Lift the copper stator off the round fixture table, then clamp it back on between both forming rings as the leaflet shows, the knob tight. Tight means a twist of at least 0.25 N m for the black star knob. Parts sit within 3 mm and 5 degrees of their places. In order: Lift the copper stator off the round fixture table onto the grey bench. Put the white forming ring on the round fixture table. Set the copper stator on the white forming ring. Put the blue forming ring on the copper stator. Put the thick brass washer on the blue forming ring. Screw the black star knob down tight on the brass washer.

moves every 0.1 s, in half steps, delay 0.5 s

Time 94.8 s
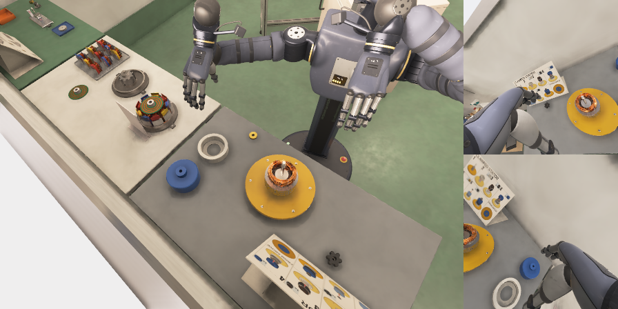C559 R468644392500600500462500408096t515488623i521606624m504606625r487607622l472604602e464660458 L562629357500600500538500592096t515512623i521394624m504394625r487393622l472396602e638617352

hold
B501500495
B504500483
B507500467
R496502502 B510500452
L494500502 B512499440
R496500504 B514499433
L498500502 B515499430
L500500500 B515499432
B514499437
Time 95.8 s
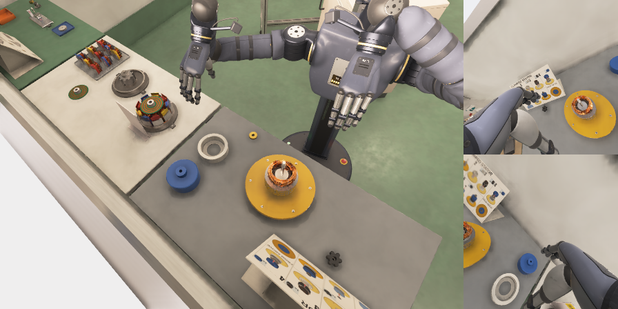C559 R462644401500600500454500411096t515488623i521606624m504606625r487607622l472604602e463660468 L553629359500600500546500589096t515512623i521394624m504394625r487393622l472396602e628617347

B512499447
B509500460
B505500476
R504498496 L506498498
hold
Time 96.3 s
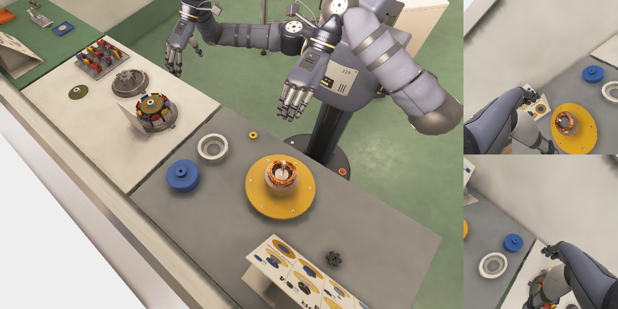C559 R448644432500600500433500426096t515488623i521606624m504606625r487607622l472604602e466660496 L525629369500600500567500574096t515512623i521394624m504394625r487393622l472396602e595617338

R504498496
hold
hold
hold
L502500500
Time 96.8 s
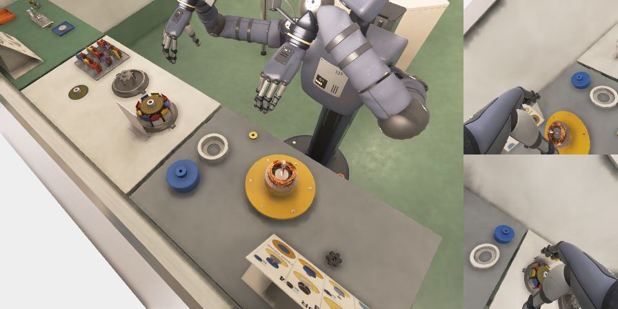C559 R445644443500600500427500431096t515488623i521606624m504606625r487607622l472604602e468660505 L517629373500600500573500569096t515512623i521394624m504394625r487393622l472396602e584617337

hold
hold
hold
hold
hold
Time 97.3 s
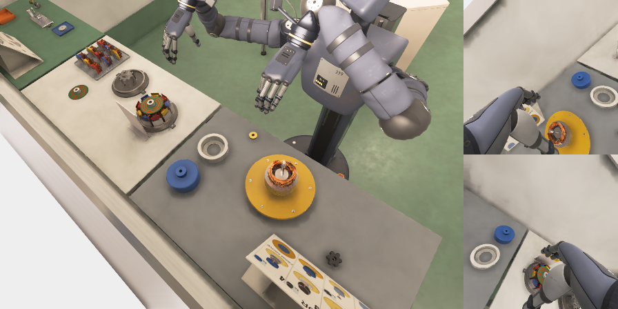C559 R445644442500600500428500431096t515488623i521606624m504606625r487607622l472604602e468660505 L518629373500600500572500569096t515512623i521394624m504394625r487393622l472396602e585617337

Re502496508 Le500496496
R502502500e506492514 L502502500e500492492
Re508488520 Le500490490
R500502500e508486522 L500502500e500488490
Re510482524 Le500484490
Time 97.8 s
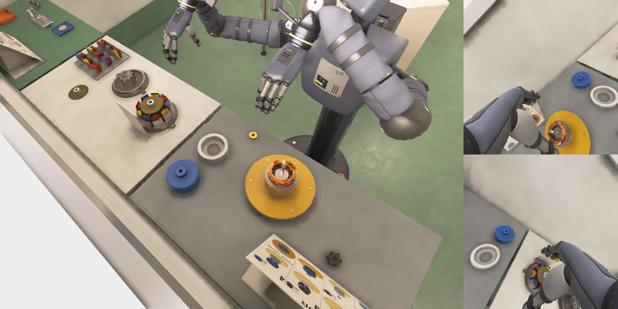C559 R445644442500600500428500431096t515488623i521606624m504606625r487607622l472604602e468660505 L518629373500600500572500569096t515512623i521394624m504394625r487393622l472396602e585617337

Re512478528 Le500482488
Re514474532 Le498482488
Re516470532 Le498482488
Re518468532 Le500480488
Re518464534 Le500480488
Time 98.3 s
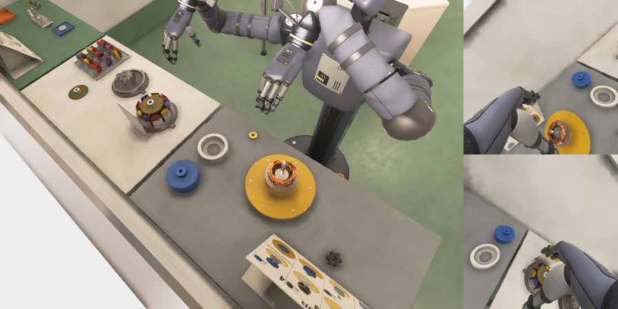C559 R445644442500600500428500431096t515488623i521606624m504606625r487607622l472604602e470657509 L518629373500600500572500569096t515512623i521394624m504394625r487393622l472396602e585614335

Re520462534 Le498480490
Re520458534 Le498480490
Re522454534 Le500480490
R500498500e520452532 Le500480490
Re518456526 L502498500e498482492
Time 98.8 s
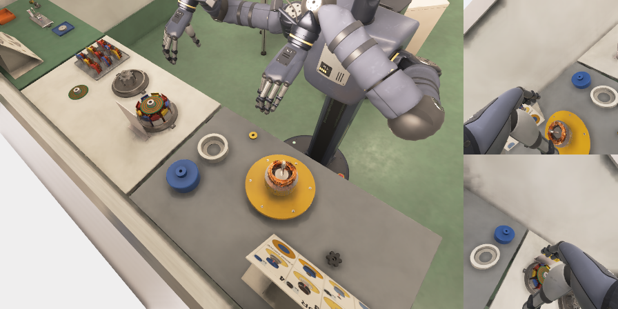C559 R445644442500600500428500431096t515488623i521606624m504606625r487607622l472604602e474651516 L518629373500600500572500569096t515512623i521394624m504394625r487393622l472396602e585610332

Re516462522 Le498486494
Re512468518 L500500500e500488496
R500498500e510474512 Le500490498
Re506482508 L500498500
hold
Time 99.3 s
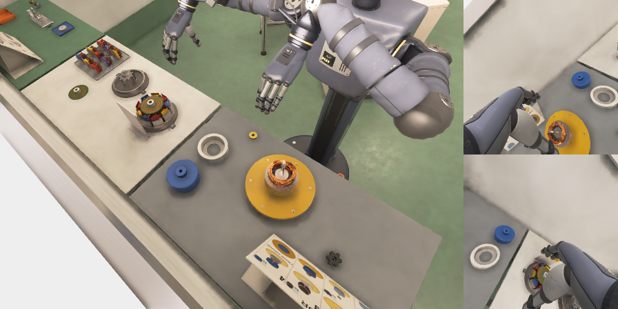C559 R445644442500600500428500431096t515488623i521606624m504606625r487607622l472604602e480637526 L518629373500600500572500569096t515512623i521394624m504394625r487393622l472396602e584604329

hold
hold
Rt500499499i500502499
Rt500492497i500509496m500505498r500502499
Rt498485492i500516491m500514492r500510495l499505497
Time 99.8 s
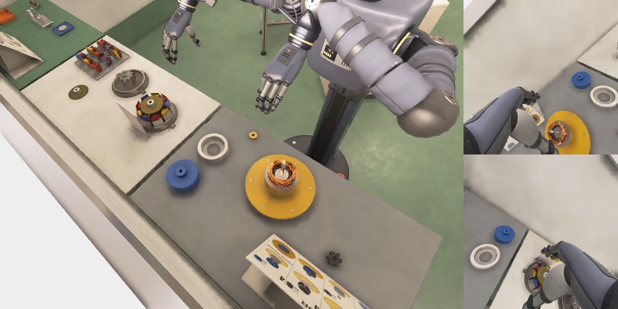C559 R445644442500600500428500431096t515488623i521606624m504606625r487607622l472604602e482631529 L518629373500600500572500569096t515512623i521394624m504394625r487393622l472396602e584602328

Rt499480487i500521485m500518487r500514491l499511492
Rt500484487i500514489m500517487r500520485l498517485
Ri500510490m500511491l499513488
Rt501496496i500506494m500506495
Rt501498498r500503497l499505495
Rl499503496
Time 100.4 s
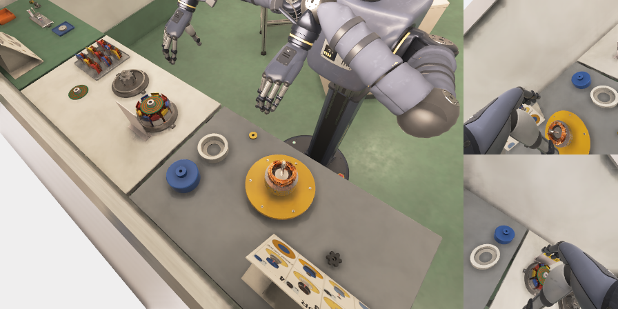C559 R445644442500600500428500431096t514477618i521615620m504616620r487613619l471607600e482631529 L518629373500600500572500569096t515512623i521394624m504394625r487393622l472396602e584602328

Lt500501499i500498499
Lt500508497i500491496m500495498r500498499
Lt499515492i500484491m500490494r500492495l499495497
Lt501520487i500479485m500482487r500485490l499489492
Lt501517487i500484488m500482486r500483488l498483485
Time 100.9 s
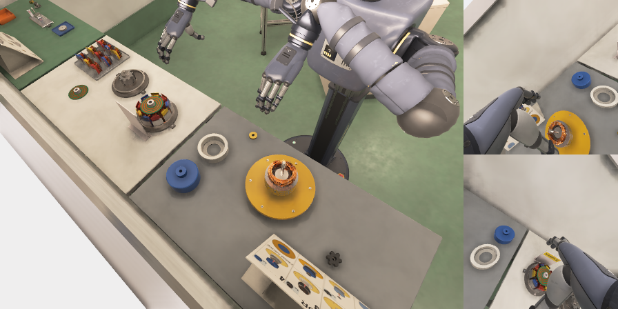C559 R445644442500600500428500431096t515464607i521630607m504630608r487630605l470623586e482631529 L518629373500600500572500569096t515512623i521394624m504394625r487393622l472396602e584602328

Lt500510491i500490490l499487488
Lm500493495r500492494
Lt499501498i500498497r500494495l499496495
Rt500501501i500499501m500499501r500499501l500500499 Lt500499500i500501501m500500501r500498499l500498498
R514508486498500496500t500508507i500490508m500491508r500491508l502495506 L506516492504498504500t500492507i500506505m500505505r500505504l502505505e520500488
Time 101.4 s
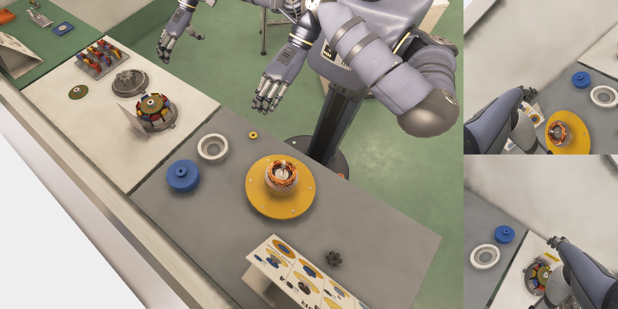C559 R445644442500600500428500431096t515463606i521630607m504630608r487631604l470623586e482631529 L518629373500600500572500569096t516529614i521377615m504380616r487382614l471388597e584602328

R532520466492498492500t500509507i500498501m500499500r500494505l501498503 L516542480510498512500t500490508e550514468
R548532444488496486500t500514508i500492504m500496501r500495505l501498502 L526566464518496520500t500496504i500506505m500506505r500506505e574546450
R556538430484496482500t500501501i500496504m500495504r500496503l501497502 L534584454522494526500t500498501i500505504m500506504r500505504l500502502
R560540422484496480500t500499500i500498503m500497504 L534596450524494528500i500504503m500505503
R564542424484496480500i500498503m500497504 L532600452526494528500t500499501e610616460
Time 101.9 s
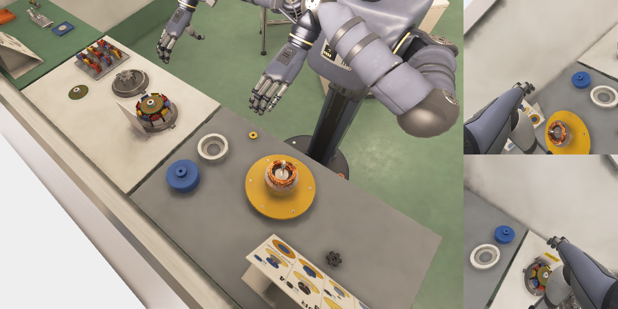C559 R446645441501600499427500431096t515465608i521627609m504628611r487628607l470621589e481631528 L518630372499600501572500569096t515534609i521373610m504371611r487372607l470378588e586601327

R564540424482496480500t500501500m500498502 L530598454526494528500t500498501
R562542424482496480500t500503502i500495503m500497501 L532594454524494528500t500499501
R562544424482496480500t500517507i500489504m500493502 L534594454522494528500t500498501i500503501m500502501
R562546426482496482500t499500500i500500499m500499500 L534596454524494528500t500499500i500501500m501500500
R560548424482496482500t500496498i500504498 L534598456524494528500i500499500m500499500
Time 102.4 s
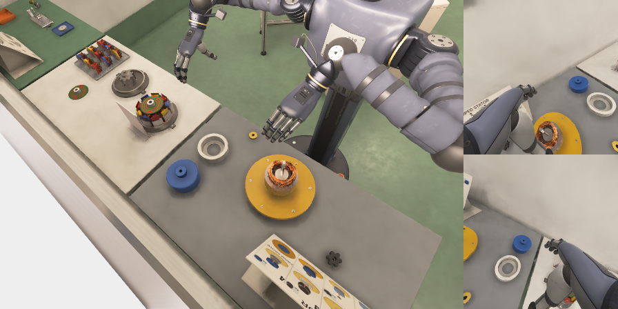C559 R461654423517598486430502428096t515472614i521621614m504623615r487621613l473614595e477639521 L525652362476595520569502573096t515528614i521380616m504380617r487380613l471383593e610623314

R558546422482496480500 L532600458524494528500m500499500
R556546420482498480500 L532602458524494528500
R556546420482498480500 L532602456524494530500
R556546424482496480500 L526594462524494528500
R556546430482496480500 L516582470524494526500e530554534
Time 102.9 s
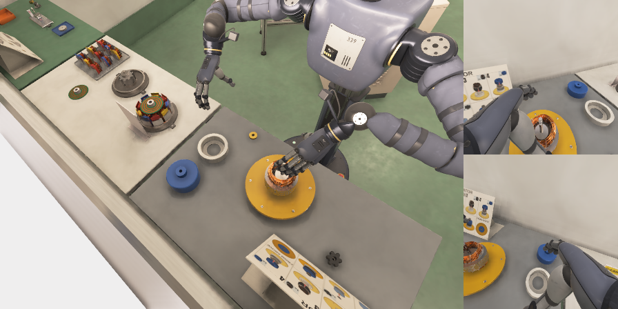C559 R477665404533591473433502426096t515480618i521616617m504618617r487621613l473614595e475651511 L532675351455581536565502576096t515525615i521382616m504381617r487380613l471383593e638641315

R558554434482496480500 L498574488518496520500e508570532
R556564434480496478500 L474572512508498510500e480580526
R552576436480496478500 L460558526
R546588442482498480500 L460538524500498500500
R544592448484498482500 L474520516
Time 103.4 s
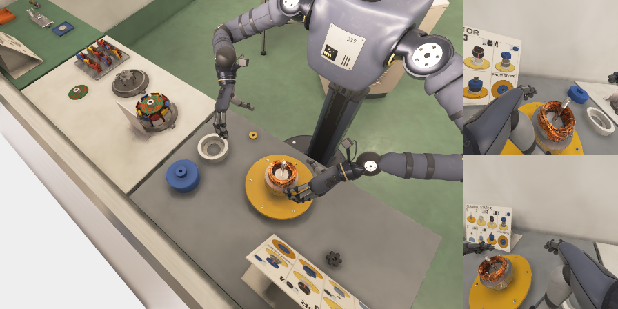C559 R495678380552576460437502423096t515474615i521619616m504619617r487621613l473614595e478671494 L539702341433555550560501580096t515525615i521380616m504380617r487380613l471383593e662654327

R544592452484498482500 L488506508
R546582454486498486500 L498500502
R548568456
R544550460
R538534468
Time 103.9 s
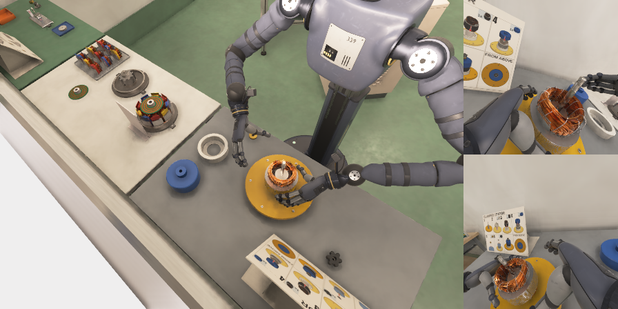C559 R508696365565559452440501420096t515474615i521619616m504619617r487621613l473614595e488685487 L531715345430550551559500581096t515525615i521380616m504380617r487380613l471383593e656668331

R528520482
hold
hold
R498498500
hold
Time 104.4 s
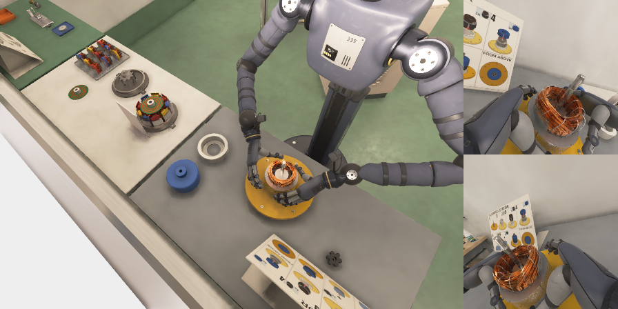C559 R521714352570550449441500419096t515474615i521619616m504619617r487621613l473614595e501697477 L531715345430550551559500581096t515525615i521380616m504380617r487380613l471383593e655670331

hold
R502500502t500502502i500496503m500497503r500496503l499492506 L500502504t500498502i500507504m500505503r500504503l500503503
R502502504t500505503i500495503m500496503r500495503l499488509 L498504508t500496503m500506503r500505504l500504503
Ri500494504m500496504r500495503 Lt500496503i500507504m500506504r500506504l501504504
Rt500504502i500495503m500495503r500495503l500495503 L498500504t500497502i500505503m500505503r500506503l500505504
Ri500495503m500495503r500496503 Li500499500m500505503r500506503l500505504
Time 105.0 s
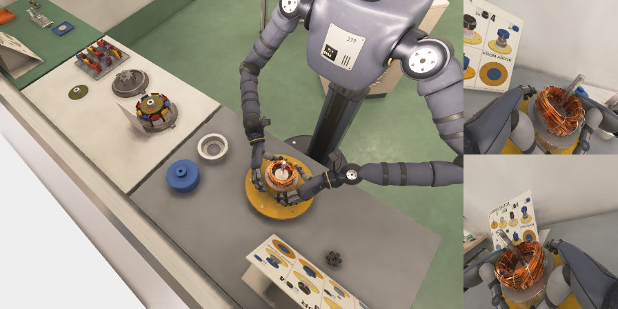C559 R523715351570550449441500419096t515474615i521619616m504619617r487621613l473614595e502698476 L531715345430550551559500581096t515525615i521380616m504380617r487380613l471383593e655670331

Rt500502501i500495503m500494503r500496503l500497501 Lt500497501i500499499m500505503r500505503l500505503
Rt500503502i500495503m500495503r500496503l500497502 Lt500497502m500505503r500504503l500504503
Rt500505503i501500500m500495503r500495503 L500500502t500497502m500501500r500505502l500504503
Rt500505503m500495502r500494502l500504498 Lt500495503m500500499r500506501
Rt500505502i500500499m500499500r500494501l500502499 Lt500494503r500506500l501504502
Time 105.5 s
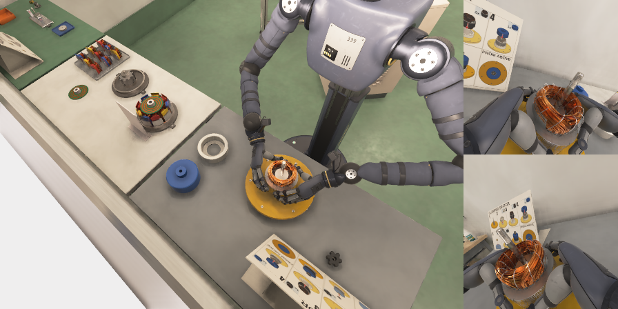C559 R523715352570550449441500419096t515480618i521612620m504614621r487614617l472601604e503698476 L530716346430550551559500581096t515521618i521387620m504388622r487387618l472389598e655670332

Rt500508502i499493502m500497500r500495500l500502499 Lr500499500l500503502
Rt501525504i499485505m500491501 L500500502t501484504i500507503m500506502l500499499
R504502498t501542503i499476506m500484502 L496502504t502466504i500516505m500511502r500501501
R508506494t502547501i500472506m500482502r500492502 L492504506t502452502i499523506m500516502r500509502l500498499
R514508490t502548502i500469507m500477501l500499501 L488506508t502455501m500517502r501510502
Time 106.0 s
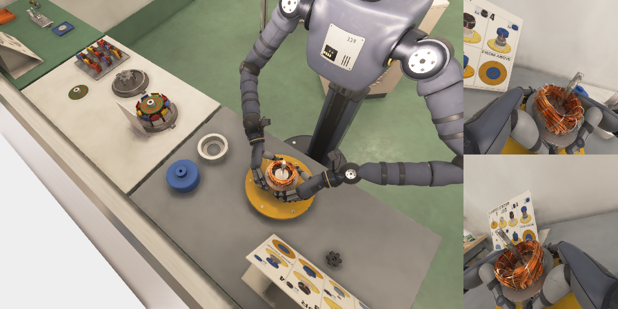C559 R522715351570550449441500419096t515484621i521611622m504608625r488606622l472600604e502698476 L530716346430550551559500581096t514517621i521386619m504389623r487394621l472396602e654671332

R518510488t502552502i500468507l500496502 L486508510i500523505m500517502
Rt502554502m501479501r501494501 L486510512t502453500m501515502r501506502
R520512490t502554502i500469506 Lr500505502
hold
hold
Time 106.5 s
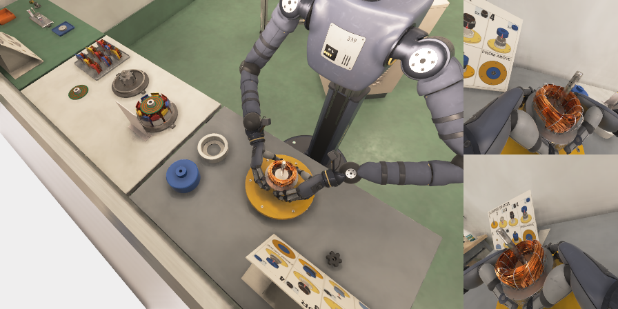C559 R523715352570550449441500419096t515488622i521609622m504608625r487603622l472601604e502698476 L530716347430550550559501581096t514512622i520388620m504390623r487392621l472398604e654671332

R522502488 L482500508t502454500r501508502
R524492488 L478490508
R526484486 L478480510
R526474486 L478470510
R526454490 L478448508
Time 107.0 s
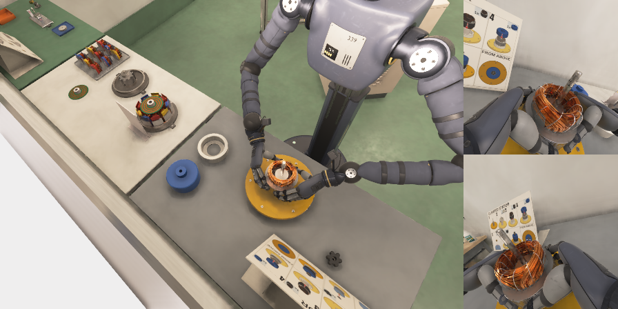C559 R522715352569550448440499420096t514486622i520609623m504607625r487601622l472596607e503698476 L531716347430550551559501581096t514511623i520387619m504388623r487391621l472396602e654671332

R528430490 L478422506
R526404492 L480396504t509454501m503517503e484446466
R526390492t510553503 L480382504e486436462
R526384492e476480462 L482378502e486434464
R526382492 L482378502e488438470
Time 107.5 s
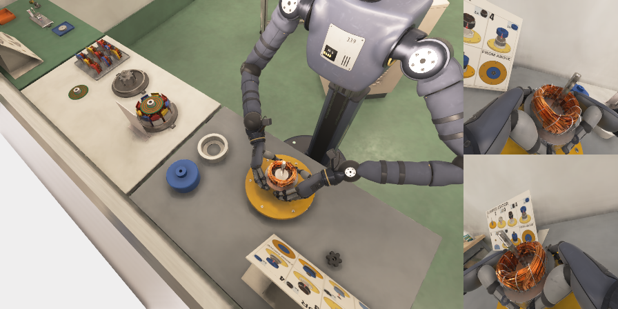C559 R523714351569551449440501420096t508487622i518609623m502607625r486602622l472596607e504699476 L530715347431551550558498582096t508511622i518387619m502388623r486391621l472396602e654670331

R524380494 L484374504e490440474
R528382498 L492376510e494442480
R542384496 L504380512e504440486
R560390490 L520388508498504504500
R584418480496490500500 L548418496498502504500
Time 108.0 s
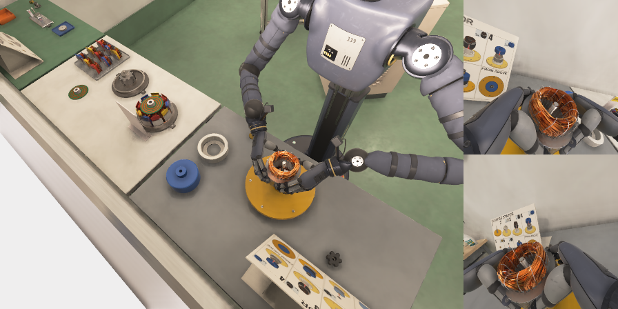C559 R523692351568551448438502421096t506488622i516610622m502608625r486603622l472596607e500696470 L529692347430551550557498582096t500511621i517388619m502389623r487391621l472396602e654654323

R602450472496488500500e508480428 L572450488
R614488470496488500500e510486444 L582490486500500504500
R614514472496488500500e510488458 L578516490
R606536478496488498500e522502468 L570538492498500504500
R596540480496488498500 L560546492498500504500
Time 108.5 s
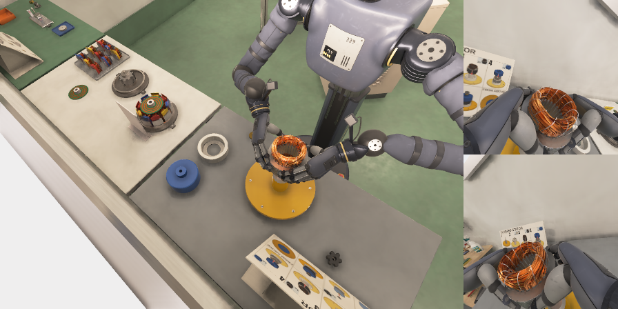C559 R526666349568551447438501421096t505489622i516611622m503609624r487604621l472596607e496690456 L533666344430551549557499582096t500511621i517388619m502388623r487390621l472396602e661638323

R586542484496488498500 L552548496498500502500
R580536488496488498500 L548544498498500502500
R578534490496488498500 L544542500
R576534492 L544542500498502502500
R574534492496490498500 L544542498498502502500
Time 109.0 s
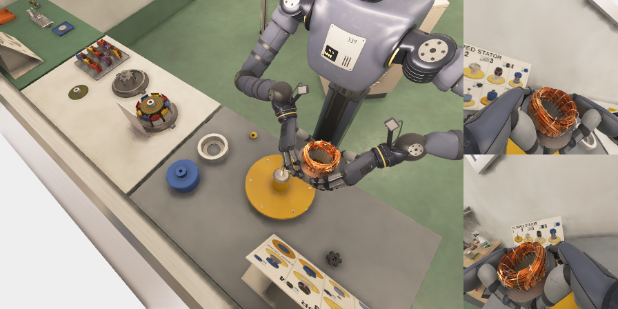C559 R549671341570551451442501418096t505489622i517611622m503609624r487604621l472596607e500690447 L555671337427550546553499585096t500511621i518388619m502388623r487390621l472396602e682626337

R576536488496490498500 L546544494498500500500
R584544480496488498500 L550552492498500500500e526552552
R584542480 L548550492500500500500
R570528486e532504480 L534536498
R556514492494492498500e512494478 L520522504498504502500e502506508
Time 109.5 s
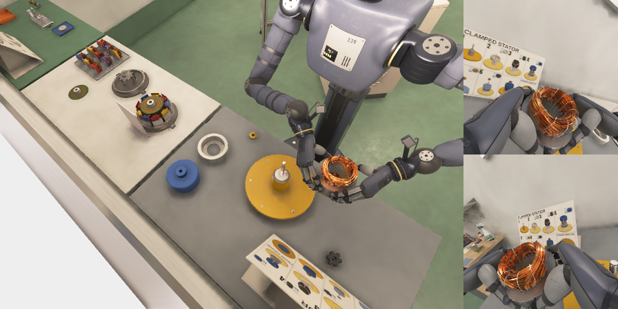C559 R563686336572551454445501416096t505489622i517611622m503609624r487604621l472596607e511696446 L570686333425550544550500587096t501511621i518388619m502388623r487390621l472396602e691632348

R548510494494490498500e502488476 L512516506498504502500e496488488
R548510494e502486474 L510516506e492476476
R552514492e502486472 L514520504498502502500e488468466
R556518490496492498500e504486470 L520524502e482464456
R556520490496490498500e506484468 L520526500498502502500e476466450
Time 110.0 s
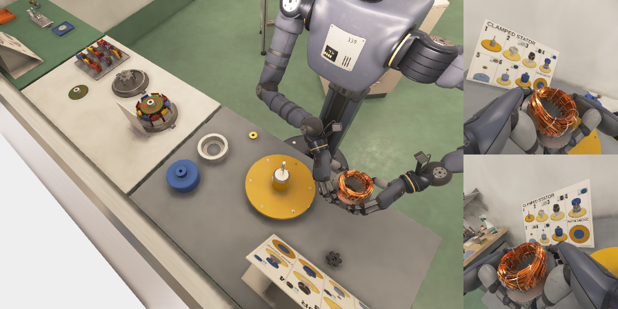C559 R578700331574552456448502414096t505489622i517611622m503609624r487604621l472596607e520699444 L584700328424550541547499588096t501511621i518387619m502388623r487390621l472396602e697642360

R554524490e508484468 L518530500e466468440
R550536492494492498500e512486470 L514542502e448472420
R544542494e518492474 L506548504498502502500e436486414
R532532496 L494538506e440500430
R522520500 L488526508
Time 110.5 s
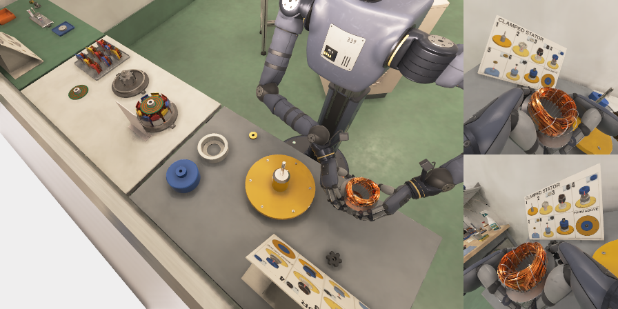C559 R586710329575552458450502413096t505489622i517610622m503609624r487604621l472596607e520696439 L593710326423550539545499589096t501511621i518387619m502388623r487390621l472396602e695635354

R510512508 L492516508
R506510512 L498514508
R508510508 L496512506
Rt502551501i500467507m499478501r500494501 L494510506502502500500t505454500m499517502r499508502
L494508506t506454500m499517502
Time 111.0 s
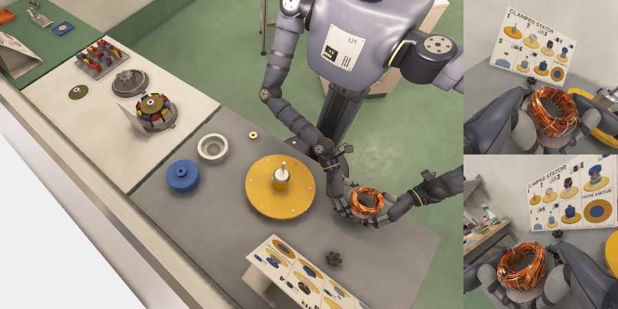C559 R592724327575552459452501412096t506488622i517610622m503608625r487603622l472596607e524696436 L599724324423551538543499590096t501511621i518387619m502388623r487390621l472396602e682632337

Rt499551501i500466507
Rt499531504i500480506m499487501r500496501 Lt503472503i499514505m499510502r500505501
R510504504t500505501i500497501m500498500r500499500l500501500 Lt500496501i500503501m500502500r500501500
R500498508t500499499i500501499m500501499r500501500 Lt499502500i500499500m500499500r500499500l500499499
R476484520t500497499i500501499m500502499r500502500l500502499 Lt499503500i500499499m500498499r500498499l500497498
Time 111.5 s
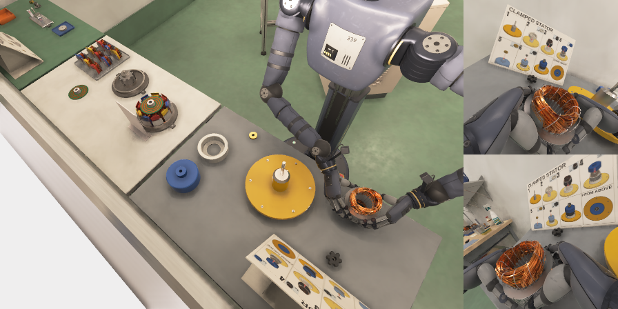C559 R591725328576550459453499411096t513489623i520611622m505609625r488602622l472596607e523696437 L600725324423550539545501589096t510511622i522387619m505388623r488391621l472396602e679633334

R450464534500502498500t500495498i500502499m500502499r500503500l500503498 Lt499502500i500497498m500497498r500497498l500496497
R430450548502508500500t501492496i501505497m500505497r500509497l500507497e430494544 Lt500502499i499494495m500495496r500495496l500496497
R426444560504516500500t501490494i501508494m500509493r500513493l500517489e438498558 Lt503510494i499487489m499491492r500492494l500492494
R430438568504524500500t507490495i501505496m499507495r500512493 Lt504514491i499487489m499493494r499492495l500492494
R438438572504528500500t502494497m499504497r500508495 Lt502508494i500494495m499498498r499496497
R442440572504530502500l500505496e486514570 Lt503501499i500502503m499503502
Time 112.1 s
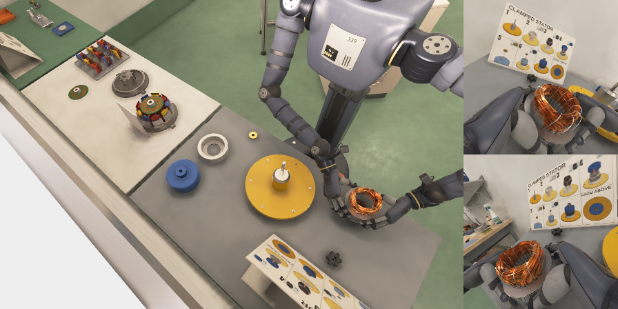C559 R588723330577550460454500411096t512487622i519613621m505611623r488604622l472597606e517696441 L599727324423550540546500589096t510517621i522384617m505385622r488388620l472395602e678633334

R440444574506532502500t498499499i501499500e488510562 Lt507498500i500506506l499496497
R434444574506532502500e490508558 Lt501498500i500507506
R428448572506532502500t497500499e490504556 Lt499499500i500507505l499496496
R420456568506534500500t500500499e488498554 Li500505504l499497497
R414468566506536500500e486496554
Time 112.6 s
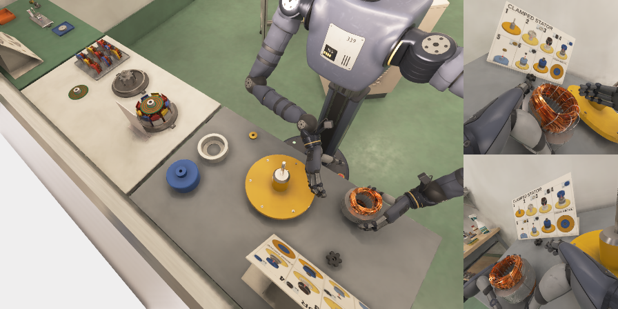C559 R569708347567552448437502422096t516475616i520620616m504620617r488620614l472614595e507698459 L599726325423550540546500589096t513529615i521370607m504378615r487380613l473389598e678633333

R412480564506536502500e486494556
R410492560506534502500e488492560
R404506554506534502500e486488562
R400516546506534502500e484484558 Li500501500
R398520538506534502500e484480552
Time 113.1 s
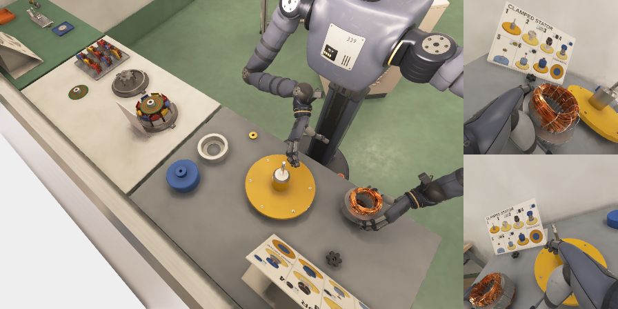C559 R550695366548556433417505445096t514474615i521619616m504620617r488620613l472616593e504699474 L599726325423550540546500589096t515526615i521380615m504380617r487380613l472386595e678633334

R398524534506534502500e486480546
R400528532506532502500e488482542
R400528534506532502500e488482538
R400524536506532502500e488480534
R400522536506532502500e488480528
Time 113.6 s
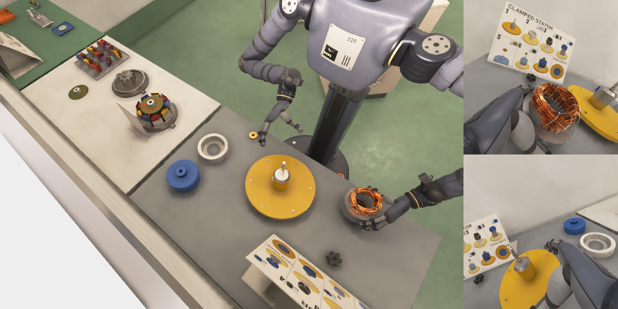C559 R526695379527560425405506470096t515474615i521619616m504620617r488620613l472616593e501696487 L599726325423550540546500589096t515526615i521380616m504380617r487380613l472386595e678633334

R396524534506532502500e488482522
R396522532506532502500e490486516
R398520534506532502500e490488512
R398522534506532502500e490488508
R398526534504532502500e492492502
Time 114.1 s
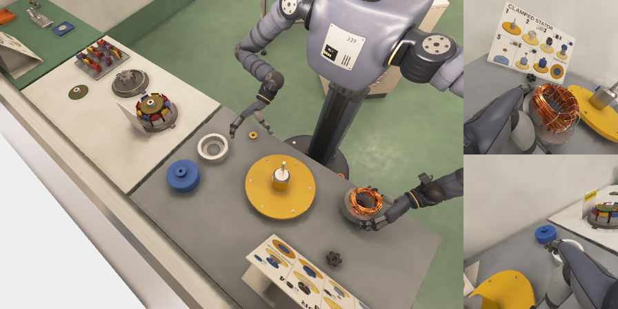C559 R498701388503564424400505500096t515474615i521619616m504620617r488620613l472616593e497691499 L599726325423550540546500589096t515526615i521381616m504380617r487380613l472386595e678633334

R400530532506532504500e496498494
R408536530506534502500e498506484
R422540524506530502500e502508480
R448546518e504508490
R472542510e506504500
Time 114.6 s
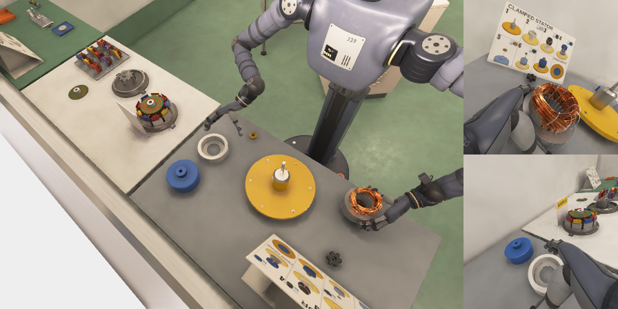C559 R467708399479569430405503532096t515474615i521619616m504620617r488620613l472616593e494686504 L599726325423550539546500589096t515526615i521381616m504380617r487380613l472386595e678633334

R490526506500502500500e504504502
hold
hold
hold
hold
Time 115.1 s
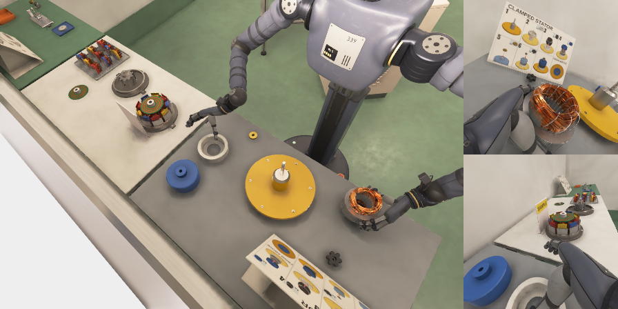C559 R447718405463571440414500552096t515474615i521619616m504620617r488620613l472616593e494687501 L599726325423550539546500589096t515526615i521381616m504380617r487380613l472386595e678633334

R502514498t500501501i500498501m500497502r500497502l500497502
R502528498500498500500t500509506i500490507m500489507r500488507l500490508
R500532498t500511507i500489507m500488507r500487508l500489508
R498526498t500510506i500488507m500487505r500488505l500488507
R500524498i500487504m500488502r500488502l500490506
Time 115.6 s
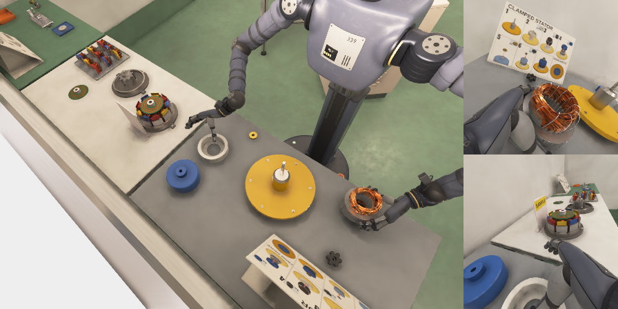C559 R446721406463571440415500553096t515474615i521619616m504620617r488620613l472616593e494687501 L599726325423550540546500589096t515526615i521381615m504380617r487380613l472386595e678633334

R502524498t500511503i500488503m500489501r500489500l500494503
R500524500t500513502i500491501m500487500r500488500
R500524502i500488500m500488500r500488500l500499501
R502516502t500510500i500489500m500488500r500487500l500495502
Rt500512500i500490500m500488500r500488500l500487503
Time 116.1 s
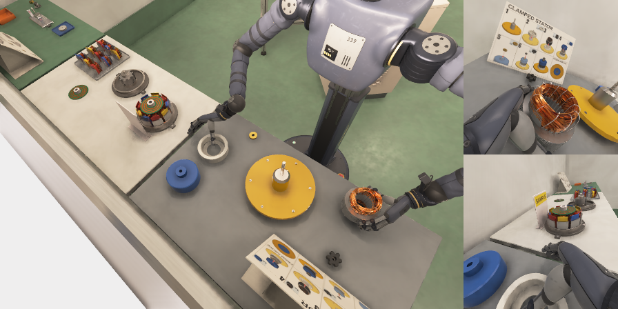C559 R446728405463571440414500552096t515485622i521607624m504605625r488605621l472601604e496690500 L599726325423550539546500589096t515526615i521381615m504380617r487380613l472386595e678633334

Rt500512500i500489500m500488500r500489500l500492503
Rt500511500i500489500m500495500r500495500l500492501
Rt500510500i500496500m500496500r500496500l500494500
Rt500501500i500499500m500499500l500493500
Rt501511499i500493499m500494500l500495500
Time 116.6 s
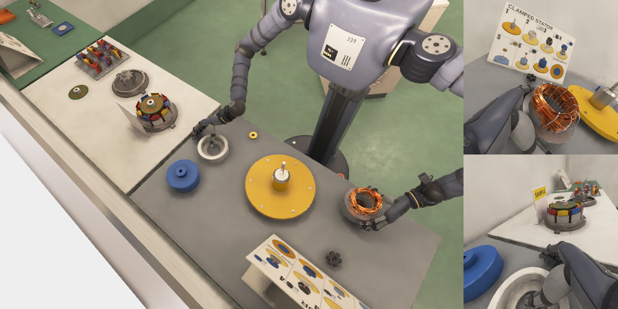C559 R446733405463571440414500552070t515502624i521587626m504586625r488585621l472594607e498691500 L599726325423550539546500589096t515526615i521381615m504380617r487380613l472385595e678633334

Rt502522495i500485497m500491498r500493500l500490500
Rt503533490i499480495m500488497r500492500l500490500 Ll500498498
Rt503536485i499478493m500486496r500490500l499490500
Rt503526488i499484495m500488497r500492500l499492500
Rt502517493m500492499r500493500l499492500
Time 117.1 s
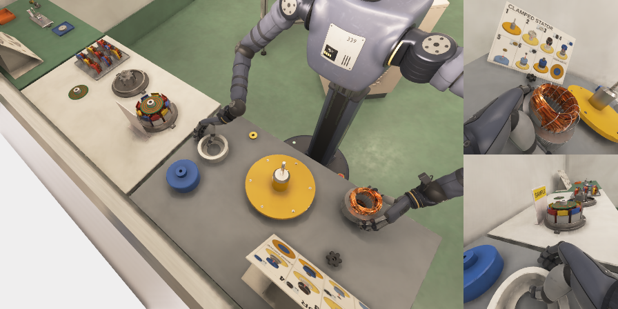C559 R446733405463571440414500552047t515515625i521577626m504576625r488576621l473581609e498691500 L599726325423550539546500589096t515526615i521381615m504380617r487380613l472385594e678633334

R498488502t503521491i500481494m500490498r500495500l499495500e492492502
R498470500t503523489i500481493l500497500e486486506
R508444492498494498500t504527486i500479492m501489496r500498500l500498500e482484506
R522426482498490498500t505530484i499479492m501487496r500492498l500495500e482484504
R538416470498488496500t506532483m501486496r500494498l500495500e482488492
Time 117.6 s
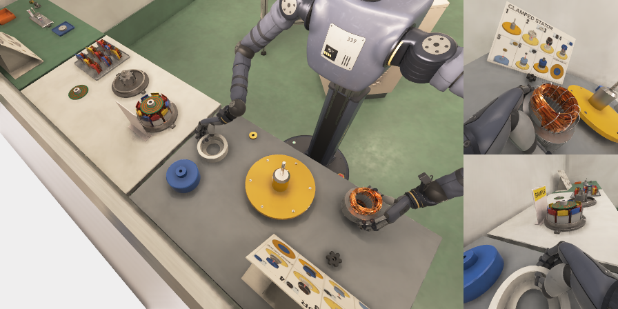C559 R446733405463571440415500552007t516540619i520562623m504563623r488564622l473566609e498691500 L599726325423550540546500589096t515526615i521381615m504380617r487380613l472385594e678633334

R550418460498486496500t507534482i498482493r501493498l500496500e486494478
R558424450498484496500e488500466
R562430446498484494500e490504454
R564430446498486494500t507535481r500496499e492506446
R564430448498486494500e494506440
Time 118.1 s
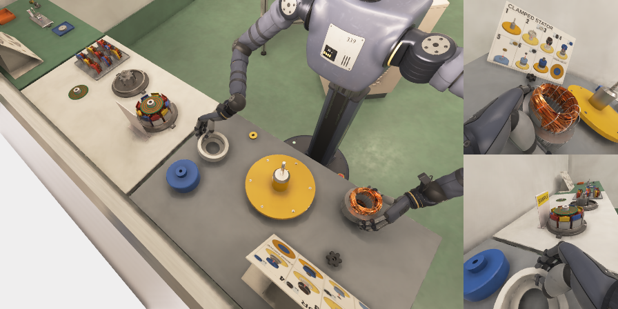C559 R449721403467571438412501548008t514536622i521557624m504561624r487560622l472560609e494687500 L599726325423550540546500589096t515526615i521381615m504380617r487380613l472385594e678633334

R562428448498486496500e492504432
R560428446498486496500e492500426
R558430444498484494500t508535480i497482491e496496420
R562434444498484494500e500494418
R562438446498484494500e502492416
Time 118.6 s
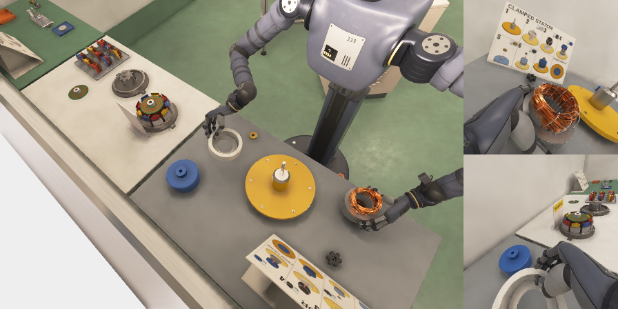C559 R464703391477571434407505537008t515536622i523557624m505561625r488559622l473557609e491688491 L599726325423550540546500589096t515526615i521381615m504380617r487380613l472385594e678633334

R562438446498482494500e504488416
R566440442498484494500e508484412
R570444438498486494500t508536479i493483491m500487494e516480406
R576462434498486494500e526484412
R580484434498486494500e534490426
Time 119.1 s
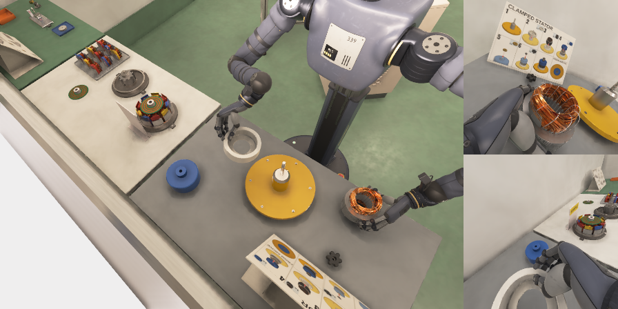C559 R480685376489571431403509524007t516536622i526556624m505561625r488559622l473557609e490688470 L599726325423550539546500589096t515526615i521381615m504380617r487380613l472385594e678633333

R572520442498488494500t509537479i492482491e538506454
R558554454498490496500e536520486
R534584474e526532520
R512594490498498498500t512537478i502483493r500498500e518536540
R500590502i504484493m500491495r500496499e510532544
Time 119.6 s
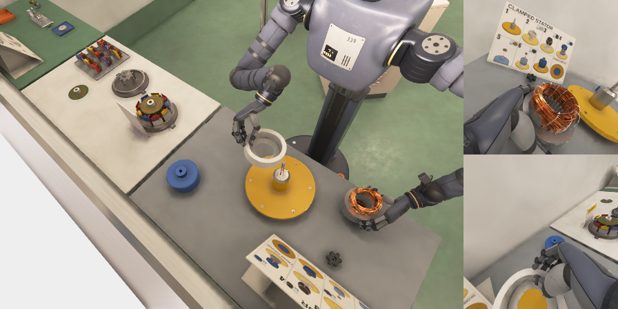C559 R501671357504570429401513508007t515535623i528554623m505560625r488559622l473557609e496683443 L599726325423550540546500589096t515526615i521381615m504380617r487380613l472385594e678633334

R500570504
R500540504t509536479i499481491r501495498
R502514502
hold
Rm501491496r500498499
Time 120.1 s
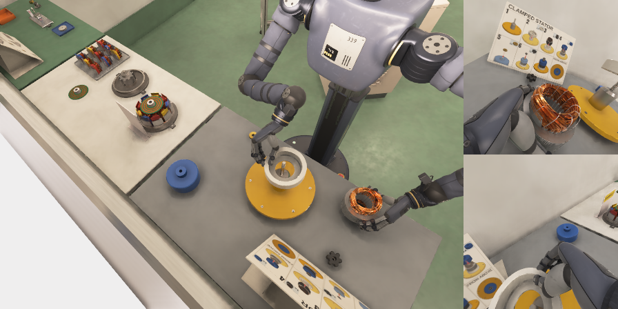C559 R512689348509570429401515503007t516535622i519557624m504558624r488556621l473557609e502690446 L599726325423550540546500589096t515526615i521381615m504380617r487380613l472385594e678633334

hold
R498500508498500502500
R498502514494500508500
R498502518492500512500
R500502520492500512500
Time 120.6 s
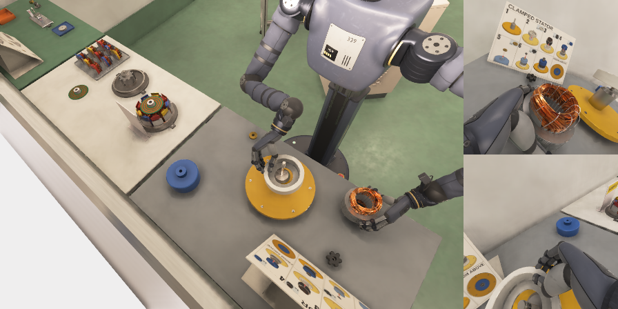C559 R513696349509570429401515502007t518536622i520558624m503558624r488554621l473557609e503692449 L599726325423550540546500589096t515526615i521381615m504380617r487380613l472385594e678633334

R500506516494500508500t507536479i500480491r500499500
R500512512496500504500
R500518506498500502500i497479490
R500522502i493479490m501489495r501496499
R498532498e500502508
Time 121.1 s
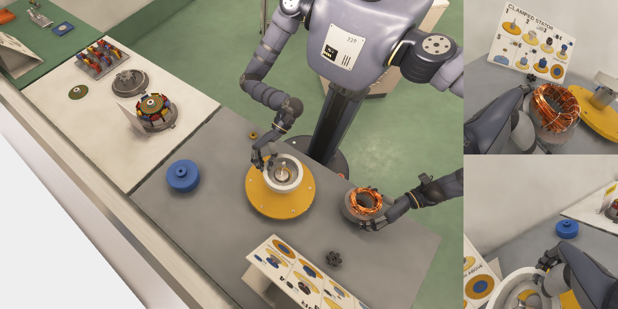C559 R512697351505568427400510502007t518536622i520558624m504558624r488554621l473557609e502693452 L599726325423550540546500589096t515526615i521381615m504380617r487380613l472385594e678633334

R496540498e500502510
R496548500i498479490m500489495e504506514
R498554502r499500500e508510518
R498556504i498477489r499501501e508510518
R500554506i496477488e508510516
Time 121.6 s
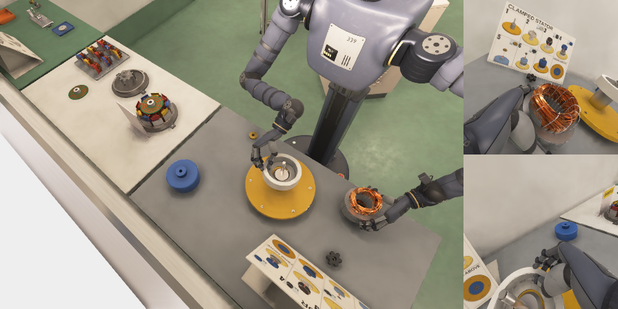C559 R512702353502566425400505502007t518536622i523558625m505559624r488555621l473557609e502695457 L599726325423550540546500589096t515526615i521381615m504380617r487380613l472385594e678633334

R500546506t505534480m500490495r501499499
R500532504i498478489r500500499
R500516504
Ri501479490m500491496r500496499
R500502502
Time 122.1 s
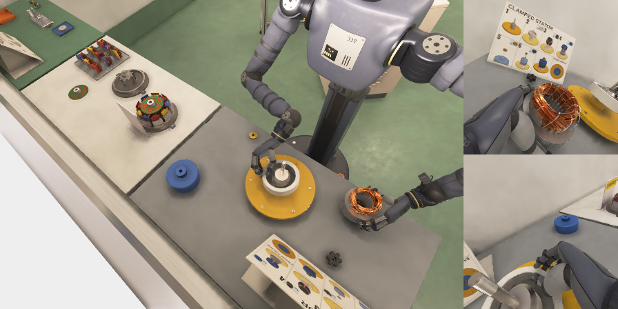C559 R512714352502566425400505502006t519537622i524558625m505558624r487553621l473557609e504697460 L599726325423550540546500589096t515526615i521381615m504380617r487380613l472385594e678633334

Rt505534480i501479491r501498499
Rr500503501
R502500500502500502500
R504498498502500508500t503534480i498478489m500492496r500498499
R504498498502500512500
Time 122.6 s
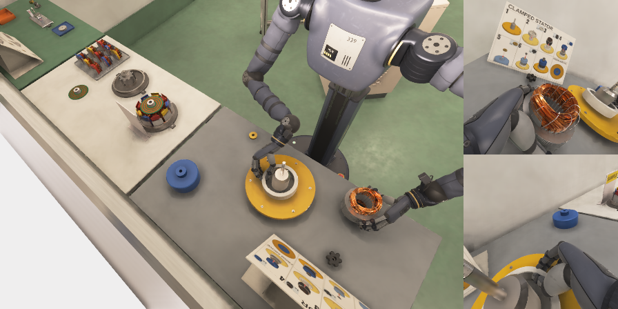C559 R512721353501566425400504502006t519537622i518558624m504557624r487551621l473557609e505698462 L599726325423550539546500589096t515526615i521381615m504380617r487380613l472385594e678633334

R504500500502500512500
Ri502479491m501491496r500499500
hold
Rt503534480i503480491r500501501
hold
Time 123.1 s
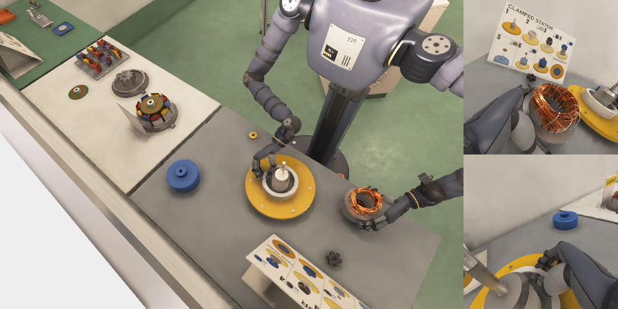C559 R512721353498567426400499502006t519537622i518558624m504558624r488552620l473557609e506698461 L599726325423550540546500589096t515526615i521381615m504380617r487380613l472385594e678633334

R500502500500500500500t502531485i504481492m500492497r500502501
Rt501513495i502492498m500497499r500500499
R500496500t500499500i499500500m500501500
R500476500t500498500i497501500m500502500r500501500l500502500
R500450502t500497500i498503500m500503500r500503500l500504500e488490492
R488430514t500497500i499504500m500504500r500505500l500505500e474482498
R470422528t498494501i502504500m500505501r500512500l500508500e464480512
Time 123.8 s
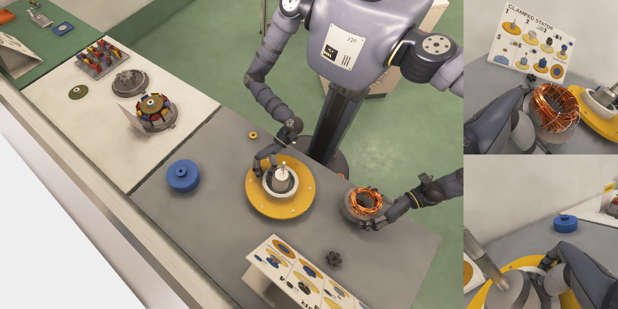C559 R512722353495567426400495502006t519537622i517559624m504558624r487553621l473557609e507699461 L599726325423550539546500589096t515526615i521381615m504380617r487380613l472385594e678633334

R460436536i503503501m500504501r500511501l500508500e464482524
R462458536t497496502i503502501m500503501l500506500e468484530
R474478524i503502500
hold
hold
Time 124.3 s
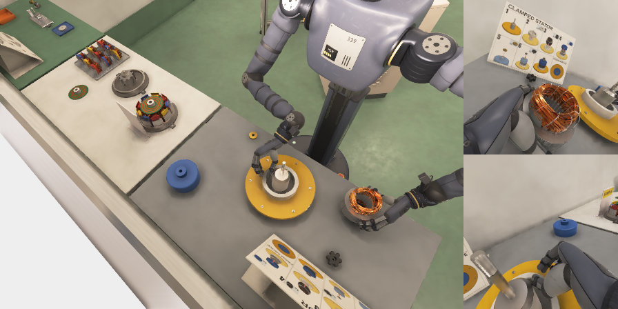C559 R512713354495567426400495502013t519533622i516562625m504561624r488556621l473560609e504697460 L599726325423550540546500589096t515526615i521381615m504380617r487380613l472385594e678633334

hold
R530504506498490500500t500498500i501502500m500502500r500502500l500502500
R562506514498480498500t500490500i501510500m500511500r500511500l500511500
R586508522496474496500t500481500i500518500m500517500r500517500l500518500e510510522
R598512524496470494500t500476500i500524500m500522500r500522500l499522498e510510526
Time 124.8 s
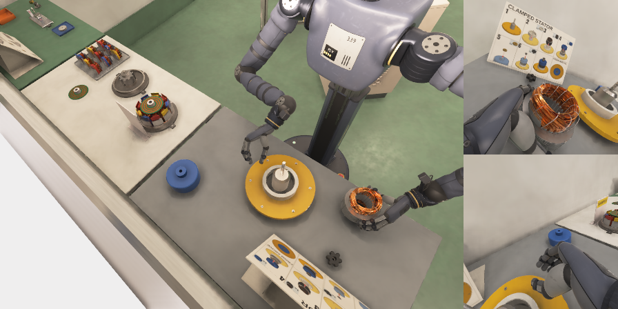C559 R504702361496567426400496502023t516528625i520566625m504566625r488567621l473568609e497693466 L599726325423550539546500589096t515526615i521381615m504380617r487380613l472385594e678633334

R602512524494468494500t500474500i500525500m500526500r500522501l499521494e512510526
R604512524494466496500t500475497i500523497m500527498r500526498l500517493e512510522
R600512524494466496500t500477493i500524491m500525493r500527492l500521487e510510520
R598514520496466494500t499481491i500518491e510508516
R596516512496464494500m500511494r500510494e510506506
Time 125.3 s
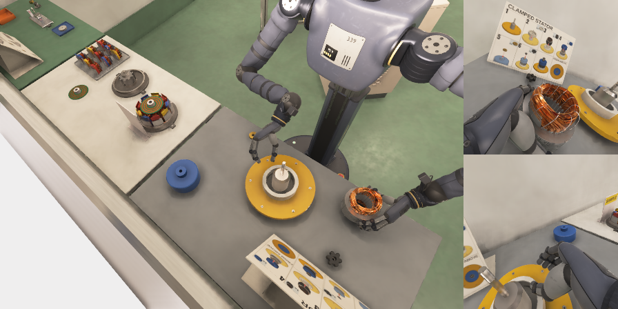C559 R516703364505566425401497490043t515518625i521576625m504576625r487577622l473580610e499695469 L599726325423550540546500589096t515526615i521381615m504380617r487380613l472385594e678633334

R598520502494462494500t498494496r500504497e508506496
R592522484494462494500t500498498l499503497e506504478
R584518464494464494500e504498460
R572516440494464494500e500490438
R558518420494462494500e494482422
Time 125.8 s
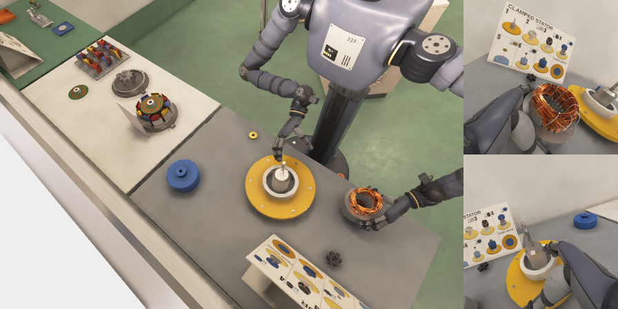C559 R547707370534561429409500458096t515478618i521617617m504616619r487617615l472613596e503698474 L599726325423550539546500589096t515526615i521381615m504380617r487380613l472385594e678633334

R540518404496464494500e490472412
R526516396496466496500e490462404
R526516396494466496500e496456400
R530518402496470496500e508456404
R532520426498482496500e526474426
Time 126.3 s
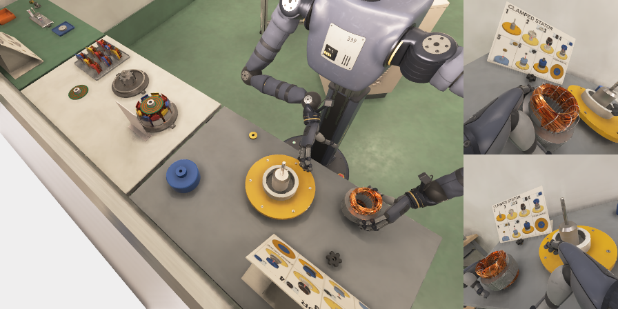C559 R571712361559555441429501429096t515474615i521619616m503620617r487620613l472614595e504697461 L599726325423550539546500589096t515526615i521381615m504380617r487380613l472385594e678633334

R528520452e536494456
R516514478e526504482
R504504494
R498500500
hold
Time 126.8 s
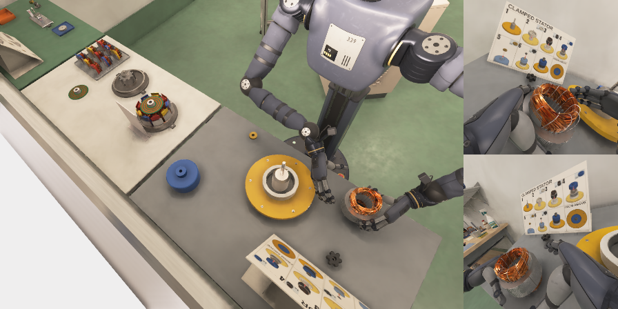C559 R581717336577550460454500411096t515474615i521619616m503620617r487620613l472614595e505688438 L599726325423550539546500589096t515526615i521381615m504380617r487380613l472385594e678633334

hold
hold
R514516490 L502498494
R526532480 L504498490
R536534476 L506500490
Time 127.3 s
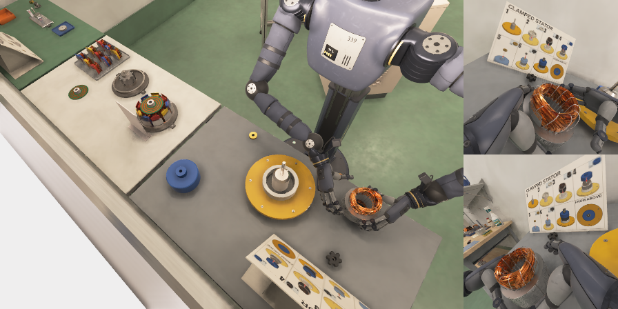C559 R584720332577550461454500411096t515474615i521619616m503620617r487620613l472614595e508688435 L599726325423550539546500589096t515526615i521381615m504380617r487380613l472385594e678633333

R536528480
R522514488
R506504498 L498498502
hold
hold
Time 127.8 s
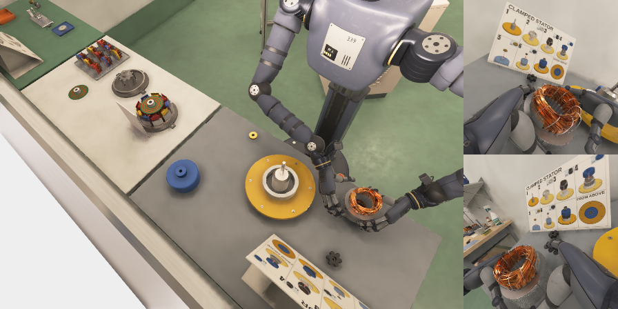C559 R587724329577550461454500411096t515474615i521619616m503620617r487620613l472614595e516691433 L599726323423550540546500589096t515526615i521381615m504380617r487380613l472385594e678633334

hold
hold
Rt500504503i500495504m501494504r500496503l500495504 Lt500496503i500504503m500505504r500504503l499505504
Rt500505503 Lt500495503
Ri500493504m500494504r500496503l500493505 Li500504503m500506503r500504503l500506504
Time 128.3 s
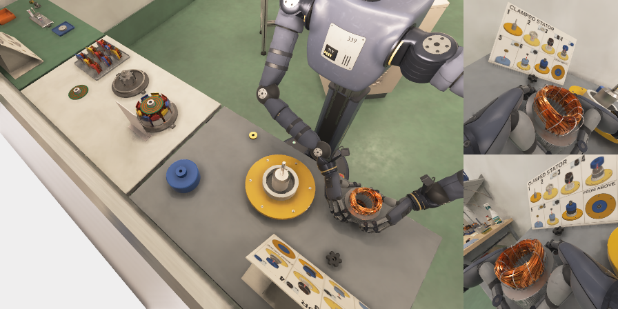C559 R591727327577550460454500411096t515474615i521619616m503620617r487620613l472614595e519692432 L599726323423550540546500589096t515526615i521381615m504380617r487380613l472385594e678633334

Rt500503501i500492504m500494503r500496503l500492505 Lt500497501i500504503m500506503r500504503l500508505
Rt500502501i500493504m500494503r500496503 Lt500498501i500505503m500506503r500505503
Rt500502502i500497502m500495503r500495503l500495503 Lt500498501i500506503r500505503l499505503
Rt500502502i500500499m500495502r500494503l499495502 Lt500497502i500501500m500505502r500505503l500505502
Rt500503502m500495501r500494503l499495502 Lt500496502m500505502r500505503l500505502
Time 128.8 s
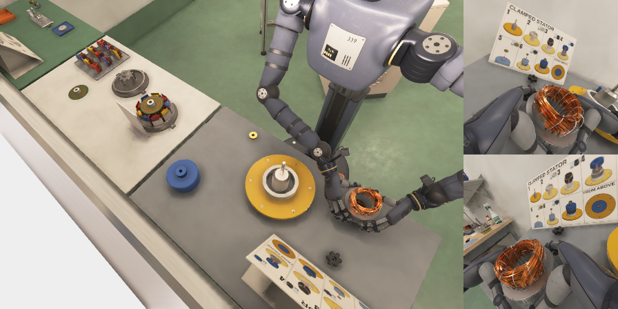C559 R591727327577550460454500411096t515478617i521615620m504615621r487617616l472608599e519692432 L599726323423550539546500589096t515522617i521384618m504385621r487383616l472392600e678633334

Rt500506503m500495500r500495502l500498501 Lt500496503m500499500r500505502l500502501
Rt500506503m500501500r500495501l500496502 Lt500493502i500503501m500502500l499492496
Rt501517504i500486505m500497501r500495500l500505498 Lt501476505i500512504m500508501
Rt501534505i499477507m500491502 Lt502459504i500521506m500515502r500506502
Rt502543504i499474506m500487501l500506497 Lt502455502i499524505m500516501r500508502
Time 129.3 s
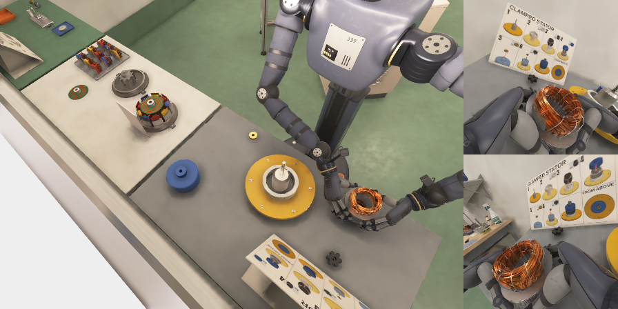C559 R591727327577550460454500411096t515482620i521612622m504607625r487609620l472596606e519692432 L599726323423550539545500589096t515518620i521389621m504392624r487390620l472404606e678633334

Rt503534505i500479506m500489501 Lt502455502i500524506m500517502l500497499
R510502496t502532503i500479505m500488501 L496502502m500518502
R512504496t502533503i500478505m500488501 L492504504
R518506494500498500500t502536503 L488506506i500525506
R524508492 L484508508e490506494
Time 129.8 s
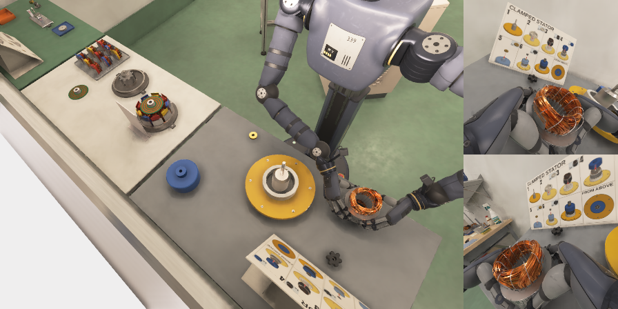C559 R590727327577550460454500411096t514486622i521609623m504607625r488602622l472599605e519692433 L600726323423550539545500589096t514514622i521390621m504391624r487394622l472400604e678633334

R526510492t502540503i500476506m500490501 L482510508t502454501i500525506m500516502r500506502e488508492
Le488506492
Rt502542502i500474506m500489501
Rt502543502m500488501 L480508506
Rt502544502i500473506
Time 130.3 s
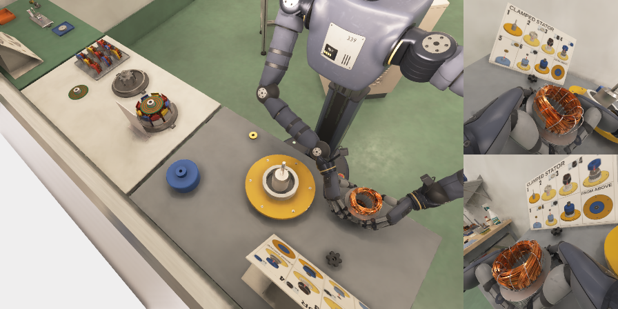C559 R590727327577550459453500412096t514486622i520609623m504605625r488602622l473599605e520692432 L600726323423550539546500589096t515513622i521389621m504391624r487393622l472397603e678633334

R526506492t502546501i500472506m500488501 L480504506
R528498492 L478496508
R528490490t503548501i500471506m500487501 L476486508
R528480490e506488480 L476478508
R524466490 L476464508
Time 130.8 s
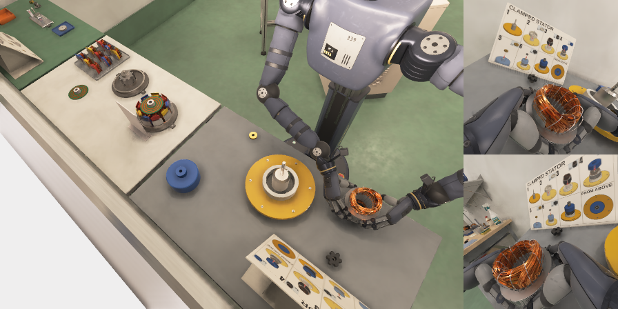C559 R590727327577550459453500412096t514486622i520609623m504606625r488602622l473599605e520692432 L600726323423550540546500589096t515512623i521387620m504389624r487392622l472397603e678633334

R520446492e504488482 L474446512t506455500r502509502e520478520
R512420500e480472480 L466426518
R502402512496498498500t509547501e460458476 L456410528498508504500
R488392516494500498500e452456482 L442398532496510506500
R476396518496500498500 L432400534498512504500
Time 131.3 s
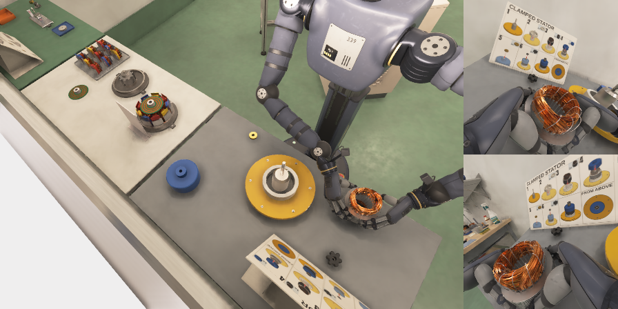C559 R591726326576551460453501412096t508486622i517609623m503606625r488602622l473599605e518690431 L600725323424551539545498589096t508511622i517387620m501388624r485391621l472397603e682632337

R468402518496500500500 L424404534498514504500
R464406518496500500500 L420408534498514504500
R462406520496500500500e448454502 L420410536498514504500
R462406524496500498500e448450502 L420410538498514504500
R462408524496502498500e450450504 L422410540498514504500
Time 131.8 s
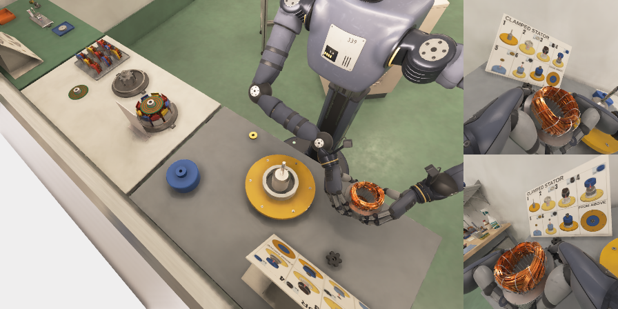C559 R586711327575551457450501413096t504487621i517609622m503606625r487602621l473599605e510685430 L595710324423551539545499590096t505509622i517386619m501387623r485389621l472397603e689625345

R462412522496502500500t511546502r500493501 L420412540500514504500
R460416522496500500500 L418416540500514504500
R456422524496500500500 L414418544498516504500
R452428530496500500500r500497501e456454526 L410426546498516504500
R446434534496500500500e452452536 L406438548498514504500
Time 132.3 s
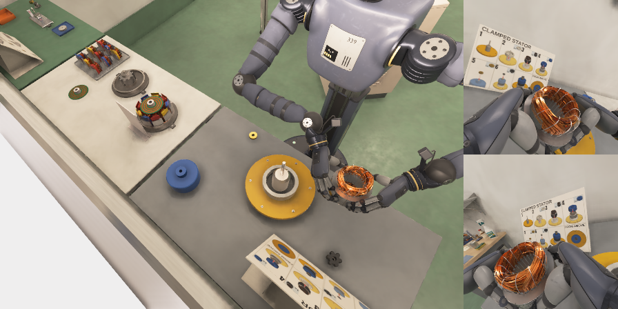C559 R571690332572551453445501417096t504488621i517609622m503607625r487602621l473599605e495676434 L579690329426551544550499586096t505509622i517386619m501387623r485389621l472397603e691623348

R440444536496500500500e454452544 L402448550498514504500
R438452536496500500500r501494501e458458552 L396458548498514504500
R436464536496500500500e464464558 L396468548500514504500
R436478536496500500500e468472566 L398480550500514502500
R448504532496498500500 L412504548498512502500
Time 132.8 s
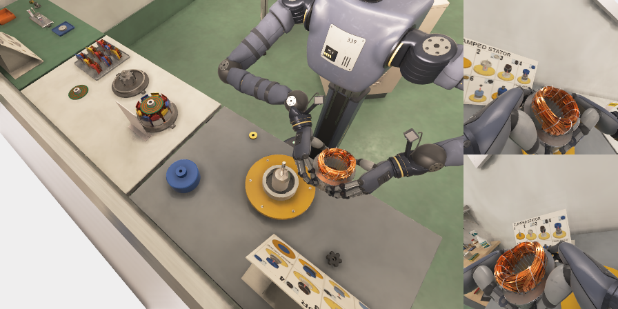C559 R554673338568551448438501421096t504487621i516609622m503606625r487600622l473599605e482665441 L562672335429551549557499582096t505509622i517386619m501387623r485389620l472397603e686627341

R468538524 L432536538
R494564512 L456562528
R516574502 L478572518
R530562496e520542500 L492562516500506504500
R532542496e514528494 L494542518
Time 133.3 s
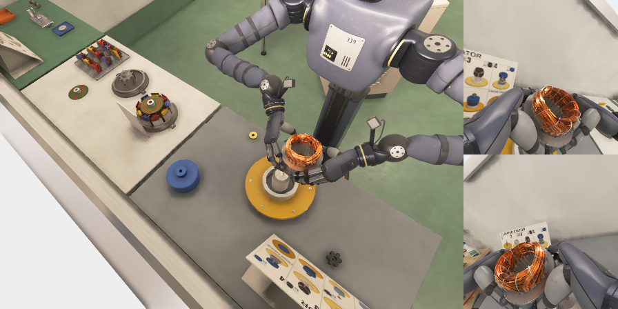C559 R528668348563551442432501427096t504488621i516609622m502607625r487601622l473599605e470656463 L536667344433550555563499578096t505509622i518386620m501387623r486389620l472397603e660632321

R528516498e508514492 L492514522
Re504504490 L490496524
R526484500
hold
hold
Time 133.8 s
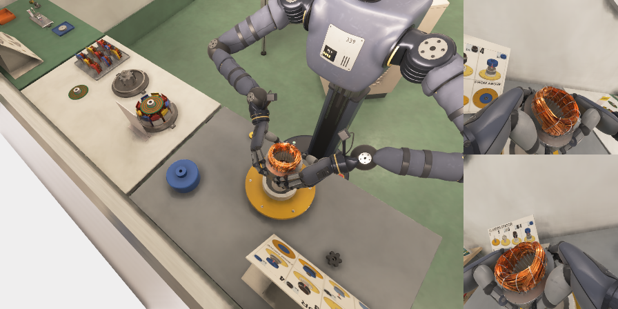C559 R522687350563551442432502427096t504488621i516609622m502607625r487601622l473599605e474667469 L530686346434550556564499577096t504509622i518386620m501387623r486389620l472397603e653645320

R532488500498492500500 L492488522502506504500
R534494504502492500500 L494496526506506504500
R534504504 L494504528
R532510502 L490508524
R530518500 L490516520
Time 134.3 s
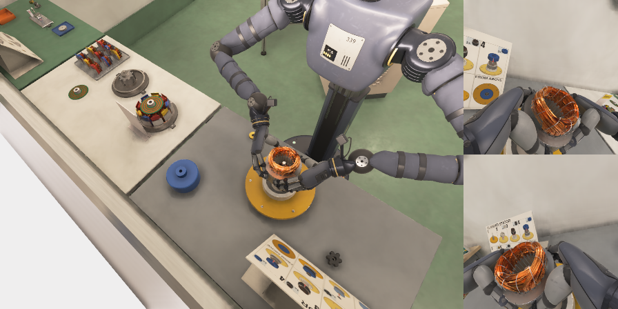C559 R522690351563551442432501427096t504488621i516609622m502607625r487601622l473599605e474668470 L530689346434551555563499577096t504509622i518386620m501387623r486389620l472397603e653646321

R530526498e510516490 L490522518
R530534496 L490530518
R528538496 L488534518
R528540496 L490536520
R530538496 L490536522
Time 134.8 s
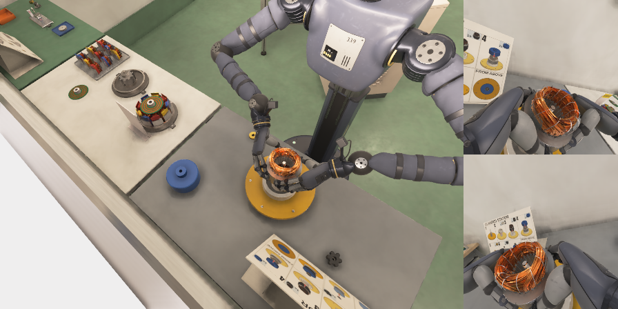C559 R523695352563553443432503427096t504488621i516609622m502607625r487601622l473599605e476670471 L530695347434549557563497577096t504509622i518386620m501387623r486389620l472397603e653651322

R530526496 L490524522
R528516496 L492514522
R524506500 L496504520
R520508502498494498500 L500506516
R520508500 L500504516
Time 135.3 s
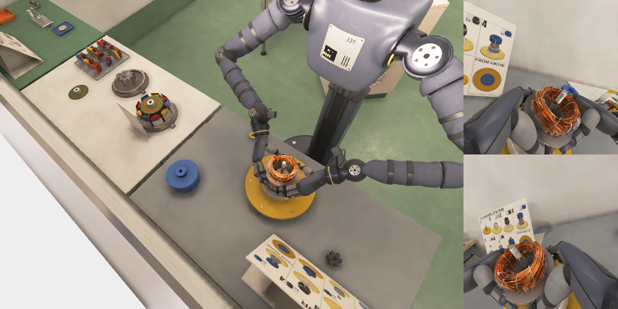C559 R523709352563553443432503427096t504488621i517609622m503607625r487601622l473599605e480677472 L530708347434549557563497577096t504509622i518386620m501387623r486389620l472397603e653661326

hold
L498500518502504500500
hold
Lt503457500i501528507r499509502l500499500
Rt504536503i502478506m500490501r498495501 Lt502467502i501521506m501515502r499507502
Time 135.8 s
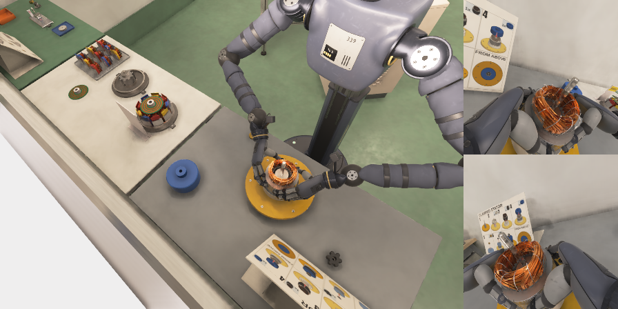C559 R522713353564552444433502426096t509489622i517609622m503606625r491601621l473599605e481678473 L531713347434549557564498576096t510509623i519386619m502387623r488390621l472397603e653664327

R522504500t501511503i501493503m500497501r499498500l500501500 L498498516t501489502i500507503m500505501r500502501
R518500502t500499500i500501500m500501500r500501500 L502494512t500501500i500499500m500499500r500499500
R498488516t500498500i500502499m500502499r500502500l500502499 L518486496t500502500i500499499m500498499r500498499l500498498
R474474530502498500500t500497499i500503498m500502498r500502500l500503499e470458524 L536476476502500500500t501503500i500499499m500498498r500497498l500496498
R442464538506502504500t500496498i500505497m500503497r500503500l500503498e454430530 L552474454500492492500t501504499i500497497m500497497r500496497l500494496
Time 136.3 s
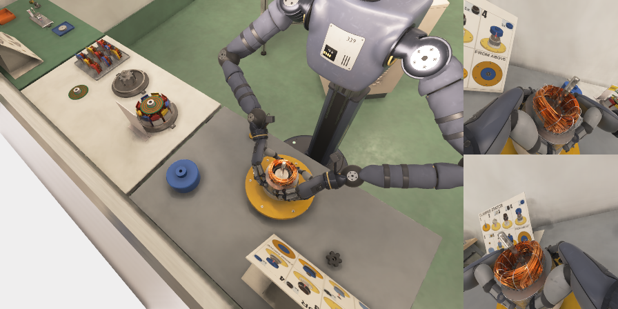C559 R522714353564552444433502426096t510489622i518609622m503606625r492601621l473599605e481678473 L531713347434549557565498576096t511509623i519386619m503387623r488390620l472396602e653664327

R418468536512504510500t502490495i501513492m500508494r499510496l500512492 L554480442498484484500t502511495i501489491m501491492r500491493l500490492
R400480520520506518500t502489494i502508494m500511493r497515493 L542492444498476480500t502514492i502492493m501493494r499493495l499489491
R394490504524508522500t503491495i503507495m500507496r497513493 L530502452500474476500t501511494i502497498m501498498r499496497l499493494
R392498500528508524500t503495497l499505496 L522506456500472474500t501505496i501503503m501502501
R392500502528508524500t502499498i502501498r499503498l499505496 L518506456500472474500t502501499i500506505r500501500e488474488
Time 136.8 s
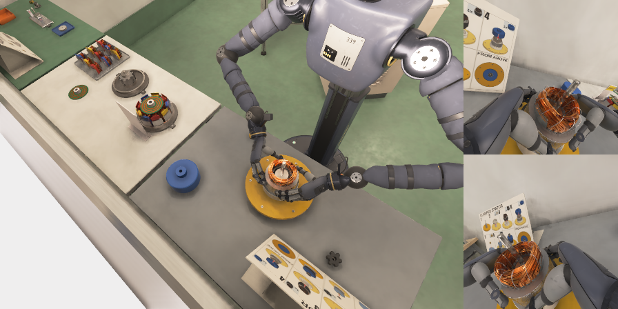C559 R519710357564553445434503425096t510485622i517610622m504609623r492604621l473602604e476671477 L536710344434549558565497576096t511513622i519383618m503384622r488386619l473395602e659657327

R394498502528510526500t502500499r499501499 L520508456500474474500e486476488
R394500500528510526500 L520506456498474474500e488482490
R394502496528510524500e494446458 L518506456498472474500e488494492
R394502492528510524500 L516506458500472474500
R392500496530510526500 L516508456500472474500
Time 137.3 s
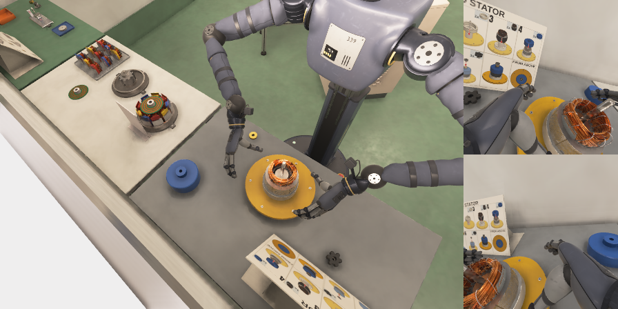C559 R494708361552571452429505430096t513474616i520620616m504620617r489619614l472613596e468653477 L545709331434561544546487588096t513526615i521376612m504379616r487379613l472384593e662647325

R392500502528510526500 L516508456498474474500
R396500502528510526500 L516508458498474474500
R402502500528510526500e512482444 L518510458498472474500
R414510496528510526500 L518510456498472474500
R428520496524508524500 L516510456500474476500
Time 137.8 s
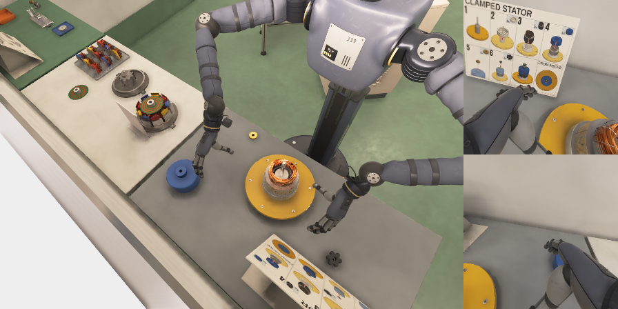C559 R465709361530590469422505438096t515474615i521619615m504620617r488620613l472617593e465637468 L550712318441576527518480596096t515526615i521381616m504379617r488380613l472384593e658643322

R446534496516506514500 L512508464500478480500
R462542500506502506500 L508506476500484484500
R480530502 L504504488498492490500
R494510502 L502500498498496496500
hold
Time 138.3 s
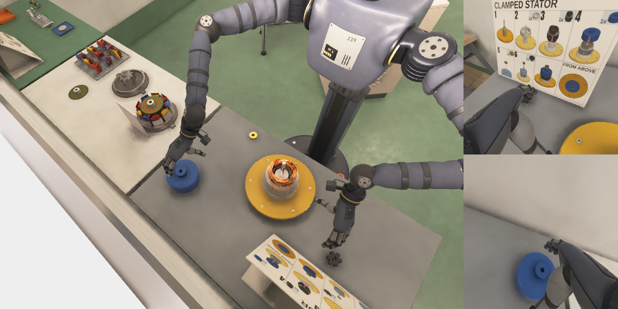C559 R435711362504600495415501447096t515474615i521619615m504620617r488620613l472617593e468634451 L556715304458590512486480597096t515526615i521381616m504379617r488380613l472384593e649644319

hold
hold
hold
R502514504t500506504i500494505m500492506r500492505l500492507
R506526506t500512507i500490507m500489507r500489507l500488509
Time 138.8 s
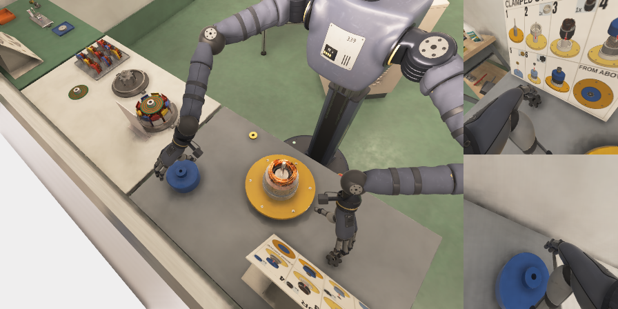C559 R427717362500600500414500448096t515474615i521619615m504620617r488620613l472617593e470638447 L558717300466594508474482595096t515526615i521381616m504379617r488380613l472384593e645645318

R506532506i500489507m500488507r500489507l500489508
R504526502t500507504i500487506m500488504r500489504l500491506
R502516500t500506503i500488504m500488502r500489502l500492505
Rt500513502i500490502m500488500r500490501l501493504
Rt500512502i500490501m500489500r500487500l501492504
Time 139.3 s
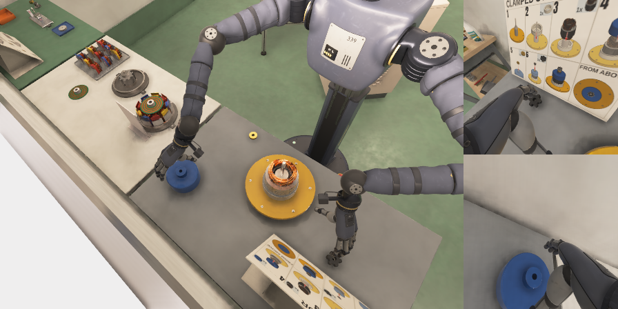C559 R428719363500600500414500448096t515477617i521617618m504616620r488616616l472612596e470639447 L558717300466594508474483595096t515526615i521381616m504379617r488380613l472384593e645645318

Rt500511501i500489500m500490500r500488500l501491504
Rt500505500i500496500m500495500r500495500l500496502
Rt500504500i500497500m500497500r500497500l500496501
Rt500504500i500497500
Rt500504500
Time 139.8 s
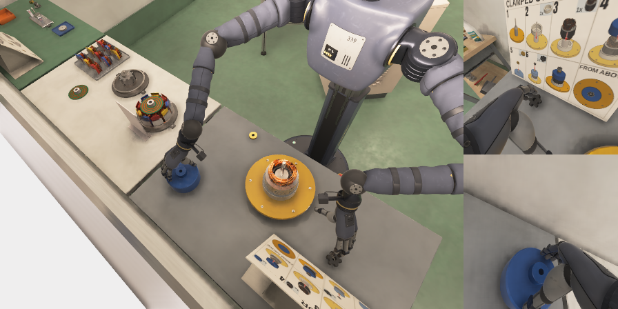C559 R429724363500600500414500448087t515494624i521597626m504596625r488598622l472598606e471642447 L558717300466594508474482595096t515526615i521381616m504379617r488380613l472384593e645645318

Rt500504500i500499500m500498500
Ri500498500m500496500r500496500l500494500 Lt500497502i500505504m500505504r500505503l500503503
Rt500510500i500489500m500488500r500488500l500486500 Lt500488507i500512508m500512508r500512508l500509508
Rt500511500m500488500r500488500l500487500 Li500513508m500513508r500512507l500510508
Rt500511500i500489500m500488500r500488500l500488500 Lt500491505i500516506m500514505r500512505l500510507
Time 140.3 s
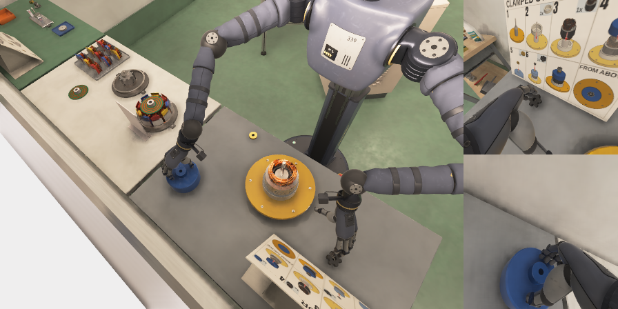C559 R429724363500600500414500448071t515503625i521589626m504588625r488589621l473589609e471642447 L558717300466594508474483595096t515526615i521381616m504379617r488380613l472384593e645645318

Rt500510500i500487500m500488500r500488500l500494500 Lt500491503i500514502m500513501r500512502l501511506
Rt500510500i500494500m500495500r500495500l500495500 Lt500487503i500509501m500512500r500512501l500510505
Rt500505499i500497499m500499499r500494500l500496500 Li500504500m500511500r500512500l500505502
Rt502518496i499490497m500496498 Li500505500m500505500r500504500l499503501
Rt503533488i499480494m501490496 Lt500496500m500504500r500504500
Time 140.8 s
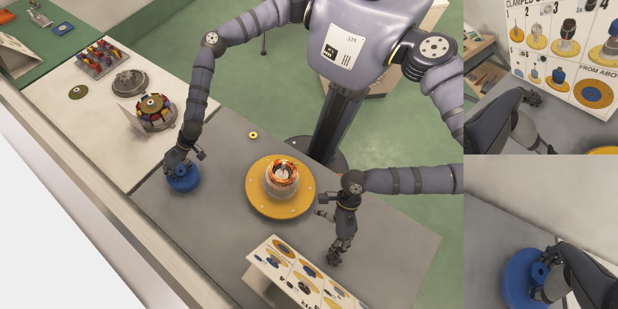C559 R429723363500600500414500448044t515516625i521576626m504574625r488575621l473574609e471642447 L558717300466594508474483595096t515515622i521395624m504394625r488393621l472395602e645645318

Rt505542483i499475492m501486495
Rt505540483 Lt500497499
Rt505541483i499472491m501484495r500498500l499498500 Lt500497500
Li500502500m500501500
Rl500498500 Lt500492501i500506501m500503500
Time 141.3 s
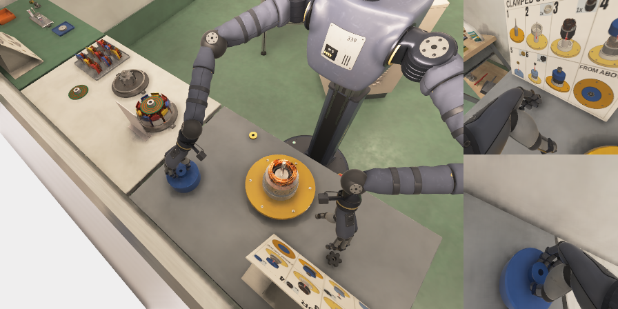C559 R429724363500600500414500448036t515521624i521572626m504571625r488566622l473568609e471642447 L558717300466594508474483595080t515502625i521407625m504408625r488407622l473409609e645645318

R500494500t504539484i499473492m500485495 L502500496t500499500i501500500m499500500
R502480500t504537486i499475493m500486496e496480504 L506502488500494494500m500499500
R506460498t504535487i498476493 L510504478500486488500
R516436496t503532489i498477493m501487496 L512506470500480482500i500499500
R534418496t503529490i499479494m501488496 L516506466500478478500
R558416492t502527491i499480494m501489496 L514506466498476478500e456502492
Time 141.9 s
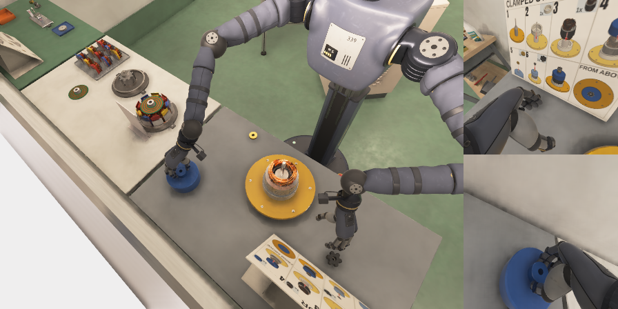C559 R429723363500600500414500448034t515522624i522572626m504571626r488563621l473565609e471641447 L558717300466594508474483595067t515494625i521413626m504411625r488409622l473411609e645645318

R578422488t502526492 L512506468498476478500e452500492
R584428486i499481495 L512508468500476478500
R582428486t502529491i499480494e502456496 L510512470500476478500
R584428488t502531490i499479494m501489496e506452488 L512518472498480480500
R590428488t503532489m501488496e508454488 L512524474498484484500
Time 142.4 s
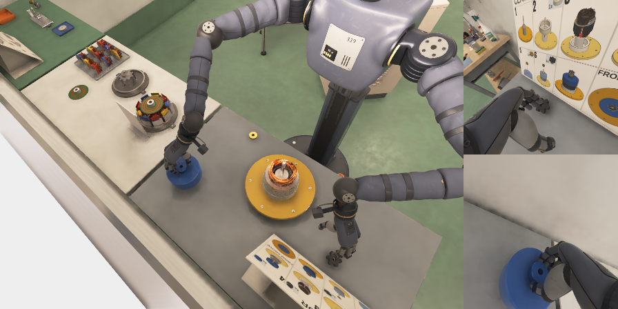C559 R434710362500600500414500449034t516522624i522572626m504571626r488563621l473565609e469634450 L561718292479598504457487590072t515497625i521409625m504410625r488409622l473411609e640646317

R592430490t503533489i499478494e510460486 L514534478498490490500
R590430490e514456480 L510534484
R588434490 L506522494
R586434488 L502506498
R590434490
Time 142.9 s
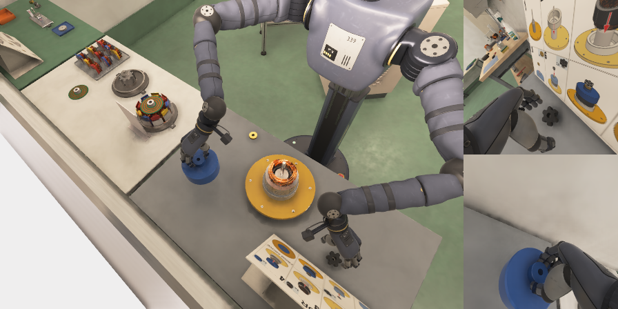C559 R458690359500600500414500449034t515522624i521572626m504570626r488563621l473565609e469620450 L565723283499600500437499578072t515497625i521410625m504410625r488409622l473411609e625648316

R594436490t503532490
R596440486e534460458
R598446480e540462452
R602456480e542472448
R606470482t502531490i499479494m501489496e546478444
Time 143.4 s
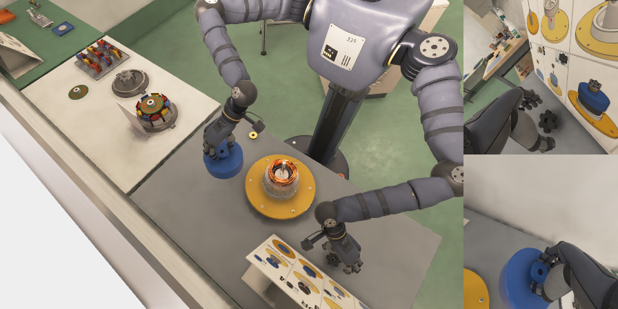C559 R479675356500600500414500449034t515522624i521572626m504570626r488563621l473565609e472611445 L566728281500600500436500577072t515497625i521410625m504410625r488409622l473411609e623650316

R610488486e552482442
R606508488
R590540488
R564564490
R532566494e512550470
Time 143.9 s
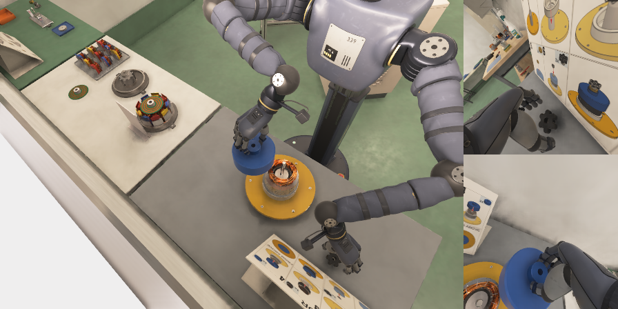C559 R505662352500600500414500448034t515522624i521572626m504570626r488563621l473565609e481603434 L566728281500600499436500577072t515497625i521410625m504410625r488409622l473411609e623650316

R506550498e496552486
R496526502t503530490
hold
hold
hold
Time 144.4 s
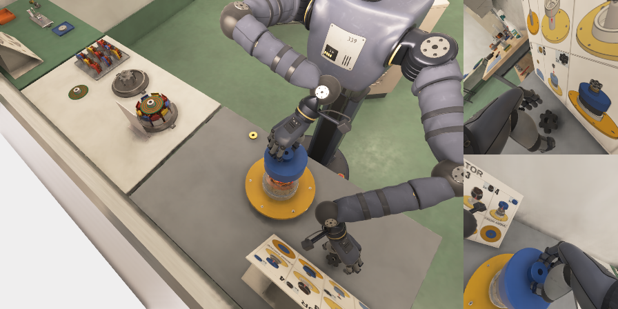C559 R528671348500600500414500448034t515522624i522572626m504570626r488563621l473565609e493605418 L566728281500600499436500577072t515497625i521410625m504410625r488409622l473411609e623650316

hold
R498496502
R496502506498500502500
R494510508498500504500
R496518508500500504500
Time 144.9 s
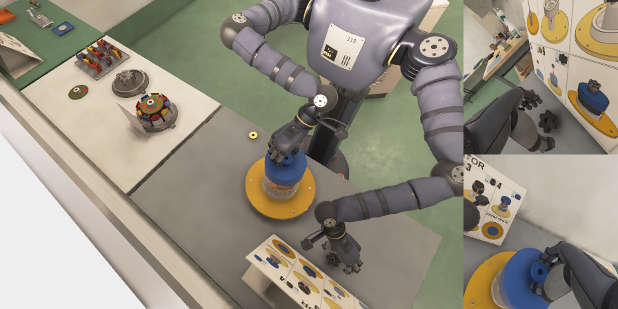C559 R528677348500600500414500448034t515522624i522572626m504570626r488563621l473565609e493612417 L566728281500600499436500577072t515497625i521410625m504410625r488409622l473411609e623650316

R500524504
R502538500e496546494
R502550500e498560492
R500546500 L500500502
R498532500e496534500
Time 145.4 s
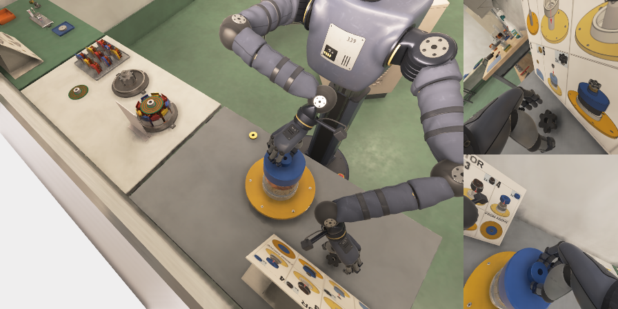C559 R527679349498600499414498448034t515522624i522572626m504570626r488563621l473565609e492613417 L566728281500600499436500577072t515497625i521410625m504410625r488409622l473411609e623650316

R500514502
hold
hold
hold
R500500502t503523494i499484496m500491497
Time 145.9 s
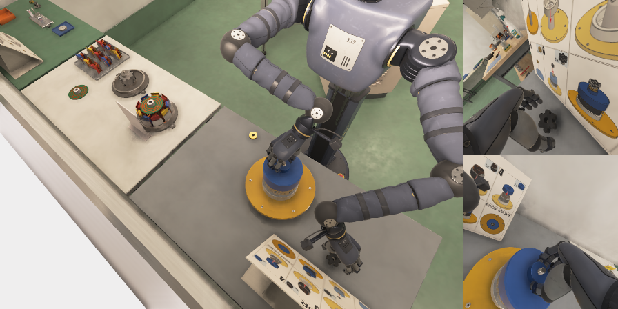C559 R527691349498600500414498448034t515522624i522572626m504570626r488563621l473565609e492624415 L566728281500600500436500577072t515497625i521410625m504410625r488409622l473411609e624650316

R500494502500502500500t501508499i500494499m500497499
R500470504500506500500t500499500i500501500m500501500r500501500l500501500
R500448508498514500500t500498500i500502500m500502500r500503500l500503500
R492462536498520500500t500498500i500503500m500504500r500504500l500504500
R482502566500526500500t500493500i500507500m500508500r500512500l500513500
R472534582500526500500t500487500i499512500m500513500r500519500l500518501e466516532
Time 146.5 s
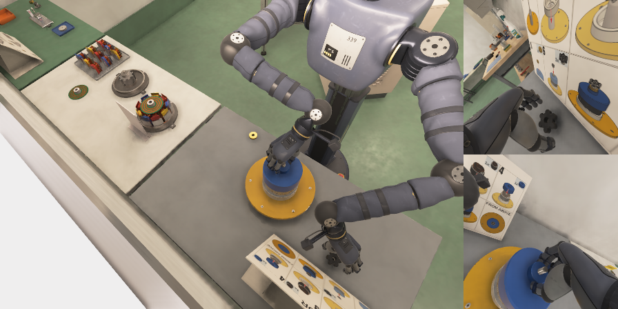C559 R527691349498600500414498448035t515522624i522572626m504570626r488563621l473565609e491625416 L566728281500600499436500577072t515497625i521410625m504410625r488409622l473411609e623650316

R468554584502524500500t500490500r500516500e468526532
R466560586502522500500i499505499e466532536
R468560586502522500500r500503500l500503499
R468560588500522498500
R468562590500522498500
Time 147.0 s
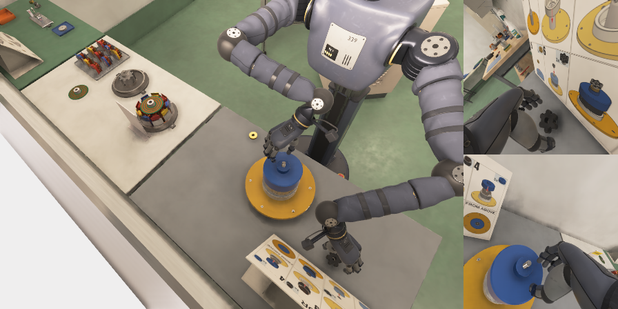C559 R523687361498600499406497466051t515514625i522580626m504579626r488576622l473579610e487624420 L566728281500600499436500577072t515497625i521410625m504410625r488409622l473411609e623650316

R466562590502522500500e470536550
R466562586502520500500e474532550
R468558582500520500500
R470558582500522500500
R470562580502524500500
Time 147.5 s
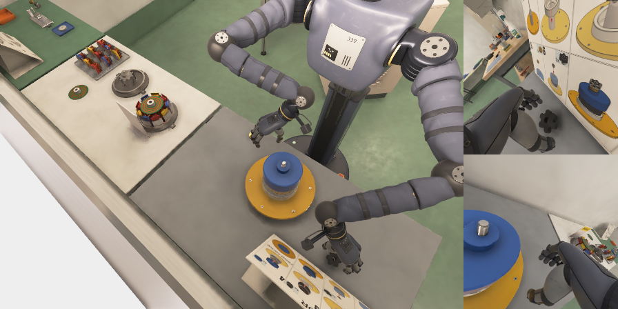C559 R515704384499600499401499486063t515508624i521585625m504585626r488585622l473588609e477634432 L566728281500600499436500577072t515497625i521410625m504410625r488409622l473411609e624650316

R472566576502522500500e488536550
R482564552500512500500e494530534
R490556526e502528516
R496534510
hold
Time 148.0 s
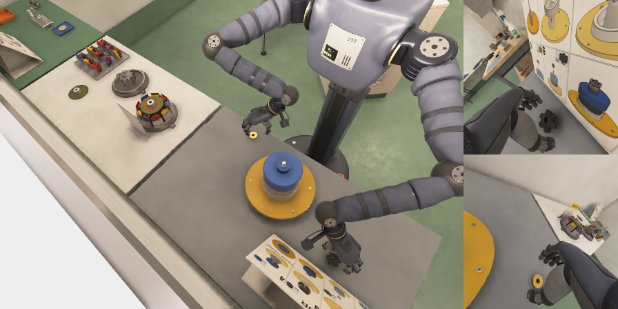C559 R507718404499600500400499503063t515508624i521585625m504585626r488585622l473588609e472642444 L566728281500600499436500577072t515497625i521410625m504410625r488409622l473411609e624650316

hold
hold
hold
R500512498t500504500i500497500m500497499r500497500l500497500
R500522498500502500500t500508500i500496500m500498499
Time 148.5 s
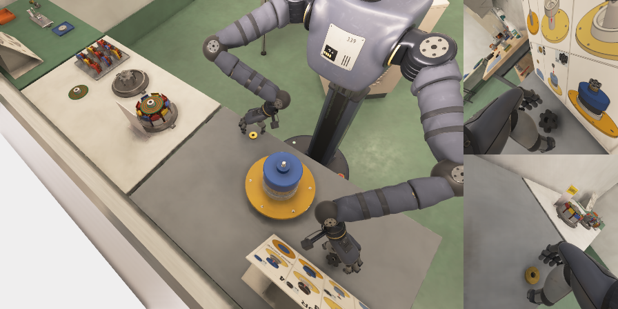C559 R503732414499600500401499511063t515508624i521585625m504585626r488585622l473588609e471650452 L566728281500600499436500577072t515497625i521410625m504410625r488409622l473411609e624650316

R500526498t500503500i500497500m500498500r500498500
R500522498t500508499i500495500m500497500
R500512500t500498500i501500500m500499500
Ri500501500
R500500500
hold
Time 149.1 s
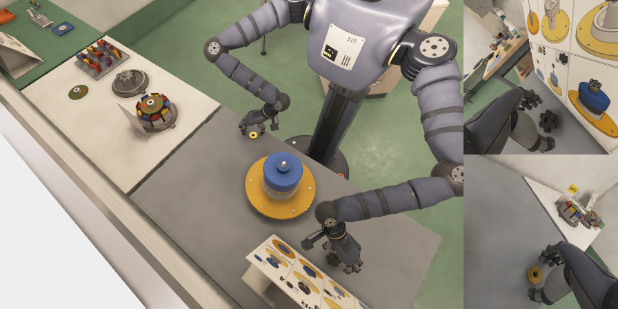C559 R503735414499600500401499512055t515513625i521582625m504583625r488583622l473585609e472652452 L566728281500600499436500577072t515497625i521410625m504410625r488409622l473411609e624650316

Rt500504500i500496500m500496500r500496500l500495500
Rt500512500i500488500m500488500r500488500l500488500
Ri500488500m500488500r500488500l500488500
Rt500511500i500488500m500488500r500488500l500488500
Rt500509500i500498500m500495500r500495500l500495500
Rt500500499m500501500r500495500l500496500
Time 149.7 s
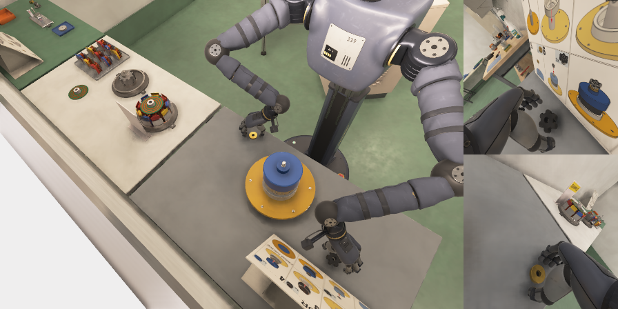C559 R503737413499600500401499512054t515512625i521581625m504581625r488582622l473583609e472653452 L566728281500600499436500577072t515497625i521410625m504410625r488409622l473411609e624650316

Rt500507498i500497499m500500499
Rt501514496i500492498m500497498
Rt501518495i500490497m501495498
Rt501516496
Rt501511498i499492499r500499500l500498500
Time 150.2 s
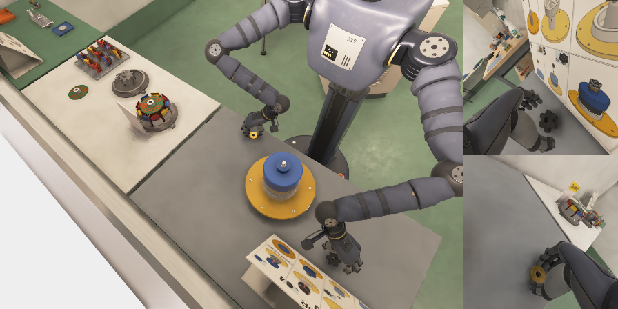C559 R503737413499600500401499512033t515522625i521570626m504570626r488567622l473569609e472653452 L566728281500600499436500577072t515497625i521410625m504410625r488409622l473411609e624650316

hold
Rm500495499
R500498500
R500486500
R500468500500498500500e494476498
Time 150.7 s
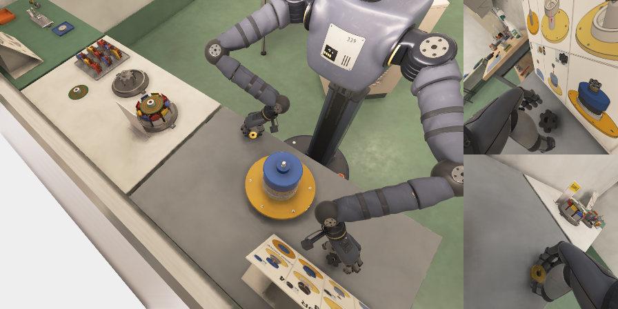C559 R503737413499600500401499512030t515524624i521570625m504570625r488565622l473567609e472653452 L566728281500600499436500577072t515497625i521410625m504410625r488409622l473411609e624650316

R506444490500492500500
R514428476500488500500t500513497i500492498
R520424454500484500500t501515497i500491498m500495499
R524424434500482500500t501516496i500490497m500494498e508454454
R526424426502482500500t501517496e514452446
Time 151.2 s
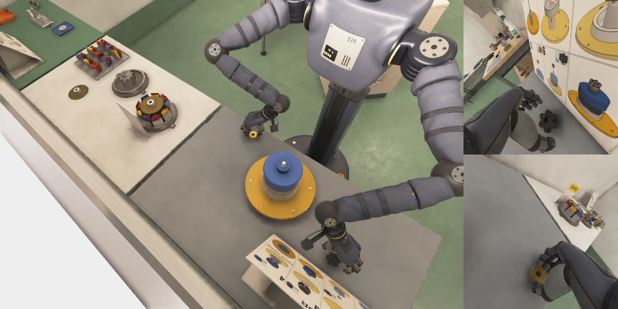C559 R503734413499600500401499511031t516523624i521569626m504569625r488564622l473565609e471651452 L566728281500600499436500577072t515497625i521410625m504410625r488409622l473411609e624650316

R526424424500484500500e520452446
R524426426500484500500e518446452
R522428428500484500500e522428450
R524430430500482500500e526428454
R524432428498482500500
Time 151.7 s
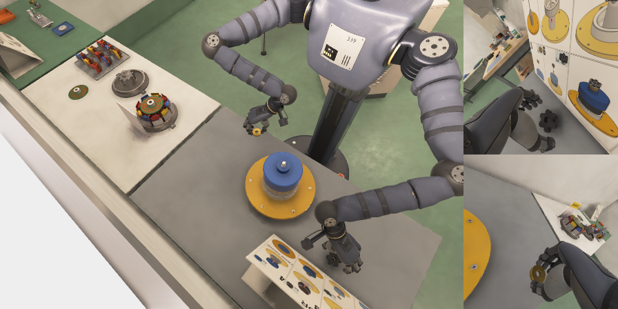C559 R508714400499600500400499497030t515524624i522569625m503569625r488564622l473565609e472640443 L566728281500600499436501577072t515497625i521410625m504410625r488409622l473411609e624650316

R524436426498482500500
R524438424500480500500
R528436422500482500500
R534440420498486500500e538466462
R538450416498486500500e546470458
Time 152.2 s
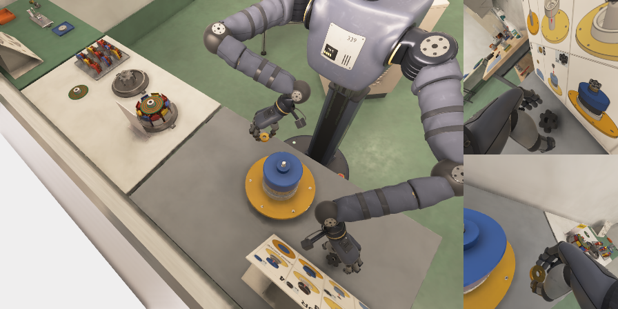C559 R515695380499600500402499482030t515524624i522569625m503569625r488564622l473565609e478624430 L566727281500600499436500577072t515497625i521410625m504410625r488409622l473411609e623649316

R536464414498484500500e546486458
R528490432498488500500e534512466
R518512456498492500500e520534476
R506514480e508532488
hold
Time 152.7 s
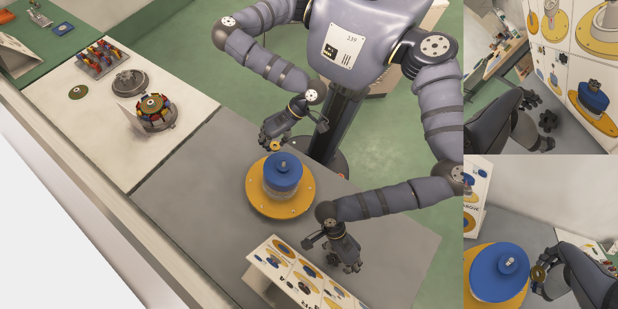C559 R523679359499600499406499467030t515524624i522569625m503569625r488564622l473565609e488615420 L566728281500600499436501577072t515497625i521410625m504410625r488409622l473411609e624650316

hold
R500500502
R502502500 L502502500
R500510500 L500510502502502500500
R500516502e496526500 L498520504
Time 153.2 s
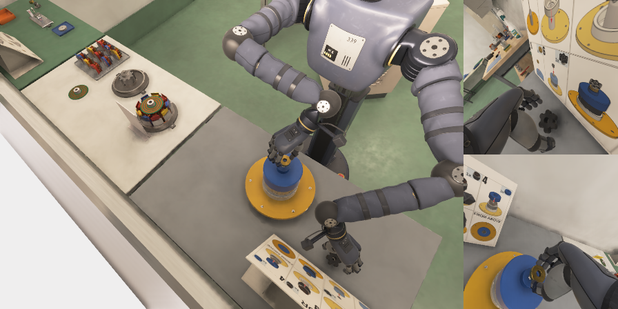C559 R527679348499600499408498460030t515524624i522569625m503569625r488564622l473565609e494620414 L566728281500600499436500577072t515497625i521410625m504410625r488409622l473411609e624651316

R500520504502500498500e496534500 L498524506
R500524506e498532500 L500522504
R500526504500500500500e498532500 L502514502
R500522502t501516496i498489497m501493498e500528500
R500512502e500514500
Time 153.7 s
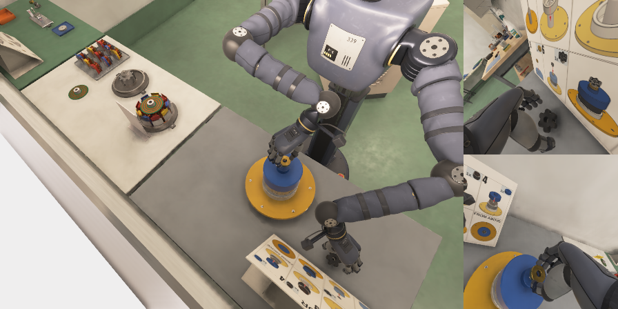C559 R527681348499600499408498460030t515524624i522569625m503569625r488564622l473565609e493622414 L566730281500600500437500577072t515497625i521410625m504410625r488409622l473411609e623651316

Re500504500
hold
hold
Rt500512497i499492498m501495499 Lt500497500i500504500m500504500r500503500l500503500
Rt500504499i500497499m500498499 Lt500489500i500512500m500512500r500511500l500510500
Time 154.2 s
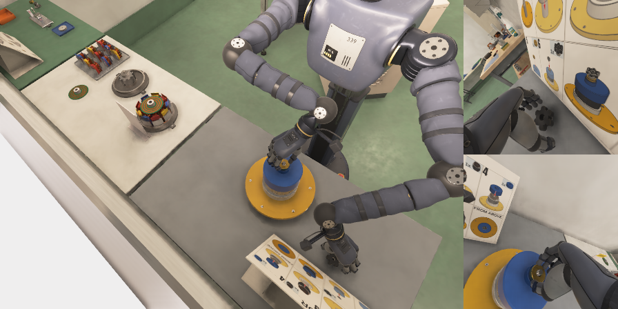C559 R527687348499600499408499461030t516524624i521569625m504569625r488564622l473565609e493629414 L566733282500600500437500578072t515497625i521410625m504410625r488409622l473411609e623653317

Rt500499500i500501500m500501500r500501500l500501500 Lt500489500i500512500m500512500r500511500
Rt500498500i500502500m500502500r500503500l500503500 Lt500490500i500512500m500512500r500511500l499506499
Rt500497500i500503500m500503500r500504500l500504500 Lt500490500i500512500m500512500r500512500l499508499
Rt500496500i500504500m500504500r500505500l500505500 Lt500490500i500511500m500511500r500512500l500510500
Rt499491500i500509500m500509500r500512500l500512500 Lt500494500i500506500m500505500r500506500l500504500
R500500500i500507500r500512500l500511500 Lt501492498i500504499m500502499r500504500l500504500
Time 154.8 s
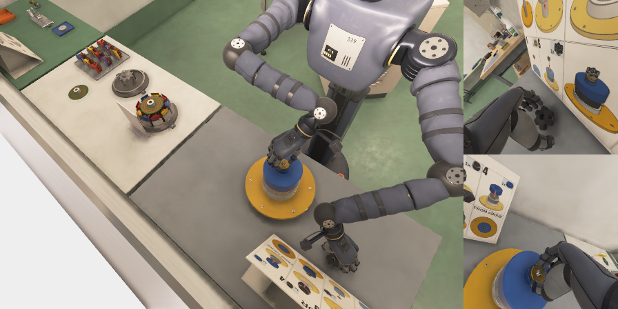C559 R527687349499600499408499460032t516523624i521570625m504570625r488564622l473566609e493629415 L566733282500600500437500578054t515488625i521420625m504420625r488418622l473421610e623653317

Rt499495500r500509500l500509500 Lt503474493i499511496m500506497
Rl500505500 Lt504459485i499520493m500510495
R500496502 L500496500500502500500t504458483i499522492m500513495
R496474506 L500480500t505459484i499526492m500517495r500502500l500502500
R490448512 L498462502500506500500t504467489i499522494m500515496r500503500l500503500
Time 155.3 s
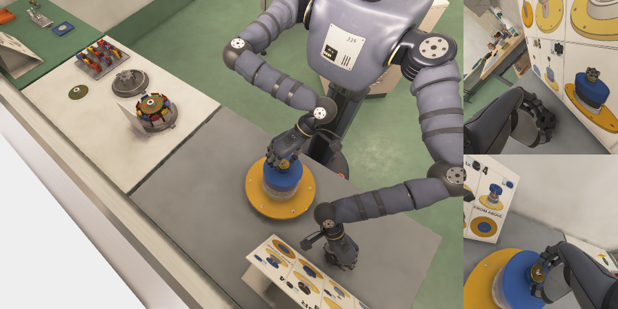C559 R527687349499600499408499460049t516515624i521579625m504579625r488577622l473578609e493629415 L566733282500600500437500578039t515483625i521430626m504429626r488432622l473429609e623653317

R474434526e476438526 L488442516500516500500t503473492i500519495m501514496
R458432542e462430544 L476428534500526500500t503474492i500517495m501512496
R446438556e452448558 L464420554500532500500t503476494i500515496m501511497
R442446562e454442568 L458422570500532500500t502478494
R440448562e456440576 L456426578500534500500t502476494
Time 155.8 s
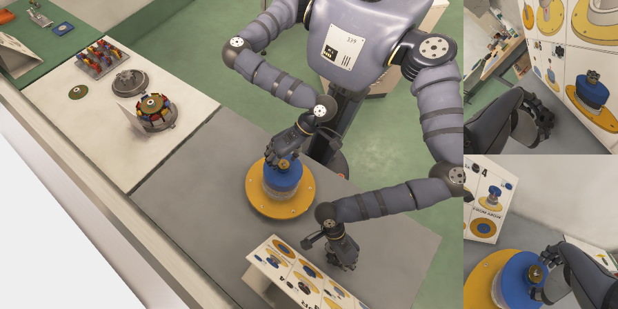C559 R526681350499600499408499460052t515513624i521580625m504581625r488580622l473583609e491627416 L566729282500600500439500579034t514478624i520430625m504428626r488435622l473433609e624651316

R440446562 L458430580500534500500t503473492i499516495
R442446562 L460426578502534500500t503470491i499518495m500513496
R442448564 L458424578502534500500t503469490e474470496
R442450564 L456426578500534500500t504466488i500521494m500515495r500502500l500502500e468468496
R442454566 L454428578500534500500t503469491i500519495m500514496e462472498
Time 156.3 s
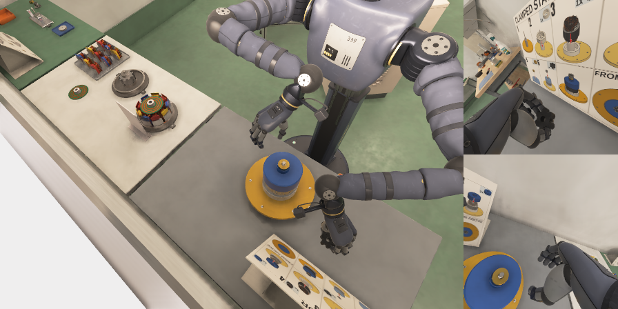C559 R512665364499600499408499460052t515513624i521580625m504581625r488580622l473583609e480610432 L557709296500600500463500593035t515479624i521430625m505428626r488436622l473434609e626643314

R440452562 L454434578502536500500e460476500
R440452558 L452440576502538500500t502475494i499515496m500512497e454470502
R452458548 L450444578500534500500t502479495i499513497m500510497e442448504
R468470536 L448446580500528500500t502481496i500512497e434428510
R484484518 L450456584500528500500i500511497e434438514
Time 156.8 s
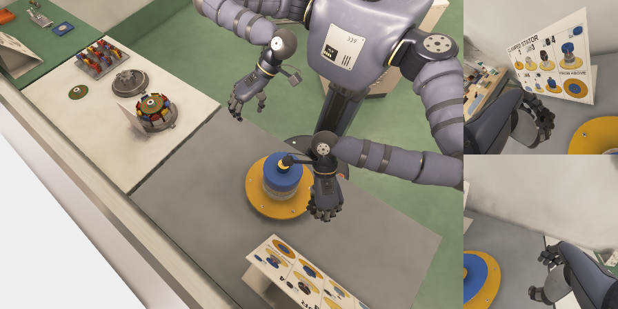C559 R499653379499600499408499460052t515513624i521580625m504581625r488580622l473583609e472605450 L547691315500600500491500600034t515478624i521431626m504429626r488437622l473435609e621637314

L454470586502530500500t502481496m501509497e434446522
L464494566502524500500t502479495e450464518
R502500498 L478512542500514500500t502477494i500512497m500510497e462494514
L490514520500506500500t502474493i499513496e480510506
Li499514496m500511496e496504500
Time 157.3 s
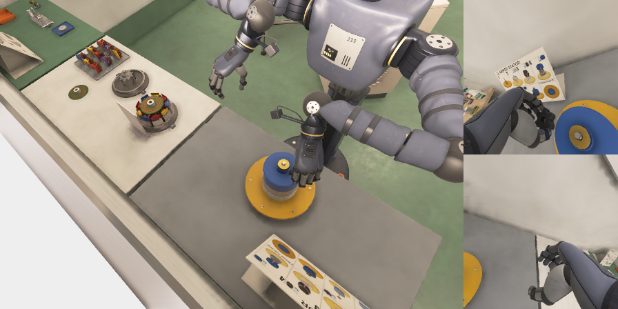C559 R486643392499600499408499460052t515513624i521580625m504581625r488580622l473583609e468603471 L534676337500600500521500598035t515480625i521431626m504429626r488438622l473436609e607625315

Lt502473493
hold
L500500498
L498504492
L498510486502500500500t502474493
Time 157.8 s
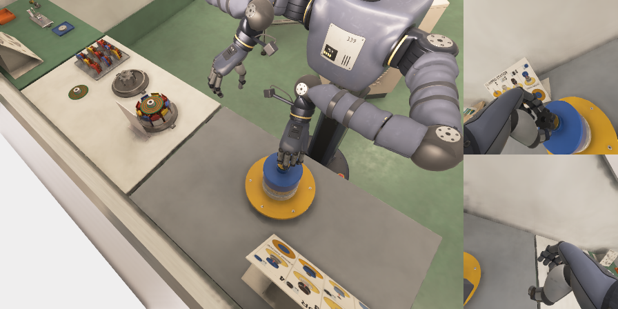C559 R486642392499600499408499460052t515513624i521580625m504581625r488580622l473583609e468603471 L527676350500600500536500593034t515480624i521432626m504430626r488438622l473436609e595619319

L500514486
L502516492500502500500
L502510498500516500500
L500506500498530500500
L498504498500536500500t502473492m501511497
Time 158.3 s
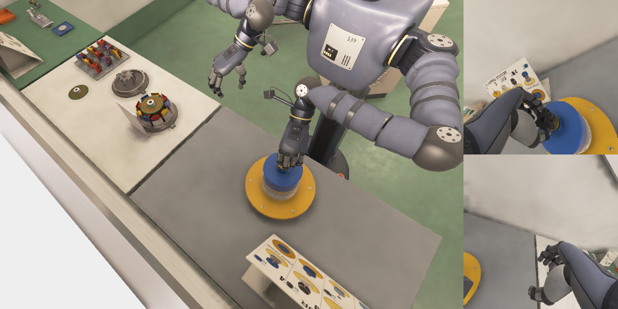C559 R486642392499600499408499460052t515513624i521580625m504581625r488580622l473583609e468603471 L527676349500600500536500593034t515480624i521432625m504430626r488438622l473436609e595619319

L498504498500538500500
L498504500500538500500e534498492
L496502500500538500500r500501500l500501500
L496502500502538500500
L496502498502536500500t501474493i500511497r500502500
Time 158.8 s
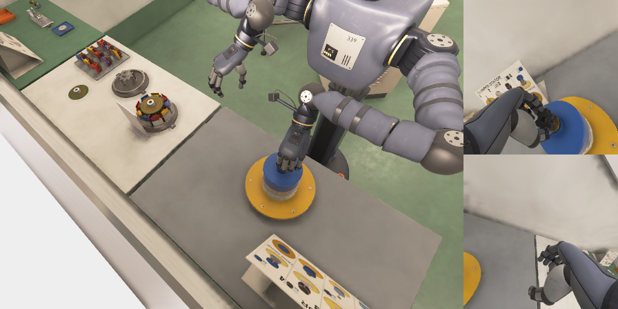C559 R486642392499600499408499460052t515513624i521580625m504581625r488580622l473583609e468603471 L527678347500600500552500585031t515479624i520435625m504431625r488438622l473436609e601621317

L498498498500522500500
L498494500500508500500
L498492500t500476494i500510498l500501500
hold
Lt500477494m500511497
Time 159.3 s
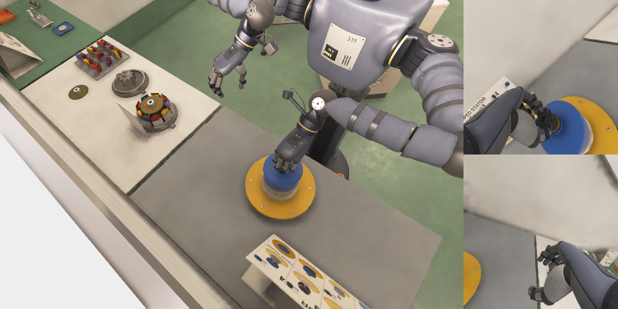C559 R486642392499600499408499460052t515513624i521580625m504581625r488580622l473583609e468603471 L526678347500600500576500565032t515479624i520435625m504430625r488439622l473437609e609621315

Lt499478495i500508498m500510497
L498494500t499484497i500506499m500508498
L494496498t500494499i500502499m500503499
L490498496500500500500t500501500i500499500m500499500r500499500l500499500
L486500494t500501500i500497500m500497500r500497500l500497500
L486502488t501500499i500495500m500495500r500496500l500496500
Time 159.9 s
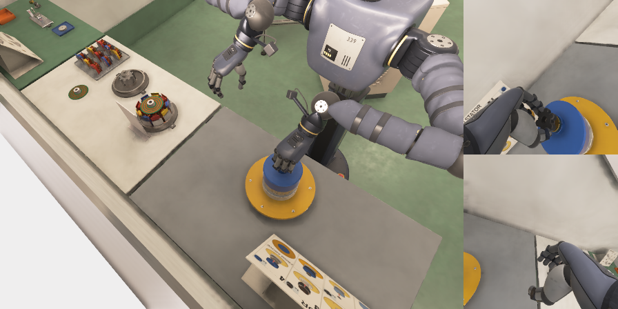C559 R486642392499600499408499460052t515513624i521580625m504581625r488580622l473583609e468603471 L526678347500600500580500560032t515480625i521435625m504431626r488440622l473438609e612621314

L492502470500498500500t501499499i500495500m500495500r500495500l500495500
L496502452500496500500t501502499i500486500m500489500r500486500l500483500e520498498
L484502446500494500500t499501499i500483500m500487499r500480500l498478500e508494500
L464502454500494500500t498497500i500487500m500490500l500483500
L448504482502494500500t501495500m500495500r500489499
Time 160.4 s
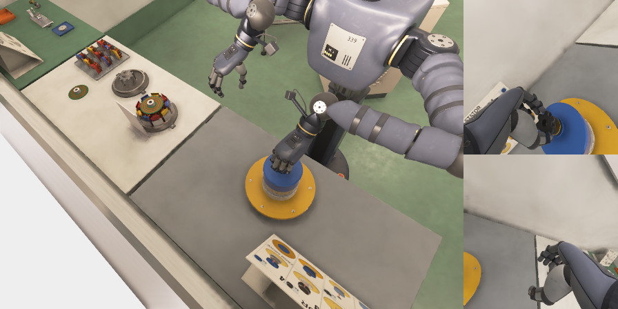C559 R487642392499600499408499460052t515513624i521580625m504581625r488580622l473583609e468603471 L525678346500600500580500560041t514488625i521433625m504430626r488438622l473436609e611621314

L446506512502494498500t503495500l501498500
L464504540500494498500t506495501
L488502556498494500500t508497501
L520504554500494500500t507502501
L544506540500494500500t505506500
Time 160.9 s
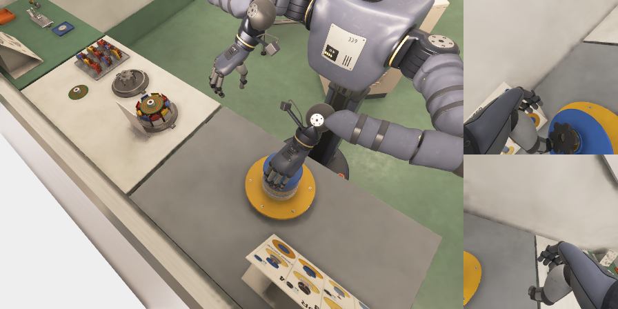C559 R487642392499600499408499460052t515513624i521580625m504581625r488580622l473583609e468603471 L520678336499600500578501563067t512497624i521415625m504415625r488417622l472412610e612621314

L558504514500494500500t501507500e528494494
L558502490500494498500t497508500
L542502466500494498500t494507500
L520502450502494498500t492503500
L492504448502494498500t491499500
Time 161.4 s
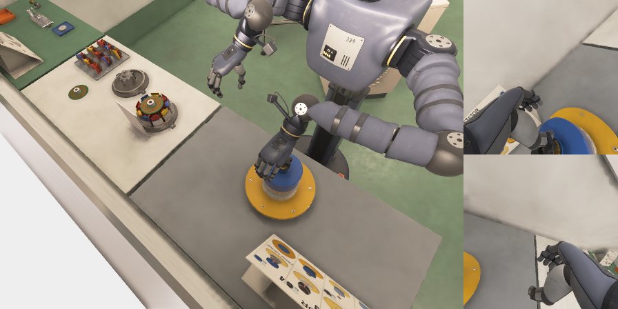C559 R486642392499600499408499461052t515513624i521580625m504581625r488580622l473583609e468603472 L517679347499600500574501567057t521486624i521414625m504414626r488413621l473412610e602621316

L468504456500494500500t492495500
L452502482t496491500
L448500510500494500500t502490501
L462502536500494500500t508491501e448494512
L484502554500494500500t512496501
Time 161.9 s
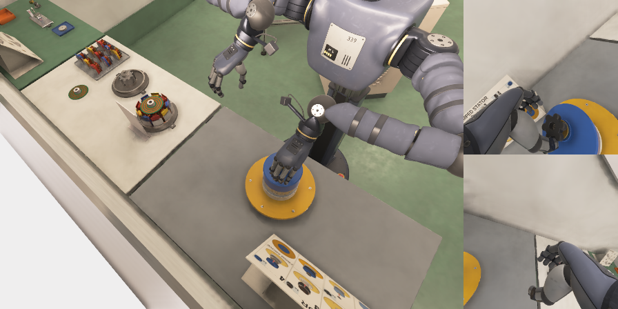C559 R486642392499600499408499460052t515513624i521580625m504581625r488580622l473583609e468603472 L525679340500600500571500571072t518501624i521414625m504414626r488413621l473412610e611621314

L514502556500494498500t513503501
L542502546500494498500t511511501
L556504516500494500500t504514501
L558506484500494500500t499514500
L542506458502494498500t495510500
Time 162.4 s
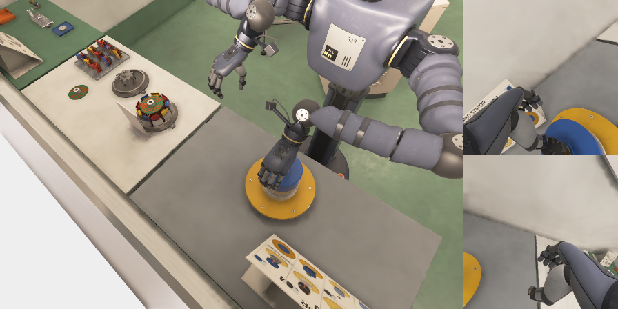C559 R486642391499600499408499460052t515513624i521580625m504581625r488580622l473583609e468603471 L515679339499600500568501574054t507484623i521414625m504414626r488413621l473412610e603621316

L520506446500494498500t493505500e540496492
L490504450500494498500t492499500
L466500462500494498500t492494500
L450500486500494500500t496492500
L446502510500494500500t502491501
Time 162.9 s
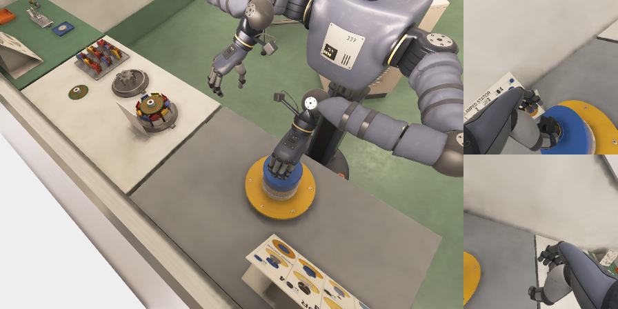C559 R486642392499600499408499461052t515513624i521580625m504581625r488580622l473583609e468603472 L526679343499600500564500577070t523499624i521414625m504414626r488413621l473412610e607621315

L462502538500494500500t509493501
L484504556500494500500t512497501
L514506556500494500500t512505501
L540508546500494500500t509512501e500498500
L556508516500494500500t503514501e526496492
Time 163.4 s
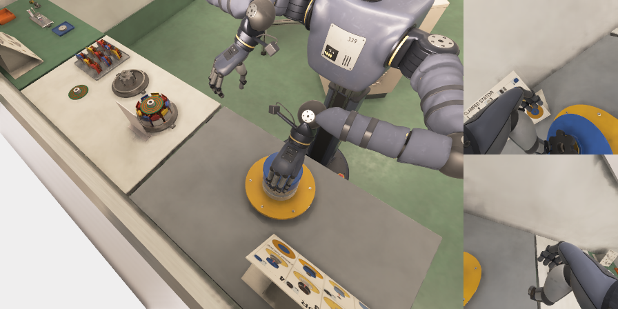C559 R487642391499600499408499460052t515513624i521580625m504581625r488580622l473583609e468603471 L518679335500600500560500580065t505494623i521414625m504414626r488413621l473412610e603621316

L558506484500494498500t498513500
L542506460502494498500t495508500
L520508446502494498500t493503500
L490506448500494498500t492497500
L466504460t493492500
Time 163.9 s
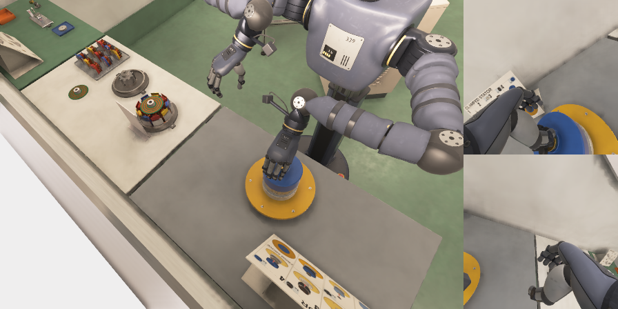C559 R485642392499600499408499461052t515513624i521580625m504581625r488580622l473583609e468603471 L520679346499600500556501583059t522488624i521414625m504414626r488413621l473412610e598621317

L450504486500494500500t498489500
L448502512500494500500t504490501e446498514
L462500538500494500500t509493501e446496516
L484500556500494500500t512499501e454494516
L516502558500494500500t511505501
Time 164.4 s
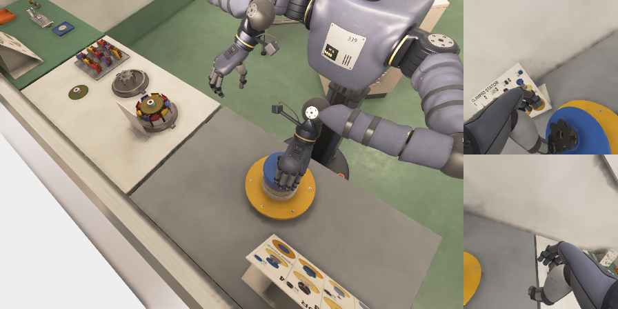C559 R487642392499600499408499460052t515513624i521580625m504581625r488580622l473583609e468603471 L524680335500600500552500586072t509502623i521414625m504414626r488413621l473412610e607622315

L542504546500494498500t507510501
L556504516500494500500t502511500
L558502492500494500500t496511500
L538504494500496498500t494507500
L512504510t492503500
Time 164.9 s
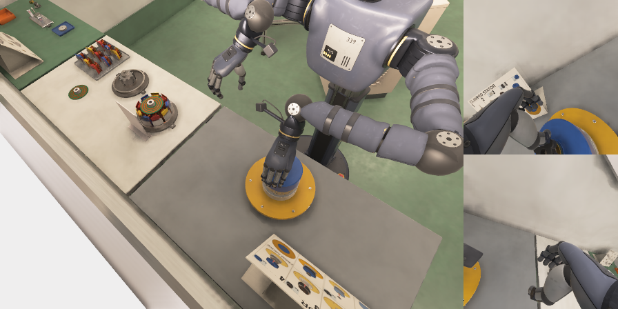C559 R485643392499600499408499461052t515513624i521580625m504581625r488580622l473583609e468603471 L517680342499600500548500588054t518483624i521414625m504414626r488413621l473412610e596621318

L496504522t493500500
L492502526t496496500
L496502518t499495500
hold
L502500498
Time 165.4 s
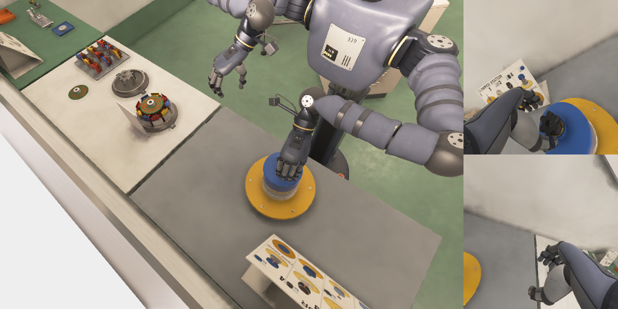C559 R487642392499600499408499460052t515513624i521580625m504581625r488580622l473583609e468603472 L527680344499600500544501590068t519497624i521414625m504414626r488413621l473412610e601621317

hold
Lt500496500i500504500m500504500r500504500l500501500
Lt500488500i500512500m500512500r500512500l500509500
Lt500488500i500512500m500512500r500512500
Lt500489500i500512500m500513500r500512500l500506499
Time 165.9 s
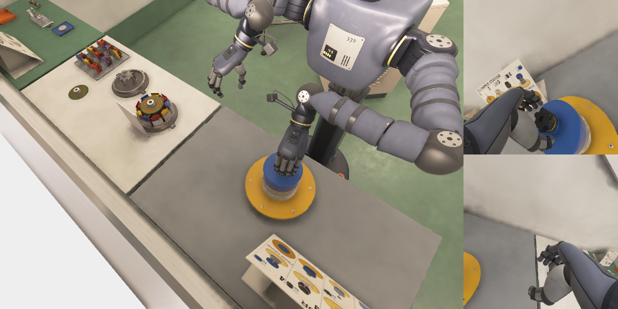C559 R486642392499600499408499460052t515513624i521580625m504581625r488580622l473583609e468603471 L526680348500600500544500590064t515493624i521414625m504414626r488413621l473412610e598622318

Lt500490500i500511500m500512500r500512500l500507499
Lt500501500i500502500m500501500r500506500l500509499
Lt501484497i500508498m500503498
Lt503467489i499516495m500507496
L502500502500504500500t504457482i499523492m500512495
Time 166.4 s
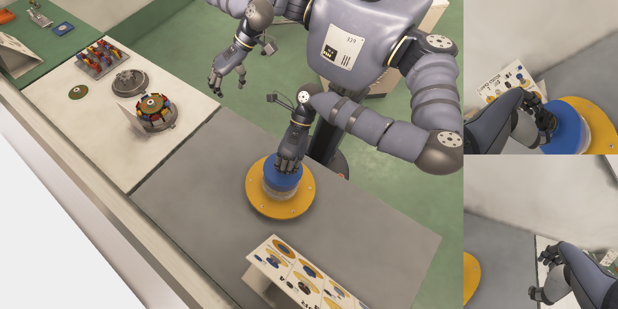C559 R486642392499600499408499460052t515513624i521580625m504581625r488580622l473583609e468603471 L526680348500600500544500590042t515482624i521425626m504426626r488425621l473421610e598622318

L500500500500526500500t504460483i499524492
L500500500500552500500t504462485i500527492m501515495r500503500l500503500e550492486
L502498498500564500500t502470490i500523494m501513497
L502498498502566500500t503468489i500524494
L502500500502566500500t502463486i499526493m500514496
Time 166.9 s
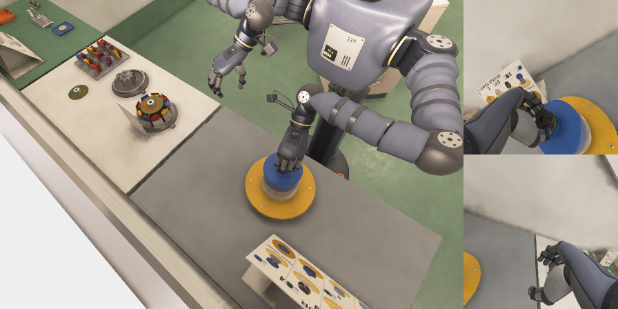C559 R486642392499600499408499460052t515513624i521580625m504581625r488580622l473583609e468603471 L526680348500600500545500589035t515477624i520426626m504428625r488433621l473430609e598622318

L502500500500566502500t502459483i499528491m500515495e562502492
L502500500500568502500
L502500498500568500500
L504500498500566500500t501460483m501514495
L504500498502566500500
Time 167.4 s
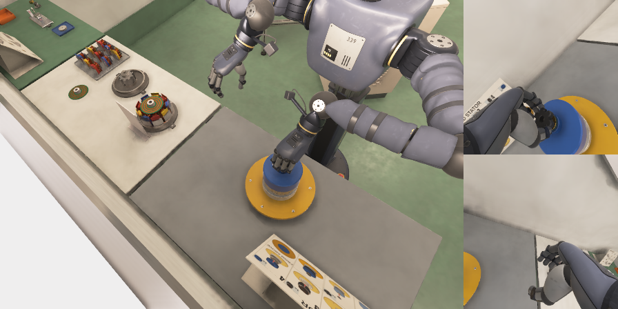C559 R486642392499600499408499460052t515513624i521580625m504581625r488580622l473583609e468603471 L526680348500600500581500558034t517477624i521427626m504429626r488435621l473433609e609621315

L504500498502566500500
L502500498500566500500
L502500498500568500500t497461483i501529490
L502500498500568500500e482512500
L504500500502568500500t492464484i501531490
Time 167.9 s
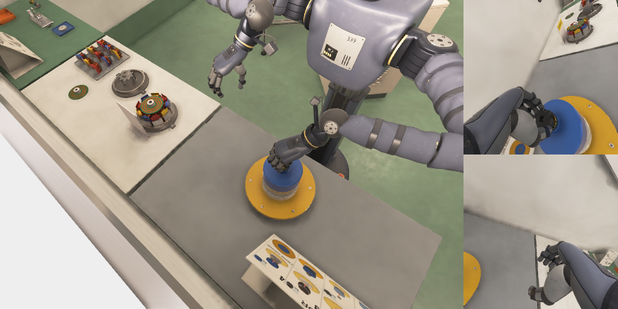C559 R486642392499600499408499460052t515513624i521580625m504581625r488580622l473583609e468603471 L527680349500600500600500495033t519476624i520426626m503429626r488435621l473433609e623622313

L504500500500566498500
L504500498500552500500
L498498494500536500500t490467486i498525492m502510497r500506498
L496498496500528500500t487472488i498517494m503509497
L498498498500526500500t484476490i498516495m503508497
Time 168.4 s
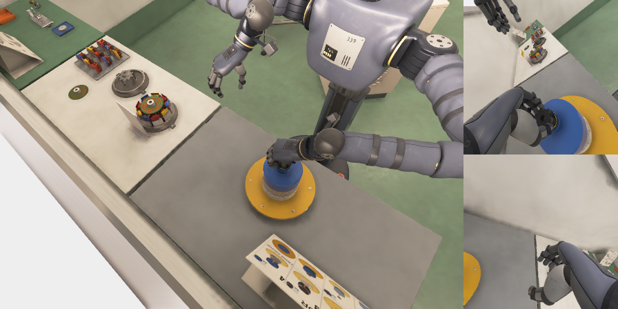C559 R486642392499600499408499460052t515513624i521580625m504581625r488580622l473583609e468603471 L527680348500600500583500445031t522474623i521426626m504431625r488435621l473433609e622624313

L498498498500526500500t481479491i498514495r501504499
L500500498500500500500t481480492i498515496m503507498r501503499
Lt482476491i498520495m503512497r501504499l500504500
L498500498i498519495l500505500
hold
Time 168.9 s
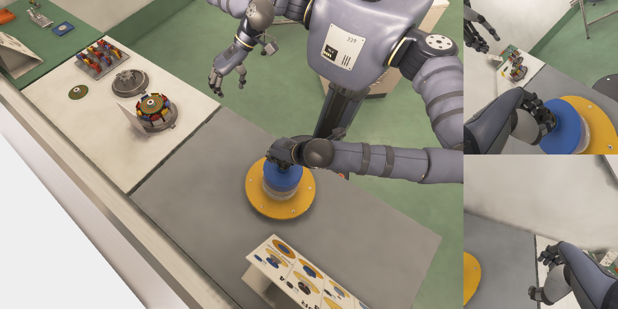C559 R486642392499600499408499460052t515513624i521580625m504581625r488580622l473583609e468603471 L527680349499600500557500418023t525470623i523432625m502432625r487437621l473433609e616628313

hold
L498500496t490476491i498515495
L500494496t494489497i499507498m501505498r501502499
L504474492t500501500i500499500m499500500r500499500l500499500
L508450490500500500500t500502500i500499500m500499500r500498500l500497500
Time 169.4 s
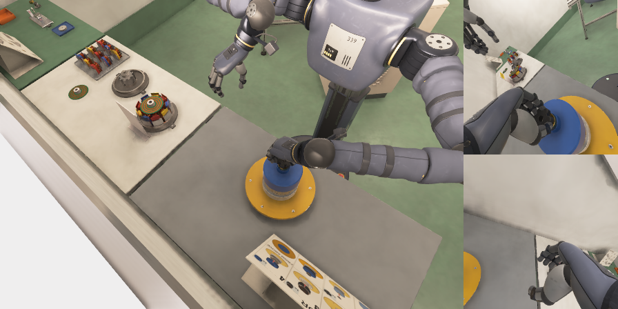C559 R486642392499600499408499460052t515513624i521580625m504581625r488580622l473583609e468603471 L528680349499600500558500419024t522472624i523434625m502433625r487436621l473437609e617629313

L516430488500488502500t499504500i500499499m500499499r500498500l500496500
L530436484500476500500t499505500i499498499m501498499r500497500l500495500e542464500
L538452484500470500500t497511501i499489500m501489500r500488500l500487500
L538460484500466500500t495517501i499483501m502484500r500484500l499480501
L540462482500466498500t495514500i499487500r500486500l500484501
L540464482502468498500t496508500i499493500r500491500
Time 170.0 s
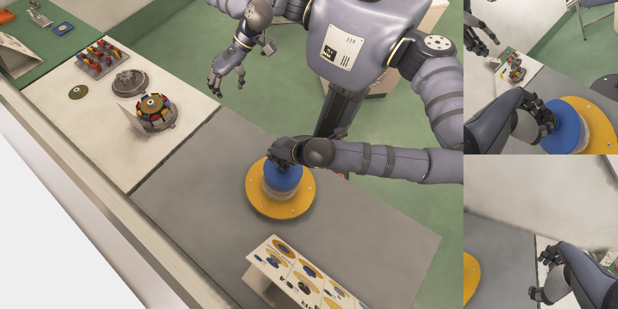C559 R485643392499600499408499461052t515513624i521580625m504581625r488580622l473583609e468603472 L528677348500600500558500418028t523473624i524430626m501430626r487434622l473437609e618627313

L534470484502472500500r500495500l500496499
L526478486500480500500
L514488492500490500500t499500500
hold
hold
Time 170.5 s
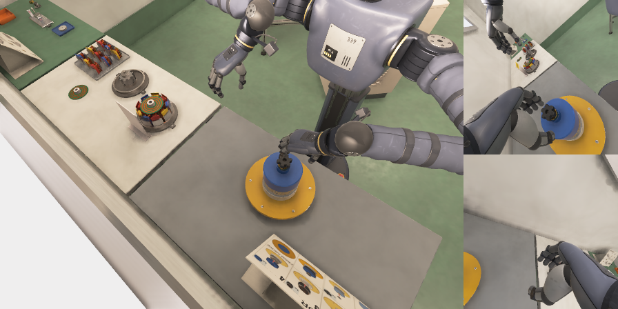C559 R486642392499600499408499460052t515513624i521580625m504581625r488580622l473583609e468603471 L537663343500600499578500437059t518490625i522415626m503416625r487418622l472415610e632620314

hold
L500500500
hold
hold
hold
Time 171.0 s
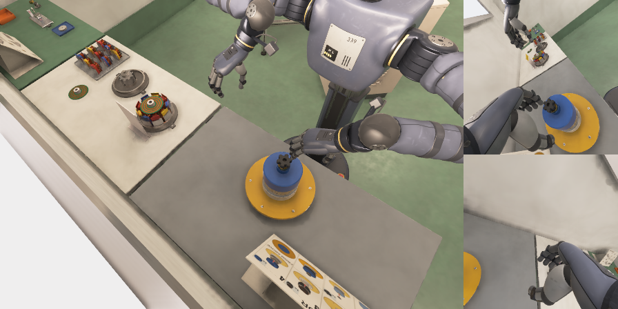C559 R486642392499600499408499460052t515513624i521580625m504581625r488580622l473583609e468603471 L543658340499600500586501450064t515492625i521413626m503414625r487413622l472411609e641619315

hold
L500500500
hold
hold
hold
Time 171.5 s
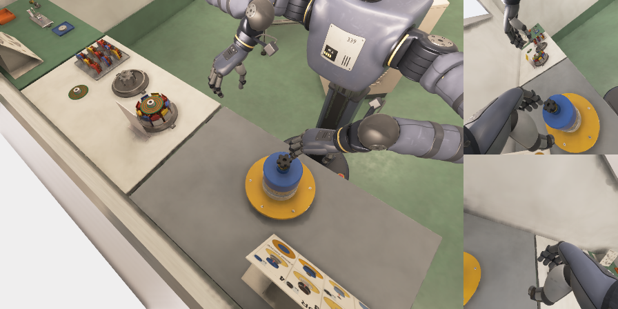C559 R486642392499600499408499460052t515513624i521580625m504581625r488580622l473583609e468603471 L543658340499600500586501450064t515492625i521413626m503414625r487413622l472411609e640619315

hold
hold
hold
hold
hold
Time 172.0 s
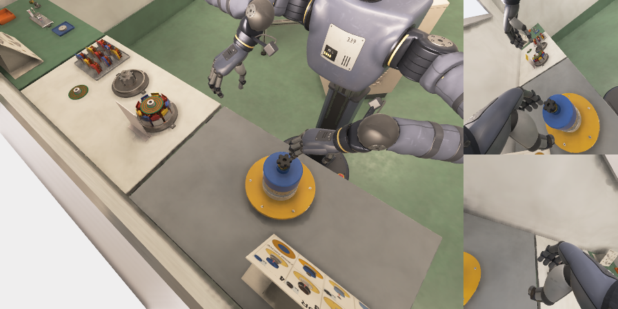C559 R486642392499600499408499460052t515513624i521580625m504581625r488580622l473583609e468603471 L543658340499600500586500450064t515492625i521413626m503414625r487413622l472411609e640619315

done
